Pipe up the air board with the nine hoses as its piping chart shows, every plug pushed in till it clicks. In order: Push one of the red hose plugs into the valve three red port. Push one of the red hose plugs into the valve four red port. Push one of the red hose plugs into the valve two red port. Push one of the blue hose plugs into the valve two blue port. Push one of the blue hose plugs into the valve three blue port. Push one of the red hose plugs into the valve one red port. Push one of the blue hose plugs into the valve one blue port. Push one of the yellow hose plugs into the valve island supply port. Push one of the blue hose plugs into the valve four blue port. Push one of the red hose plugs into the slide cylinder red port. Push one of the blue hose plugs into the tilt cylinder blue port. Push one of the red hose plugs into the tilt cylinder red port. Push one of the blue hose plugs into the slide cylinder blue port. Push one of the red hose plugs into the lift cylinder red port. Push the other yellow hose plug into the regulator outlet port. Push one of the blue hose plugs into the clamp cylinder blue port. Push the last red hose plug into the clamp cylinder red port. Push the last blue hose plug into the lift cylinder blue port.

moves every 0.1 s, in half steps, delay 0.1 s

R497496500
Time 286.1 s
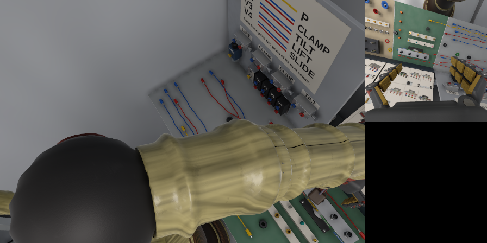C564 R554676284500600500429500571132e471549257

B499503498
B498511492
B496522484
B494532477
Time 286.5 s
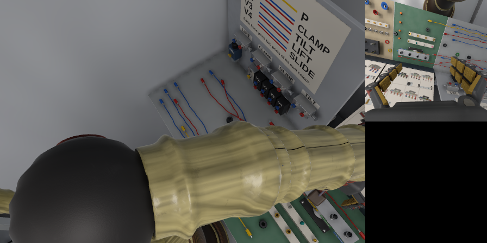C564 R554676283499600500430499572132e470549258

B492541470
B491549465
B490554461
B490557459
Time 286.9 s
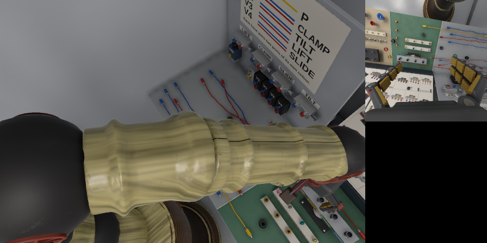C564 R541675283500600500437500577132e457549264

B490557458
B490555460
B491550464
R497498497 B492543469
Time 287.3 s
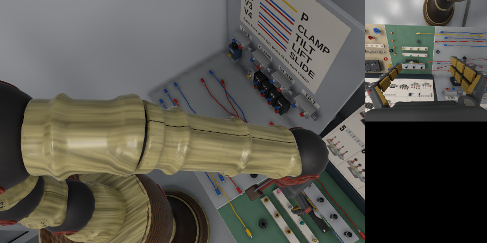C564 R526675283500600500446500584132e442549274

B493535475
B495525482
B497513491
hold
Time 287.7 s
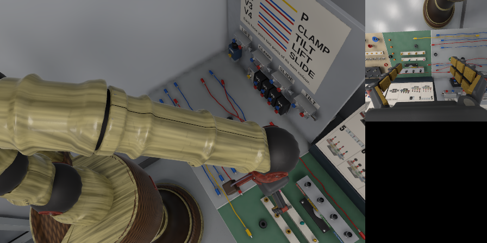C564 R518675285500600500452500588132e432549281

hold
hold
hold
hold
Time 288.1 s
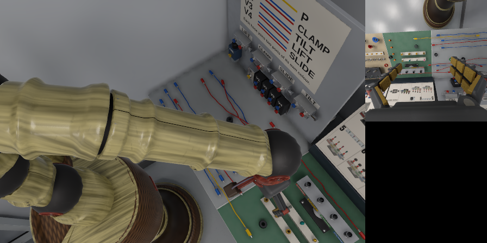C564 R518676283500600500452500588132e431549281

R500506513500506500460
R512522524502514499460
R529546544500526497460
R541566560500536497500
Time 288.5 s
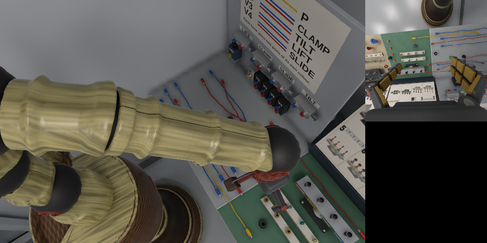C564 R520679287500600501458500591132e433550282

R547580570502542496500
R547586573502544493460
R544588573502544493460
R541592570502546493460
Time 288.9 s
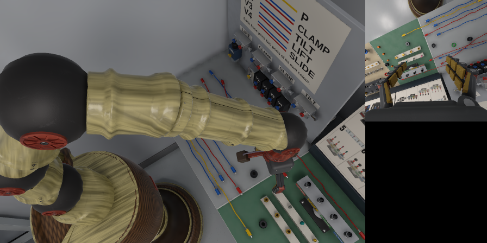C564 R531696301502600500487501599108e447559288

R541594567502546493460
R543596566500546494460
R543598566499546493460
R542598564499546493460
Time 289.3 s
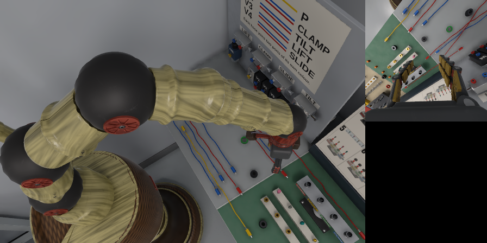C564 R540716315504600498521501598071e462572297

R539600561499546493460
R538600560499546493464
R536600558499546493500
R537598555500544494500
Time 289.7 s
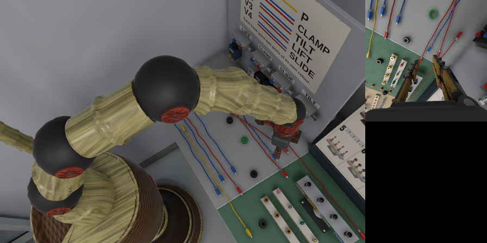C564 R549738328506600494552502586035e475590308

R533590548500540494500
R527576540500534494500
R518550527500524494500
R510526515499514496500
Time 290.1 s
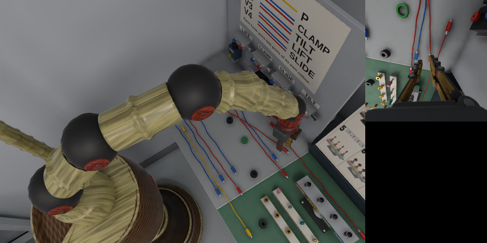C564 R555754337506599492571502570022e483609316

R504508505500506497500
hold
hold
hold
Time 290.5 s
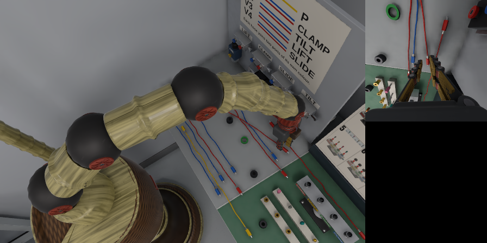C564 R556759339507599491576501566022e484613318

hold
hold
R497494500
R497492500
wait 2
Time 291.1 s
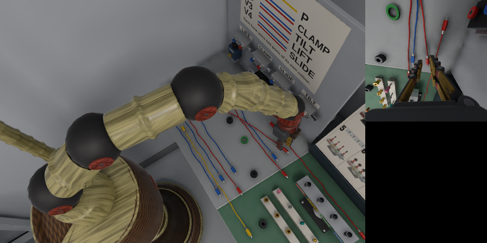C564 R556758339507599491575501566022e484613318

hold
R499500498502500499500
R497504500505502496500
R496506501505502493500
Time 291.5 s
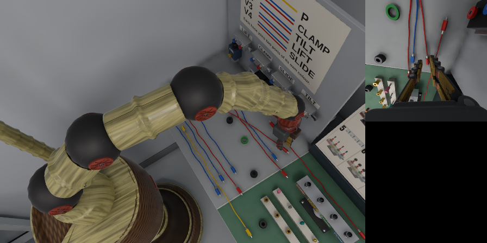C564 R556759339508599492575500566022e484613318

R496506501505502493500
R497506503505500493500
R498508501505502496500
R498510501
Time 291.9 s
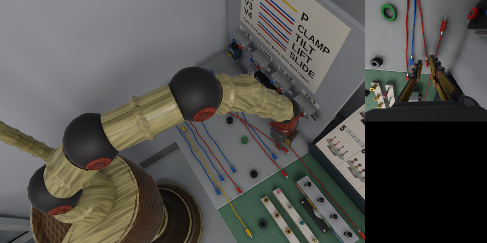C564 R556761340512599495576494565022e484612317

R500510500
R499510498
R500508497
R500508497
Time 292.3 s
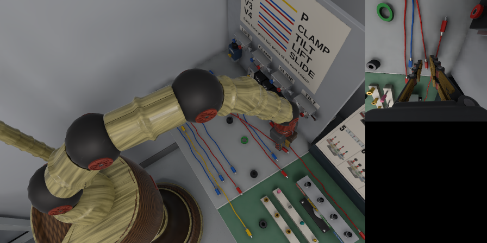C564 R556763340512599495577494564022e484614318

R500506497
R499504498
R499504498
R497504500
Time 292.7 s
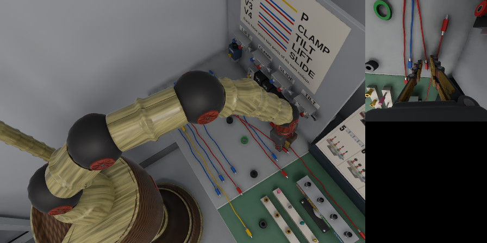C564 R557765340512599496577494564022e485616318

R497504500
R497504500
R499504498
R499504498
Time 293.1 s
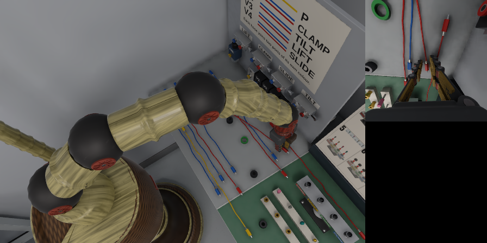C564 R557767340512599496577494564022e485617318

R499504498
R499496498
hold
hold
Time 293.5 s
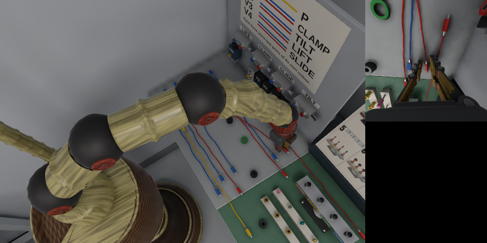C564 R557767340512599495577494564022e486618318

hold
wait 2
R499494498
R502494499
R503498497
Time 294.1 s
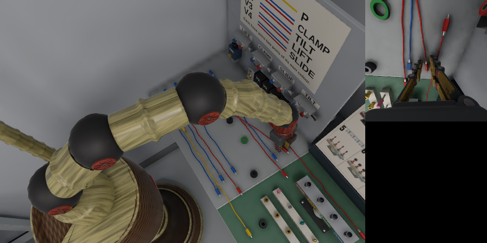C564 R557767340512599496577494564022e486618318

R500504497
hold
hold
R499502498500500500478
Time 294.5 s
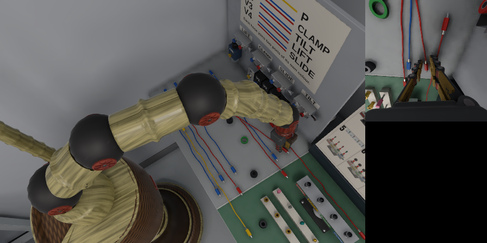C564 R557767340512599496577494564022e486618318

hold
hold
hold
hold
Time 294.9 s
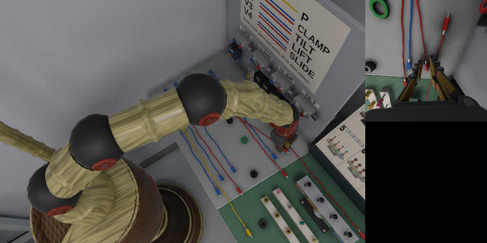C564 R557768339511599495577494564017e486619318

hold
hold
hold
hold
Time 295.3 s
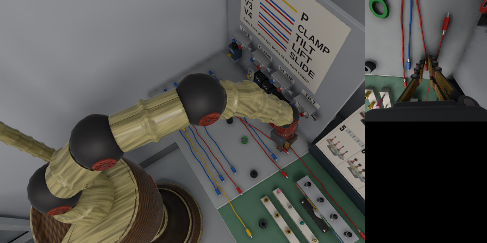C564 R557768339512599495577494564012e486619318

hold
R497490500
R494476500502496499500
R488448502499488498500
R479424503497476500500
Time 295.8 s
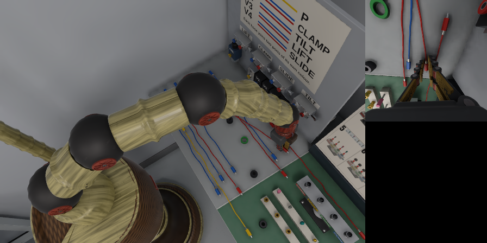C564 R557766340512599496576493565011e485617318

R468404509498462501500
R459398514498450501500
R453396522497442503500
R448402531495440504500
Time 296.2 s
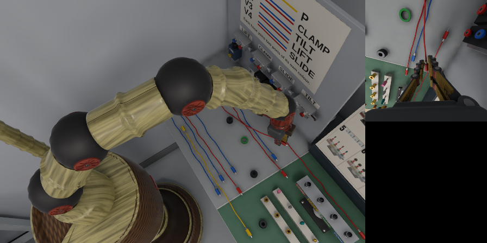C564 R552752341514599497562493579011e478601316

R443414544496440501500
R437430556496440501500
R435460566496438501500
R438492576497438503500
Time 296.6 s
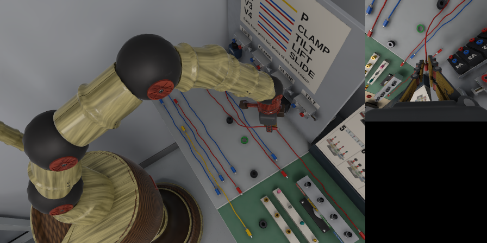C564 R540731350514599501518496598011e466585318

R450534574498440501500
R465562567497442500500
R483580551499444498500
R501578541500452497500
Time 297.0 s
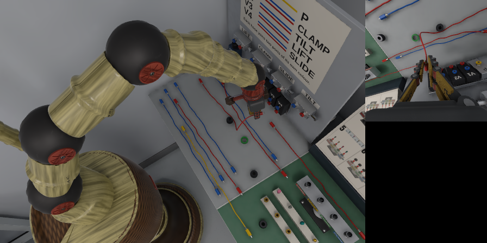C564 R530736365513599504476499597011e464588326

R516562531502468499500
R527540522502482499500
R526520515
R518510509
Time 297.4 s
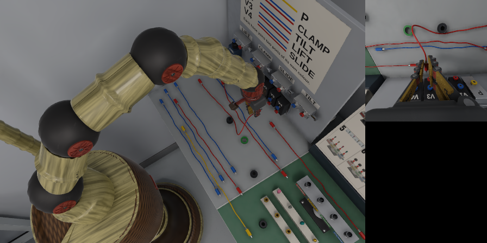C564 R533750373512599506452500588011e469600332

R508500504502500499500
hold
hold
R499498496
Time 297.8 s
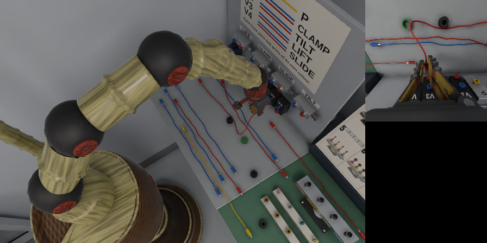C564 R535752374512599507451500587011e470602333

hold
hold
hold
R500498494
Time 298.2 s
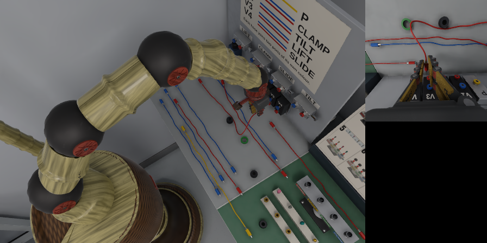C564 R535752374512599507451500587011e470602333

hold
hold
R499496498
hold
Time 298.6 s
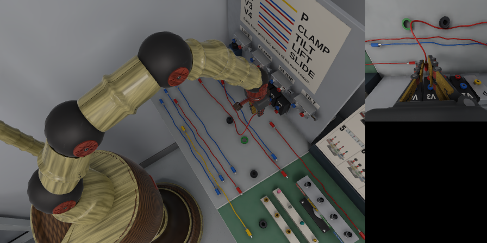C564 R535752374512599507451500587011e471602332

R500496506
R506494519
R509494523
R511496517
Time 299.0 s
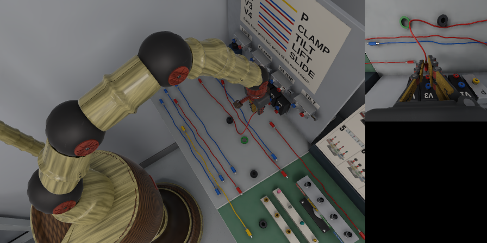C564 R536752377512599507451500587011e471603333

R511496507
R511496504
R510494502
R511494504
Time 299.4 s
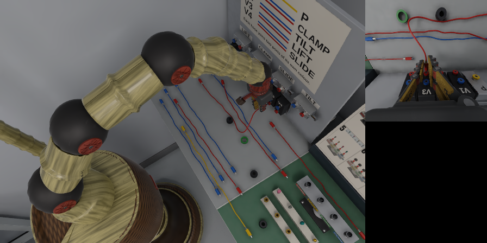C564 R539752379512599507451500587011e471605334

R514492504
R516492507
R519490510
R523490512
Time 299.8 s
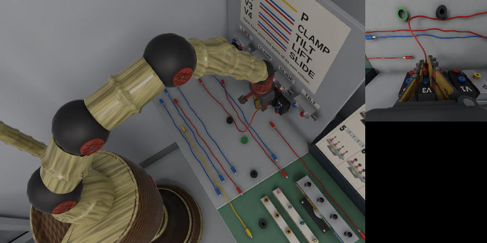C564 R540752380511599506451500587011e472606335

R523488512
hold
hold
hold
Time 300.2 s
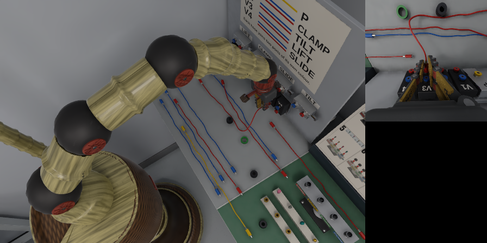C564 R541751380510599506451500587011e473608335

hold
R510490505
R504492502
R500494500
R497494497
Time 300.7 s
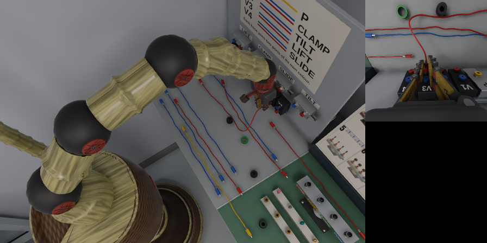C564 R541751380511599506451500587011e473608335

R496494495
hold
hold
R497494497500500500512
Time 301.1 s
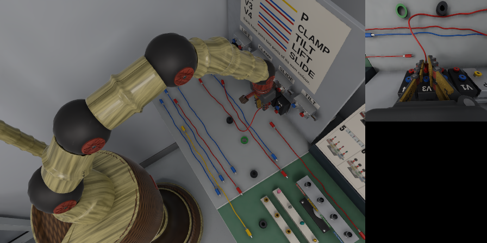C564 R541752380512599507451500587011e472606335

hold
hold
hold
hold
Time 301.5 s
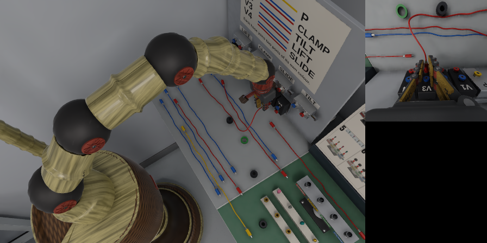C564 R541751380512599507451500587017e472606335

hold
R496494495
R492486494
R482474489500496500500
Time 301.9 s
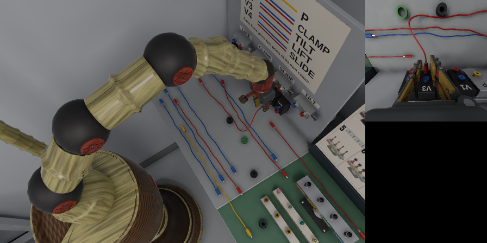C564 R541751380512599507451500587024e472606335

R473462481500492500500
R465460472499480498500
R463470463497464500500
R471484456494452500500
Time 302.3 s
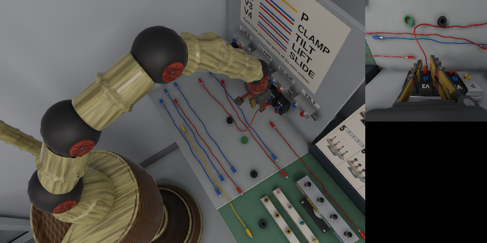C564 R535745376512599507443501582024e469598332

R484492450494446500500
R496498449494442500500
R508498448493440498500
R524502454495442497500
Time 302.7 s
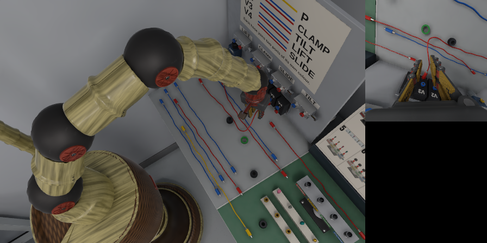C564 R532744366510599508416504553024e468594327

R533510464495442497500
R539518475495442497500
R542526485496442495500
R545528491498442494500
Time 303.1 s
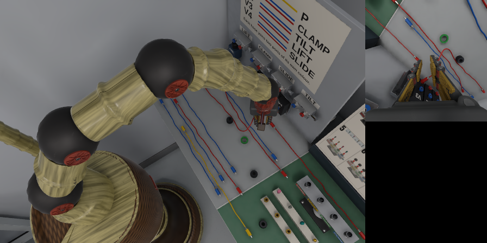C564 R539747360509599508401507514024e472597323

R543528498496442493500
R538528502498442491500
R532532504499444493500
R521532503500454494500
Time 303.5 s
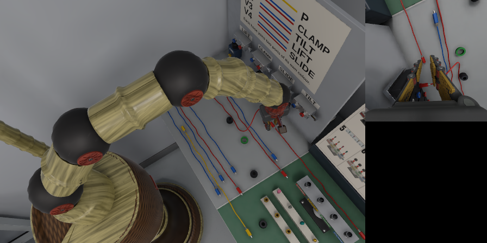C564 R548754360509599510404511473024e478605323

R513522502500468494500
R506510500500482497500
hold
R499498498
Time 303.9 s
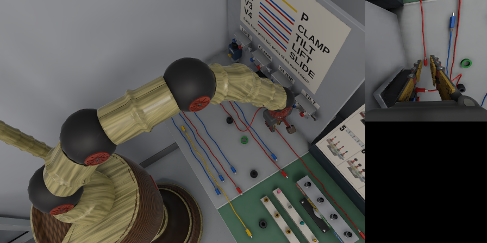C564 R551758361509599512412513454023e481611323

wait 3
R499496498
hold
R497496500
hold
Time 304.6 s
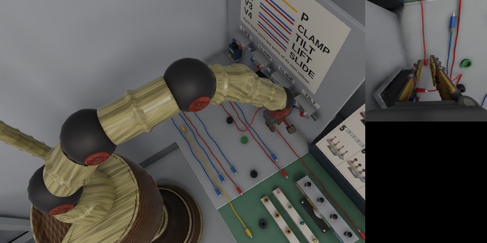C564 R551758361509599512412513454024e481612323

hold
hold
R500504500
R501512502500498500500
R503522503
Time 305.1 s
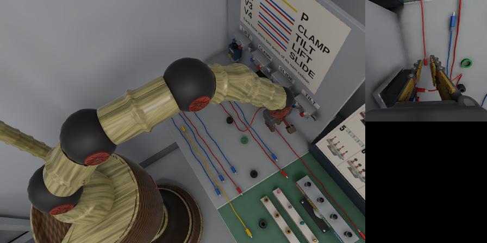C564 R551759361509599512412513454024e481612323

R504526505
R503526503
R501520502
R500514500
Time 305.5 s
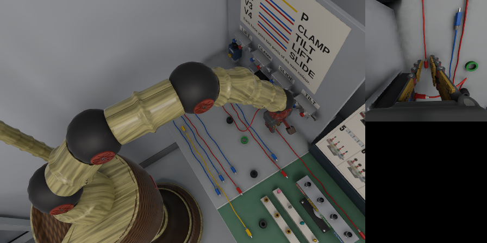C564 R552765362508599511413513453024e483617324

R499508498
hold
R499498498502500499476
hold
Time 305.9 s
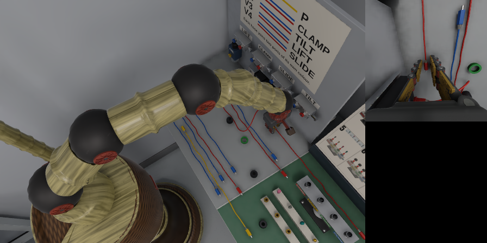C564 R552767362509599512413513453023e483619324

hold
hold
hold
hold
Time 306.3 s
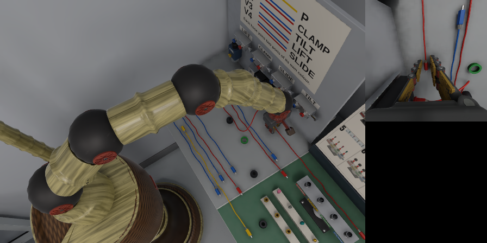C564 R552767362509599512413513453023e483619324

R499498498
hold
hold
hold
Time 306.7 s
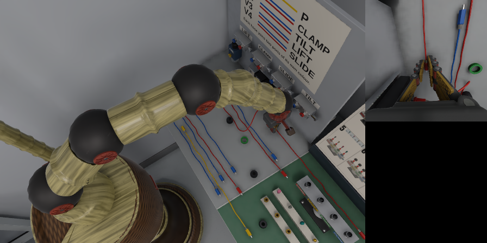C564 R552767363509599512413514453012e483620324

hold
hold
R497488497
R496476495
R490448495
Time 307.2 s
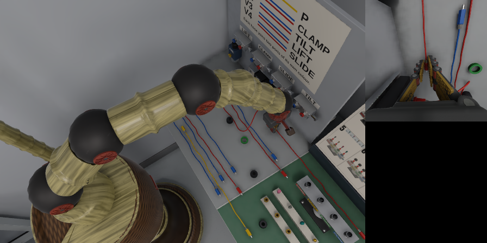C564 R552767362509599512413514453011e483619324

R481426493500502500500
R465406499498506501500
R447402508500510503500
R435408534500514503500
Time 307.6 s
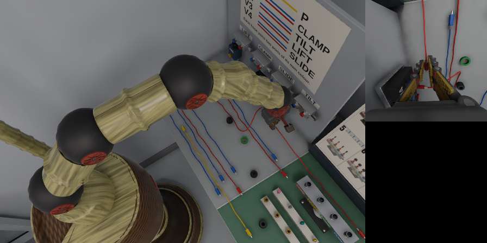C564 R548754362510599512412514455011e478607323

R427420557500516503500
R426432576498520504500
R428438588500520506500
R429442592501522504500
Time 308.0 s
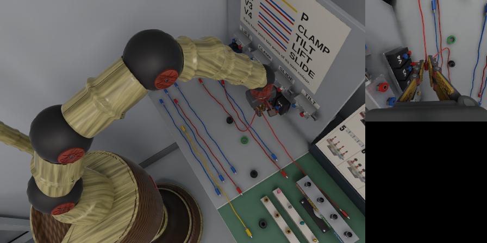C564 R534737372510599511407513465011e466592327

R430442594501522504500
R427444591501522504500
R426446592503520503500
R428450588503522503500
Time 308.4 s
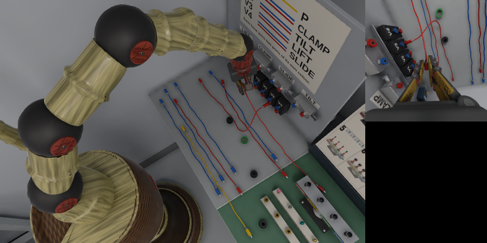C564 R520726392510599509403511481011e455585335

R437456580503524503500
R462476545501530504500
R491502502502538506500
R525528452505546506500
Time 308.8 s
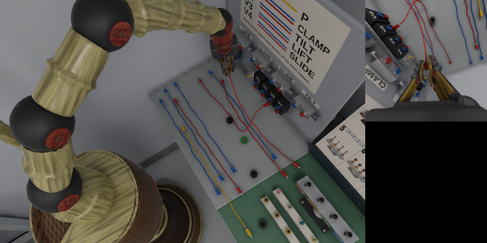C564 R507718408510599508401510498011e446582342

R549542419505552503500
R559550403505556503500
R560548404505558503500
R556550405504556502500
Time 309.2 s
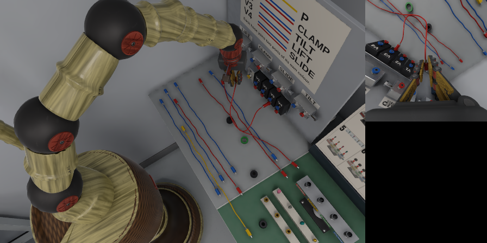C564 R516726395509599508406506534011e453585337

R556552405504556502500
R556552408504556502500
R557552412506554500500
R548554427504548499500
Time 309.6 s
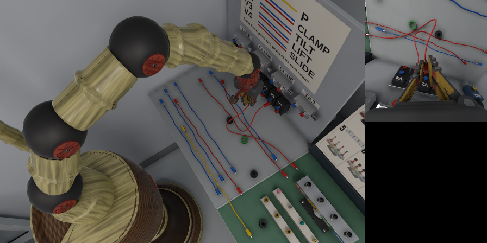C564 R528738376510599508427502569011e463591330

R544550450503540497500
R539540478502526499500
R534530500500512500500
R528516511
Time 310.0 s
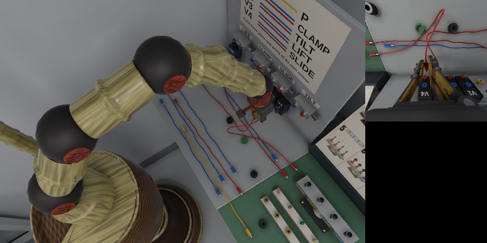C564 R537749365511599507450499587011e471599326

R518506509500500497500
R505500503
R499496498
hold
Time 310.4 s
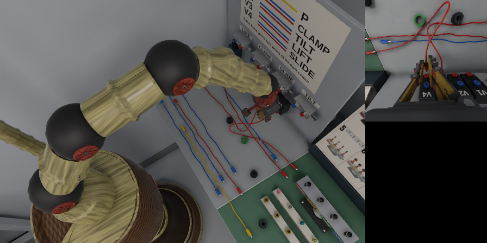C564 R542752367512599507451500587011e473603328

hold
R510498502
R519498507
R519498507
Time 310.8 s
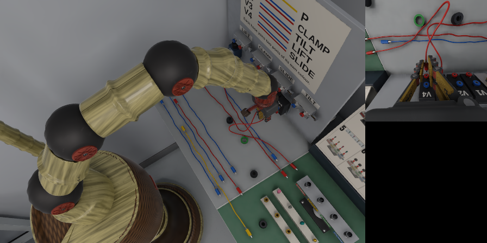C564 R542751367512599507451500587011e474604328

R512498505
R508494504
R507494502
R510492505
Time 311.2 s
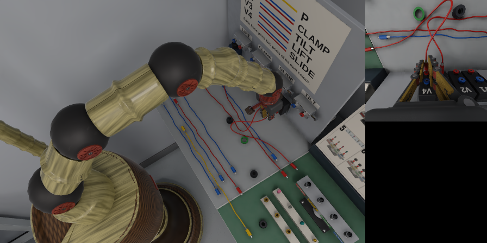C564 R545752369512599507451500587011e475606328

R511488504
R514486507
R518486509
R522484510
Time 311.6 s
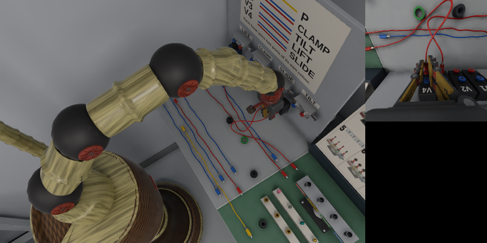C564 R546752369511599506451500587011e476607329

R523484512
R523484512
hold
hold
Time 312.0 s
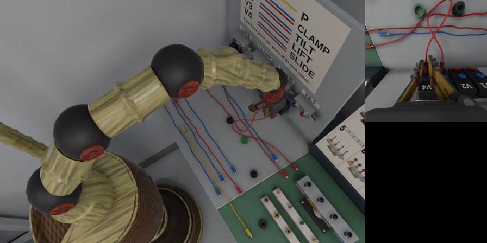C564 R548751370510599506451500587011e476608329

hold
R511490504
R507492502
R502494499
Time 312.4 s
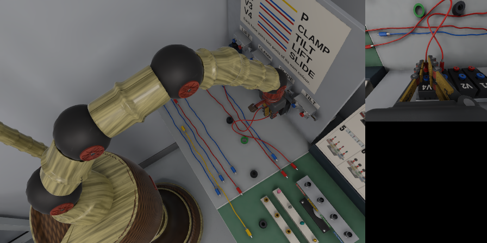C564 R548751370511599506451500587011e476608329

R497494497
hold
R497494497
hold
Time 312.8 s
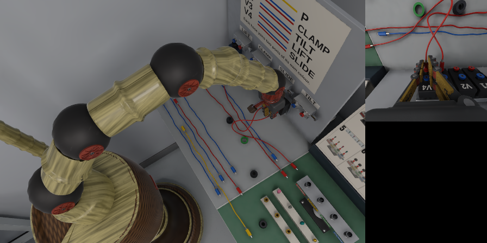C564 R548751370512599507451500587011e476607329

hold
R497494497500500500512
hold
hold
hold
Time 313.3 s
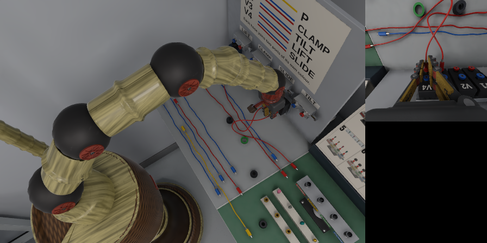C564 R547751370512599507451500587012e475606329

hold
hold
R497494497
R492488494
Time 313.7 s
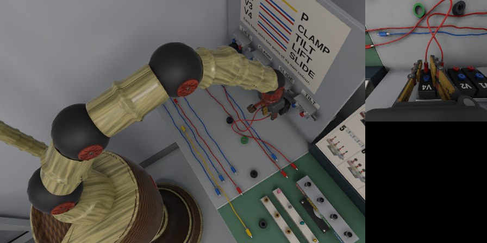C564 R547751370512599507451500587023e475606329

R481476493500498500500
R465464493500492500500
R448460507501480502500
R431470527501466502500
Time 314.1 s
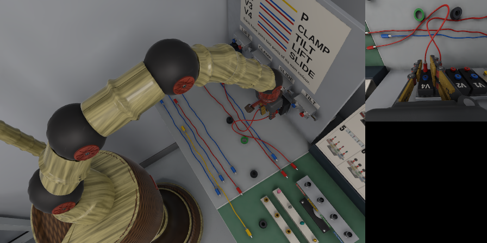C564 R544747369512599507449500586023e473601328

R422484550503454503500
R419494569501448504500
R424502580501444504500
R428510585501442504500
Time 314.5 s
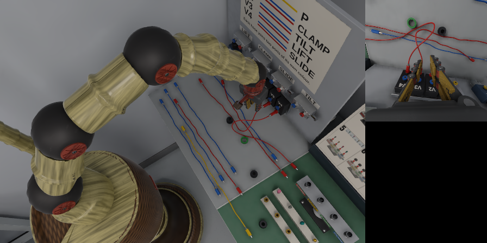C564 R529743378508599511426498567023e466596332

R432518587501442504500
R435524587501442504500
R442528589501442504500
R446536588501444504500
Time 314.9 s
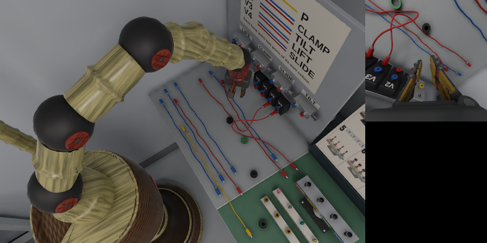C564 R516746395501599513407497537023e461600342

R455538583501448504500
R467538575501452504500
R482528560501462502500
R491520536501474502500
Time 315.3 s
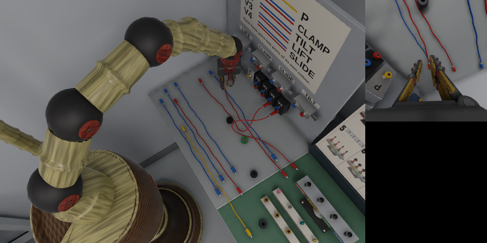C564 R505755415493599511400493495023e459612353

R497508518
R500500503503496500500
hold
hold
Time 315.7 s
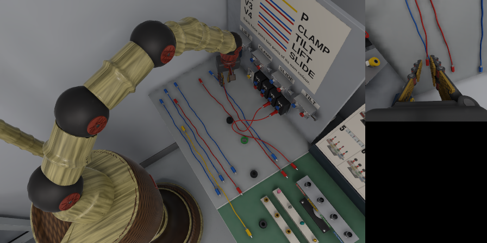C564 R504759421491599510402493482023e459618356

R499496498500500500500
hold
hold
R497504497500500503500
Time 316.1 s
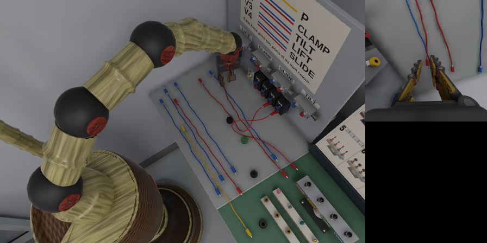C564 R504758421491599510402493482023e459618356

R494512500499500508500
R493524501498500510500
R494528502499498508500
R494528502500498506500
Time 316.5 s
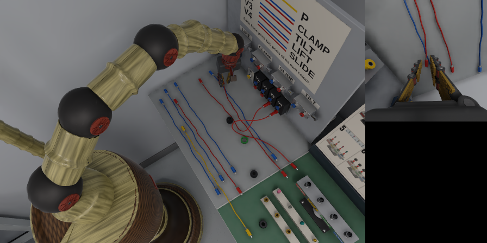C564 R504761421487599509402488482023e461622357

R496520501
R495514497
R496506498
R497504497
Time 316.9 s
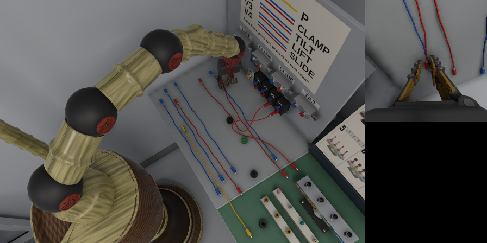C564 R503767422484598508403486481023e462627358

hold
hold
R496502495500500500477
hold
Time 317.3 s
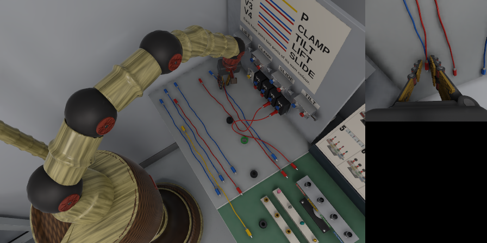C564 R503767422484598509403486481023e462628359

hold
hold
hold
hold
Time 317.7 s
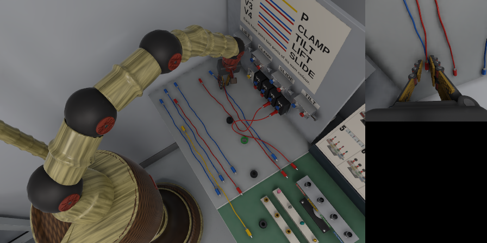C564 R503767422485598509403487481017e461627359

R497500497
hold
hold
hold
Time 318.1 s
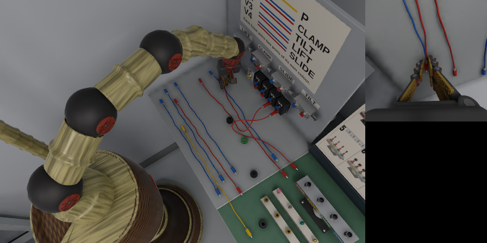C564 R503767422485598509403486481012e461628359

R499490496
R500478494501502502500
R506452492500510500500
R510426487502520499500
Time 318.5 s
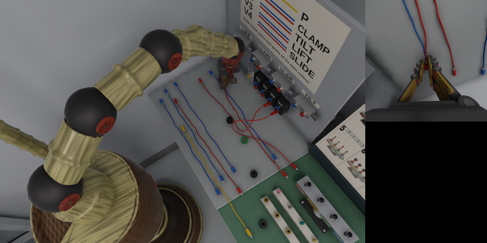C564 R503766422484598509403486482011e461626358

R515402477502534496500
R517392467500546494500
R522390458499554496500
R527398448499556496500
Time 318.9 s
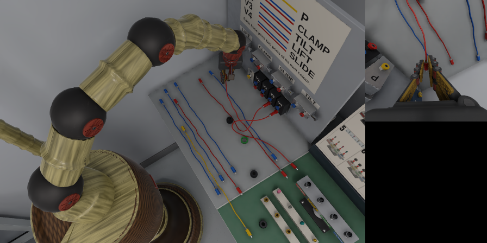C564 R506749418490599513401489504011e459609352

R537412435498556494500
R543430424498556494500
R547464413496556495500
R547500410496556495500
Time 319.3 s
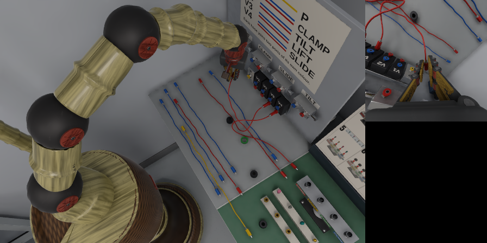C564 R513731405500599515410493543011e456592341

R544540418495556494500
R538564431495556494500
R529578451496550495500
R526574472496540495500
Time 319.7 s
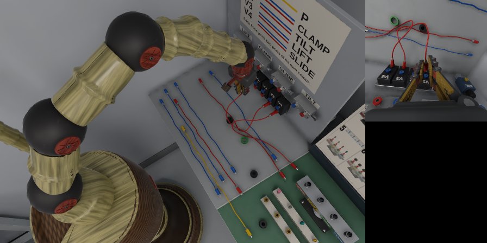C564 R522737389508599511434497575011e460592336

R528558492496526495500
R528538505499512496500
R523518509500504497500
R516508507
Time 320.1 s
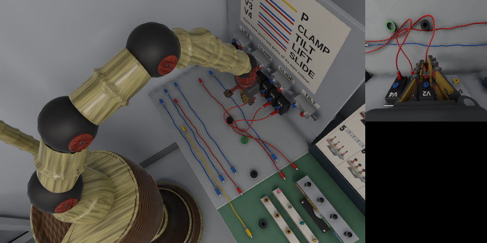C564 R528750387512599507451500587011e465602339

Re518518511
hold
hold
hold
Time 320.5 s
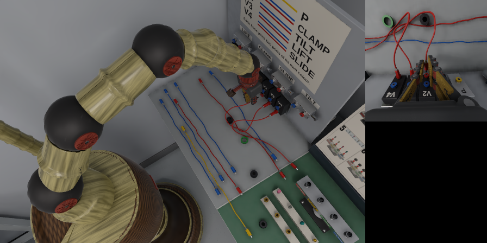C564 R530751388512599507451500587011e466604340

R507498502
R514498507
R514498507
R511498504
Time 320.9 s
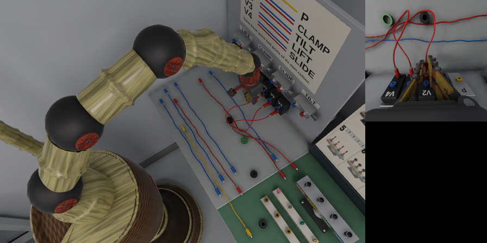C564 R532751389512599507451500587011e467605340

R511496504
R512492505
R514490507
R518488509
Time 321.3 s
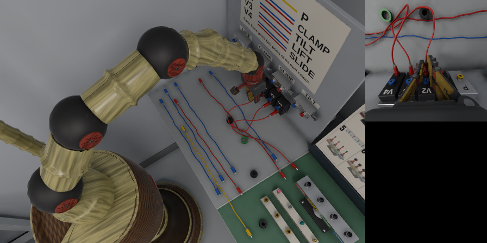C564 R534752390512599506451500587011e468607341

R522488510
R524486513
hold
hold
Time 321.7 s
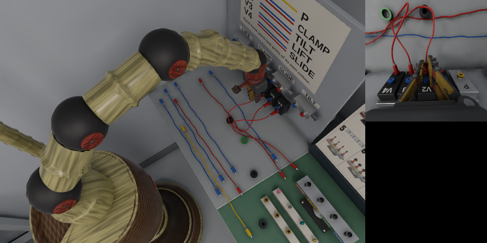C564 R535751391510599505451500587011e469609341

R510490505
R504492502
R499492498
R493492495
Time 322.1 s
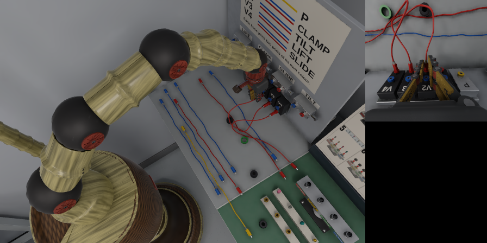C564 R536751391511599506451500587011e469609341

R493492495
R493492495
hold
hold
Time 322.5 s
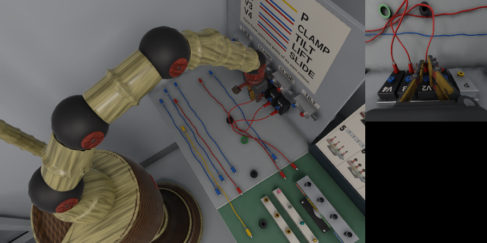C564 R536751391512599507451500587011e468607341

R496494495
hold
hold
hold
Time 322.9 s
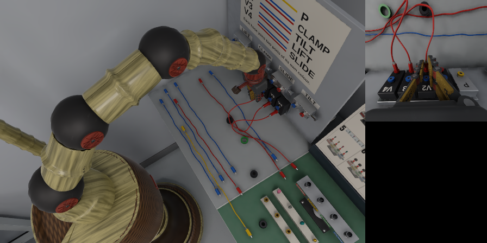C564 R536751391513599507451500587011e468607340

R496496495500500500512
hold
hold
hold
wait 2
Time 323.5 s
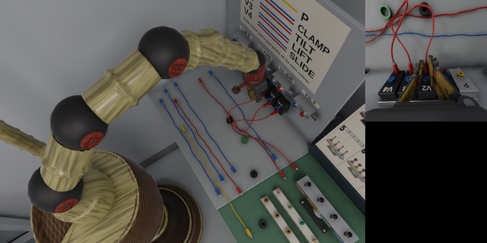C564 R535751391513599507451500587017e468607340

hold
hold
R497494497
R490486495
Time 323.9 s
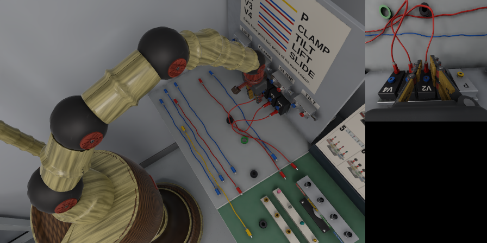C564 R535751391512599507451500587023e468607341

R479476491500498500500
R470464489501494502500
R459460495501486502500
R447468508498470501500
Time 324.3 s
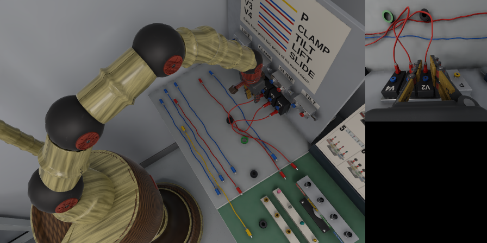C564 R532748390512599507450500586023e466603339

R437482525497458503500
R436490542495450504500
R439496552497446505500
R440500556495444504500
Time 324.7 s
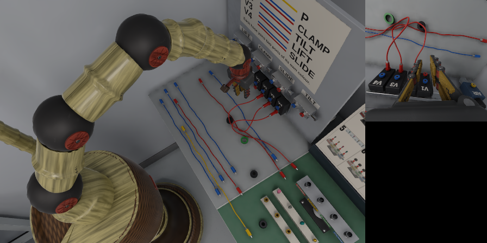C564 R521743393510599509432500573023e460597341

R442504555497444503500
R443506556497444503500
R446510557497444503500
R448514560497444503500
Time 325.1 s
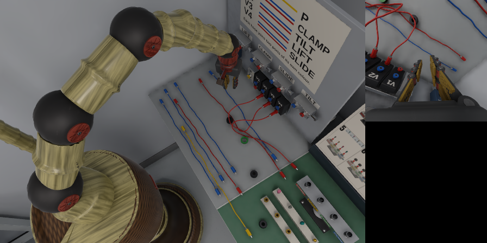C564 R508745407503600508407500536023e455600349

R451518560497444503500
R455522562496444501500
R458526562497444500500
R459528563497444500500
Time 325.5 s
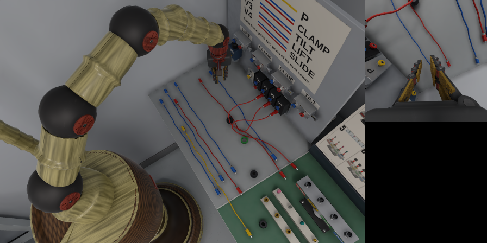C564 R498749420499600505400500496023e451606357

R465528561499446498500
R474528559499450498500
R482528550499456498500
R490520535499468498500
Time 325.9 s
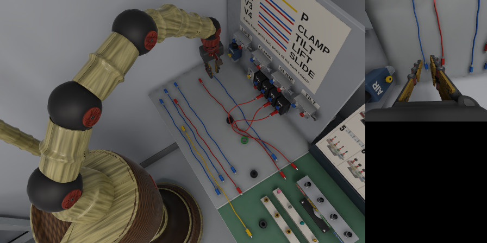C564 R491756434499600501409499459023e448617366

R496512517500480500500
hold
R499496498502498499500
hold
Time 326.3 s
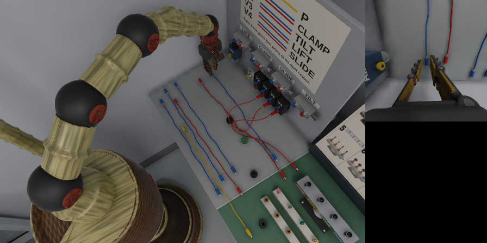C564 R490760439499600500417499444023e447623369

hold
R500506497
R500514494
R501524492
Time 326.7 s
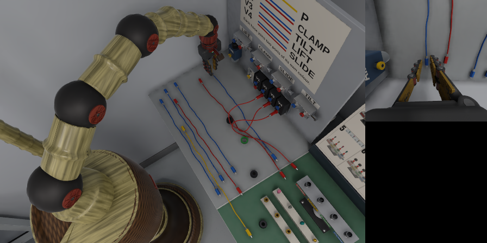C564 R490760439499600500417500444023e447623370

R499526493
R498526494
R499520496
R499514496
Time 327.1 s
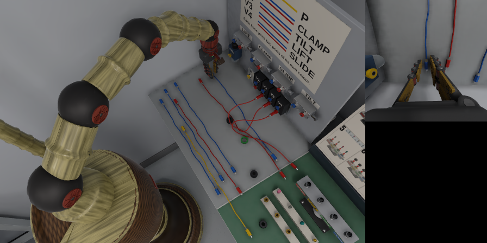C564 R490766438499600500417499444023e448628370

R499508496
R497502497500502500490
R497502497500502500490
R497502497501500502490
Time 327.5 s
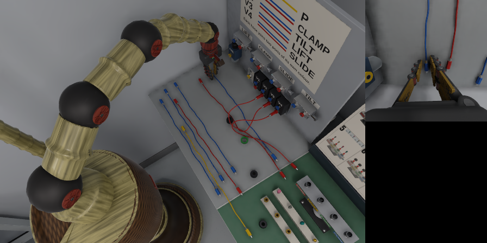C564 R490768438499600500417500444023e448630371

hold
hold
R499502496500500500481
hold
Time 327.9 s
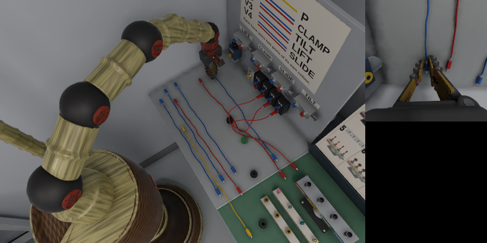C564 R490768438499600501417499444014e448630371

hold
hold
hold
hold
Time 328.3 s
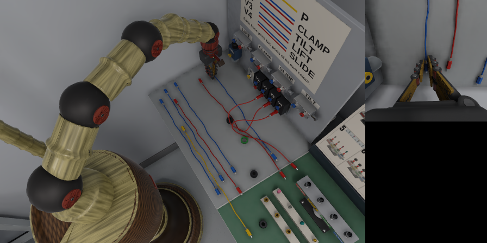C564 R490768438499600500417499444011e448630371

hold
R499490496
R499476496500502500500
R504448492502512499500
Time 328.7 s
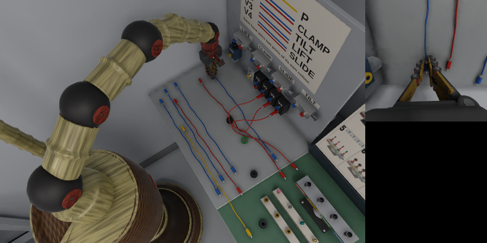C564 R490768438499600500417499445011e448629370

R509422482500524500500
R518404469500540500500
R526402457500552500500
R533406446500560503500
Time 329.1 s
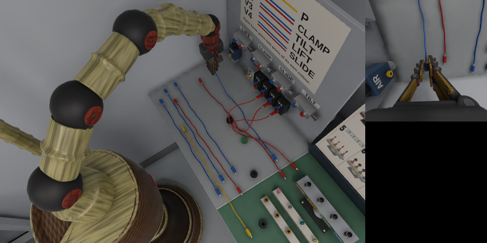C564 R493752434500600502407501463011e448617367

R538412439500562503500
R544420431498562501500
R547428426498562501500
R551440418498562501500
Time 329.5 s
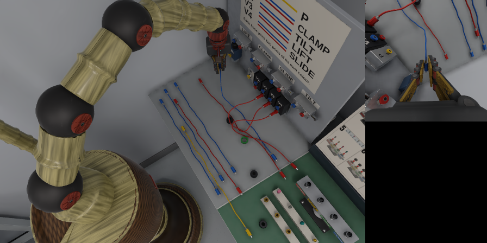C564 R501736422500600502400500506011e449601357

R555450414500562500500
R557468410500562500500
R557486410500562500500
R557510410497562500500
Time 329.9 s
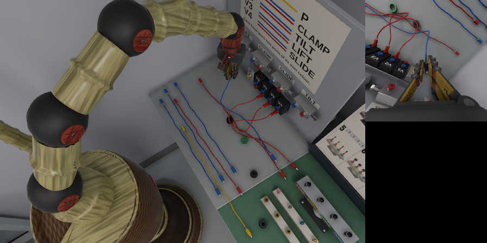C564 R512727404501600503413499549011e453592345

R554530415497560500500
R547548429499556498500
R540558448500550497500
R536552475500534497500
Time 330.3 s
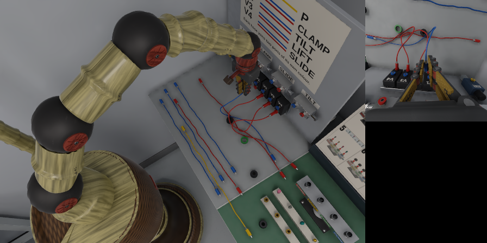C564 R523735388501600502440499580011e461594338

R536538496502520499500
R531520508
R519510507
R507500502
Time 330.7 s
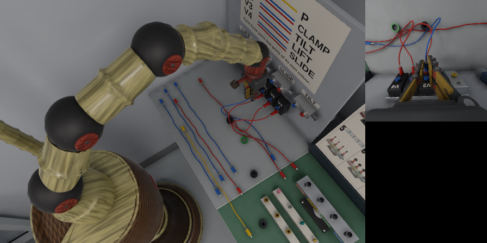C564 R530743388502600502451499587011e467602339

hold
hold
hold
R507498502
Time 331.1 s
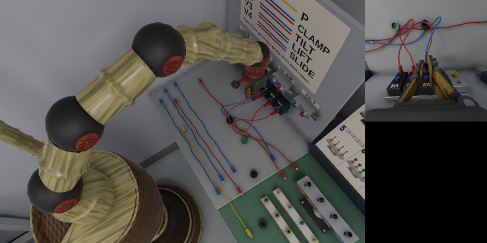C564 R530743388502600502451499587011e467603339

R515498505
R515498505
R513496502
R511494504
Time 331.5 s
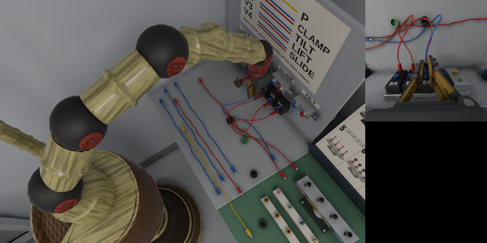C564 R533743390502600502451499587011e468605340

R511494504
R514492507
R518492509
R522490510500500497500
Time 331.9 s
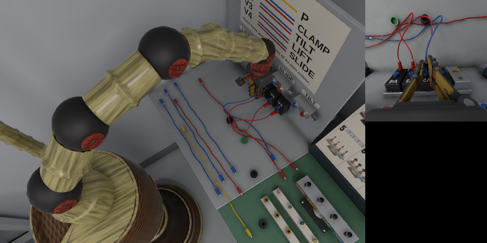C564 R535743390501600501451499587011e469607340

R523490512
R523490512
R515490508
R510492505
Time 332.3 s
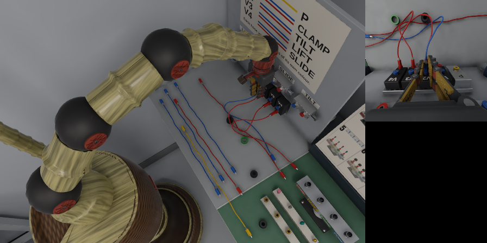C564 R536743391500600500451500587011e470609341

R504492502
R499494498
R493494495
hold
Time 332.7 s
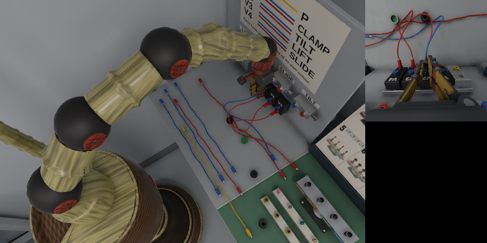C564 R536743391502600501451500587011e470608341

hold
R493494495500500500513
hold
hold
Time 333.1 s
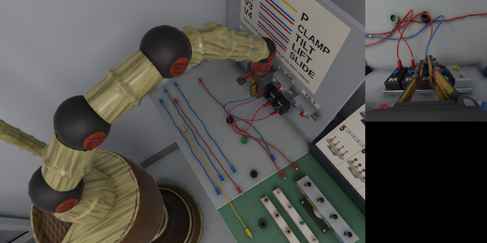C564 R536743391502600501451500587011e469606340

hold
hold
R497494497
hold
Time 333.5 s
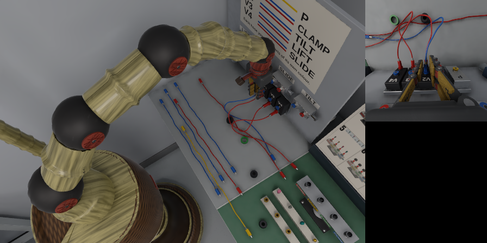C564 R535743391502600501451500587023e469606340

hold
R500496497
R495488494
R487478488
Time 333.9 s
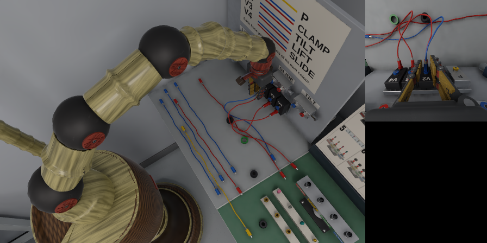C564 R535743391502600501451500587024e469606340

R476466478502506499500
R466460463500516500500
R464464442501530502500
R462476422500544503500
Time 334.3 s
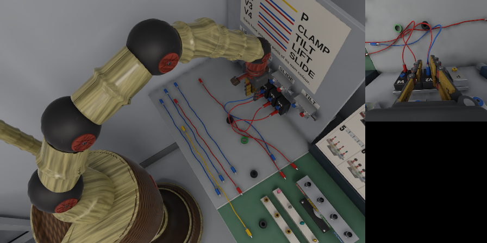C564 R530736386503600501458500591024e466599337

R461496407500554503500
R462508406498558501500
R461520405498560501500
R461524407498560501500
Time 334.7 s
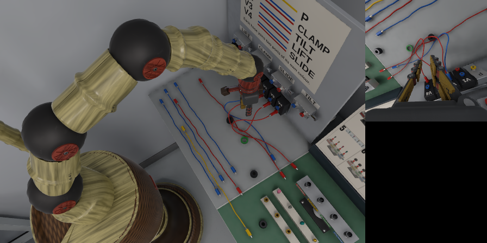C564 R522737367503600501495499600024e462590329

R459528406498560501500
R461530407500560500500
R461534407501560502500
R460538410500560503500
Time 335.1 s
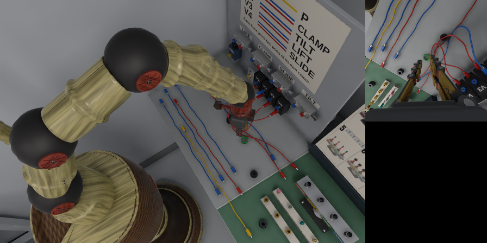C564 R514743349502600500538499593024e462587321

R463542413498558501500
R463544416498558501500
R467544421500554500500
R470540431500548500500
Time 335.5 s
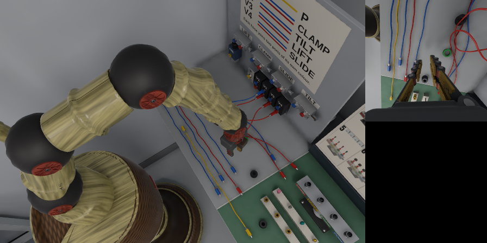C564 R507753331501600500573500569024e465589314

R479530450500536500500
R487518469500524500500
R494508487
hold
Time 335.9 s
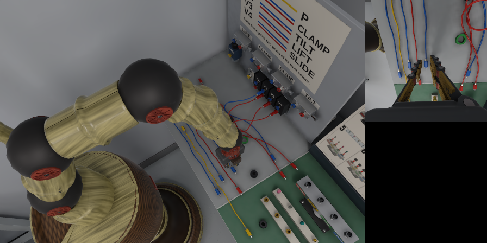C564 R503759322501600500587500550024e468592309

hold
hold
R500504497
R502514493
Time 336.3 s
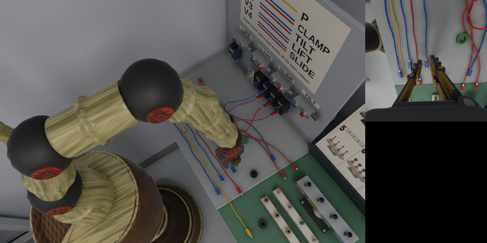C564 R503759322501600500587500550024e468592309

R502524493500502500500
R503528495
R502526496
R500522497
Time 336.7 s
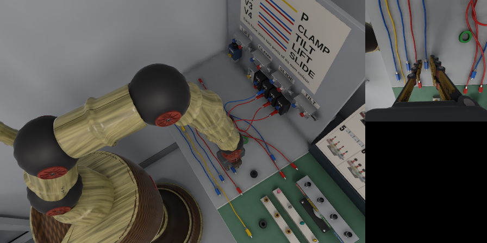C564 R504765321500600499587500549024e471597309

R499514498
R496510498
hold
hold
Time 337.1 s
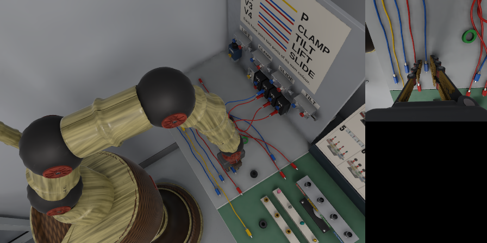C564 R504768321500600500587500549024e472600310

hold
R497500500500500500490
R497500500500500500490
R497500500500500500490
hold
R499500498499500498478
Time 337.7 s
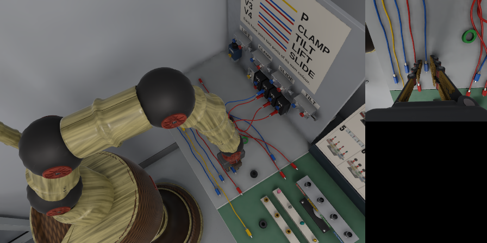C564 R504768321500600500587500549023e472600310

R499498498
R499498498500500500500
hold
hold
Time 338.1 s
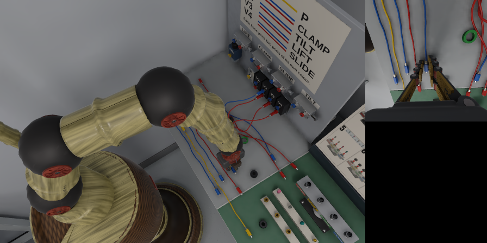C564 R504768321501600499587500549014e472600310

hold
hold
hold
hold
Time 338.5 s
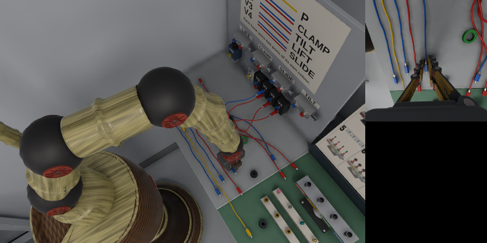C564 R504768321501600499587500549011e472600310

hold
R499488498
R497474500500498500500
R495448507500490500500
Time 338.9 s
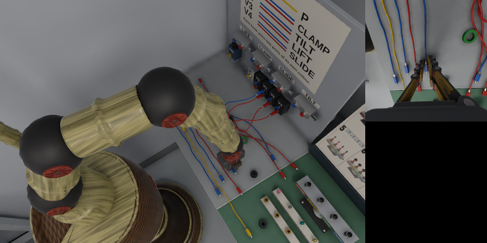C564 R504768321500600499587500549011e472600310

R487424516500480500500
R482400534500466500500
R474388546500456500500
R470384554498450501500
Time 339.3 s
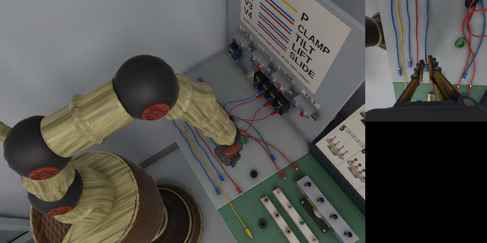C564 R502754325501600500580499561011e464588310

R469384556498446501500
R471382556498446501500
R475386558500446503500
R495408562500446503500
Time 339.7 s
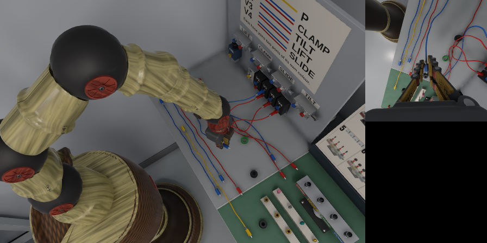C564 R496730336503600499552499585011e448571311

R519438568500446503500
R552484571501446502500
R581522573501446502500
R592546571500446500500
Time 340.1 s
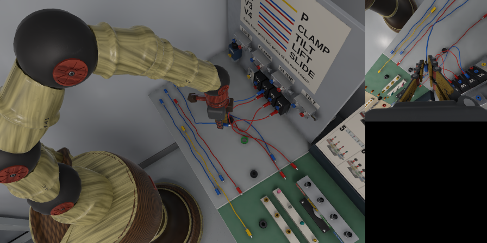C564 R499717350502600499517500599011e443567315

R594552570502446499500
R590554565503446497500
R586554564505448496500
R574556553503454495500
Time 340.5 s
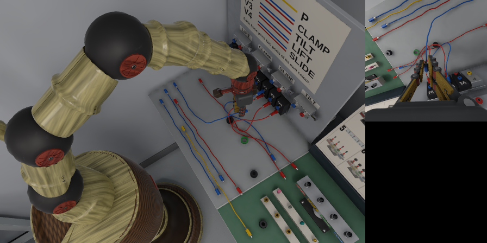C564 R518728365500600499478501598011e458582325

R562556542502464496500
R550548531503476497500
R542534525503486497500
R530518514
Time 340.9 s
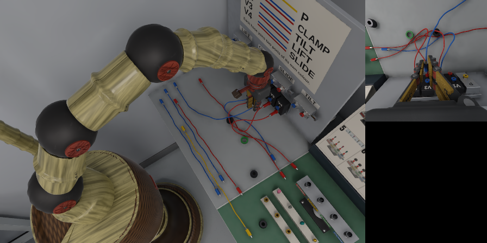C564 R532740375501600500453500588011e468598332

R518508506
hold
R500498497
hold
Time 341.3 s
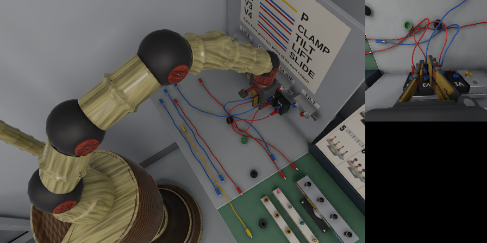C564 R536743378502600501451500587011e470602333

hold
hold
hold
R500496497
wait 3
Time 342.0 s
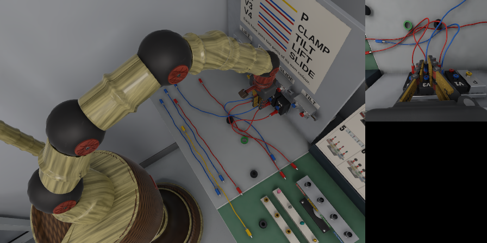C564 R536743378502600501451500587011e470602333

R506496500
R513496502
R514496504
R511496504
R511496504
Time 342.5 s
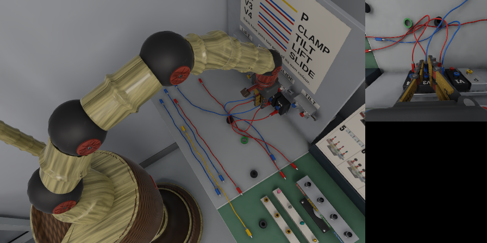C564 R539743379502600501451500587011e471604334

R512494505
R515492505
R519490507
R522490510
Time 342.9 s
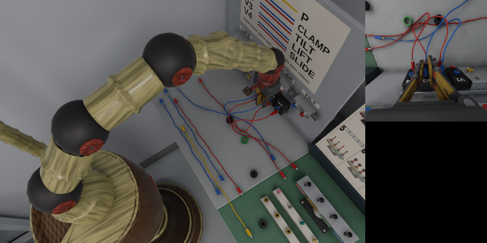C564 R540743379501600501451500587011e472606334

R525488511
R523490512
R516490507
R511490504
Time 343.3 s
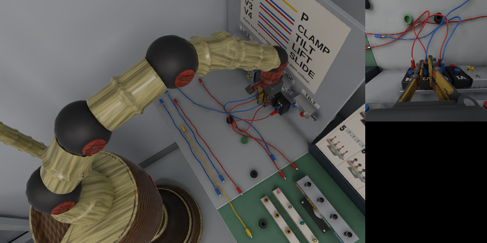C564 R541743380500600500451500587011e474608335

R506492500
R500492497
R496494495
R495494494
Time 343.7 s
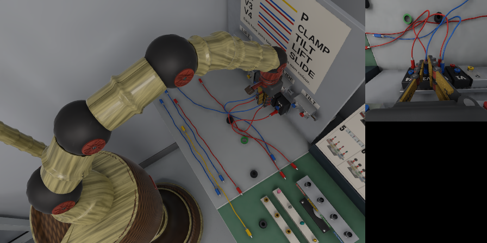C564 R541743380501600501451500587011e473607335

hold
hold
R496492495500500500513
hold
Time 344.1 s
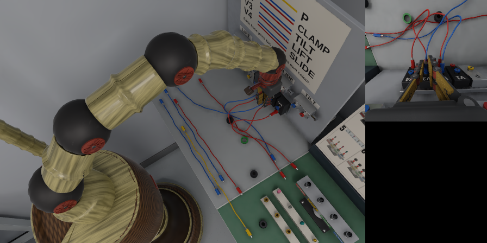C564 R541743380502600501451500587011e472605334

hold
hold
hold
hold
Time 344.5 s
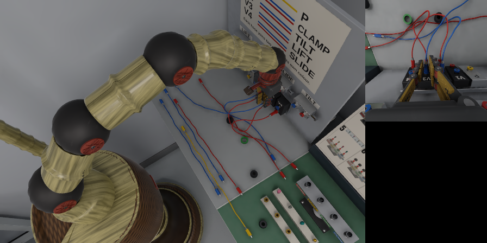C564 R541742380502600501451500587017e472605334

hold
hold
R496494495
R491484492
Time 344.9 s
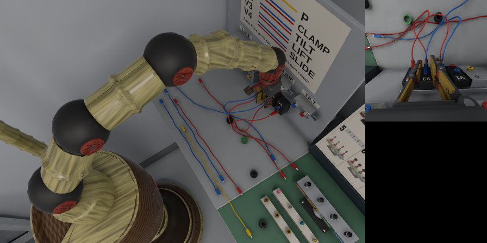C564 R541743380502600501451500587024e472605334

R482472481502504499500
R471460469502510499500
R463460447500522500500
R460470422500538500500
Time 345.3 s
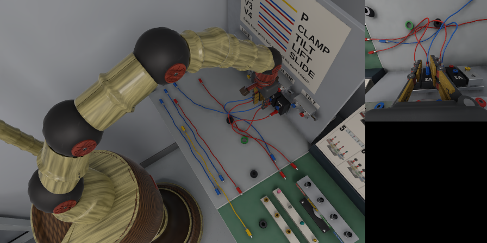C564 R537737376503600502455500589024e469599332

R458488402500550497500
R458504392500558497500
R458514389500560497500
R458520389499560498500
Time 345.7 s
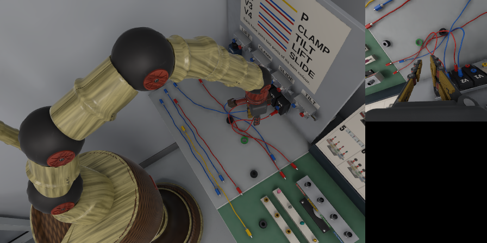C564 R528736356506600501490499600024e465588323

R458524392499560498500
R456528393499560498500
R456532393497560497500
R458536394497558497500
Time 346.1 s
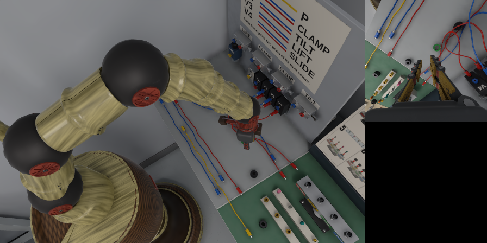C564 R520742334507600499533499594024e463585313

R460542397497558497500e518518466
R460546400496558498500e521524466
R464546408496556498500
R464544418496550498500
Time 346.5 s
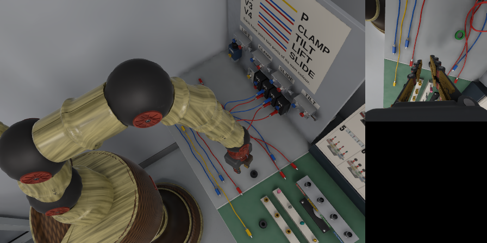C564 R512751313507600494569499573024e465586305

R475534437497540497500
R482524457497526500500
R490512479497514500500
hold
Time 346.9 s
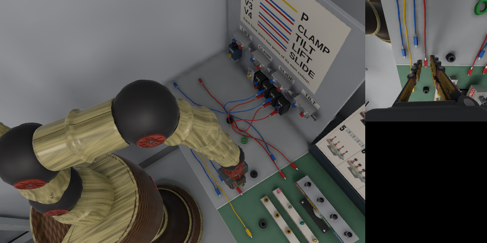C564 R507759301506599491585500553024e466592299

R499498498
hold
hold
hold
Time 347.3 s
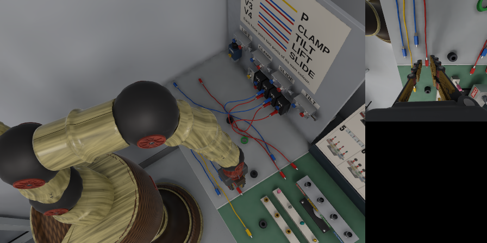C564 R507759301506599490585500552024e466593299

hold
R497496503
hold
hold
hold
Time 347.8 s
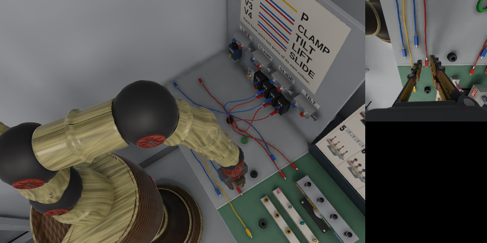C564 R507759301506599490585500552024e466593299

R502506496
R503514495500502500500
R504524492
R505526493502502499500
R502526496
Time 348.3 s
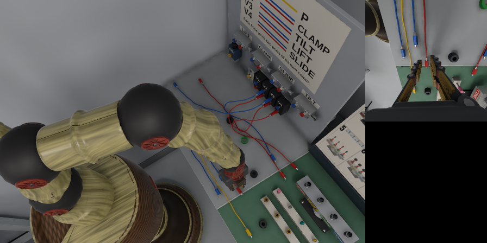C564 R507762300506599490586500551024e468596299

R499522498
R496516498
R497508500
R498502501
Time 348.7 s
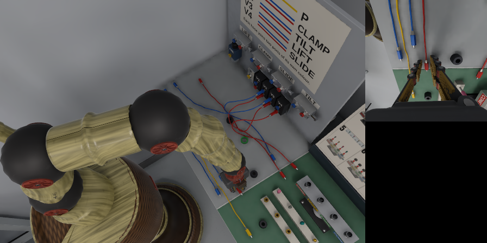C564 R508767300506599491586500551024e470600298

hold
hold
R497500500498500501476
hold
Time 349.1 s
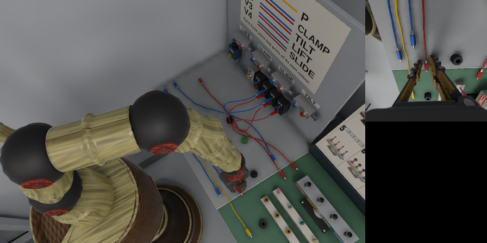C564 R508768300506599491586499551024e470601298

hold
hold
hold
hold
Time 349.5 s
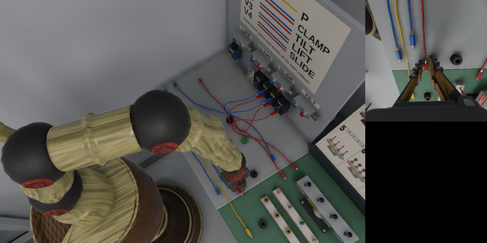C564 R508768300506599490586500551014e470601299

hold
hold
hold
hold
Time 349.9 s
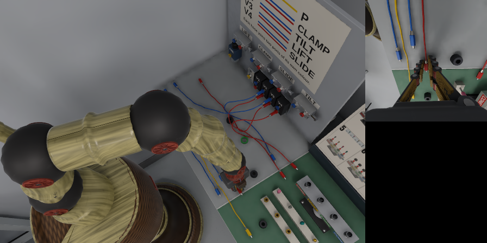C564 R508768300506599490586500551011e470601299

R496490498
R496476501
R493446511502492499500
R488418523500484500500
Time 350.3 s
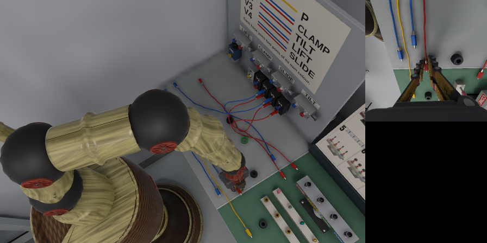C564 R508766300506599490586500551011e469599298

R479396537499472498500
R471384549500464500500
R466378555498460501500
R467378557498458501500
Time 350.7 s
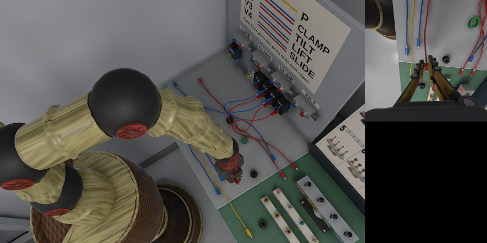C564 R504747307509599491576499566011e458582301

R470382560500456503500
R473390565500456503500
R487418577500458503500
R502454592501458502500
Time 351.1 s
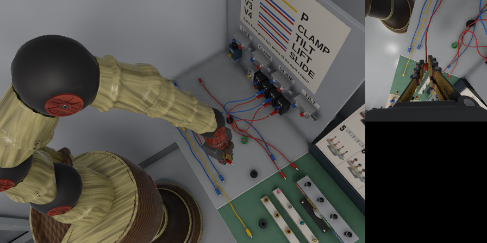C564 R497723319511599493552500585011e441565302

R522494610501458502500
R535520622500456500500
R541534625502456499500
R539534627504456499500
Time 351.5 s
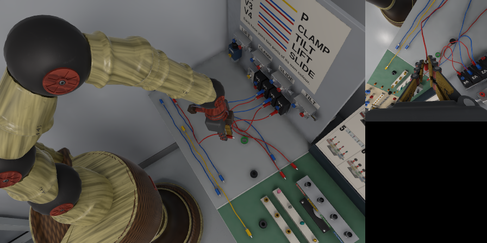C564 R501720341512599496525501597011e441566312

R538532625504458499500
R537532624503458497500
R540534624503456497500
R540536624503456497500
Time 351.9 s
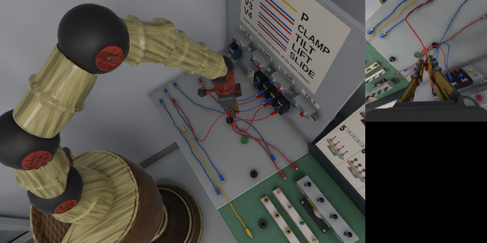C564 R509727367513599500495501600011e449576326

R536544611504458499500
R531554592504460499500
R523568561504464499500
R520574538503470497500
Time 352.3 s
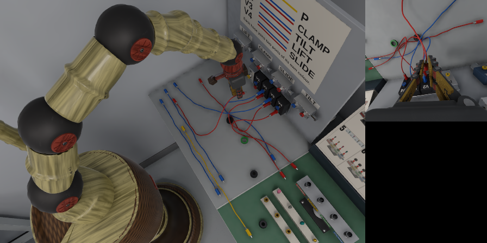C564 R517737390512599504466500594011e456590339

R524562525503480497500
R529542522503488497500
R529522515
R519512507
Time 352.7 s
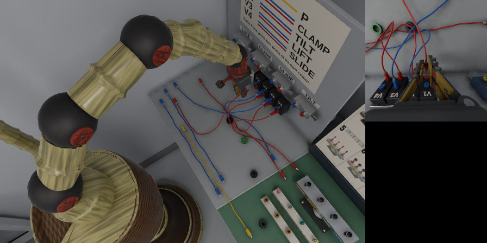C564 R522750397512599507452500587011e461603345

R510502502
R502498499500500500500
hold
R499496498
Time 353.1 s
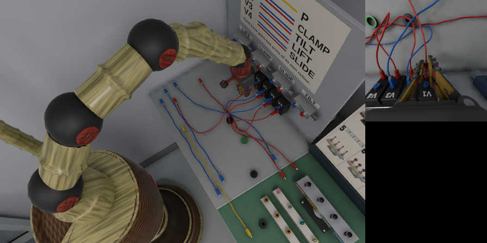C564 R525752399512599507451500587011e463606345

hold
R506498500
R511498504
R512496505
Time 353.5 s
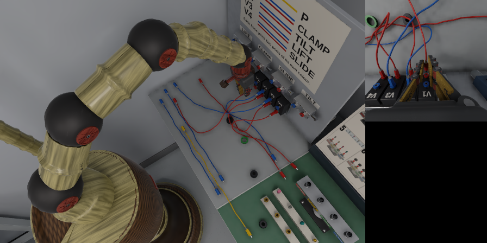C564 R525752399512599507451500587011e463606346

R511494504
R511494504
R511494504
R514492507
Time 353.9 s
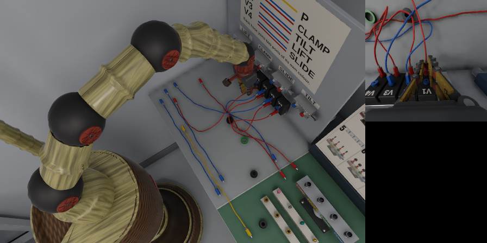C564 R527752400512599507451500587011e464608346

R518490509
R520488512
R523488512
R523488512
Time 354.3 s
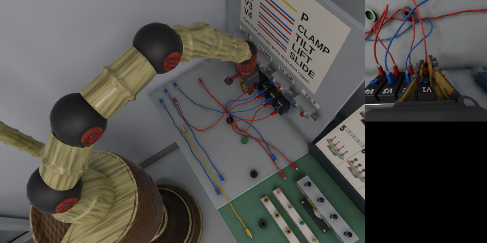C564 R528751401510599506451500587011e465610346

hold
R510490505
R504492502
R497492500
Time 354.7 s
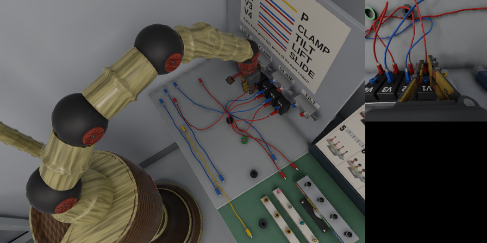C564 R530751401510599506451500587011e466611347

R493494495
R493494495
hold
hold
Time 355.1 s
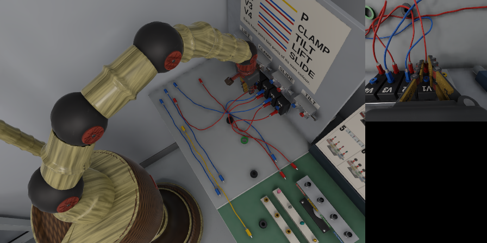C564 R529752401512599507451500587011e465609346

R493492495500500500512
hold
hold
hold
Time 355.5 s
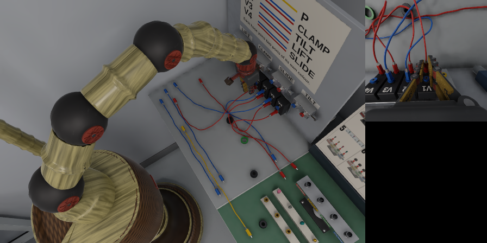C564 R529751401512599507451500587011e464608346

hold
hold
R499496496
R495488494
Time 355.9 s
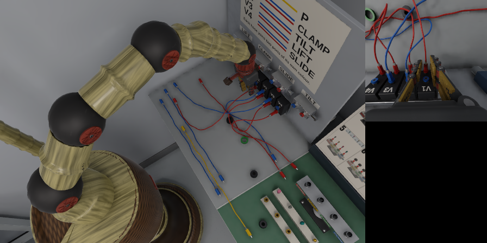C564 R528751401512599507451500587023e464608346

R485470489500502500500
R477450483500506500500
R473434471500518500500
R471428454500532503500
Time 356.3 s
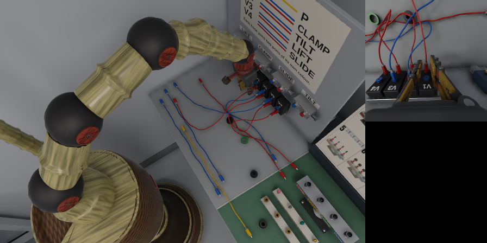C564 R526746399512599507453500588023e462603344

R469444432498544504500
R464472408498552507500
R456502390498556507500
R456518383498558507500
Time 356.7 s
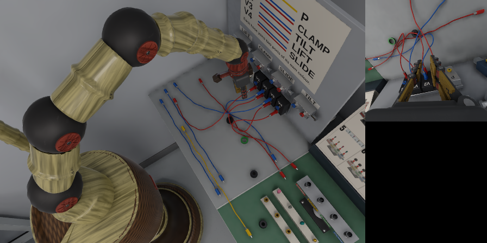C564 R520736389512599504475499597023e457590337

R453528383500556506500
R454532384500556506500
R453532385500556506500
R454532384500556506500
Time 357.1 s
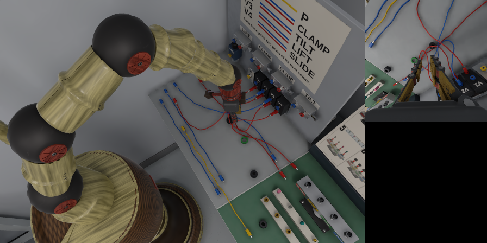C564 R510741363508600499520499598023e457586328

R453534383501556504500
R453534383501556504500
R454534387501556504500
R455534391501554504500
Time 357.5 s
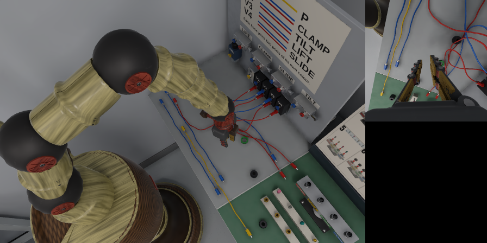C564 R500749339504600498557499582023e459585319

R460532403503548503500
R466530416501540502500
R474526438501530502500
R483520462498520501500
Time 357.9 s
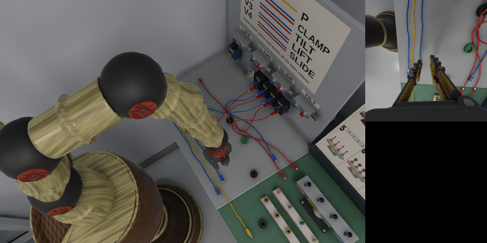C564 R492756319502600499582499557023e462588308

R492510481498512501500
hold
hold
hold
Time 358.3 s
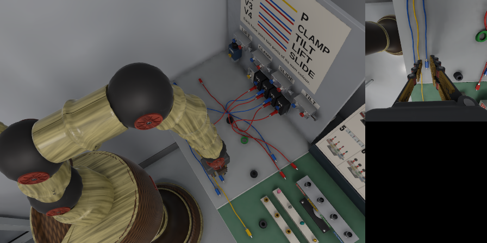C564 R490760314500600499587500548023e464590306

R500504497
R502514493
R502524490500502500500
R504528492
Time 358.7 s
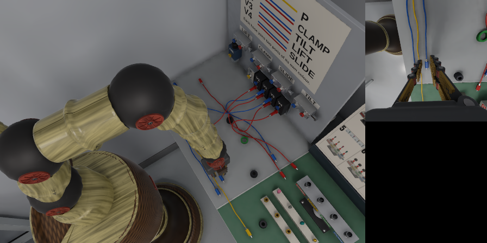C564 R490761314500600499587500549023e465591306

R500526494
R499522498
R496514498
R499508498
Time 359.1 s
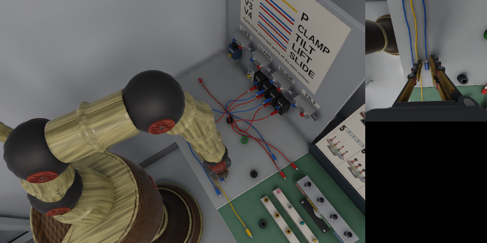C564 R491767313500600499588501548023e469596306

R500502500
R499502498502500499476
hold
R499502498
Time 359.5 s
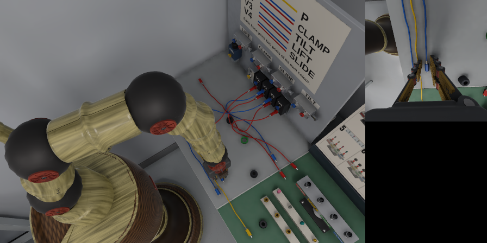C564 R491768313500600499588500548023e469597306

hold
hold
hold
hold
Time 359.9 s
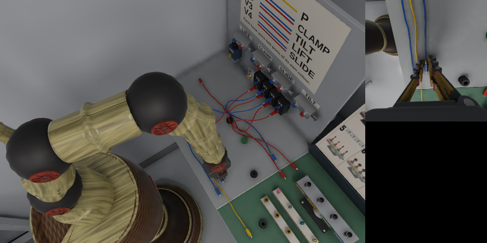C564 R491768313501600500588500548012e469598306

hold
hold
hold
hold
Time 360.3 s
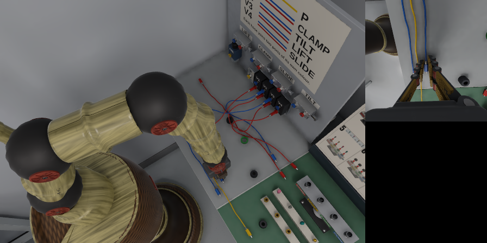C564 R491768313501600499588500548011e469598306

hold
R499488498
R497474500500498500500
R495446510500492500500
R487420522500482500500
R479396537500470500500
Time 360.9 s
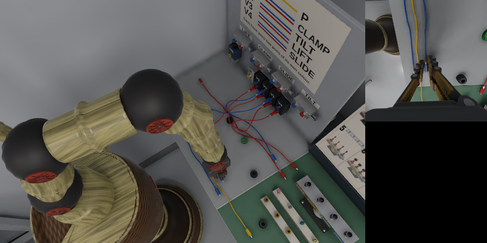C564 R491765313501600499587500549011e467593306

R471386549498460501500
R470378557498454501500
R468378558498452501500
R471380561501452502500
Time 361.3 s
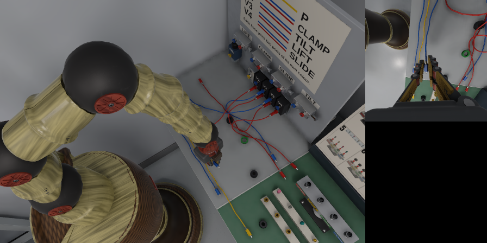C564 R486741323502600499571499571011e450575308

R476390565500452503500
R497414576500452503500
R521446590500450503500
R549484600500450503500
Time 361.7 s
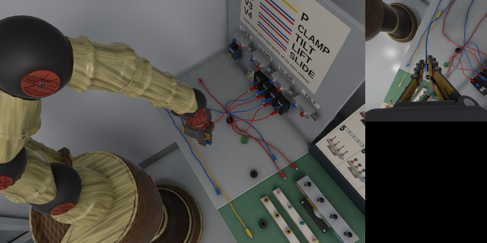C564 R481720337503600499543500590011e434561308

R568514608501452502500
R573532608503452500500
R572536607503452497500
R570538604503452497500
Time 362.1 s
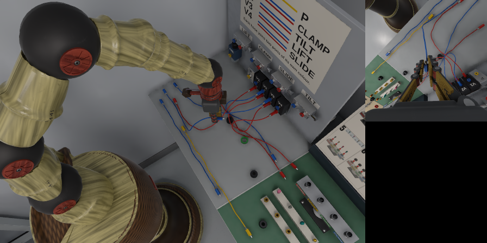C564 R494721359501600499510501600011e442569320

R570538604503452497500
R568542602503452497500
R569544599503454497500
R561548584503460497500
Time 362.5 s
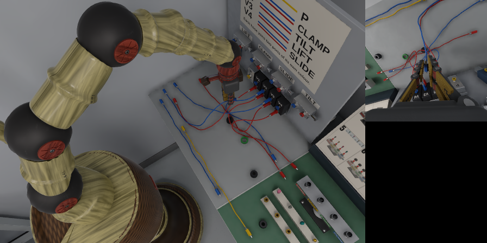C564 R508729380501600500476501597011e453583334

R553550568503466497500
R544544546503476497500
R539534530503486497500
R530520517
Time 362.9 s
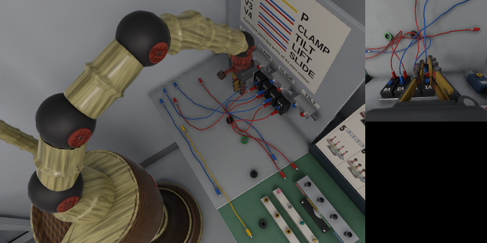C564 R520740396502600500453501588011e461599343

R518510509
R510500502
R502498499
hold
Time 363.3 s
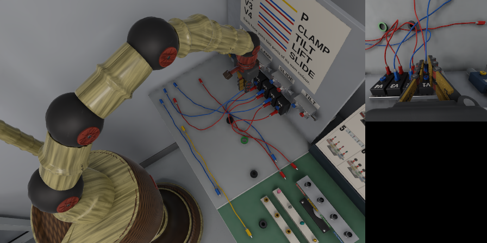C564 R524743399502600501451500587011e463604345

hold
R508496501
R514496504
R514496504
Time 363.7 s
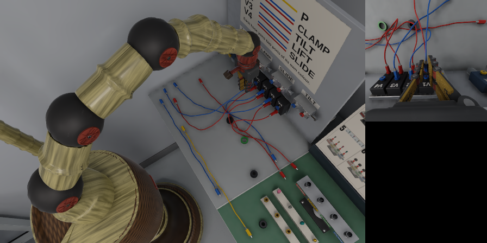C564 R526743399503600501451500587011e464605345

R510498502
R510496502
R512494505
R516492507
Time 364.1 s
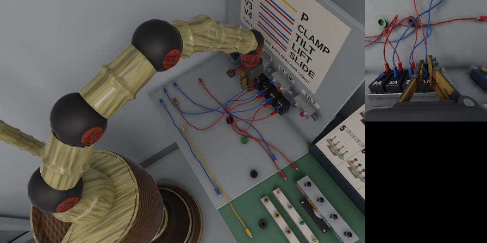C564 R528743400502600501451500587011e465607345

R518490509
R522490510
R524488513
hold
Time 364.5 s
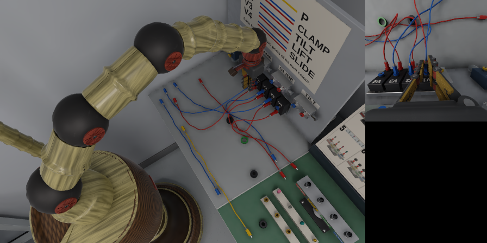C564 R529743401501600500451500587011e466609346

hold
R512490505
R507492502
R500492500
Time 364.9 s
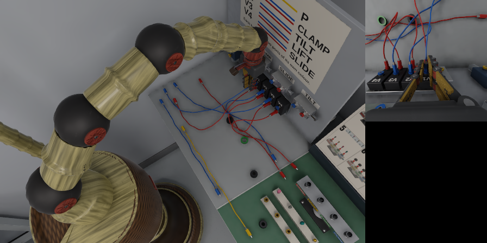C564 R530743401501600500451500587011e467610346

R496494495
R496494495
hold
hold
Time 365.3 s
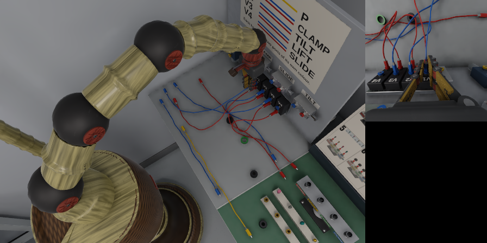C564 R529743401502600501451500587011e466608346

hold
R496492495500500500513
hold
hold
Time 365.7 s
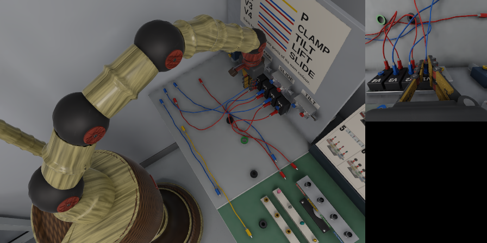C564 R529743401502600501451500587011e465608346

hold
hold
hold
hold
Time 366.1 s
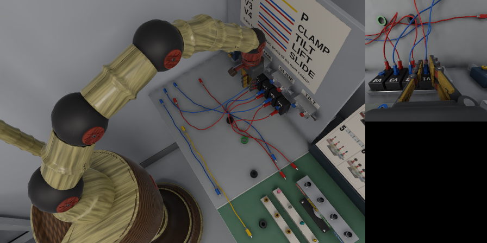C564 R529742401502600501451500587023e465607345

hold
hold
R493490495
R487480488
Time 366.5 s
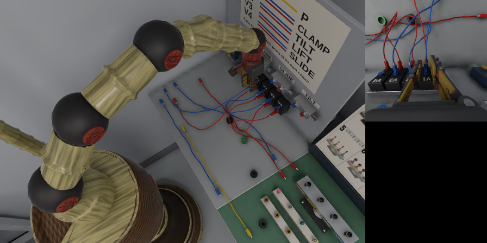C564 R529743401502600501451500587024e465607346

R480464473502504499500
R474456451502510499500
R477462420500520500500
R482476389500530500500
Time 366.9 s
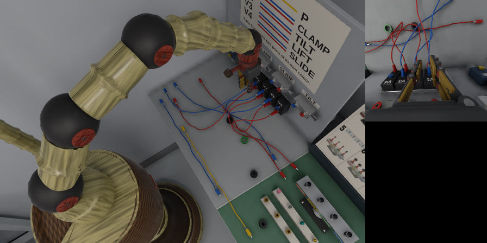C564 R525736394503600502455500589024e462599342

R486492370500538500500
R490500364500540500500
R488504363498540501500
R487504364500540500500
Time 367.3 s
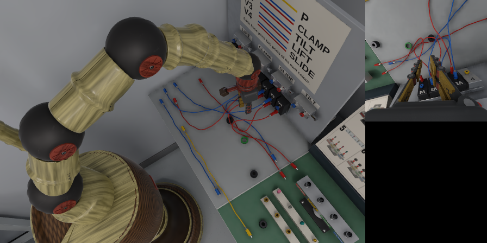C564 R522735368504600502480499598024e461589329

R486504363499542498500
R486504363499542498500
R488506363497540500500
R488508363497540500500
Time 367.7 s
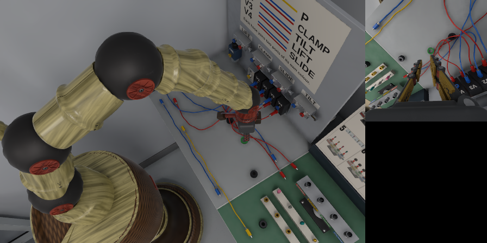C564 R519737340505600501510499599024e461583315

R488506363497540500500
R486506363497540500500
R488504363499540498500
R488506363497542500500
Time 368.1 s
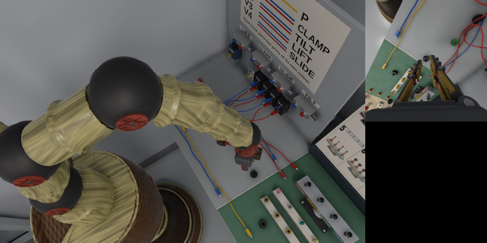C564 R517739316505600499534499594024e462580301

R488506363497542500500
R488508366497540500500
R488508368496540498500
R488512374496540498500
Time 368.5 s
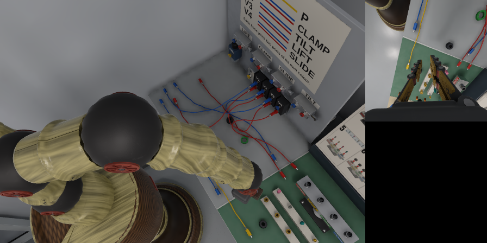C564 R515741284505600497563499578024e463579286

R489526397496536498500
R492546426497532500500
R497562456497528500500
R498568476497524500500
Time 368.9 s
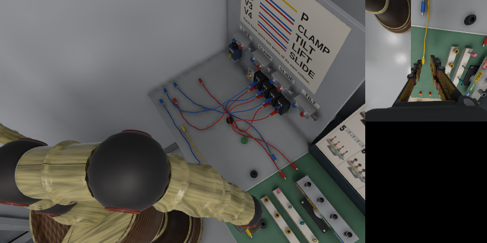C564 R513746266505600496579499561024e465583273

R498556488496518498500
R498536494497512500500
R497512497499506498500
R497500500
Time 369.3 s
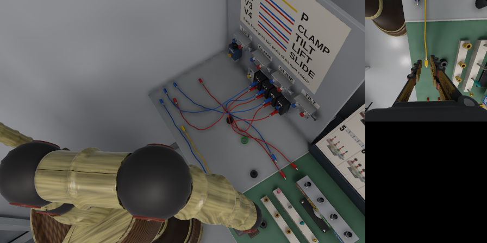C564 R513759262503600494587500549024e471593271

hold
R498498501
hold
hold
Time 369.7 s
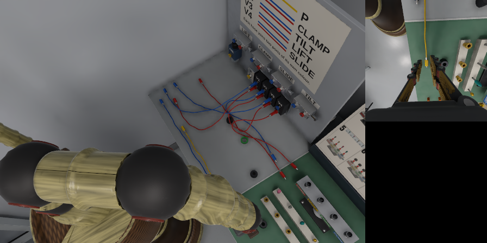C564 R513759262504600493587500549024e471593271

hold
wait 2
R498504501
R500514497
R502524496
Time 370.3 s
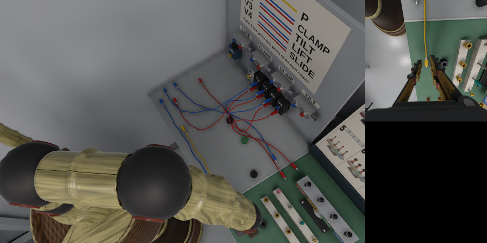C564 R513759262504600493587500549024e471594271

R502528496
R499526498
R494522500
R497514500
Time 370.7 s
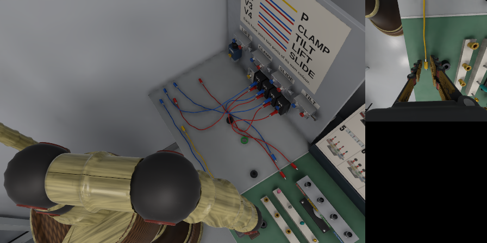C564 R513766261504600493587500549024e474599270

R497508500
R498502501
R497502500500500500476
hold
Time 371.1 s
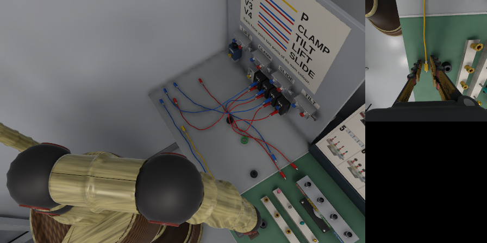C564 R513768261504600494587499549024e475601270

hold
hold
hold
hold
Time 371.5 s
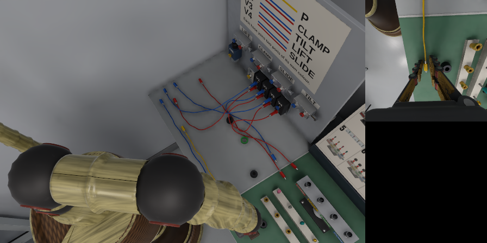C564 R514768261504600494587499549016e475601269

hold
hold
hold
hold
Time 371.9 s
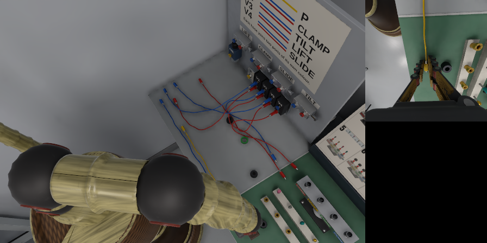C564 R514768261504600494587499549011e475601269

hold
hold
R494490500
R496476501498498501500
R497446505499494498500
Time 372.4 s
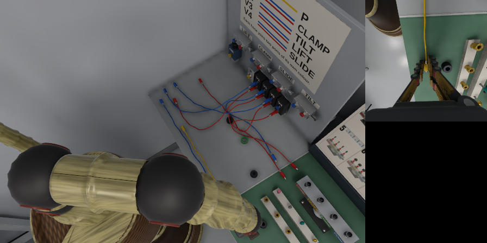C564 R513767261504600494587500549011e475601270

R493416511499488498500
R487392519500478500500
R481382530498472501500
R474382546498468501500
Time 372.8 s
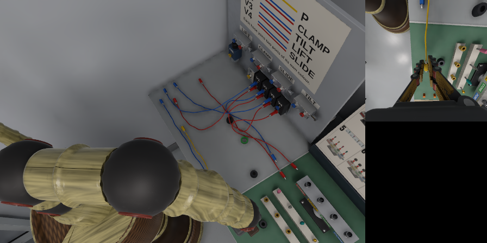C564 R512750264506600493581499559011e467588272

R465388561500468503500
R460394573501466502500
R461402583501466502500
R468418592501466502500
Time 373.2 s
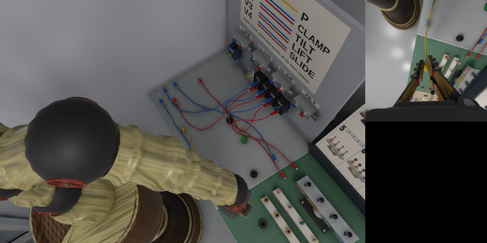C564 R505728276508600494565499576011e451570279

R480438603501466502500
R493466616501466502500
R504492628501466502500
R509508634501468502500
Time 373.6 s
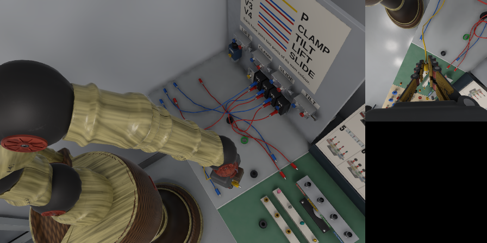C564 R502717298509599495545500589011e440561289

R509514634503466500500
R508516633503466500500
R508518633503466500500
R509520631503466500500
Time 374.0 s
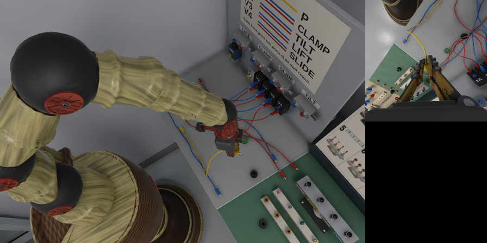C564 R505721326509600496523501597011e443565302

R510522633504466499500
R510522633504466499500
R510522633503466500500
R511522630503466500500
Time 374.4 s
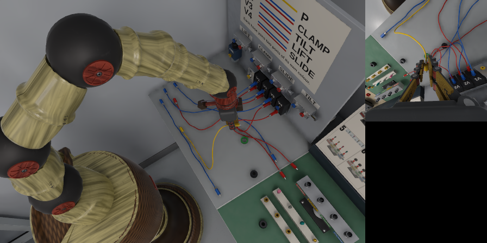C564 R507725353510600499500501600011e447572317

R511522630504466499500
R509522631504466499500
R508524630503466500500
R510526626503468500500
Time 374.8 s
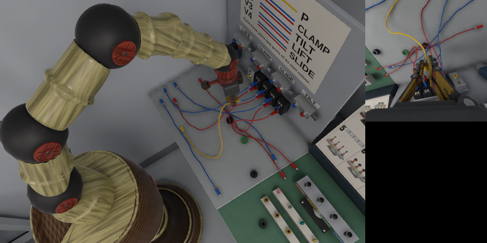C564 R510730380510600502476501597011e450581331

R510532617504468499500
R511542596504472499500
R514552572503476497500
R522548547503484497500
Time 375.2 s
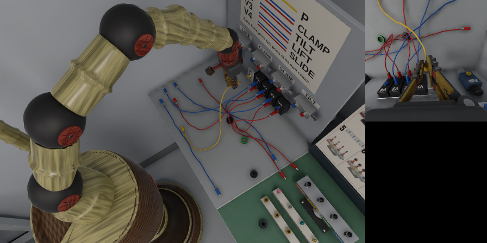C564 R512738403509600504456501590011e453594345

R527536529503490500500
R526520518503496500500
R518510509
R508502504
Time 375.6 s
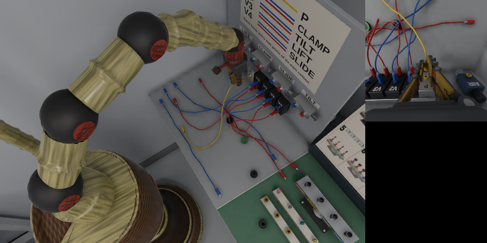C564 R517746409508600505451500587011e457604350

hold
hold
hold
hold
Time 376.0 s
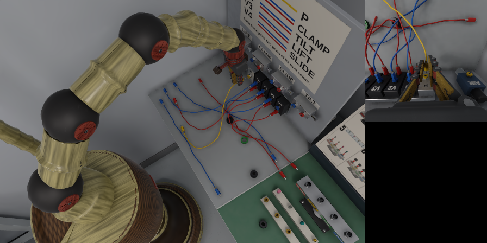C564 R518746410509599505451500587011e458606350

hold
R500496494
Re512500508
R500494494
hold
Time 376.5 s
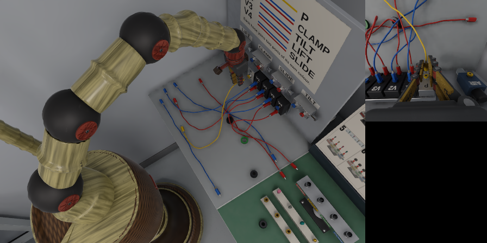C564 R518746410509599505451500587011e458605350

hold
hold
R506496500
R513496502
R514496504
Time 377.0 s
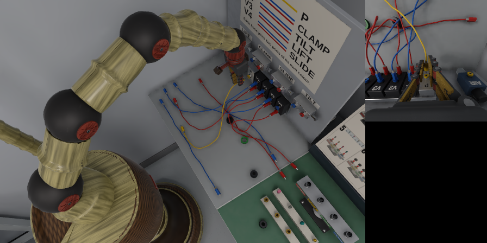C564 R519746410509599505451500587011e459605350

R511498504
R511496504
R512492505
R515490505
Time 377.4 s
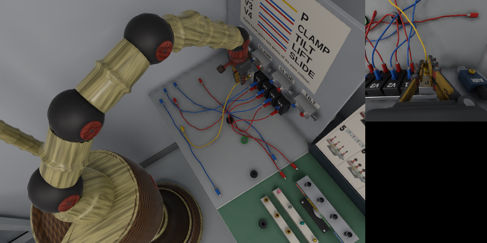C564 R521746411509600505451500587011e460607351

R518488509
R522488510
R525488511
R523488512
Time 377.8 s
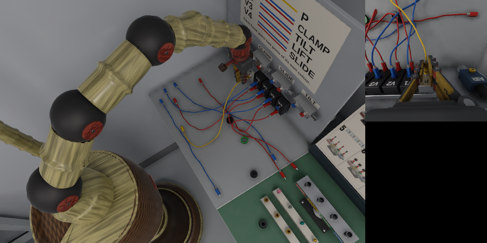C564 R522746412507600504451500587011e461609351

hold
R510490505
R504490502
R499492498
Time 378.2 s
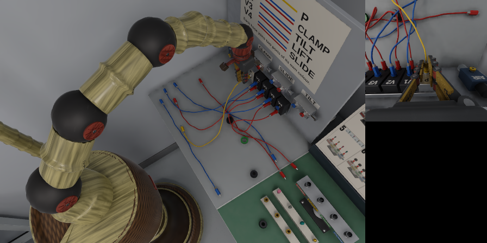C564 R523746412507600504451500587011e462610352

R496492495
R495492494
hold
hold
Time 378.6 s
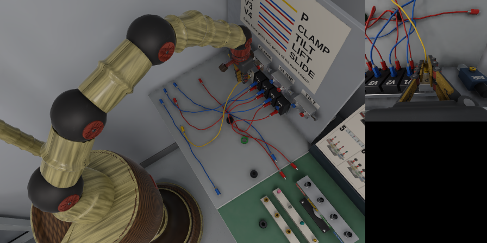C564 R523746412509599505451500587011e461608351

R496494495
hold
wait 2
R496494495500500500513
hold
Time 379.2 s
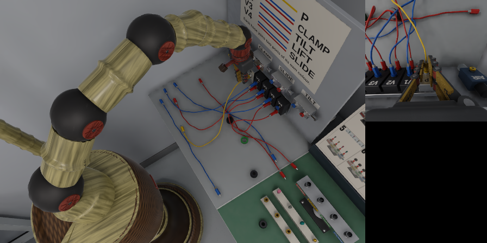C564 R523746412509599505451500587011e461608351

hold
hold
hold
hold
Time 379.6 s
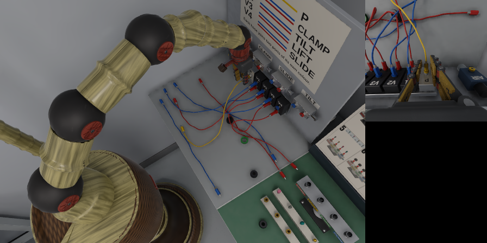C564 R523745412509599505451500587024e460608351

R499494498
R492486494
R484474490500498500500
R471460485500494500500
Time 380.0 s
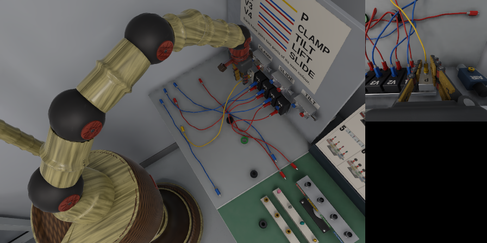C564 R522745411509599505451500587024e460607351

R456450485500486500500
R432458485498472501500
R410476487497458503500
R393496491497448503500
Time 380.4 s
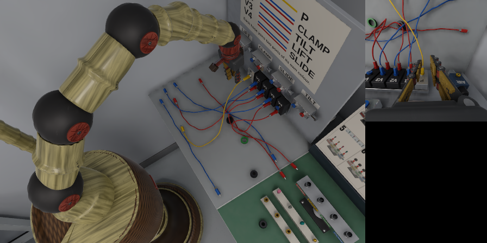C564 R511737409508599506439500579024e454597348

R383510492498446504500
R379516490498444504500
R380516489497444503500
R380516489497444503500
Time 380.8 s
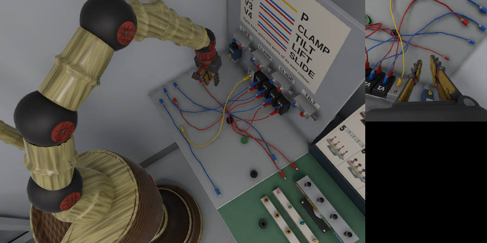C564 R487739408504600507413500549024e445590349

R380520489495444504500
R382526488495444504500
R384530491496444501500
R384534491496444501500
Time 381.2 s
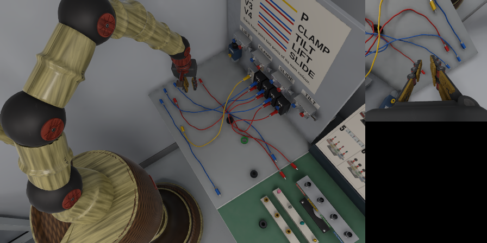C564 R463745406501600505401500511024e434588352

R387534491498446501500
R392538490498448501500
R400536490498452501500
R414536492497456500500
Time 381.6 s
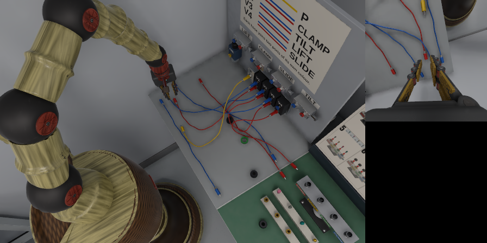C564 R440753405500600502404501473024e423590357

R434528493498466501500
R457520492498476501500
R476510494498486501500
R492504496
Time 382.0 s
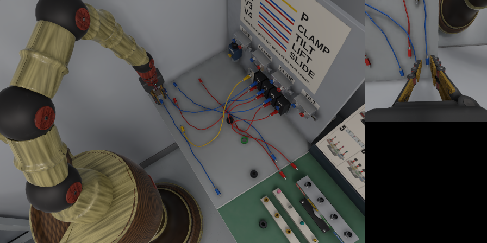C564 R428758404500600501412500453024e416594362

R499498498501500502500
hold
hold
R499506496
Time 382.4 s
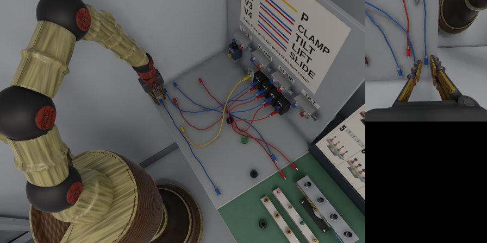C564 R427759404499600501413499451024e415595362

R500514494500498500500
R502524493
R503526495
R502528493
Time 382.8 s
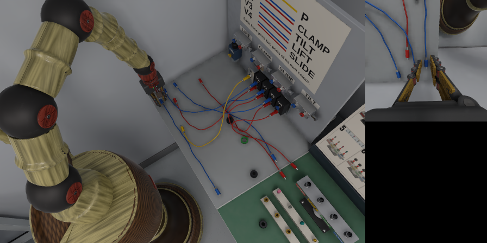C564 R427763404499600500413499450024e416597364

R500522494
R499514498
R499508498
hold
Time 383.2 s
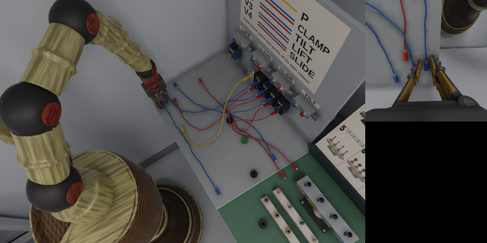C564 R428768404499600500413499450024e417602366

R499502496
hold
R499502496500500500490
R499502496500500500490
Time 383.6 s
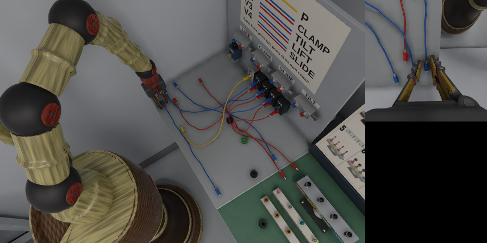C564 R428768404499600500413500450024e417602366

R499502496500500500490
hold
hold
R499500496501498502491
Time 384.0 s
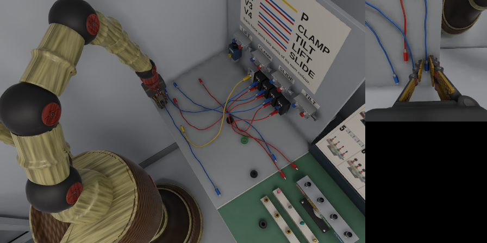C564 R428768404500600500413500450015e417602366

R499500496501498502493
R499500496500500500493
R497500497500500500493
hold
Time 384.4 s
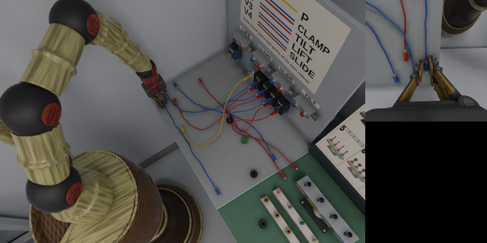C564 R428768404499600500413500450014e417602366

hold
R499500496500500500494
R499498496500500500494
R499498496500500500494
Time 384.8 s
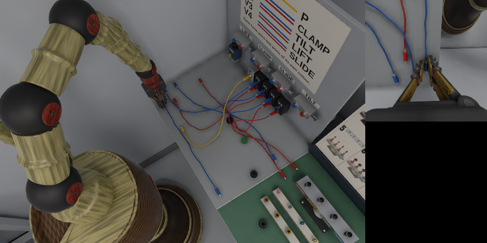C564 R428768404499600500414500450011e417602366

hold
hold
R499490496
R500476494500502500500
R505448488503508500500
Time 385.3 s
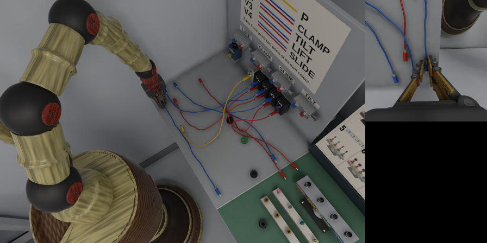C564 R428768403499600500414499450011e417602366

R512422477501514502500
R520398462500524500500
R527386451498534501500
R531382444498538501500
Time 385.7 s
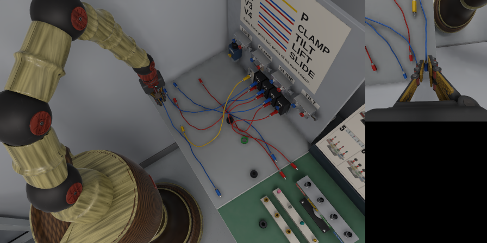C564 R431751398499600502408500461011e417589358

R533382443497540500500
R537382442497540500500
R543388442497540500500
R561410448497540500500
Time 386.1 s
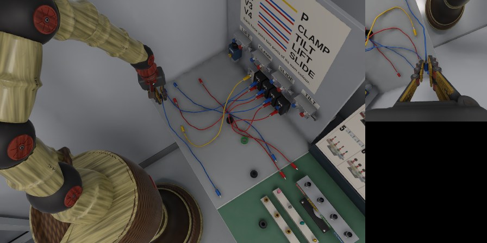C564 R438728386499600502401500489011e417570339

R585436454497540500500
R608472463498540501500
R624496470499540498500
R630514474499540498500
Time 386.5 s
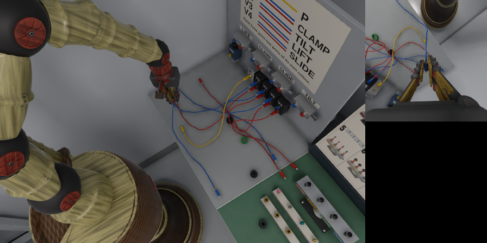C564 R456717378499600502401498517011e421562327

R630520474499540498500
R630524474500540497500
R630524474499540496500
R630528474499540496500
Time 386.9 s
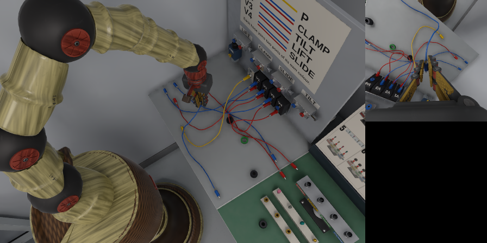C564 R483722373499600502410498544011e436569327

R628530475500540497500
R628532475500540497500
R628530475500540497500
R625532475500538497500
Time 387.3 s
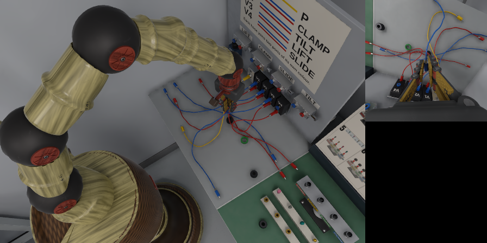C564 R509728368500600502426499567011e452578327

R620534477500538497500
R604538483499534496500
R583544490499528496500
R562540502502518496500
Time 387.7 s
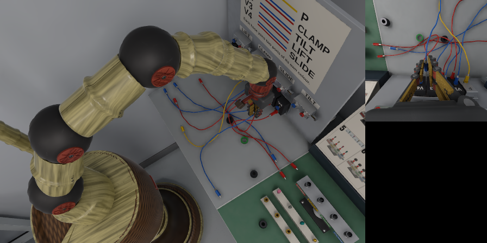C564 R533736365501600501445499584011e466591326

R547534510
R533520511500504497500
R519510507
R508500504
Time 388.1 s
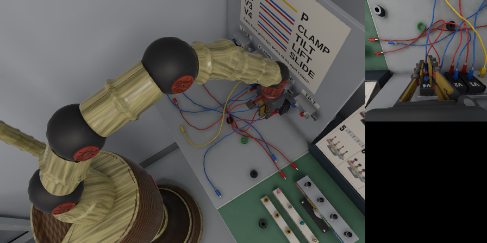C564 R542743367502600501451500587011e473601327

hold
hold
hold
R507500502
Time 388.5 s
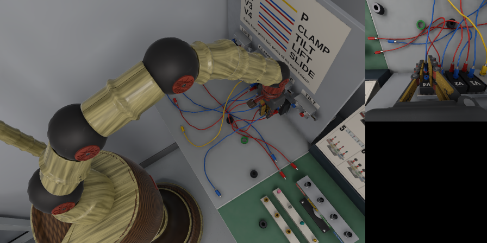C564 R542743367502600501451500587011e474602328

R515500505
R516498507
R512496505
R511494504
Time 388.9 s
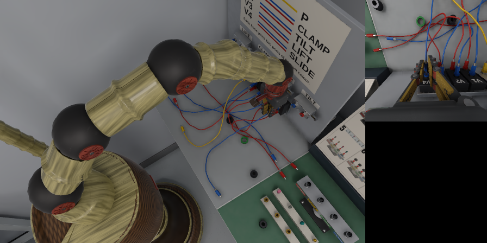C564 R545743369502600501451500587011e475604328

R511494504
R515492505
R518490509
R522490510
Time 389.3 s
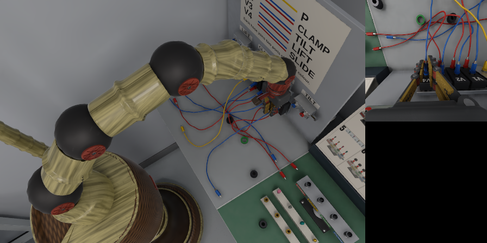C564 R546743369501600501451500587011e476606329

R523490512
R523490512
hold
R510490505
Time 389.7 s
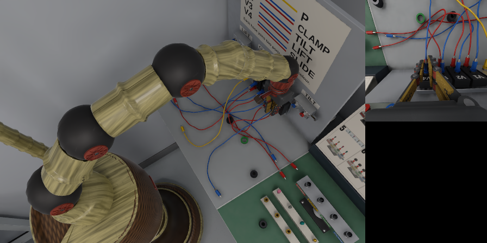C564 R548743370500600500451500587011e477608330

R504492502
R499494498
R493494495
hold
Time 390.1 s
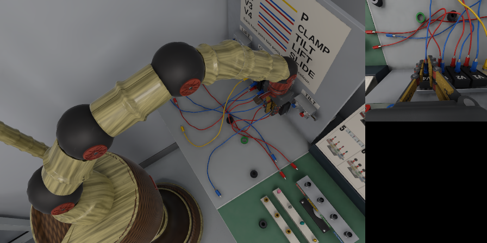C564 R548743370501600501451500587011e477607329

hold
R495494497500498500513
hold
hold
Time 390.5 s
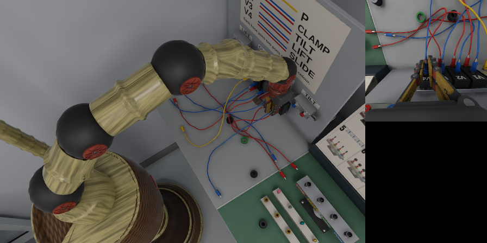C564 R548743370502600501451500587011e476606329

hold
hold
hold
R499498496
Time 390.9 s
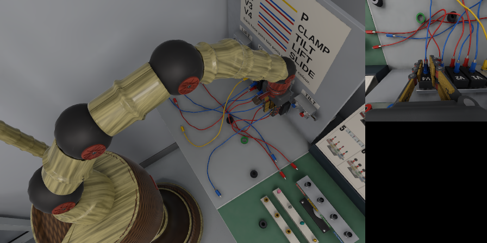C564 R547743370502600501450500587024e476605329

hold
R499496496
R495490494
R488480492502502499500
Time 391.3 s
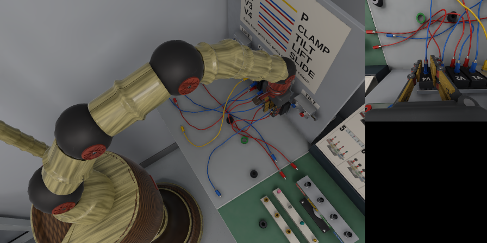C564 R547743370502600501450500587024e476605329

R477468483502506499500
R470458471500512500500
R467462452501526502500
R470472437500540503500
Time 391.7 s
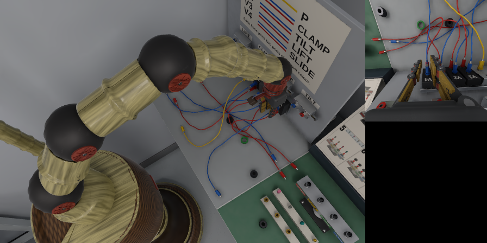C564 R542737366503600501456500590024e472598327

R479490423500550503500
R494502419498554501500
R504518418498556501500
R514530420498558501500
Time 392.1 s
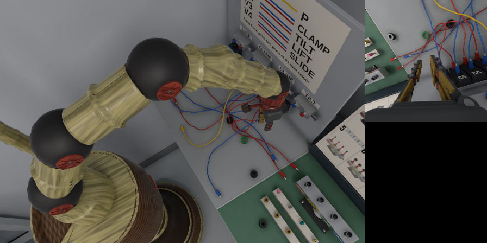C564 R539736350502600501490500600024e471592319

R520538425500558500500
R524542430500556500500
R532544436500556500500
R539544438500556500500
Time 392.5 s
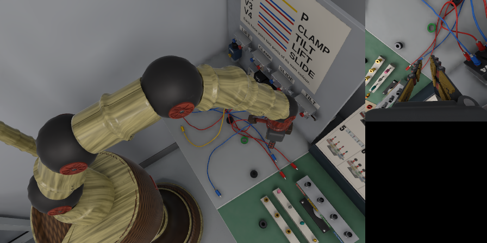C564 R544744336502600500531499595024e476596312

R546544446500556500500
R552542453500556500500
R557538465500554500500
R554534477499548498500
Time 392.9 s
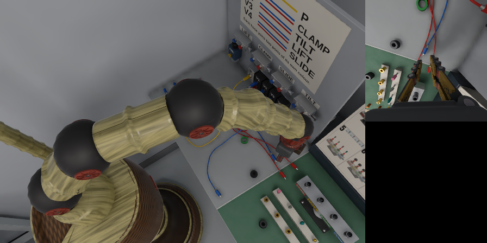C564 R554754325500600500566500575024e484606307

R541524489499536498500
R524514498500522497500
R511502501500510497500
hold
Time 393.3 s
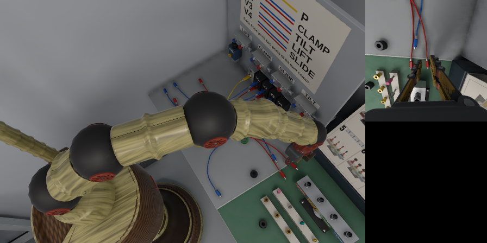C564 R563760323500600500582500558024e489616305

hold
hold
hold
hold
R496496501
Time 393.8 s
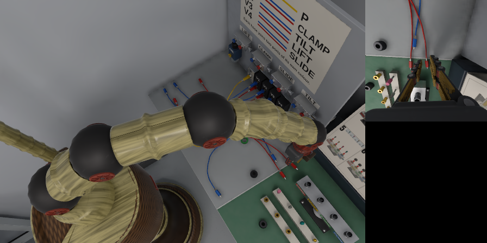C564 R563759323501600499582500557024e489616305

R494496502
hold
hold
hold
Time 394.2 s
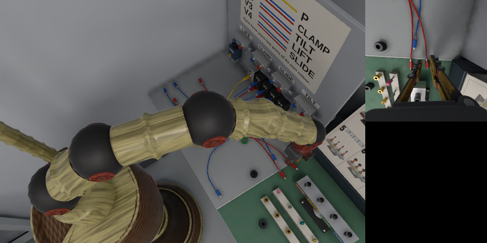C564 R562759323501600499582500557024e489616305

R500504497500498500500
R502512496
R502522496500496500500
R505526496
R502526496
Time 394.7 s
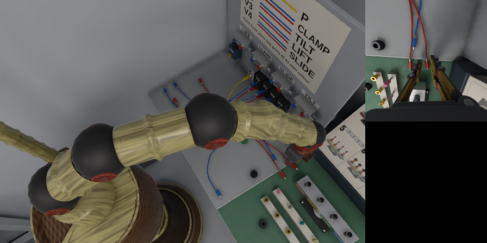C564 R563762322500600499581500559024e490619305

R499522498500498500500
R497512500
R496508501
hold
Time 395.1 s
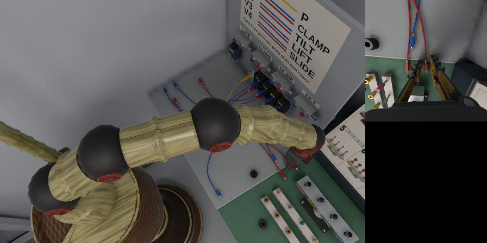C564 R564768322500600499580500560024e492623305

hold
R496502501500500500490
R496502501500500500490
R496502501500500500490
hold
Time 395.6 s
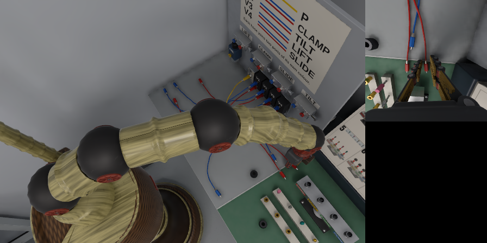C564 R564768322500600500580500560024e492623305

hold
hold
R494502500499500498479
hold
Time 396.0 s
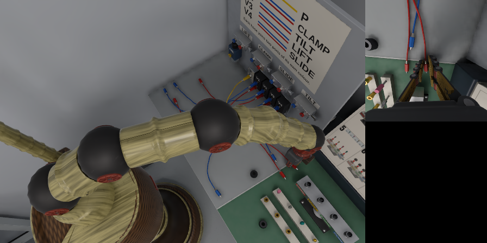C564 R564768322500600500580500560014e492624305

hold
hold
hold
hold
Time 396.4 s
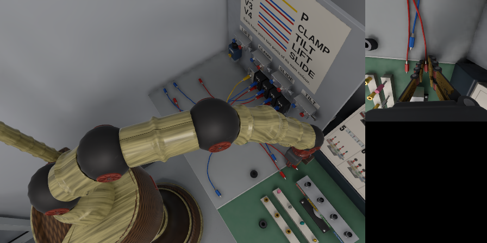C564 R564768322501600499580499560012e492623305

hold
hold
hold
hold
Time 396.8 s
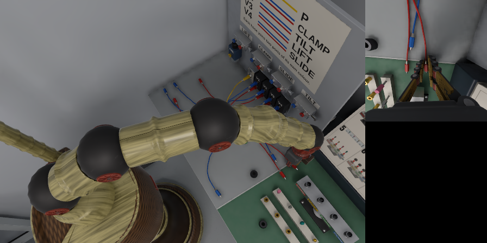C564 R564768322501600499580499560011e492623305

R496492498
R494480500
R490456503500492500500
R481436508500482500500
R467422520500466500500
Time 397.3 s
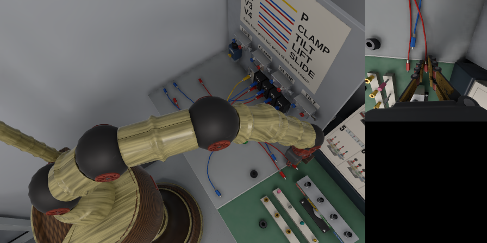C564 R563765322501600499579500562011e490620305

R453422532500454500500
R448422544498446501500
R446426554498444501500
R448428560498444501500
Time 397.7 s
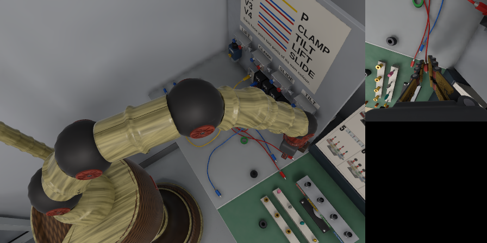C564 R555750328502600500557499582011e483605308

R451428563498444501500
R455426564500444503500
R456428566501442502500
R459430569501442502500
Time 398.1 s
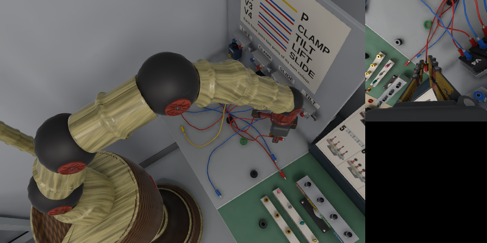C564 R545735341503600500521500598011e473592313

R462434572500444500500
R467436578500444500500
R471444580500446500500
R484454577501450502500
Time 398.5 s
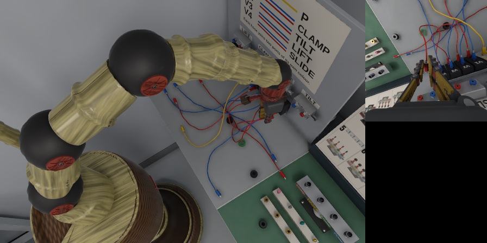C564 R537722356503600500480500598011e465584319

R497468568501458502500
R516488552501474502500
R527502535500488500500
R526506518502496499500
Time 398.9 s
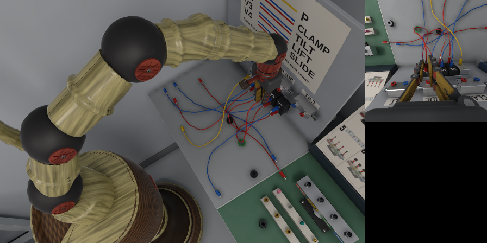C564 R536716370502600501452500588011e463584325

R516504507
hold
hold
R497496497
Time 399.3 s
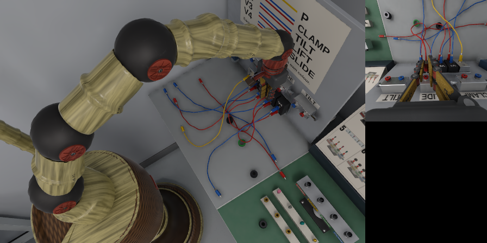C564 R541717373502600501451500587011e465588327

hold
hold
hold
R500496494
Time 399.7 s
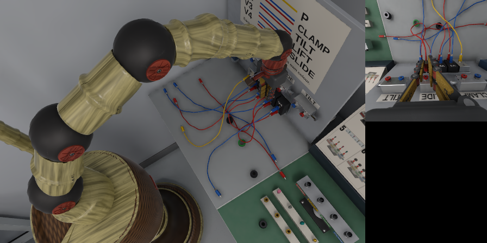C564 R540717374503600501451500587011e465588327

hold
R500496494
hold
hold
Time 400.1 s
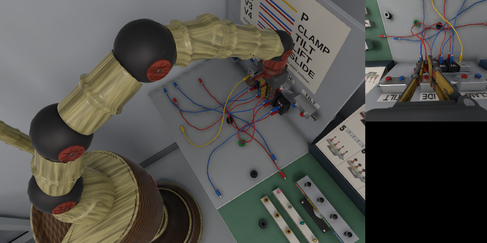C564 R541717373503600502451500587011e465588326

hold
R504496499
R510494502
R513496502
R514496504
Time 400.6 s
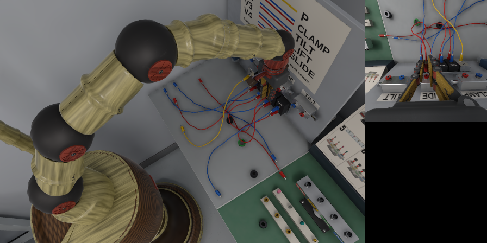C564 R542717374502600501451500587011e466588327

R511496504
R511494504
R512492505
R516490507
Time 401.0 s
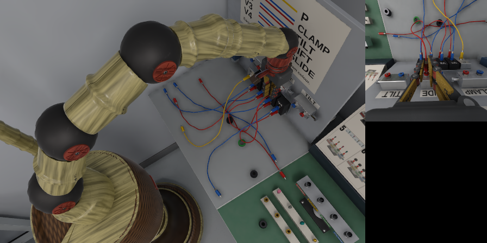C564 R544717375502600501451500587011e467590328

R521490509
R525490511
hold
hold
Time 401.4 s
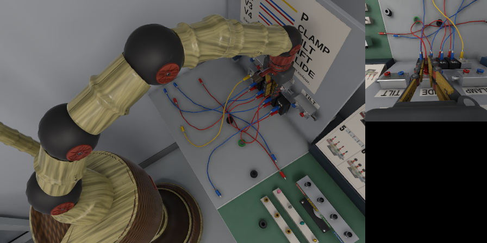C564 R546717376501600500451500587011e469593329

R510490502
R503492500
R497494497
R492494494
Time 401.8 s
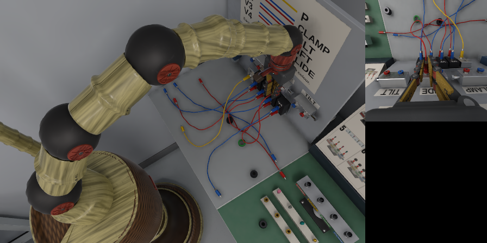C564 R546717376501600501451500587011e469593328

R494494492502500499500
hold
hold
R496494495
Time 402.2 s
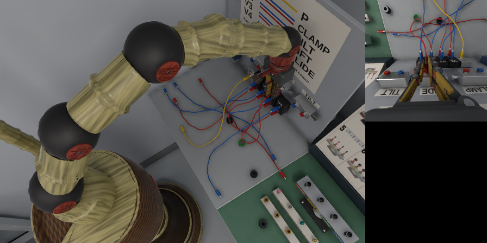C564 R546717376502600502451500587011e468591328

hold
hold
hold
R496494495500500500513
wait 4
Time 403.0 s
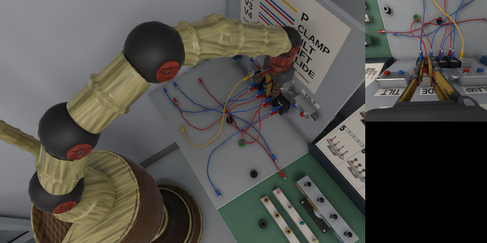C564 R546717376502600502451500587011e468591328

hold
hold
hold
R500498497
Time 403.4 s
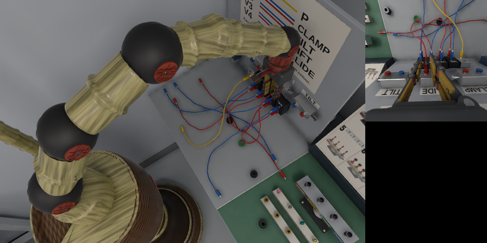C564 R545717375502600502451500587024e468591328

R494492492
R485482489
R478468480500504500500
R471458472500510500500
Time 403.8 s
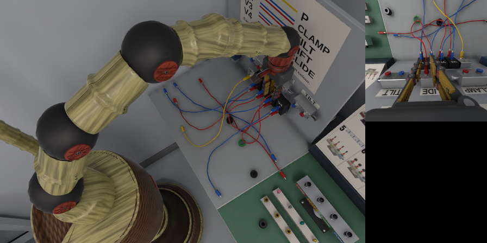C564 R544716375502600501451500587024e467589327

R470462452500524500500
R474472435500538500500
R482490421501550502500
R491506416500554503500
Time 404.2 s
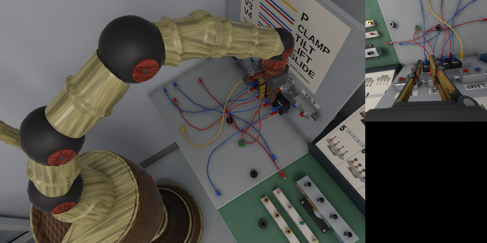C564 R539709366503600501465500594024e461580321

R497526419500556503500
R502544428498558501500
R504560436498558501500
R508564441498558501500
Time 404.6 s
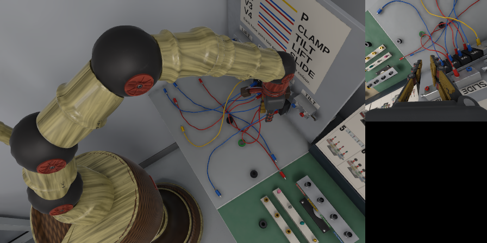C564 R538714350502600501505499600024e462579315

R512568443500556500500
R513570444500556500500
R517570449500556500500
R519572458500556500500
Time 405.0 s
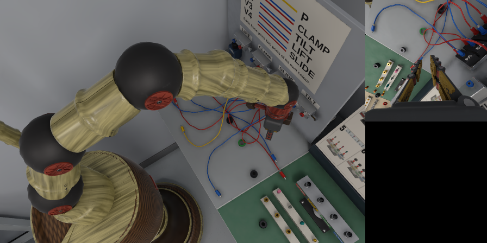C564 R540729339501600500544500590024e470586311

R517574470499554498500
R511576482499554498500
R509574492500550497500
R506570498500546497500
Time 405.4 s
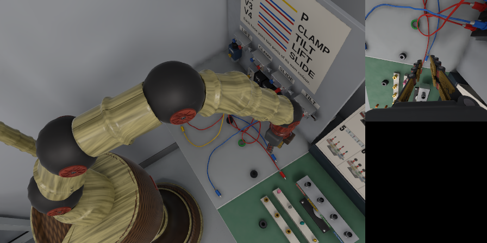C564 R544745332500600499576501565024e477598310

R502554499502536499500
R500534500502524499500
R499514498500512497500
R497504500
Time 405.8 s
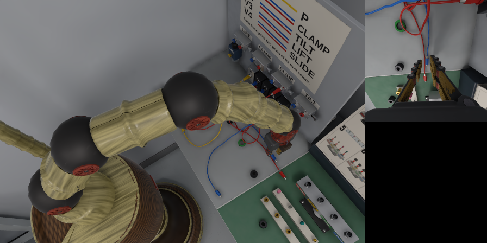C564 R546757332500600499590500544024e482607311

hold
R499496498500500500500
R499496498
hold
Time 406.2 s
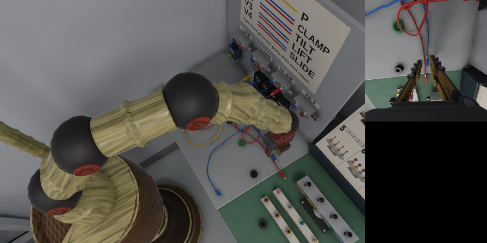C564 R545758332501600499591500541024e482608311

R498502501500502500500
R498510501500504500500
R501520502500506500500
R501528502500508500500
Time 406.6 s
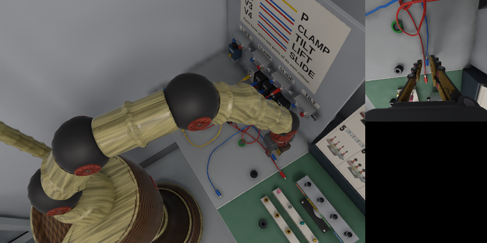C564 R546759332501600499592500540024e482609311

R500528500
R499522498
R497514500
R496510498
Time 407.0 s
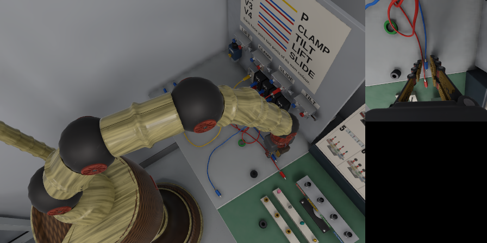C564 R547765332500600499593500536024e484614312

hold
R499500498
R497498500502500499476
hold
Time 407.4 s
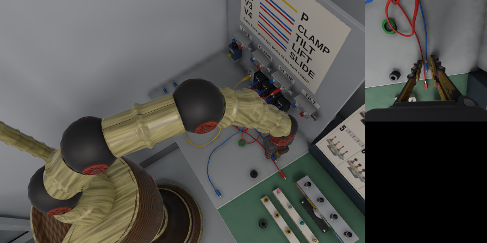C564 R546767332500600499593500536024e485615312

hold
hold
hold
hold
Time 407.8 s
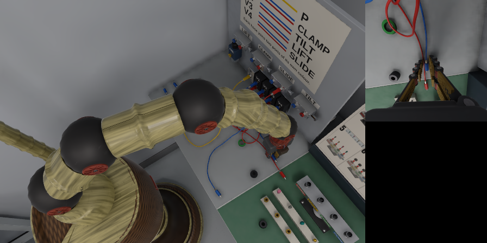C564 R546767332501600499593499536014e485615312

hold
hold
hold
hold
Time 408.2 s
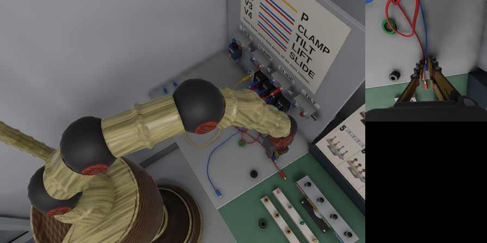C564 R546767332501600499593500536011e485615312

hold
hold
R497496503
hold
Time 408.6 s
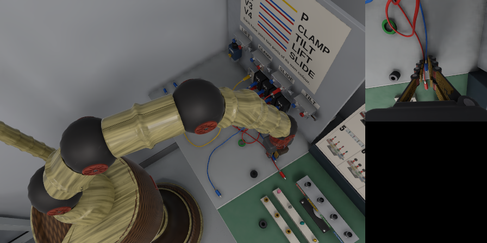C564 R546767332501600499593500536011e485615312

hold
hold
hold
hold
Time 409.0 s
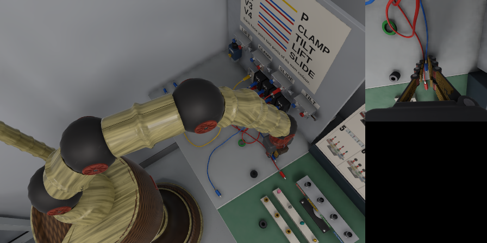C564 R546767333501600499593500536011e485615312

R497488500
R497476500500498500500
R499456498500490500500
R499444498500480500500
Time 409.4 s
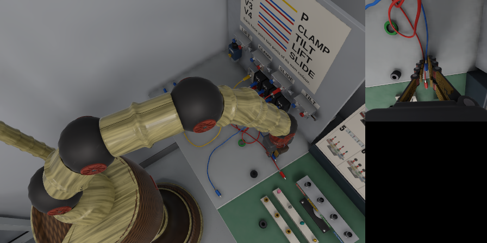C564 R546765333501600499593499537011e484613312

R500434500500466500500
R498434501498454501500
R500434503497446500500
R498436501498442501500
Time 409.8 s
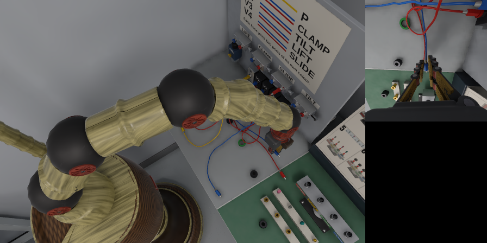C564 R546752333501600499580499561011e480604311

R498434501500442500500
R498432504500442500500
R498436513500442500500
R497440521498444501500
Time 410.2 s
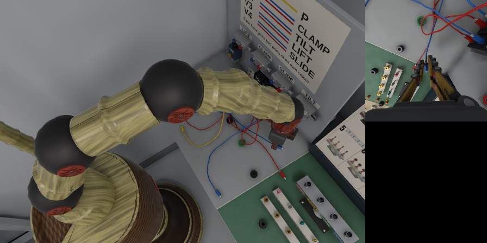C564 R546739334502600500548499588011e476595310

R496446529498444501500
R494448536500442500500
R494448539502442499500
R494446539500442500500
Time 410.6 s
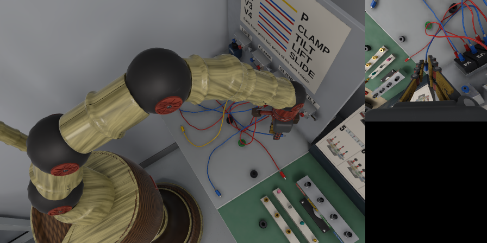C564 R545728340502600500508500600011e472589311

R494446539500442500500
R495448538500444500500
R499456535500450500500
R506462535500456500500
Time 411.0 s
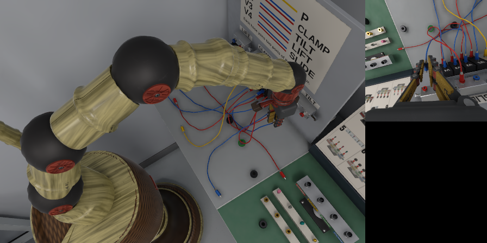C564 R544718348502600501468500595011e467584314

R517480530500470500500
R525498523502484499500
R523508515
R518504509
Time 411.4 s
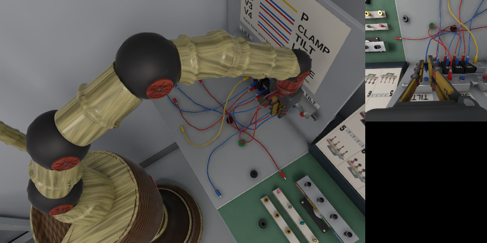C564 R548716355502600501451500587011e468585317

R507500502500500500500
hold
hold
hold
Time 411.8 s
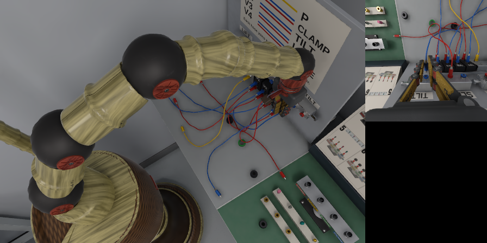C564 R550716356502600501451500587011e470587318

hold
hold
R500498497
hold
hold
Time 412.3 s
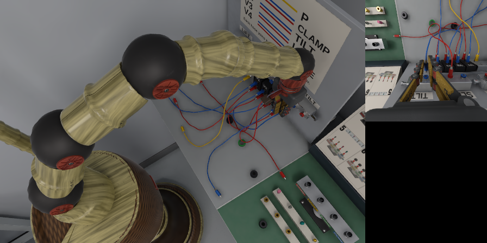C564 R550716356502600501451500587011e470588318

hold
R506496500
R514496504
R517496504
R511496504
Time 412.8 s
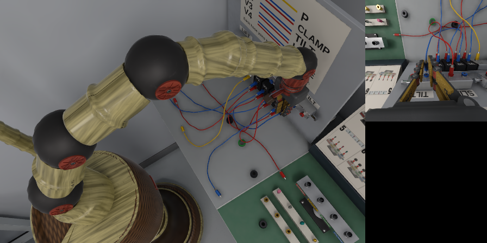C564 R552716356502600501451500587011e471589318

R511494504
R510494505502500499500
R514492507
R516490507
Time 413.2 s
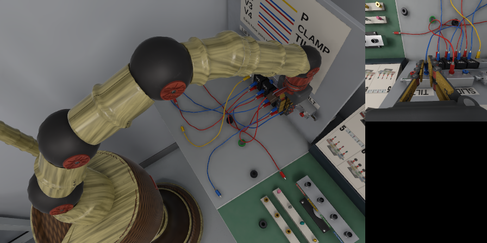C564 R554716357502600501451500587011e472590319

R519488510
R522488510
R522488510
R518488509
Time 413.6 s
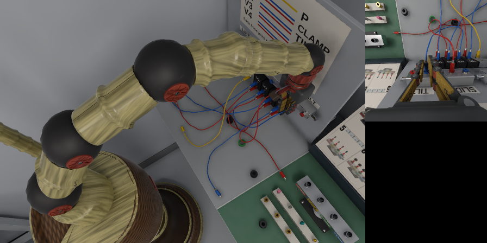C564 R556716358500600501451500587011e474593319

R508490504
R503492500
R497492497
R492492494
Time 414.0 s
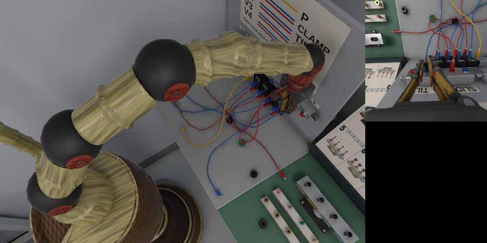C564 R556716358501600501451500587011e474593319

R492492494
R492492494
hold
hold
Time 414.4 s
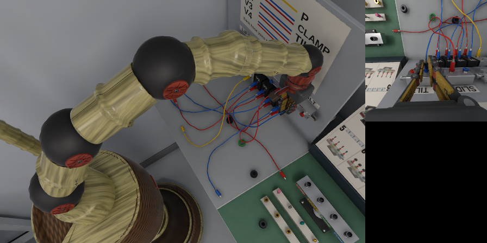C564 R556716358503600502451500587011e472591319

R495494497
hold
hold
hold
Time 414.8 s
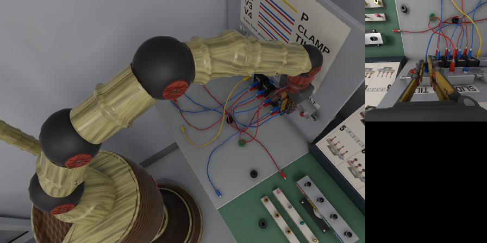C564 R556716358503600502451500587011e472591319

R496494495500500500512
hold
hold
hold
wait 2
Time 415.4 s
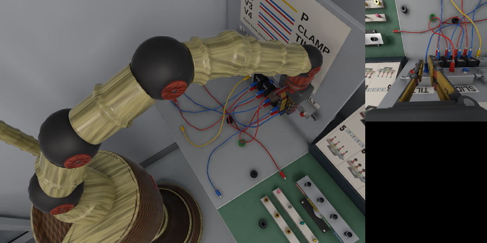C564 R555716358503600502451500587019e472590318

R497498497
R490488495
R481476487500502500500
R469464479500508500500
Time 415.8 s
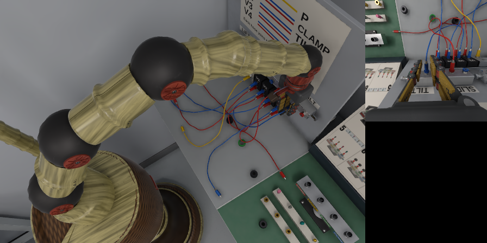C564 R555716358503600502451500587023e472590318

R459464464500516500500
R453470448501530502500
R453486432500544503500
R461504423500552503500
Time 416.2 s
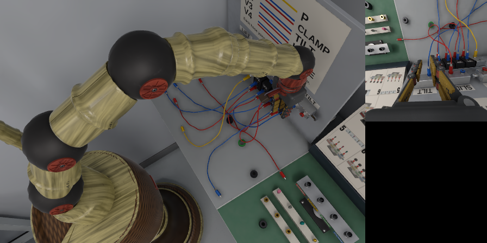C564 R549710353503600502458500591023e466581314

R468524422498556501500
R478544424498558501500
R484558429500556503500
R493564433500556503500
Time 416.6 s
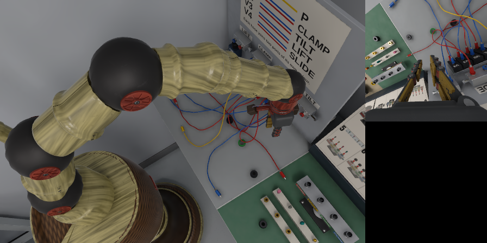C564 R541714336503600500500500600023e463578307

R499568438500556500500
R508570441500556500500
R516570445500556500500
R525570452500556500500
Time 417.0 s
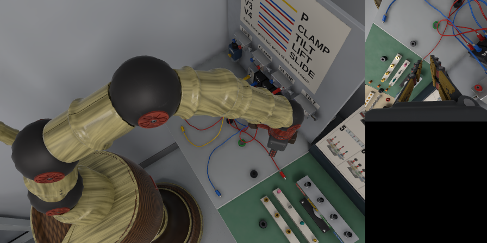C564 R541729323501600500539499592023e470584303

R530572464499556498500
R530572480499554498500
R525572492499550498500
R517570499499548498500
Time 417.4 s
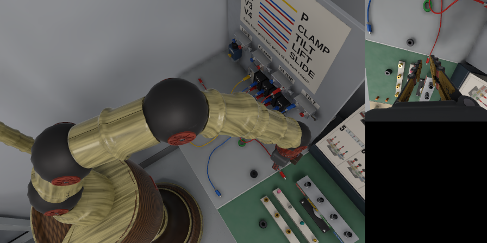C564 R547745315500600499572500569023e479596300

R510562502500540497500
R505544503500528497500
R501522502502516499500
R498506501502508499500
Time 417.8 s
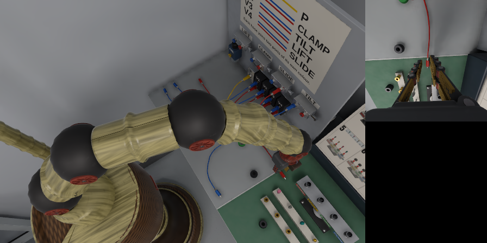C564 R550758315500600499589500546023e485608301

hold
hold
hold
hold
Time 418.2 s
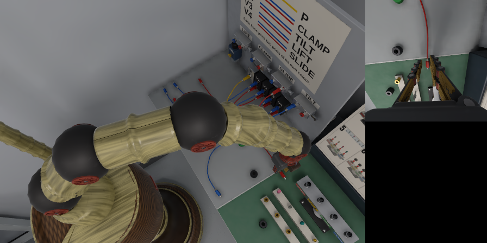C564 R550759315501600500591500543023e485609301

hold
R497496503
hold
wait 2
R500502497
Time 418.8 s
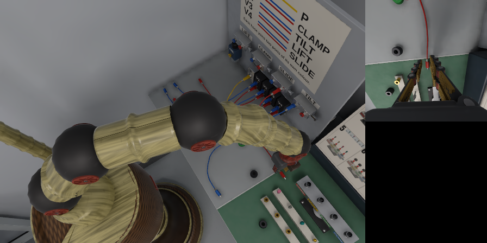C564 R550759315501600500590500543023e485609301

R503512495500498500500
R505522493
R506528495500498500500
R503526497499498498500
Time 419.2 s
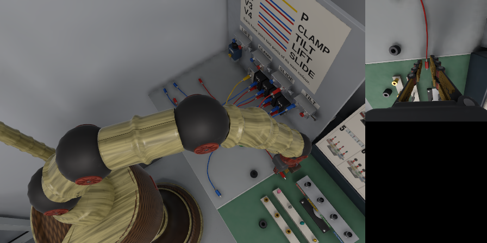C564 R552763314500600500590500543023e486611301

R499522498
R496514501
R497508500
R497502500
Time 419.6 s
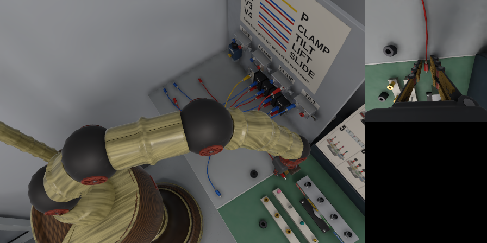C564 R552768314501600499590500544023e488616301

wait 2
R497500500500500500490
R497500500500500500490
R497500500500500500490
hold
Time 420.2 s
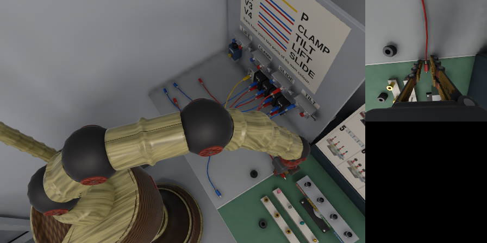C564 R552768314501600499590500544023e488616301

hold
hold
R496498498500500500483
hold
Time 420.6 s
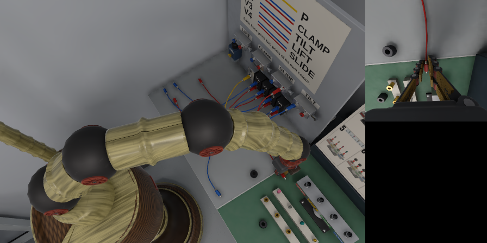C564 R552768314501600499590500544013e488616301

hold
R497498500
hold
hold
hold
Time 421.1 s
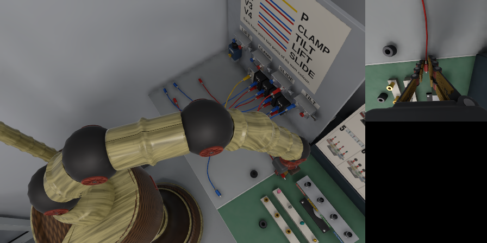C564 R552768314501600499590500544012e488616301

hold
hold
hold
R497488500
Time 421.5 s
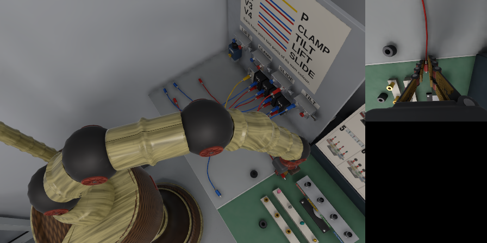C564 R552768314501600499590500544011e488616301

R497474500500498500500
R498450501499488498500
R498428501499476498500
R498414504500460500500
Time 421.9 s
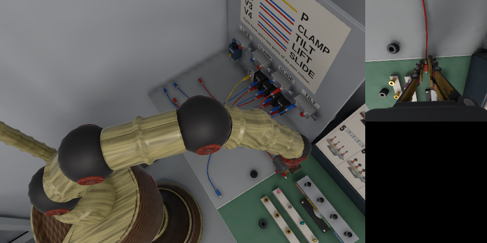C564 R552762314501600499587499549011e487612301

R498408504498448501500
R498408507498442501500
R499410514498440501500
R496414527498440501500
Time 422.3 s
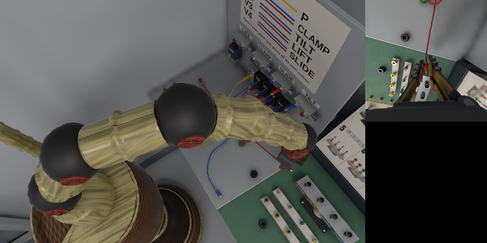C564 R552744315502600499564499577011e481599300

R495414538500440500500
R495418546500438500500
R493422551500438500500
R491426555498440501500
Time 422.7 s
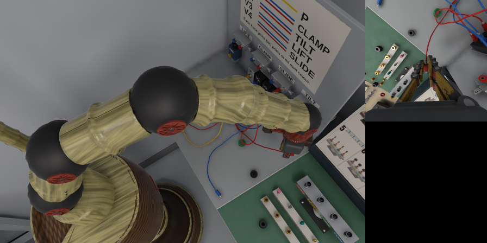C564 R551727323503600500524500597011e474589302

R494428558500440500500
R494434560500440500500
R494444560500440500500
R496472554501444502500
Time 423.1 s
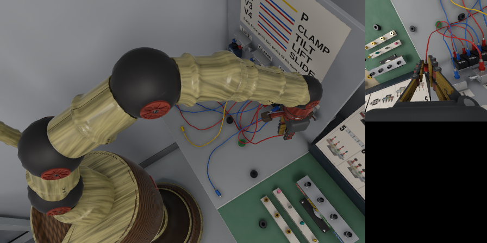C564 R550715334503600500487500599011e469582307

R503502544501452502500
R514524532501466502500
R528528524502480499500
R524520513
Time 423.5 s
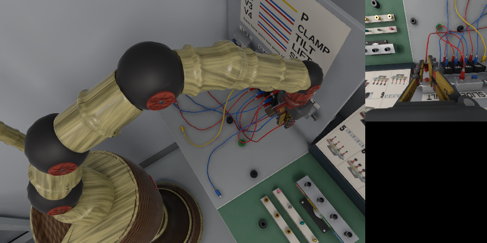C564 R551714344502600501454500589011e470585311

R515508508
R505498503
hold
hold
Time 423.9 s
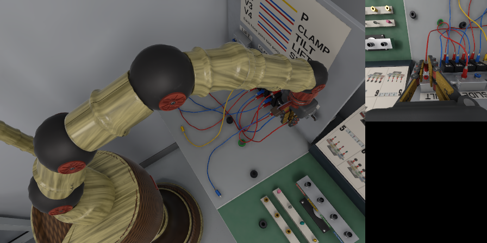C564 R556717346502600502451500587011e473589313

hold
hold
hold
R500496497
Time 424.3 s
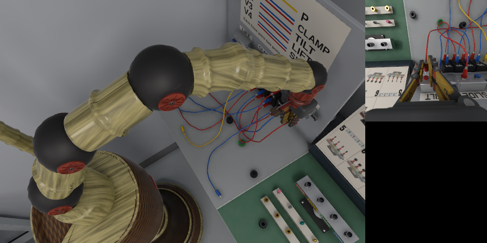C564 R556717346502600502451500587011e473589313

R499496496
hold
hold
hold
R504498502
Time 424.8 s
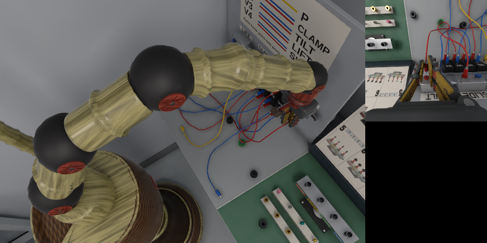C564 R556717346502600502451500587011e473589313

R510498505
R514498507
R511496507
R510496505
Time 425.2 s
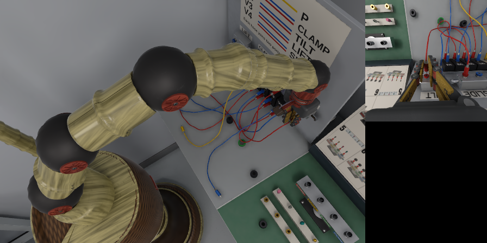C564 R558717347502600502451500587011e474590313

R511492507
R512492505
R516490507
R519490510
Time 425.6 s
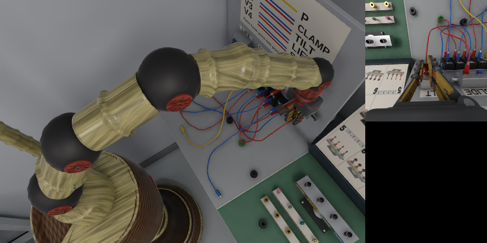C564 R560717348501600501451500587011e476593314

R522488510
R520488512
R518490509
R505492503
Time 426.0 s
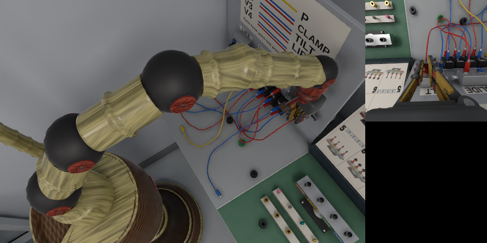C564 R561717349500600500451499587011e477595315

R501492502
R496494498
R490494495
R490494495
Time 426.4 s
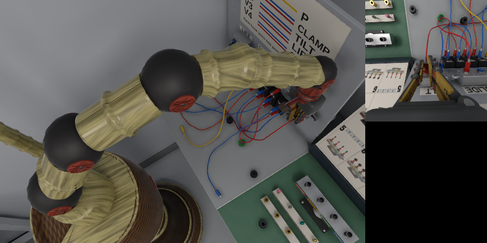C564 R561717349501600501451500587011e476594314

R490494495
hold
hold
R495494497500500500500
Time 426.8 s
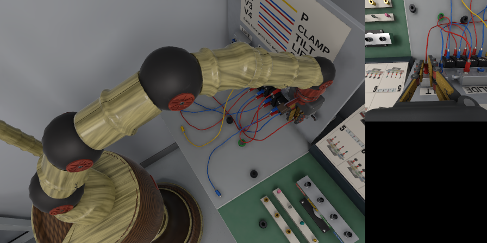C564 R561717349502600502451500587011e475592314

hold
hold
hold
R495494497500500500513
hold
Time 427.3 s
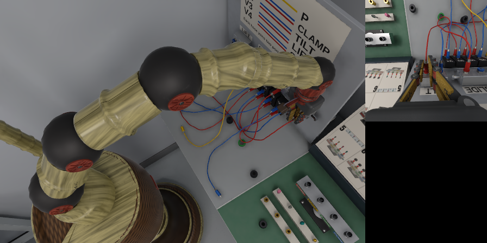C564 R561717349503600502451500587011e475592314

hold
hold
hold
R500500500
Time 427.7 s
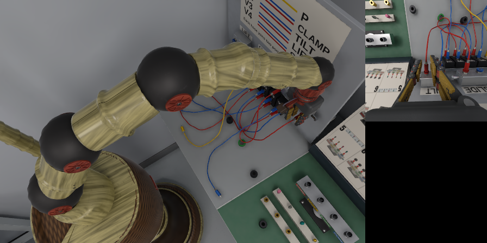C564 R560717348503600502451500587024e475592314

R497498500
R489488493
R478476487500502500500
R463464479500506500500
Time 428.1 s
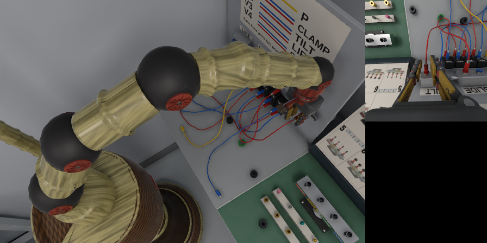C564 R560716348502600502451500587024e475591314

R449460470500514500500
R428470456498528501500
R411490445497540500500
R402512437497548500500
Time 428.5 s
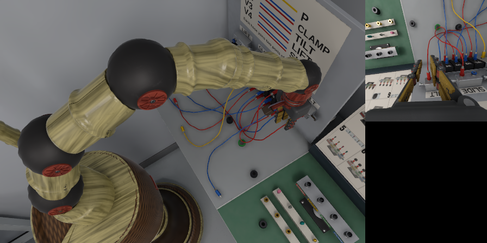C564 R548710341503600501464500593024e467581310

R399530434497550503500
R400542435497552503500
R403548435497552503500
R402550437497552503500
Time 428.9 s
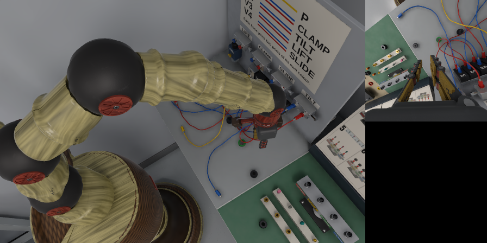C564 R527717328503600498500502600024e458573305

R403552435497552503500
R404558437497552503500
R407564437497552503500
R411570442497552503500
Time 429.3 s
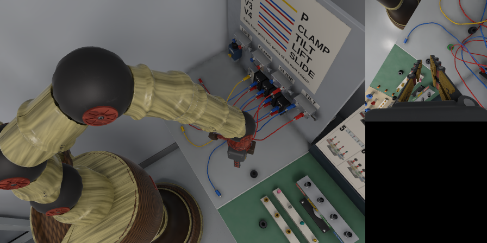C564 R508730315501600496536504593024e454572301

R418574444497552503500
R423580447497550503500
R434580454498548501500
R449576465498542501500
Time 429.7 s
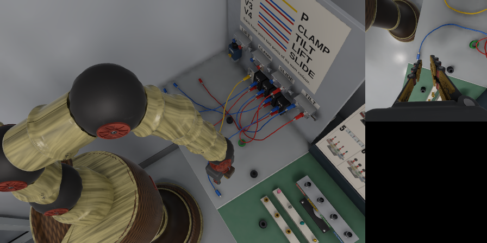C564 R491746304497600495568506573024e457579298

R468564478498534501500
R484544487500522500500
R496524495500512500500
hold
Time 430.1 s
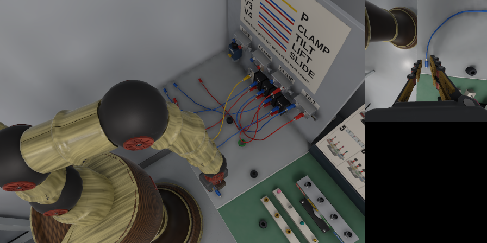C564 R486759299495600495582507557024e463589297

hold
hold
hold
R499506496502500496500
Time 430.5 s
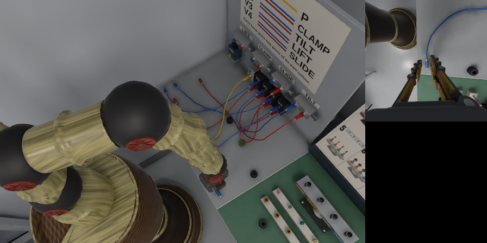C564 R486759299495600495582507556024e464590297

R502514493505500493500
R501524489506500492500
R501528489506500492500
R499528493
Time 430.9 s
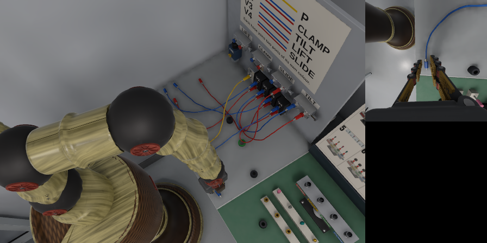C564 R487762298498600498583503556024e465592295

R499524498
R498516501
R497510500
hold
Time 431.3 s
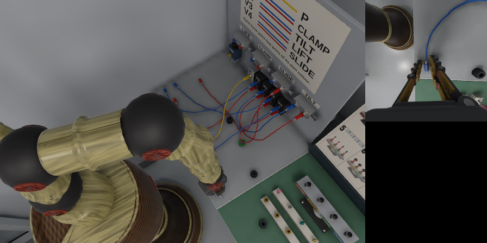C564 R487768298500600499582500557024e468597295

hold
R499502498500500500490
R499502498500500500490
R499502498500500500490
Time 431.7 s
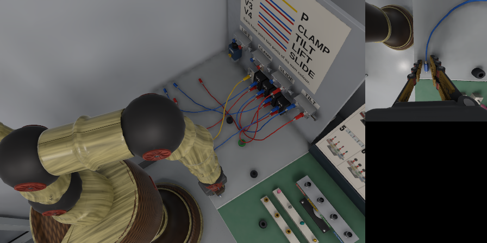C564 R487768298501600500582500557024e469597295

hold
R497500500499500498479
hold
hold
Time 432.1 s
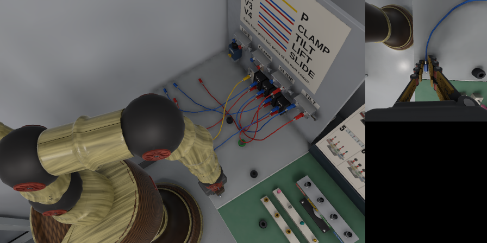C564 R487768298501600499583500556014e468597295

hold
R499500498
hold
hold
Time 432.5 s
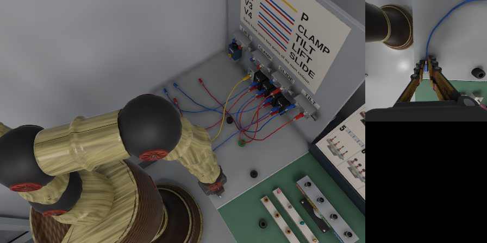C564 R487768298501600499583500556011e467597295

hold
hold
hold
R499490498
R497476500500498500500
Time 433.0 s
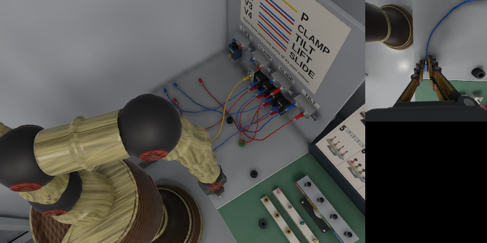C564 R487768298501600499582500557011e467597295

R501450510500490500500
R504428526500482500500
R514414551500468500500
R522412576500458500500
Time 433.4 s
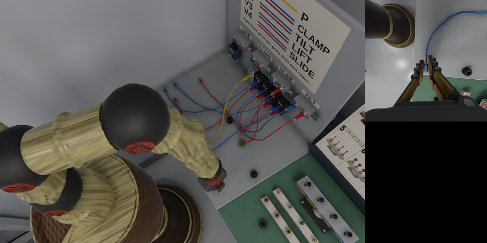C564 R488758301502600499577499564011e463589296

R534416592498452501500
R541422601500450503500
R547426605501448502500
R550426605503448500500
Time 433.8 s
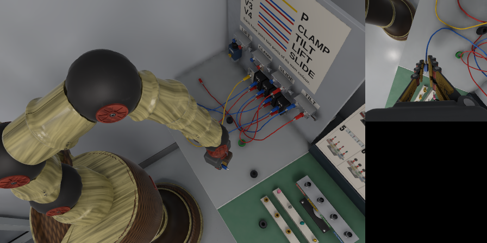C564 R495741320502600498551500586011e455578304

R550428602503448500500
R553430602501448502500
R554434604500450500500
R557434604502450499500
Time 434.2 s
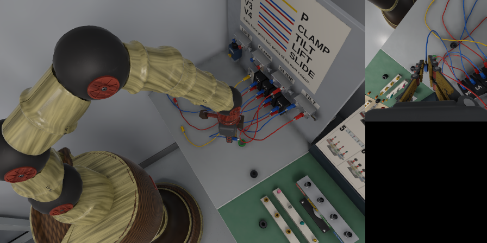C564 R506727341502600499517501599011e451573312

R557436604502450499500
R560438601503450500500
R560446599503450500500
R559456591502452499500
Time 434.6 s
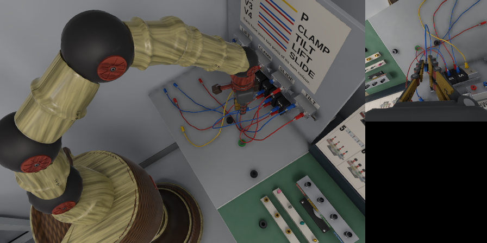C564 R518715363502600500481500598011e451574320

R555484577502458499500
R550512562502466499500
R545528543502476499500
R540526529503488497500
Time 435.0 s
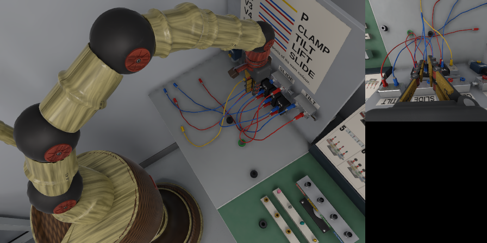C564 R529713379501600500454500589011e457582328

R529518515503496497500
R518508506
R508500501
hold
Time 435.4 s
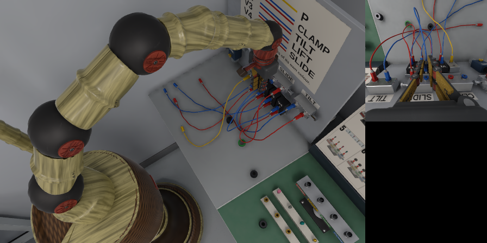C564 R535717383502600501451500587011e462588331

hold
hold
hold
hold
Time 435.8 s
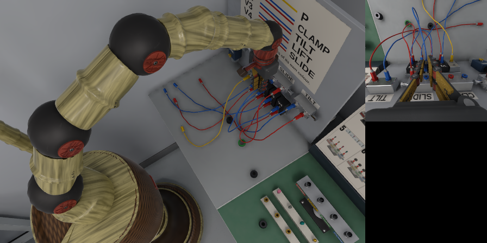C564 R535717383502600501451500587011e462589331

R499496496
hold
hold
hold
hold
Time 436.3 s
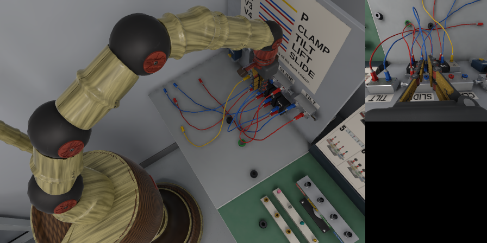C564 R535717383502600502451500587011e462589331

hold
R504496499
R511496504
R514496504
R511496504
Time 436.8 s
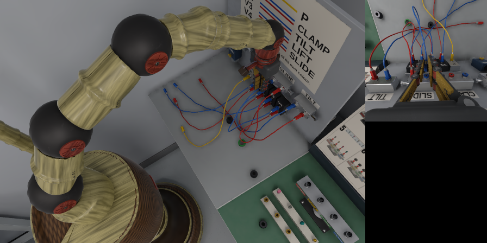C564 R537717384502600501451500587011e463589332

R511496504
R511496504
R514494504
R516492507
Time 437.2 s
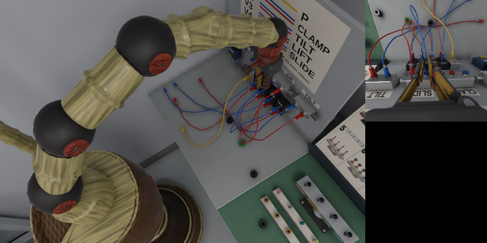C564 R539717385502600501451500587011e465591332

R522492510
R525490511
hold
hold
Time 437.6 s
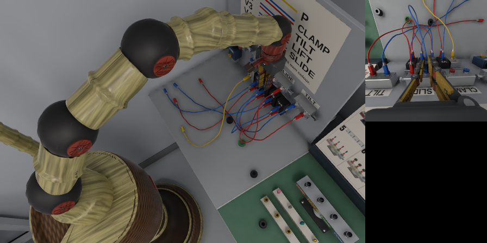C564 R540717385500600500451500587011e466594333

R510492505
R504494502
R499494498
R493496495
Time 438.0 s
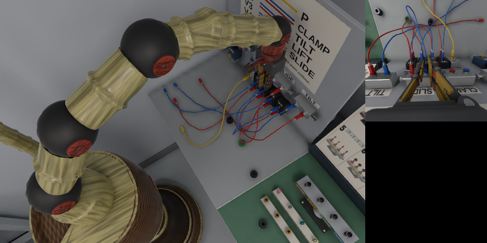C564 R540717385501600501451500587011e466594333

hold
hold
R495494494
hold
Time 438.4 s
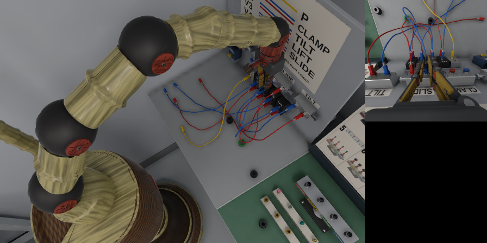C564 R540717385502600501451500587011e465592333

hold
R496494495
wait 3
R496494495500500500513
hold
hold
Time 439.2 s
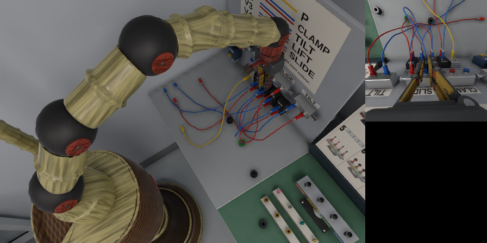C564 R540717385503600501451500587011e465591332

hold
hold
hold
hold
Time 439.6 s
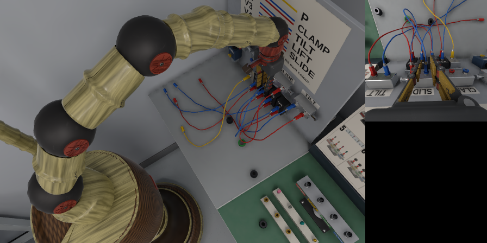C564 R539717385503600501451500587024e464591332

hold
R496494495
R491486492
R479474491500498500500
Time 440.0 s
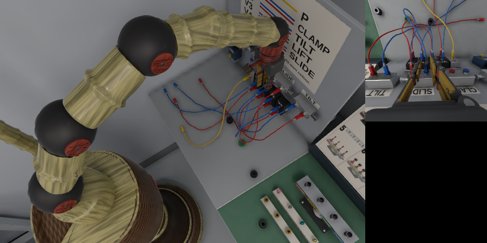C564 R539717385502600501451500587024e465591332

R463460497500490500500
R445462510500478500500
R426476534500464500500
R415504554500450503500
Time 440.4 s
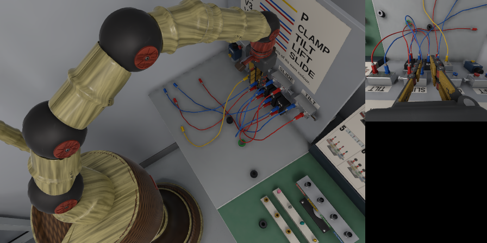C564 R533711385503600502445500583024e459585331

R414534563500442503500
R416558561498440501500
R417572557498440501500
R419574556501440502500
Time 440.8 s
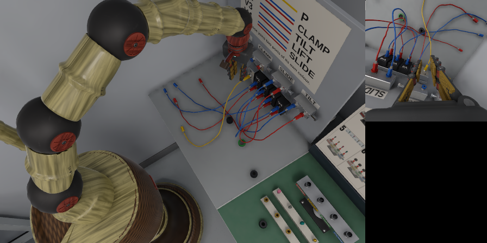C564 R513719400501600501414500552024e453585339

R419572556501440502500
R418574554501438502500
R417574557500438500500
R422576556502440499500
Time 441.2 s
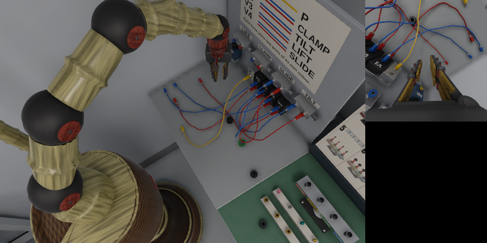C564 R499733410500600501401500516024e448594349

R426578555503442500500
R430576547501444502500
R438568542501450502500
R450554534503458500500
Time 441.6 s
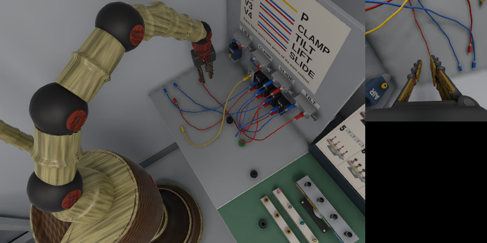C564 R482752424499600500405499469024e443605360

R467536523503472500500
R482518510502484499500
R491506502
hold
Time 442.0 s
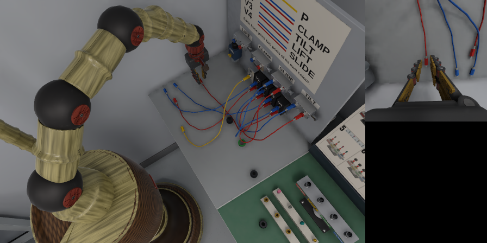C564 R476759428499600500412500452024e440612366

R500496497
hold
hold
hold
R499494498
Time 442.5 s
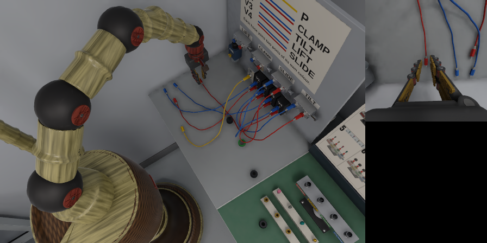C564 R476760428499600500412500453024e440613366

hold
hold
hold
R500502494500502500500
R502512493500504500500
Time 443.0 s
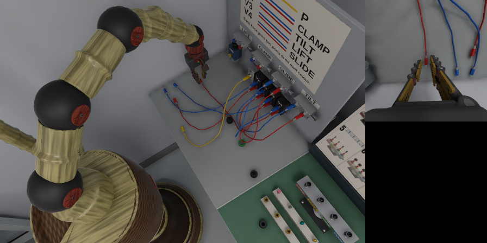C564 R476759429499600500412500453024e440613366

R501522492500506500500
R500528494501506502500
R500526494
R500522497
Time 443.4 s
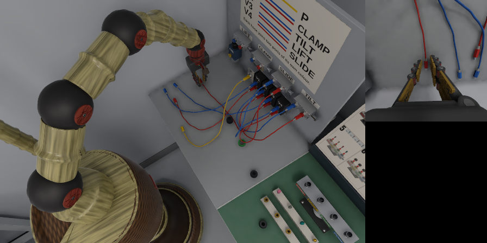C564 R476765428499600500410499456024e441616367

R499512498502500499500
R497508497
R499500496
R499500496
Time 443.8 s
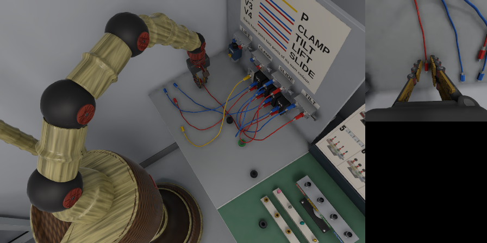C564 R476768428499600501410500456024e442619367

R499500496500500500490
R499500496500500500490
R499500496500500500490
hold
R499500496500500500490
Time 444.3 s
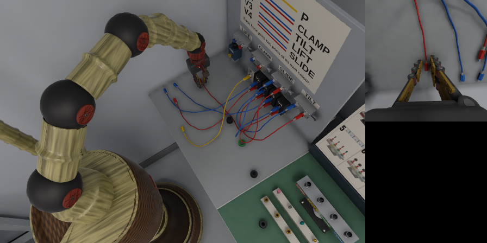C564 R476768428499600501410500456023e442619368

R497500497500500500492
R497498497500500500493
R497498497500500500494
R497498497500500500494
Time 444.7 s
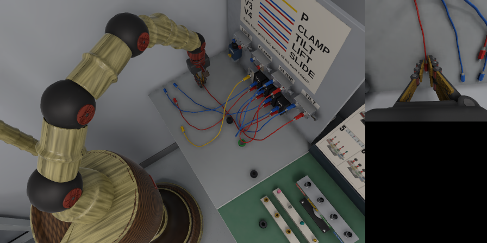C564 R476768428499600500410500456012e442619368

hold
hold
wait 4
R499488496
R499476496
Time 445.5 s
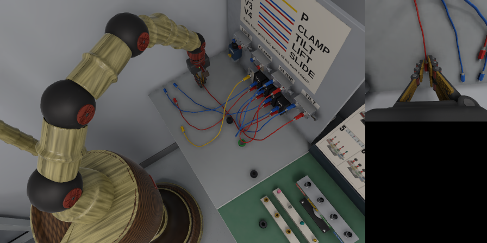C564 R476768428499600500410500457011e442619368

R502452493502510499500
R505430485500520500500
R514412473501536502500
R517406462501548502500
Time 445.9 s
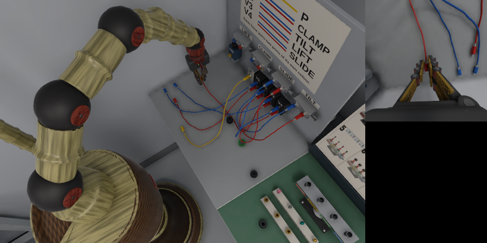C564 R477760427500600501407500463011e441612365

R521404453500556500500
R524404451498558501500
R525406450498558501500
R525406450498558501500
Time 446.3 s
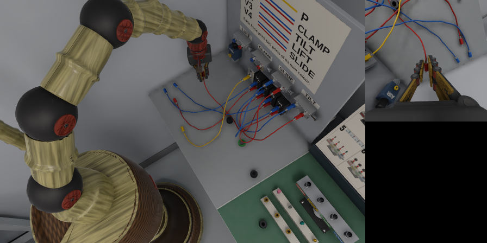C564 R481739417500600503400500504011e440596355

R524406451498558501500
R526408454500558500500
R533420474500558500500
R543436501498560501500
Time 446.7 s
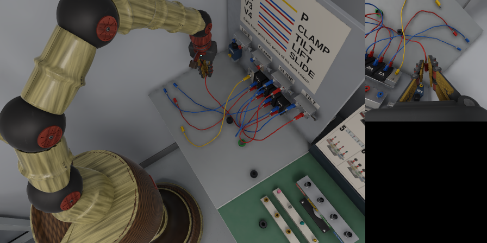C564 R487721407501600503410500544011e439582344

R554460538498558501500
R561480566500556500500
R562496573499552498500
R559504566502546499500
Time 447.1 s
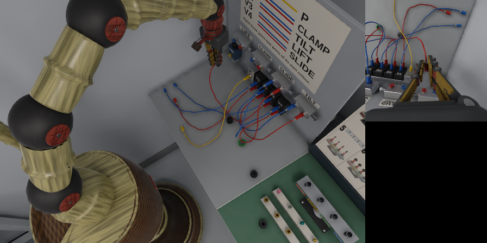C564 R498714417501600501435500576011e443584346

R550510549503530497500
R542510530503516497500
R529506515
R519504507
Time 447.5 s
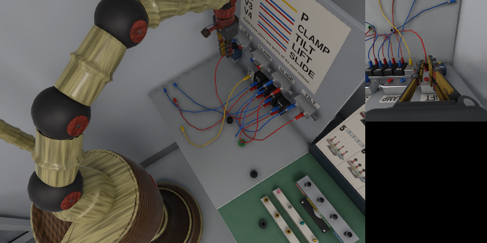C564 R508716427502600501451500587011e449595353

hold
R502500499
hold
hold
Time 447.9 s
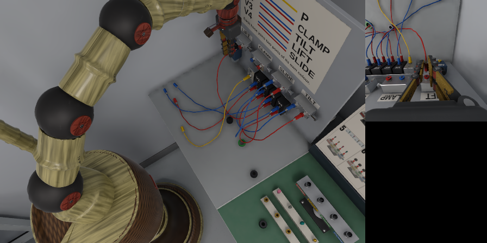C564 R510717428502600501451500587011e450597354

R506496500
R511496504
R512496505
R511496504
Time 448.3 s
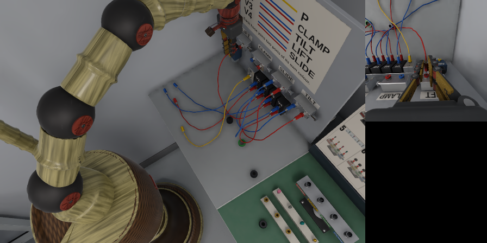C564 R512717429502600501451500587011e451598355

R511496504
R512492505
R514490507
R518488509
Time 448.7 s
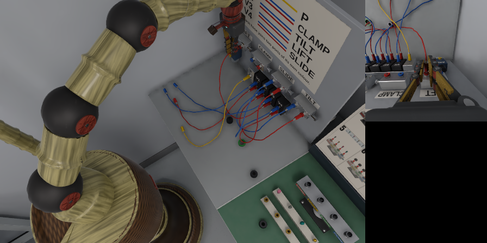C564 R513717429501600501451500587011e452601356

R520488512
R523488512
hold
hold
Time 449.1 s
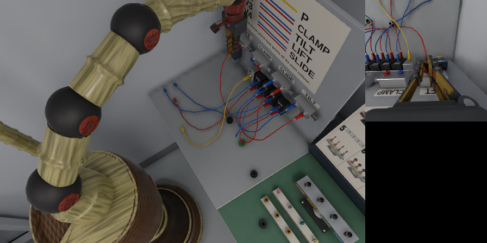C564 R515717430500600500451500587011e454604357

R510490505
R504490502
R499492498
R493492495
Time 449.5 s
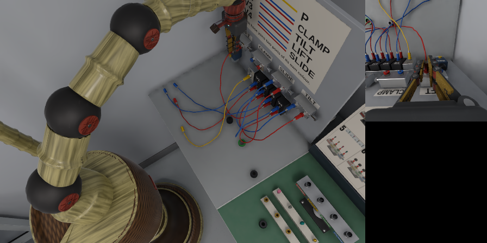C564 R515717430501600500451500587011e454604357

R493492495
R493492495
hold
hold
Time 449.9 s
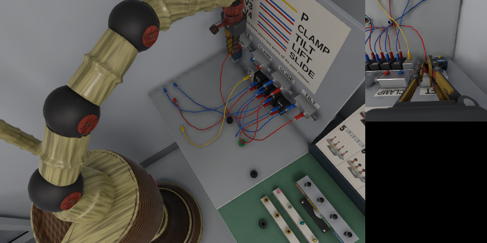C564 R515717430502600501451500587011e453601356

R496494495
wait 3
R496494495500500500513
hold
hold
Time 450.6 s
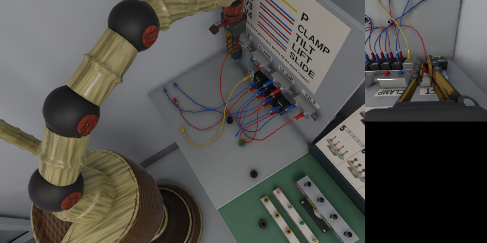C564 R515717430502600501451500587011e453601355

hold
hold
hold
R497496497
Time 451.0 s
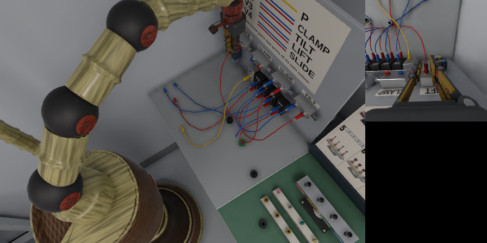C564 R514717430503600501451500587024e452601355

R492488494
R482476489500498500500
R469462476500494500500
R456458461503486500500
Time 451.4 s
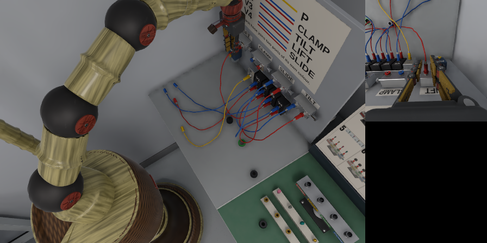C564 R513716429502600501451500587024e451599355

R444468440503472500500
R432490424501460502500
R426518416501454502500
R426542416501450502500
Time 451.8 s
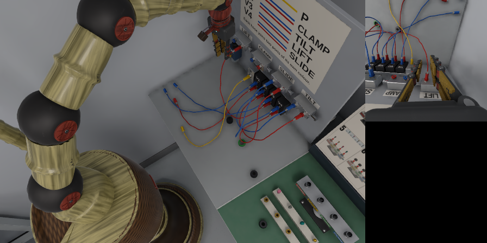C564 R502710419502600503436499577024e444585347

R429558416501448502500
R430564418503448503500
R430566418503448503500
R429566416501448502500
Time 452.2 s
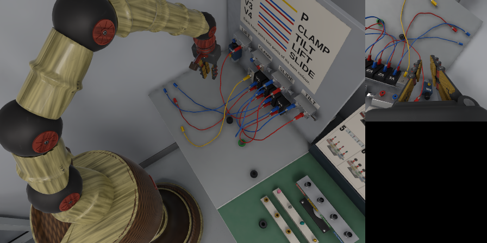C564 R487722402500600506413497548024e439579340

R429564416501448502500
R429566419503448503500
R430568421503450503500
R434572422500450503500
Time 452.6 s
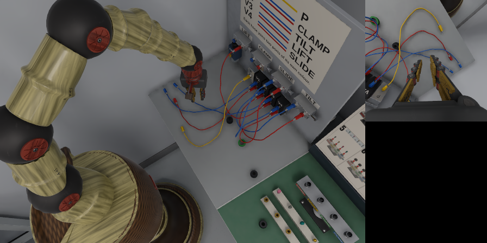C564 R473736386496600507401496513024e438580336

R439570426500450503500
R443564433501454504500
R451556442503462503500
R461544454501470502500
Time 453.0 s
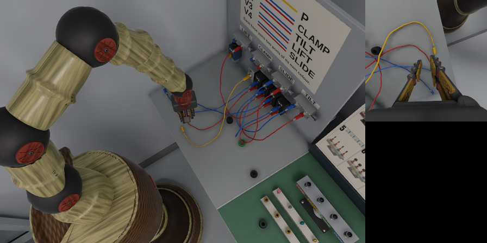C564 R460751371492600506403493479024e439586336

R474528467500478500500
R484514482500488500500
R494506492
hold
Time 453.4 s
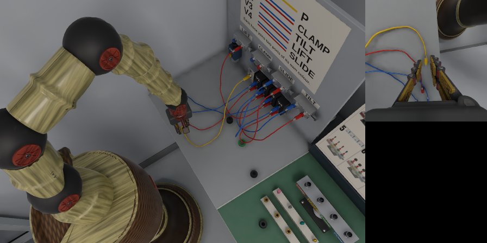C564 R454759365491599505407493463024e439591336

hold
R499496496
hold
hold
hold
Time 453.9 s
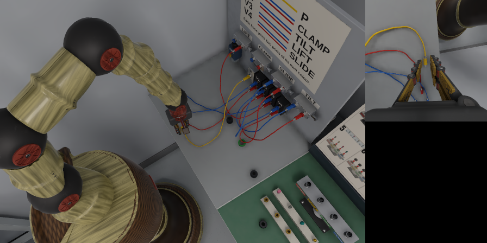C564 R454759364490599505407493463024e439591336

R499498496500498500500
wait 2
R499496498
hold
R500502497500502500500
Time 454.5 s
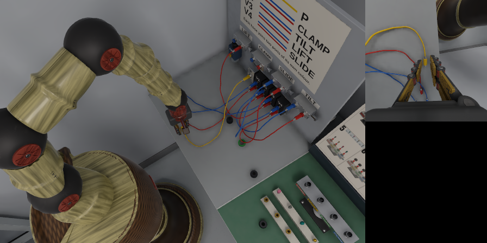C564 R454759364490599505408493462024e439591336

R500512497
R502522496500502500500
R502528496
R500526497
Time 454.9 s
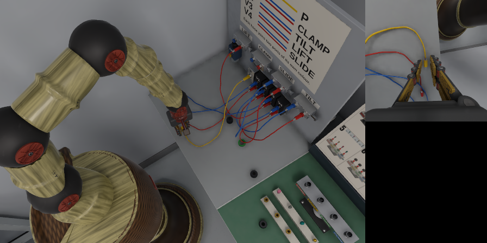C564 R454762364490599504407493463024e440594337

R497522497
R496516498
R497510497
hold
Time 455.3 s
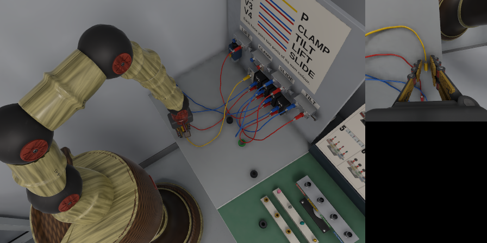C564 R454768364490599504407493463024e441599338

hold
R497500497501502502500
R499500498501502502476
hold
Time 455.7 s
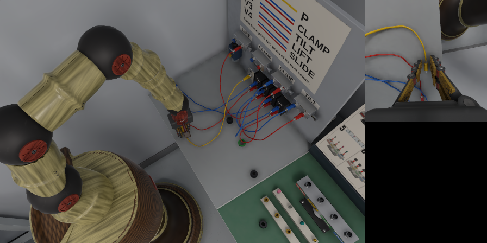C564 R454768364490599505407493464024e441599338

hold
hold
R497500497
hold
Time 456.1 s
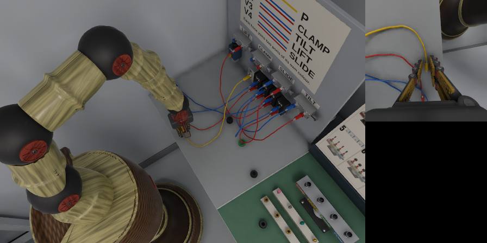C564 R454768365490599505407493464016e441599338

R498498494500500500500
hold
hold
hold
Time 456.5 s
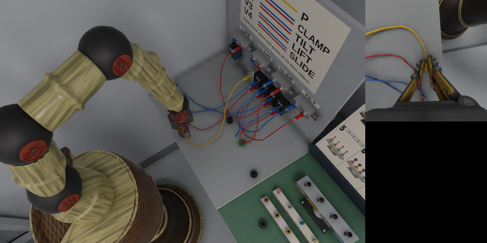C564 R454768364490599505407493464011e441599338

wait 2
R500488497
R502476499
R508450506500506500500
R513426518500516500500
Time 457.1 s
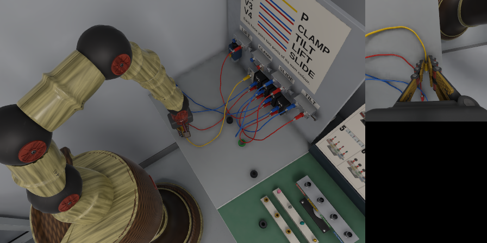C564 R454766364490599505407493464011e440598337

R524406537502526499500
R531400555502534499500
R539402574502538499500
R545410587500540500500
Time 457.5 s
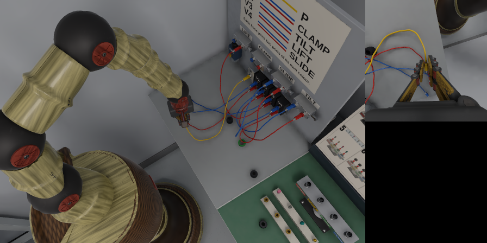C564 R458749371492599507402494480011e437584335

R552420595500542500500
R553428599502542499500
R554434601502542496500
R554438601502542496500
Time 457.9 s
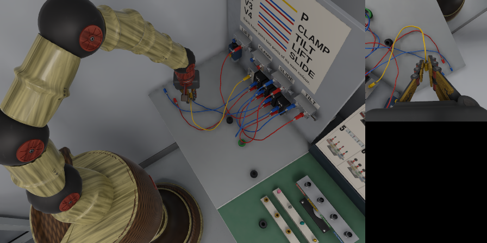C564 R468733391495600509401495509011e435578337

R554438604502540499500
R556440602502540499500
R556440602502542496500
R554444601502542496500
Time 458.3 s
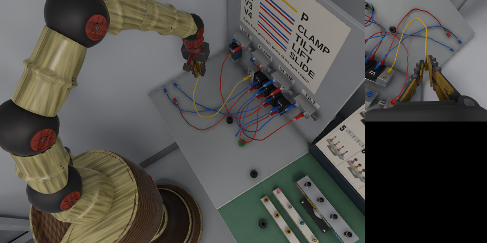C564 R479722410499600509406496534011e436579344

R549460595502540496500
R543488582500538497500
R528532555500536497500
R517568530503534497500
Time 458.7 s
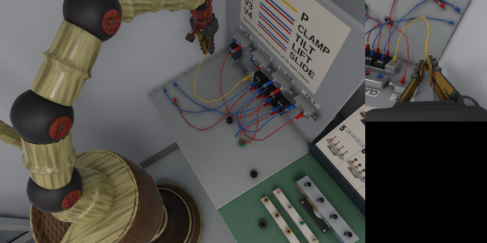C564 R490713430504600508420498560011e439587353

R506592510503534497500
R504596502502532496500
R504594502500528497500
R508586504502524499500
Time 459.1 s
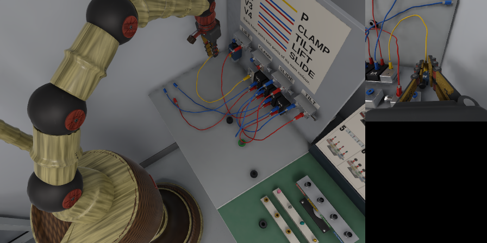C564 R494730437507600506440499580011e442600360

R519564510502516499500
R528540511502510499500
R525518511
R517508504
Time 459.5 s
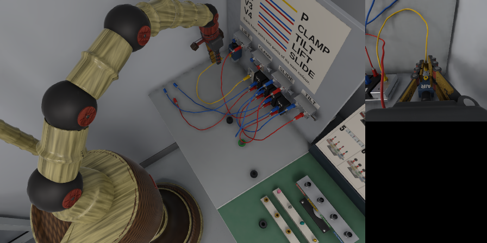C564 R497745440509600505450500587011e446612365

R507500502
hold
hold
hold
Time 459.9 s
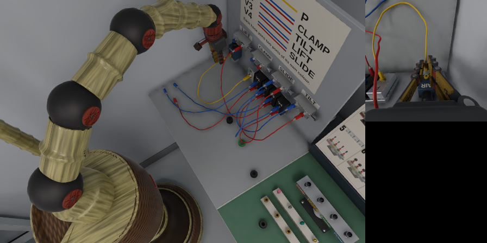C564 R500746441509599505451500587011e447615366

R508496501
R517496504
R518496506
R511496504
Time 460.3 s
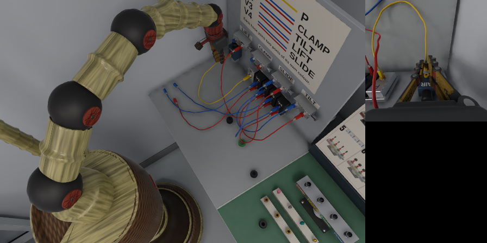C564 R502746442509599505451500587011e448616366

R510494505
R512490505
R514490507
R518488509
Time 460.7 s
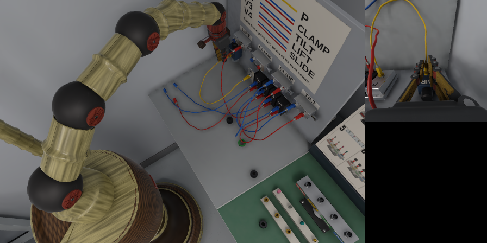C564 R504746443508600505451500587011e449619367

R522488510
R523488512
R523488512
R515488508
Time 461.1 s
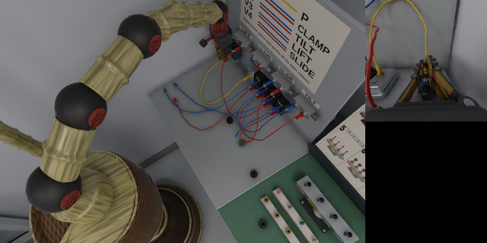C564 R505746444507600504451500587011e450622367

R510488505
R504490502
R499492498
R495492497
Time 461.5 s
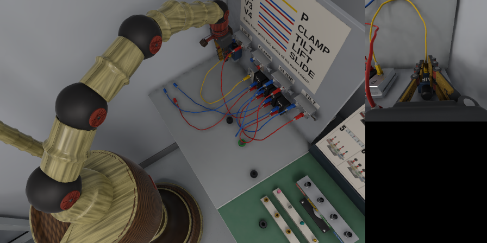C564 R505746444507600504451500587011e450621367

R495492494
hold
hold
R496492495500500500513
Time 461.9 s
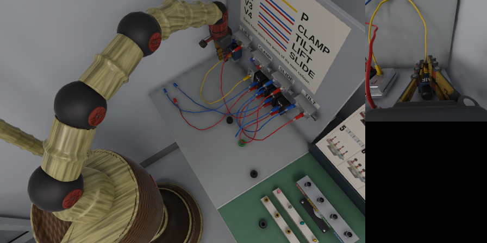C564 R505746444509599505451499587011e449619367

hold
hold
hold
hold
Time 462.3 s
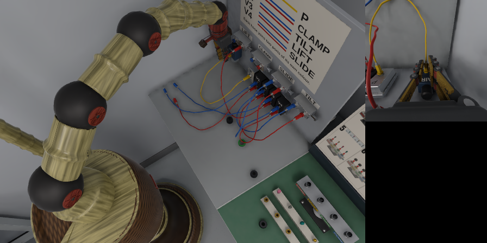C564 R505746444508599505451499587017e449618366

hold
R499496496
R495488494
R487476490
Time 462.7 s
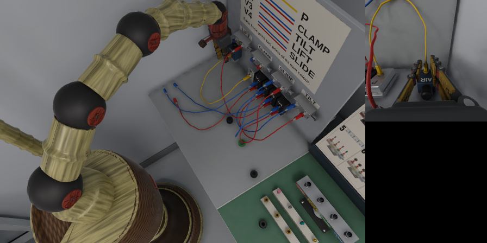C564 R505746444508600505451500587024e449619367

R477454485500494500500
R470430481500486500500
R470400483500474500500
R470384483498462501500
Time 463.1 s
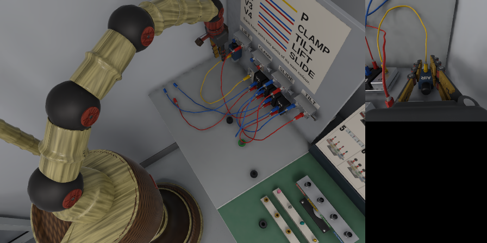C564 R501738442509599506447500585024e446610364

R462390480497452503500
R447416474495450504500
R422466467495448504500
R403510459495448504500
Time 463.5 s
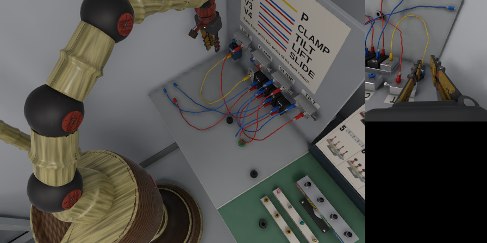C564 R492718438506600507424500565024e440593357

R387544454494448502500
R387554454496448501500
R386560455497448503500
R389564455497448503500
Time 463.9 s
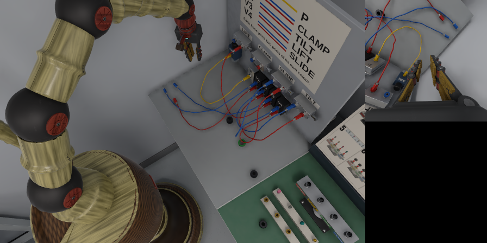C564 R471724430502600506405501532024e431587355

R391568459496448501500
R393572460496448501500
R396574465497450503500
R403574469498452501500
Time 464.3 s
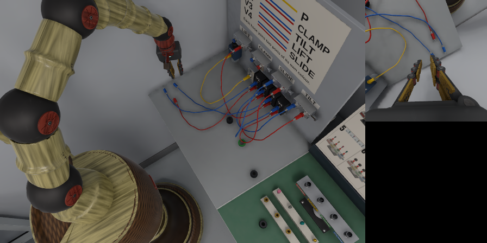C564 R448739422500600503400500495024e423589358

R422572479497456500500
R443568485497464500500
R471548496498474501500
R489530499501484502500
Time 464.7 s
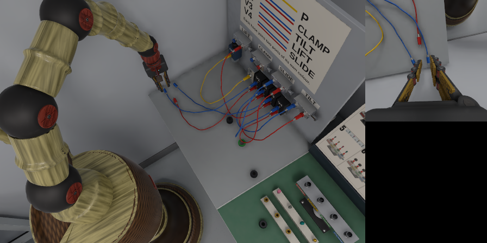C564 R432755418500600501407500465024e416597364

R498510501
R499502496500498500500
hold
hold
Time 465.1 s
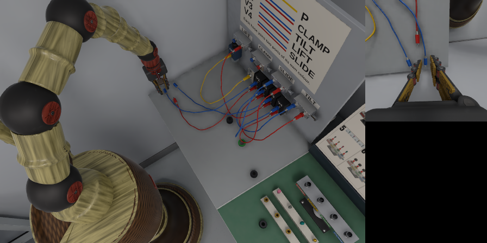C564 R431760418499600501409500458024e416600366

hold
hold
R502496499
hold
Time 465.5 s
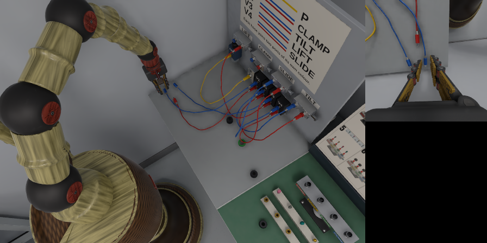C564 R430759419499600500409500458024e416600366

hold
R499496498
hold
hold
R500504494500502500500
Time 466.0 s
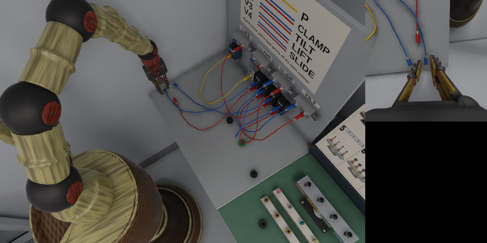C564 R431759419499600500409500458024e416600366

R502512493500504500500
R504522492500504500500
R505526493503504500500
R502528493
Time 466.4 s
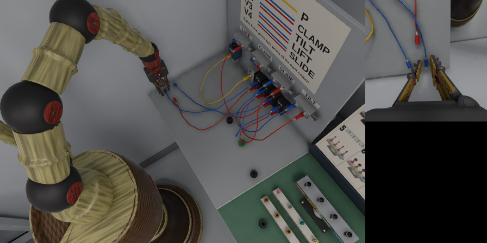C564 R431763418499600500408499460024e417602367

R500522497500502500500
R499514498
R499508498
R500502497
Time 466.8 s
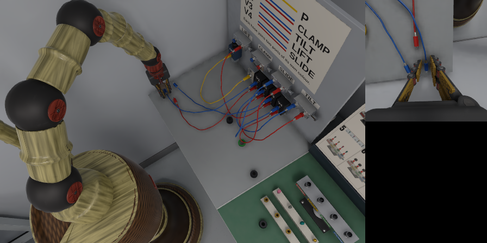C564 R431768418499600500408499461024e417607369

R500500497502500499476
hold
hold
hold
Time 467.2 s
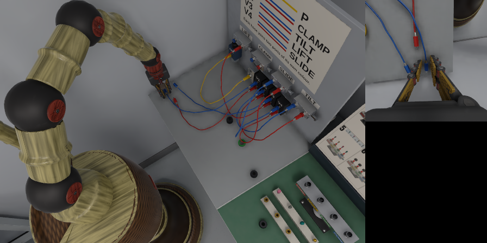C564 R431768418500600500408500461024e417607369

hold
hold
hold
hold
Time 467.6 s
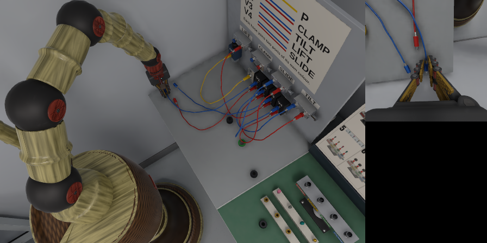C564 R432768418500600500408500461011e417607369

hold
hold
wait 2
R500488497
R502474496
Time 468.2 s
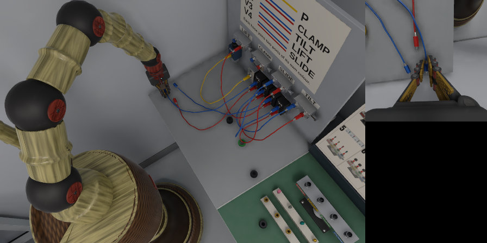C564 R431768418500600501408500461011e417607369

R509448492501510502500
R521424485501522502500
R548408480500536500500
R573406475498546501500
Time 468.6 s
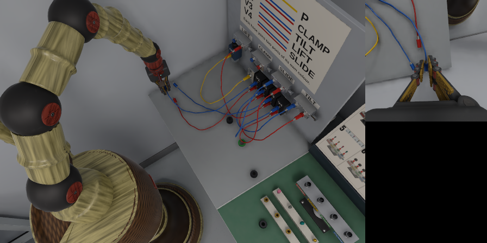C564 R435757416499600502404500470011e418599365

R593412474498554501500
R603416476500556500500
R608420479499556498500
R611422482499556498500
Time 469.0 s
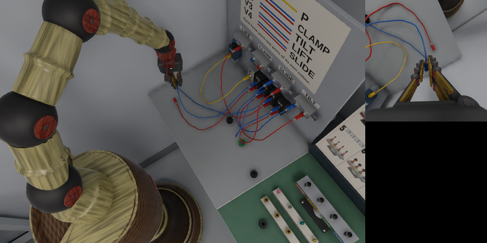C564 R454740411499600503400499508011e426587354

R614426482499558498500
R618428484499558498500
R619432486500558500500
R620436487500556500500
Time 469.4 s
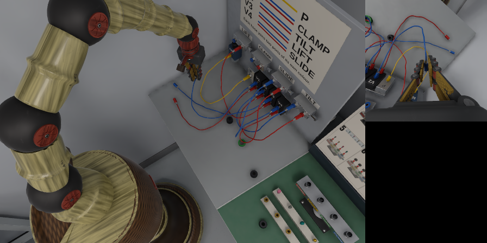C564 R478725408500600502412499547011e434582346

R622442489500556497500
R618452491500554497500
R611470498500548497500
R600488504500540497500
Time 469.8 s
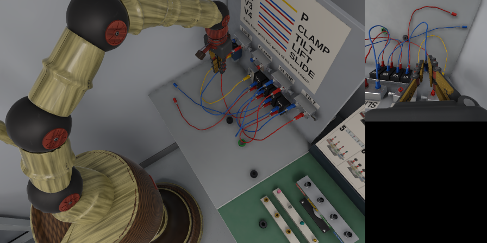C564 R502715406501600502436499577011e444582342

R580506511500528497500
R559514513500516497500
R536512511
R519506507
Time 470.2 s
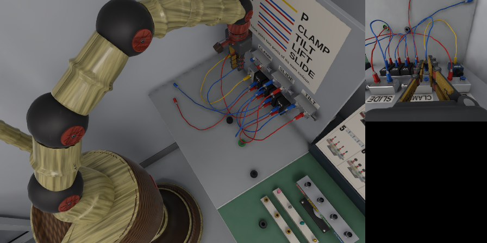C564 R518717409502600501451500587011e453590344

hold
hold
R499496498
hold
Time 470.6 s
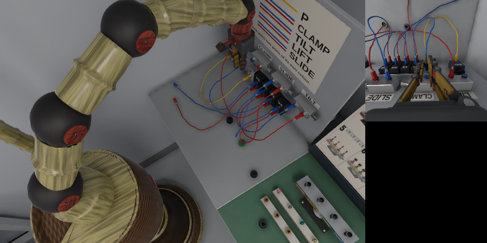C564 R520717410503600501451500587011e455592345

hold
hold
R499496496
hold
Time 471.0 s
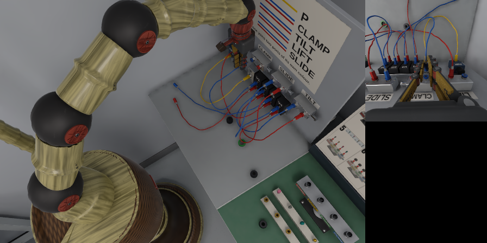C564 R520717410503600501451500587011e455593345

hold
hold
hold
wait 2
R506496500
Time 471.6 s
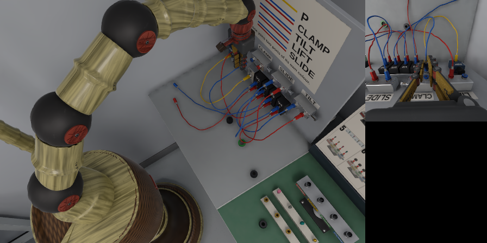C564 R520717410503600501451500587011e455592345

R513498502
R515498503
R513496502
R511494504
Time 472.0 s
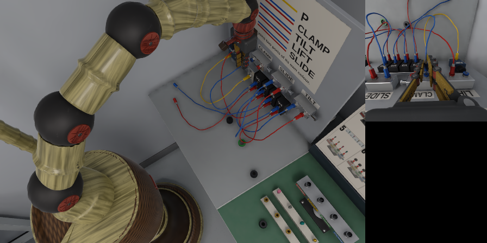C564 R523718411502600501451500587011e456594346

R511494504
R514494507
R518492509
R522492510
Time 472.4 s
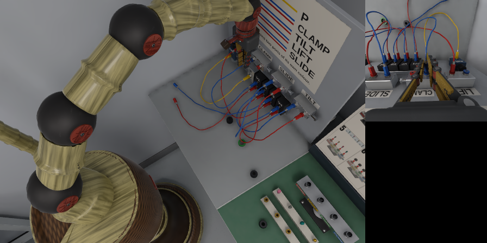C564 R524717412502600501451500587011e458596347

R523490512
hold
hold
R510492505
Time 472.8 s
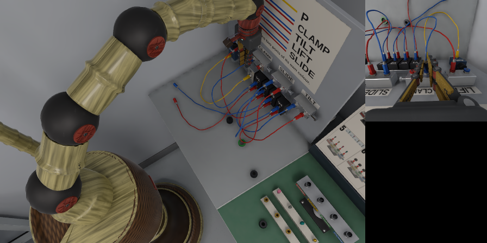C564 R525717413501600500451500587011e459599348

R504492502
R499494498
R493494495
hold
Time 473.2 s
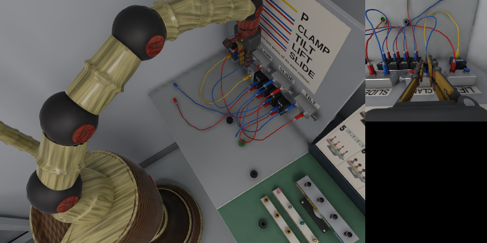C564 R525717413502600501451500587011e458598347

R495494494
hold
hold
R495494494500500500513
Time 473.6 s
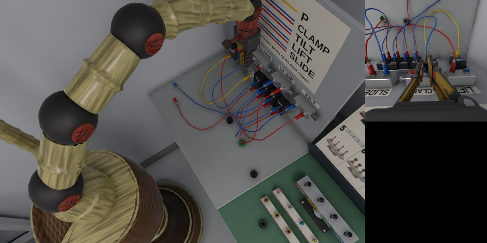C564 R525717413503600502451500587011e457596346

hold
hold
hold
hold
hold
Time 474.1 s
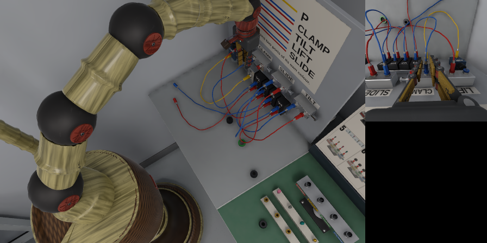C564 R524717412503600501451500587024e457595346

R497494497
R492486494
R478472487501496502500
R459458480501490502500
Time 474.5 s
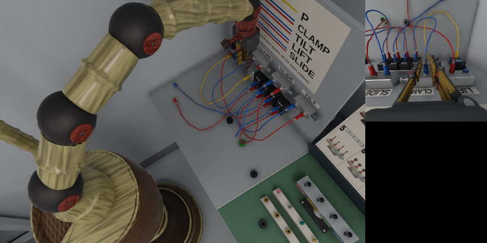C564 R524716412503600501451500587024e457595346

R432460476500478500500
R406476475500464500500
R388502477498452501500
R385530479498444501500
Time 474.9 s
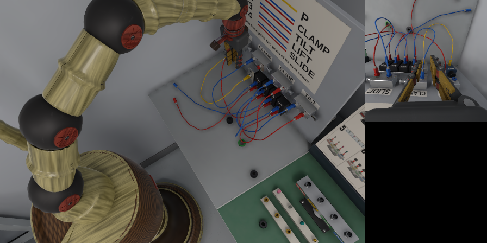C564 R511710408502600502438500579024e448584342

R385554482498442501500
R388566482498442501500
R389568484498442501500
R391568485500442503500
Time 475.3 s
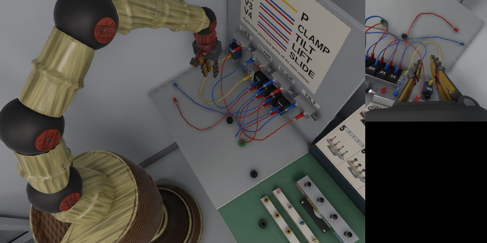C564 R490718405502600502415500552024e439580342

R389572487500442503500
R393576488498442501500
R397580490500442500500
R403584493501442502500
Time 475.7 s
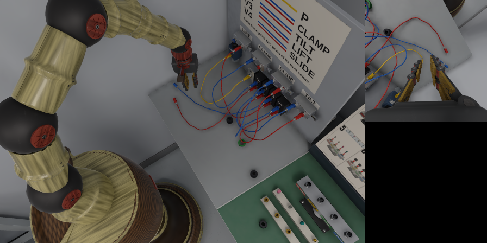C564 R465736403500600501400500507024e432584348

R414582494501446502500
R431574499500454500500
R452558502500464500500
R470540502501476502500
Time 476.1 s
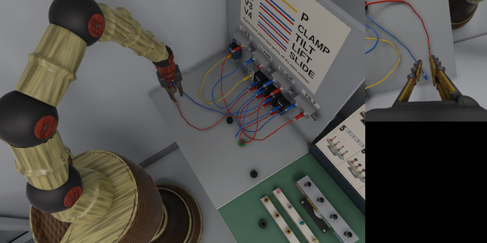C564 R447753403500600501405500470024e426593356

R487518500501488502500
R496504498
hold
hold
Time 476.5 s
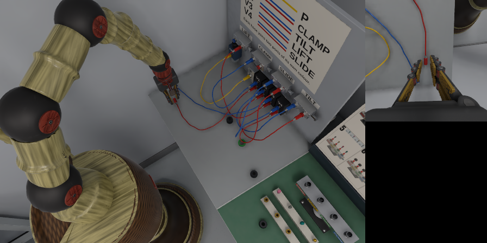C564 R443759404500600500409500459024e425597359

R500504497
R503514495
R504524492500502500500
R504526492
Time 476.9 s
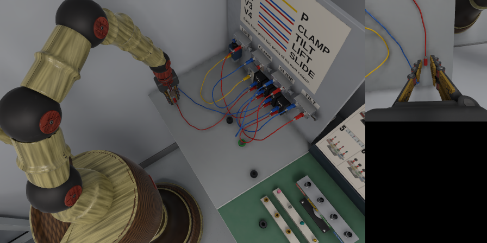C564 R444761403499600500409500459024e425598360

R502526493
R500522494
R500514497
R499508498
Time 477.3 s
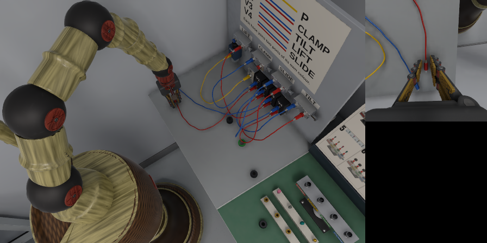C564 R444767403499600500409499460024e427603362

hold
hold
R499502498501500502490
R499502498501500502490
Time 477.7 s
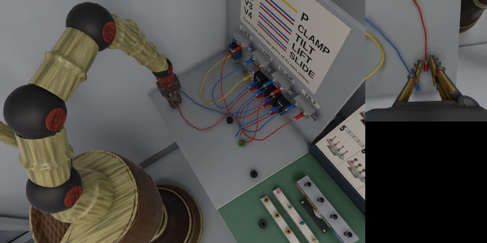C564 R444768403500600500409500460024e427604362

R499502498500500500490
hold
hold
R497500497501500502479
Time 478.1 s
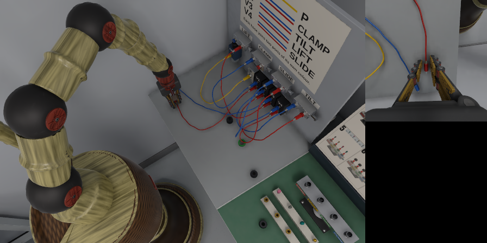C564 R444768403500600500408500460021e427604362

hold
hold
hold
hold
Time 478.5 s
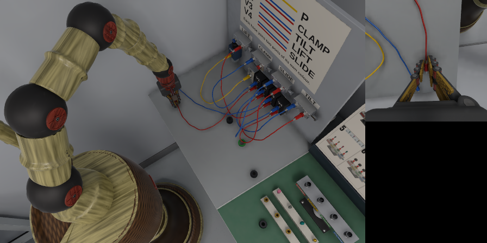C564 R444768403499600501408500460011e427604362

hold
hold
R499490496
R499476493500502500500
R504446489500510500500
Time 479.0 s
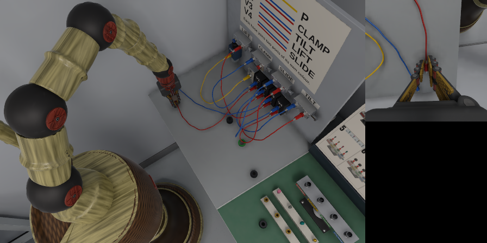C564 R444768403499600501408500460011e427604362

R510420481500522500500
R530402474500536500500
R552398466500548500500
R578402468500554500500
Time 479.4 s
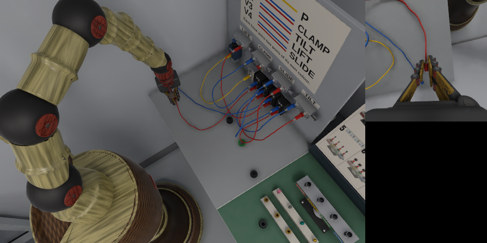C564 R447754400500600501404500474011e426592355

R594408475500556500500
R605412484498556501500
R609416489498558501500
R614422492499558498500
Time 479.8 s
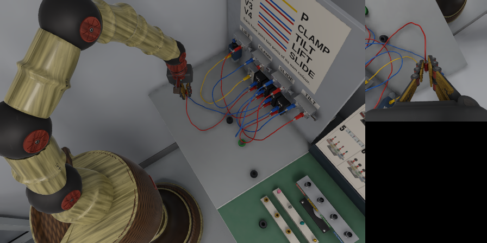C564 R465735394499600502401499512011e432580343

R615426494500558497500
R618430497500556497500
R621434500499556498500
R620442506499556498500
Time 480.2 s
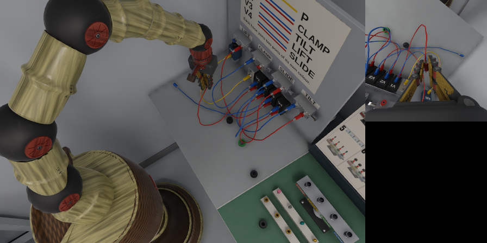C564 R488721393501600502414499551011e440576336

R617454511500554497500
R604480514500550497500
R588504517502542499500
R568522518502528499500
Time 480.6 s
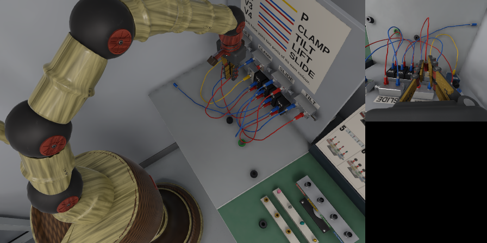C564 R513712396501600501439500579011e450581336

R552524518502514496500
R532518513
R518508509
R505500503502500499500
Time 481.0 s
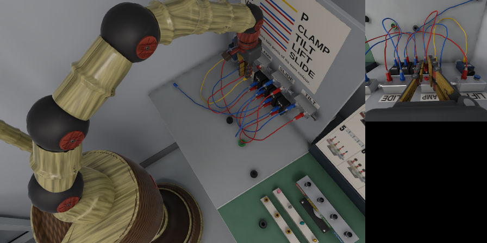C564 R524717399502600501451500587011e457590340

hold
hold
hold
hold
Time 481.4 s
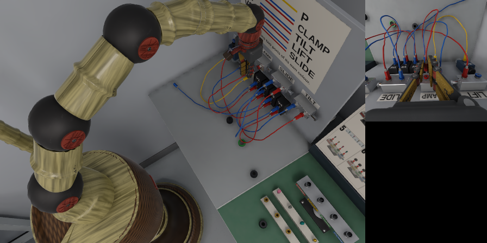C564 R525717400503600502451500587011e457591340

R506496500
R513496502
R514496504
R511496504
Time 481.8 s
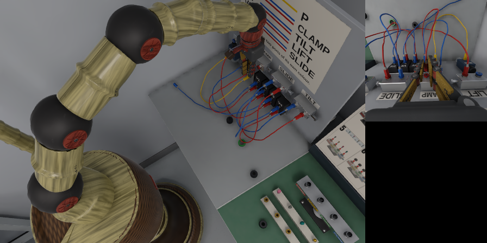C564 R527717401503600502451500587011e458592340

R511494504
R511494504
R514492507
R518490509
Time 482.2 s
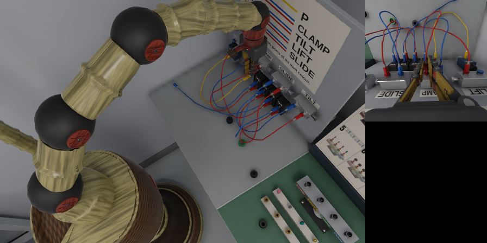C564 R529717402502600501451500587011e460594341

R522490510
R523490512
R522490510
hold
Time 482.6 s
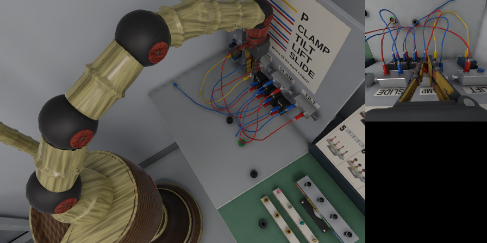C564 R530717403500600500451500587011e462597342

R510490505
R504492502
R499492498
R493494495
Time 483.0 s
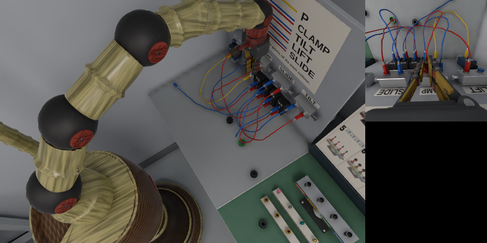C564 R530717403501600501451500587011e461596342

hold
hold
R495494494500500500513
hold
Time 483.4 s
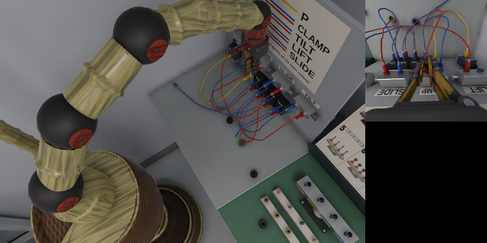C564 R530717403502600501451500587011e460594342

hold
hold
hold
hold
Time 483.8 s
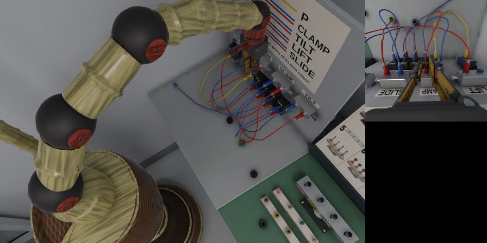C564 R530717403502600501451500587018e460594341

R500496497
R496490495
R485480492
R468466487500494500500
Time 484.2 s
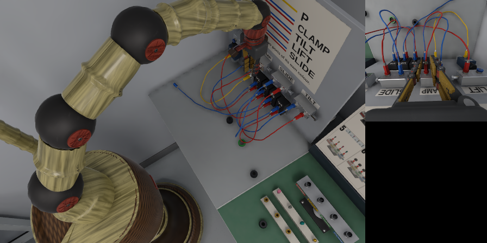C564 R529716402502600501451500587024e460593341

R447456487500484500500
R421462494502468499500
R399482502500454500500
R390510512500446500500
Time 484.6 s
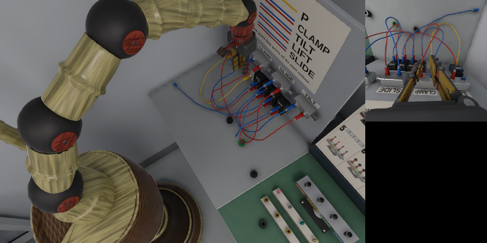C564 R517710401503600502438500578024e452584338

R391532519500442500500
R395550521501440502500
R398558521501440502500
R399560523501440502500
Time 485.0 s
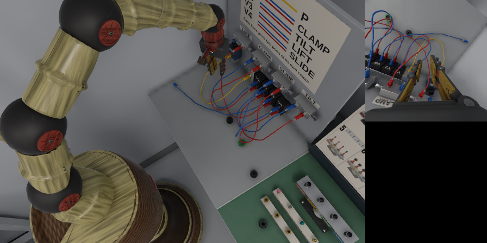C564 R494717406502600504411500546024e442580341

R397560524501440502500
R399562526501440502500
R401564529503440500500
R404568529503442500500
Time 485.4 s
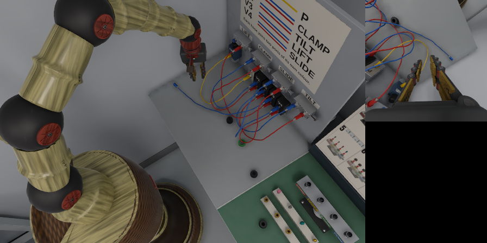C564 R474731412500600504400500504024e436584348

R407568529503442500500
R412572530501442502500
R418572530503442503500
R431568533503448503500
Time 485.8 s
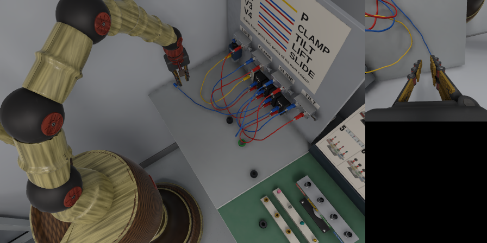C564 R455746419498600504407500463024e429592357

R445560528501456502500
R464542523503470500500
R480524514504480502500
R494508505
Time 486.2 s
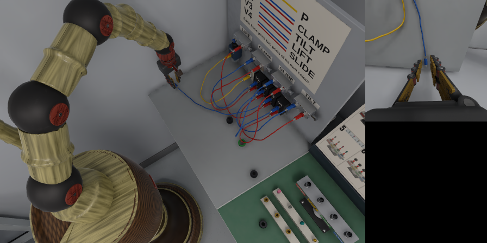C564 R445758425496600504421500439024e425603365

R499500498
hold
hold
R500504497497502497500
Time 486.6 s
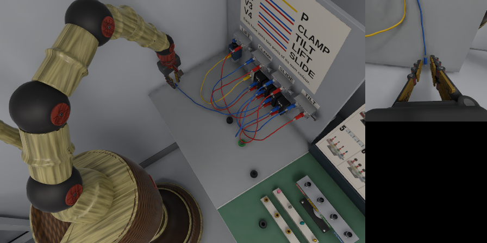C564 R444759425495600505423500437024e425604366

R502514496496502495500
R503524495495504497500
R503526495495504497500
R502526493
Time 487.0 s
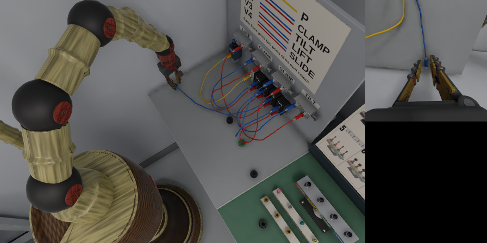C564 R445763425498600502421499438024e425607368

R500522497
R499516496
R497508497
hold
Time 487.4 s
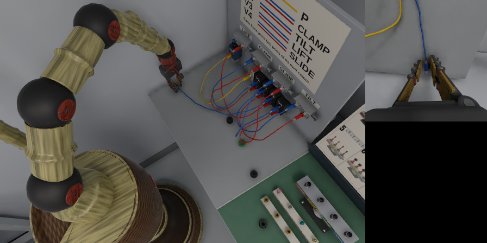C564 R445768425498600501421499439024e425611370

hold
hold
R500500497500500500490
R500500497500500500490
R499500496500500500490
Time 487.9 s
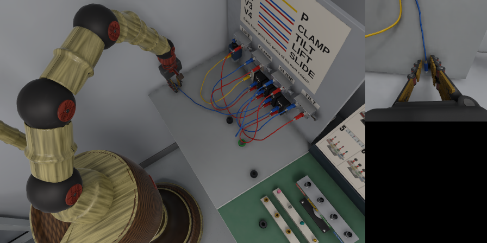C564 R445768425499600501421499439024e425612370

hold
hold
R497500497500500500480
hold
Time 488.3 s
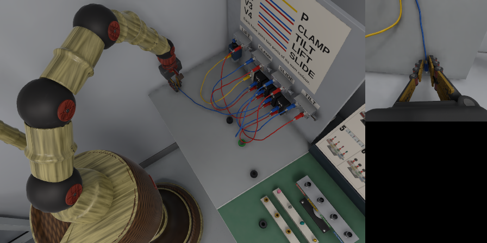C564 R445768425499600500421500439014e425612370

hold
hold
hold
hold
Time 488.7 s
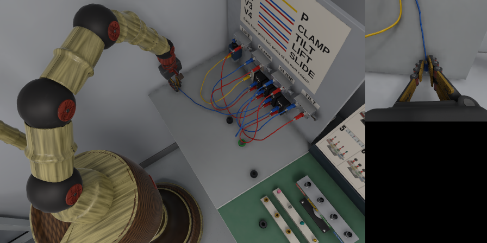C564 R445768425499600500421500439014e425612370

hold
hold
hold
hold
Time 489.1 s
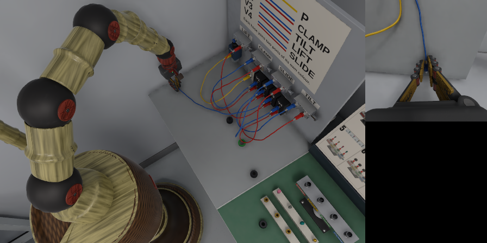C564 R445768425499600500421500439011e425612370

hold
R500488497
R500476494501502502500
R505448490501510502500
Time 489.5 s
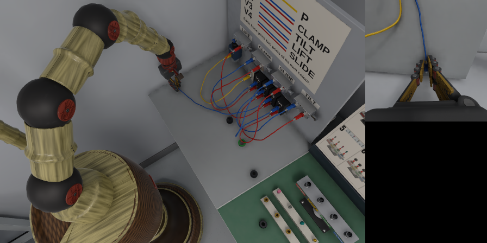C564 R445767425499600500421500439011e425612370

R511424482500522500500
R522400471500536500500
R530390458500548500500
R536386453500556500500
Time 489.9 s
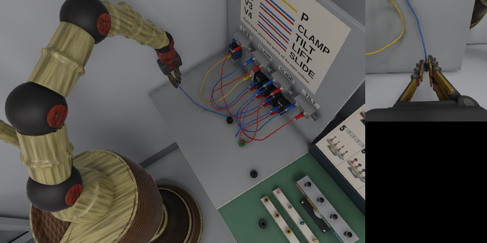C564 R448752421499600502411500455011e425600364

R537386450498560501500
R538386449498560501500
R539388454498558501500
R547396465497558500500
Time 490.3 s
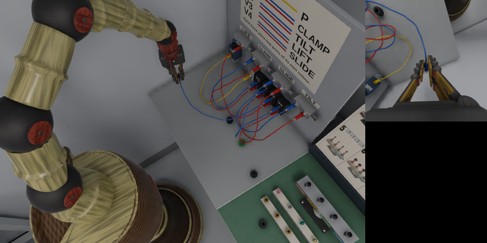C564 R456729411500600503400500495011e425582350

R557408483497560500500
R572432517498560501500
R587456547500560500500
R594474567500560500500
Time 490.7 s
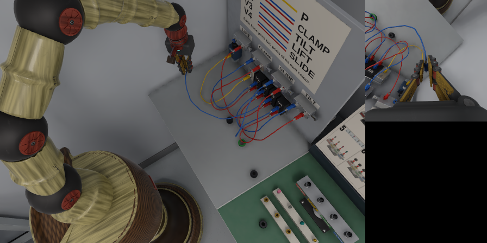C564 R469712410500600502407499536011e427573341

R596482576500558497500
R593486576500556497500
R588492567503556497500
R575508554503550497500
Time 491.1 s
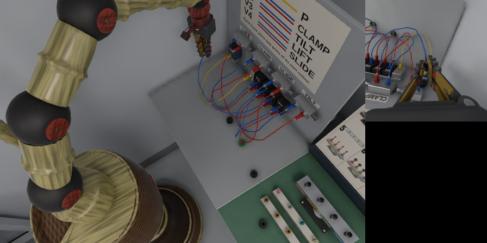C564 R489710426501600501429500571011e437583350

R560522543503540497500
R548530532503526497500
R539528524503514497500
R527520514
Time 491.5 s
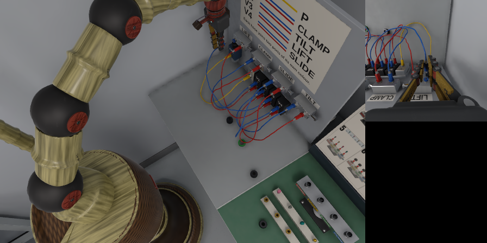C564 R501715435502600501450500586011e445596357

R516508507
R506500500
hold
hold
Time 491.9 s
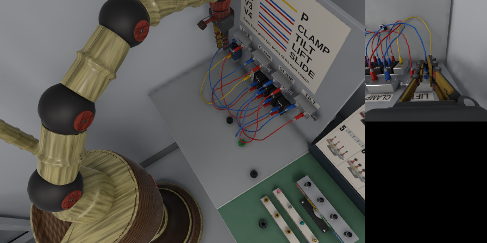C564 R505717437502600502451500587011e447601359

hold
hold
R508496501
R514496504
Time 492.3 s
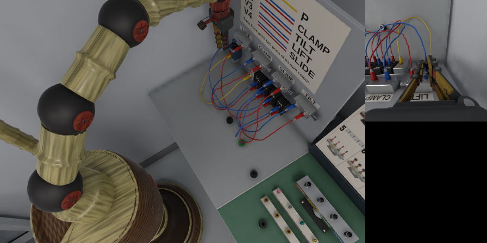C564 R505717437502600502450500587011e447601359

R515496505
R511496504
R511494504
R511494501
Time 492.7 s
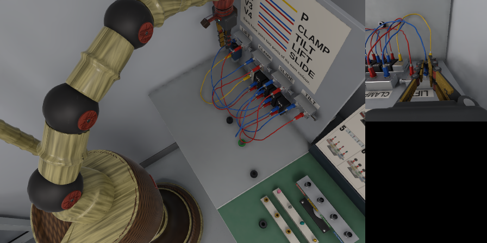C564 R508717439502600501451500587011e449603360

R515492505
R518490509
R522490510
R524488513
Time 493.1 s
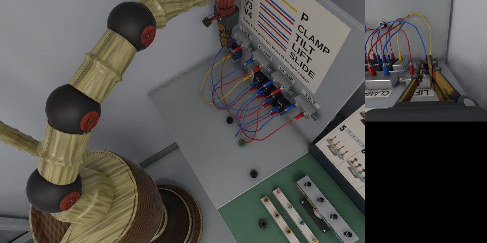C564 R509717439501600500450500587011e450606361

hold
hold
R511490507
R505492503
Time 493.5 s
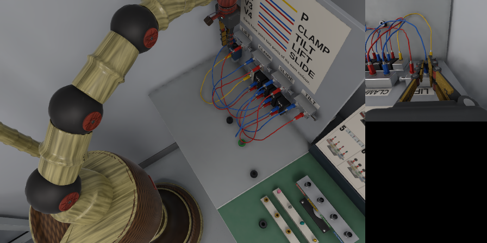C564 R510717440500600500450500587011e452609362

R500492500
R496494495
R496494495
hold
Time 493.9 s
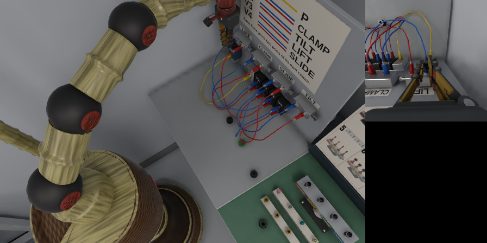C564 R510717440502600501451500587011e451607361

hold
R496492495500500500513
hold
hold
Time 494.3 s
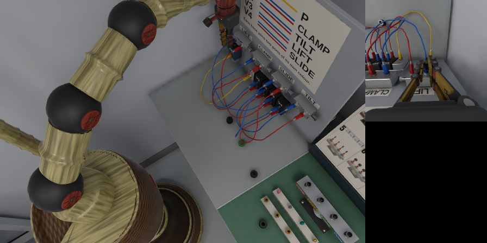C564 R510717440502600501451500587011e450605361

R496494495502500499500
hold
hold
R500496497
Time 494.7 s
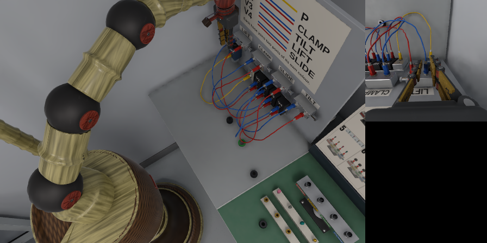C564 R509717440502600502451500587024e450605360

hold
R496492495
R491484492
R477468483
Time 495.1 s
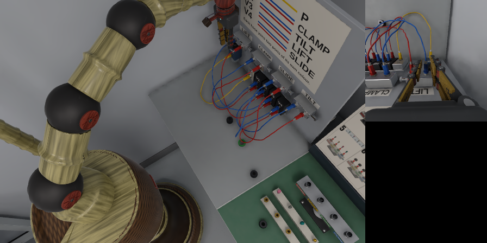C564 R509717440502600501451500587024e450605360

R463450469
R446440449
R435436429
R432444408498500501526
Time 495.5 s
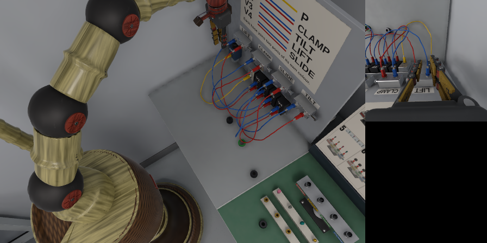C564 R500707432503600502451500587024e444593355

R442456389
R453470377
R462476375
R471482391
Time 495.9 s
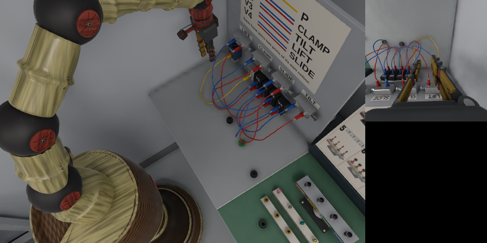C564 R489700410503600503450499587033e435574340

R480488420
R487494454
hold
hold
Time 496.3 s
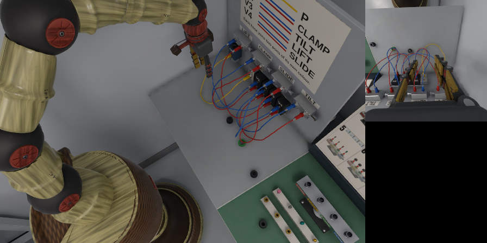C564 R485698396503600502450499587050e430566330

hold
hold
hold
R498494494
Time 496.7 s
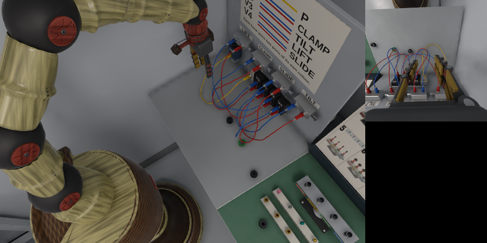C564 R485698396502600501451500587050e431566330

R498494491
hold
hold
hold
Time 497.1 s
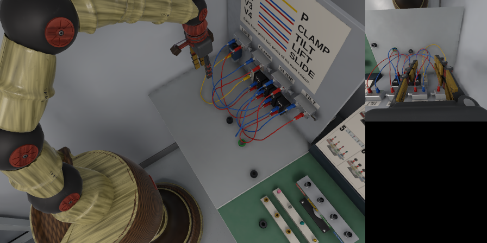C564 R485698395502600501451500587050e430565329

hold
hold
hold
hold
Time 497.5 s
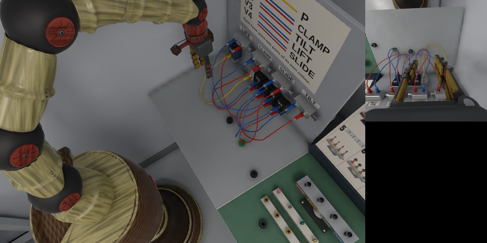C564 R485698396502600501451500587050e430566329

hold
hold
hold
hold
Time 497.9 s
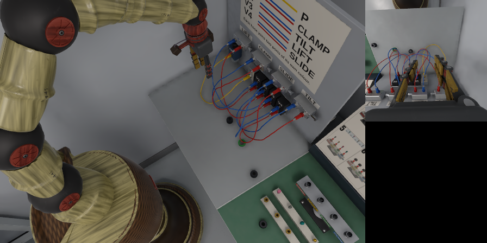C564 R485698395502600501451500587050e430566329

done
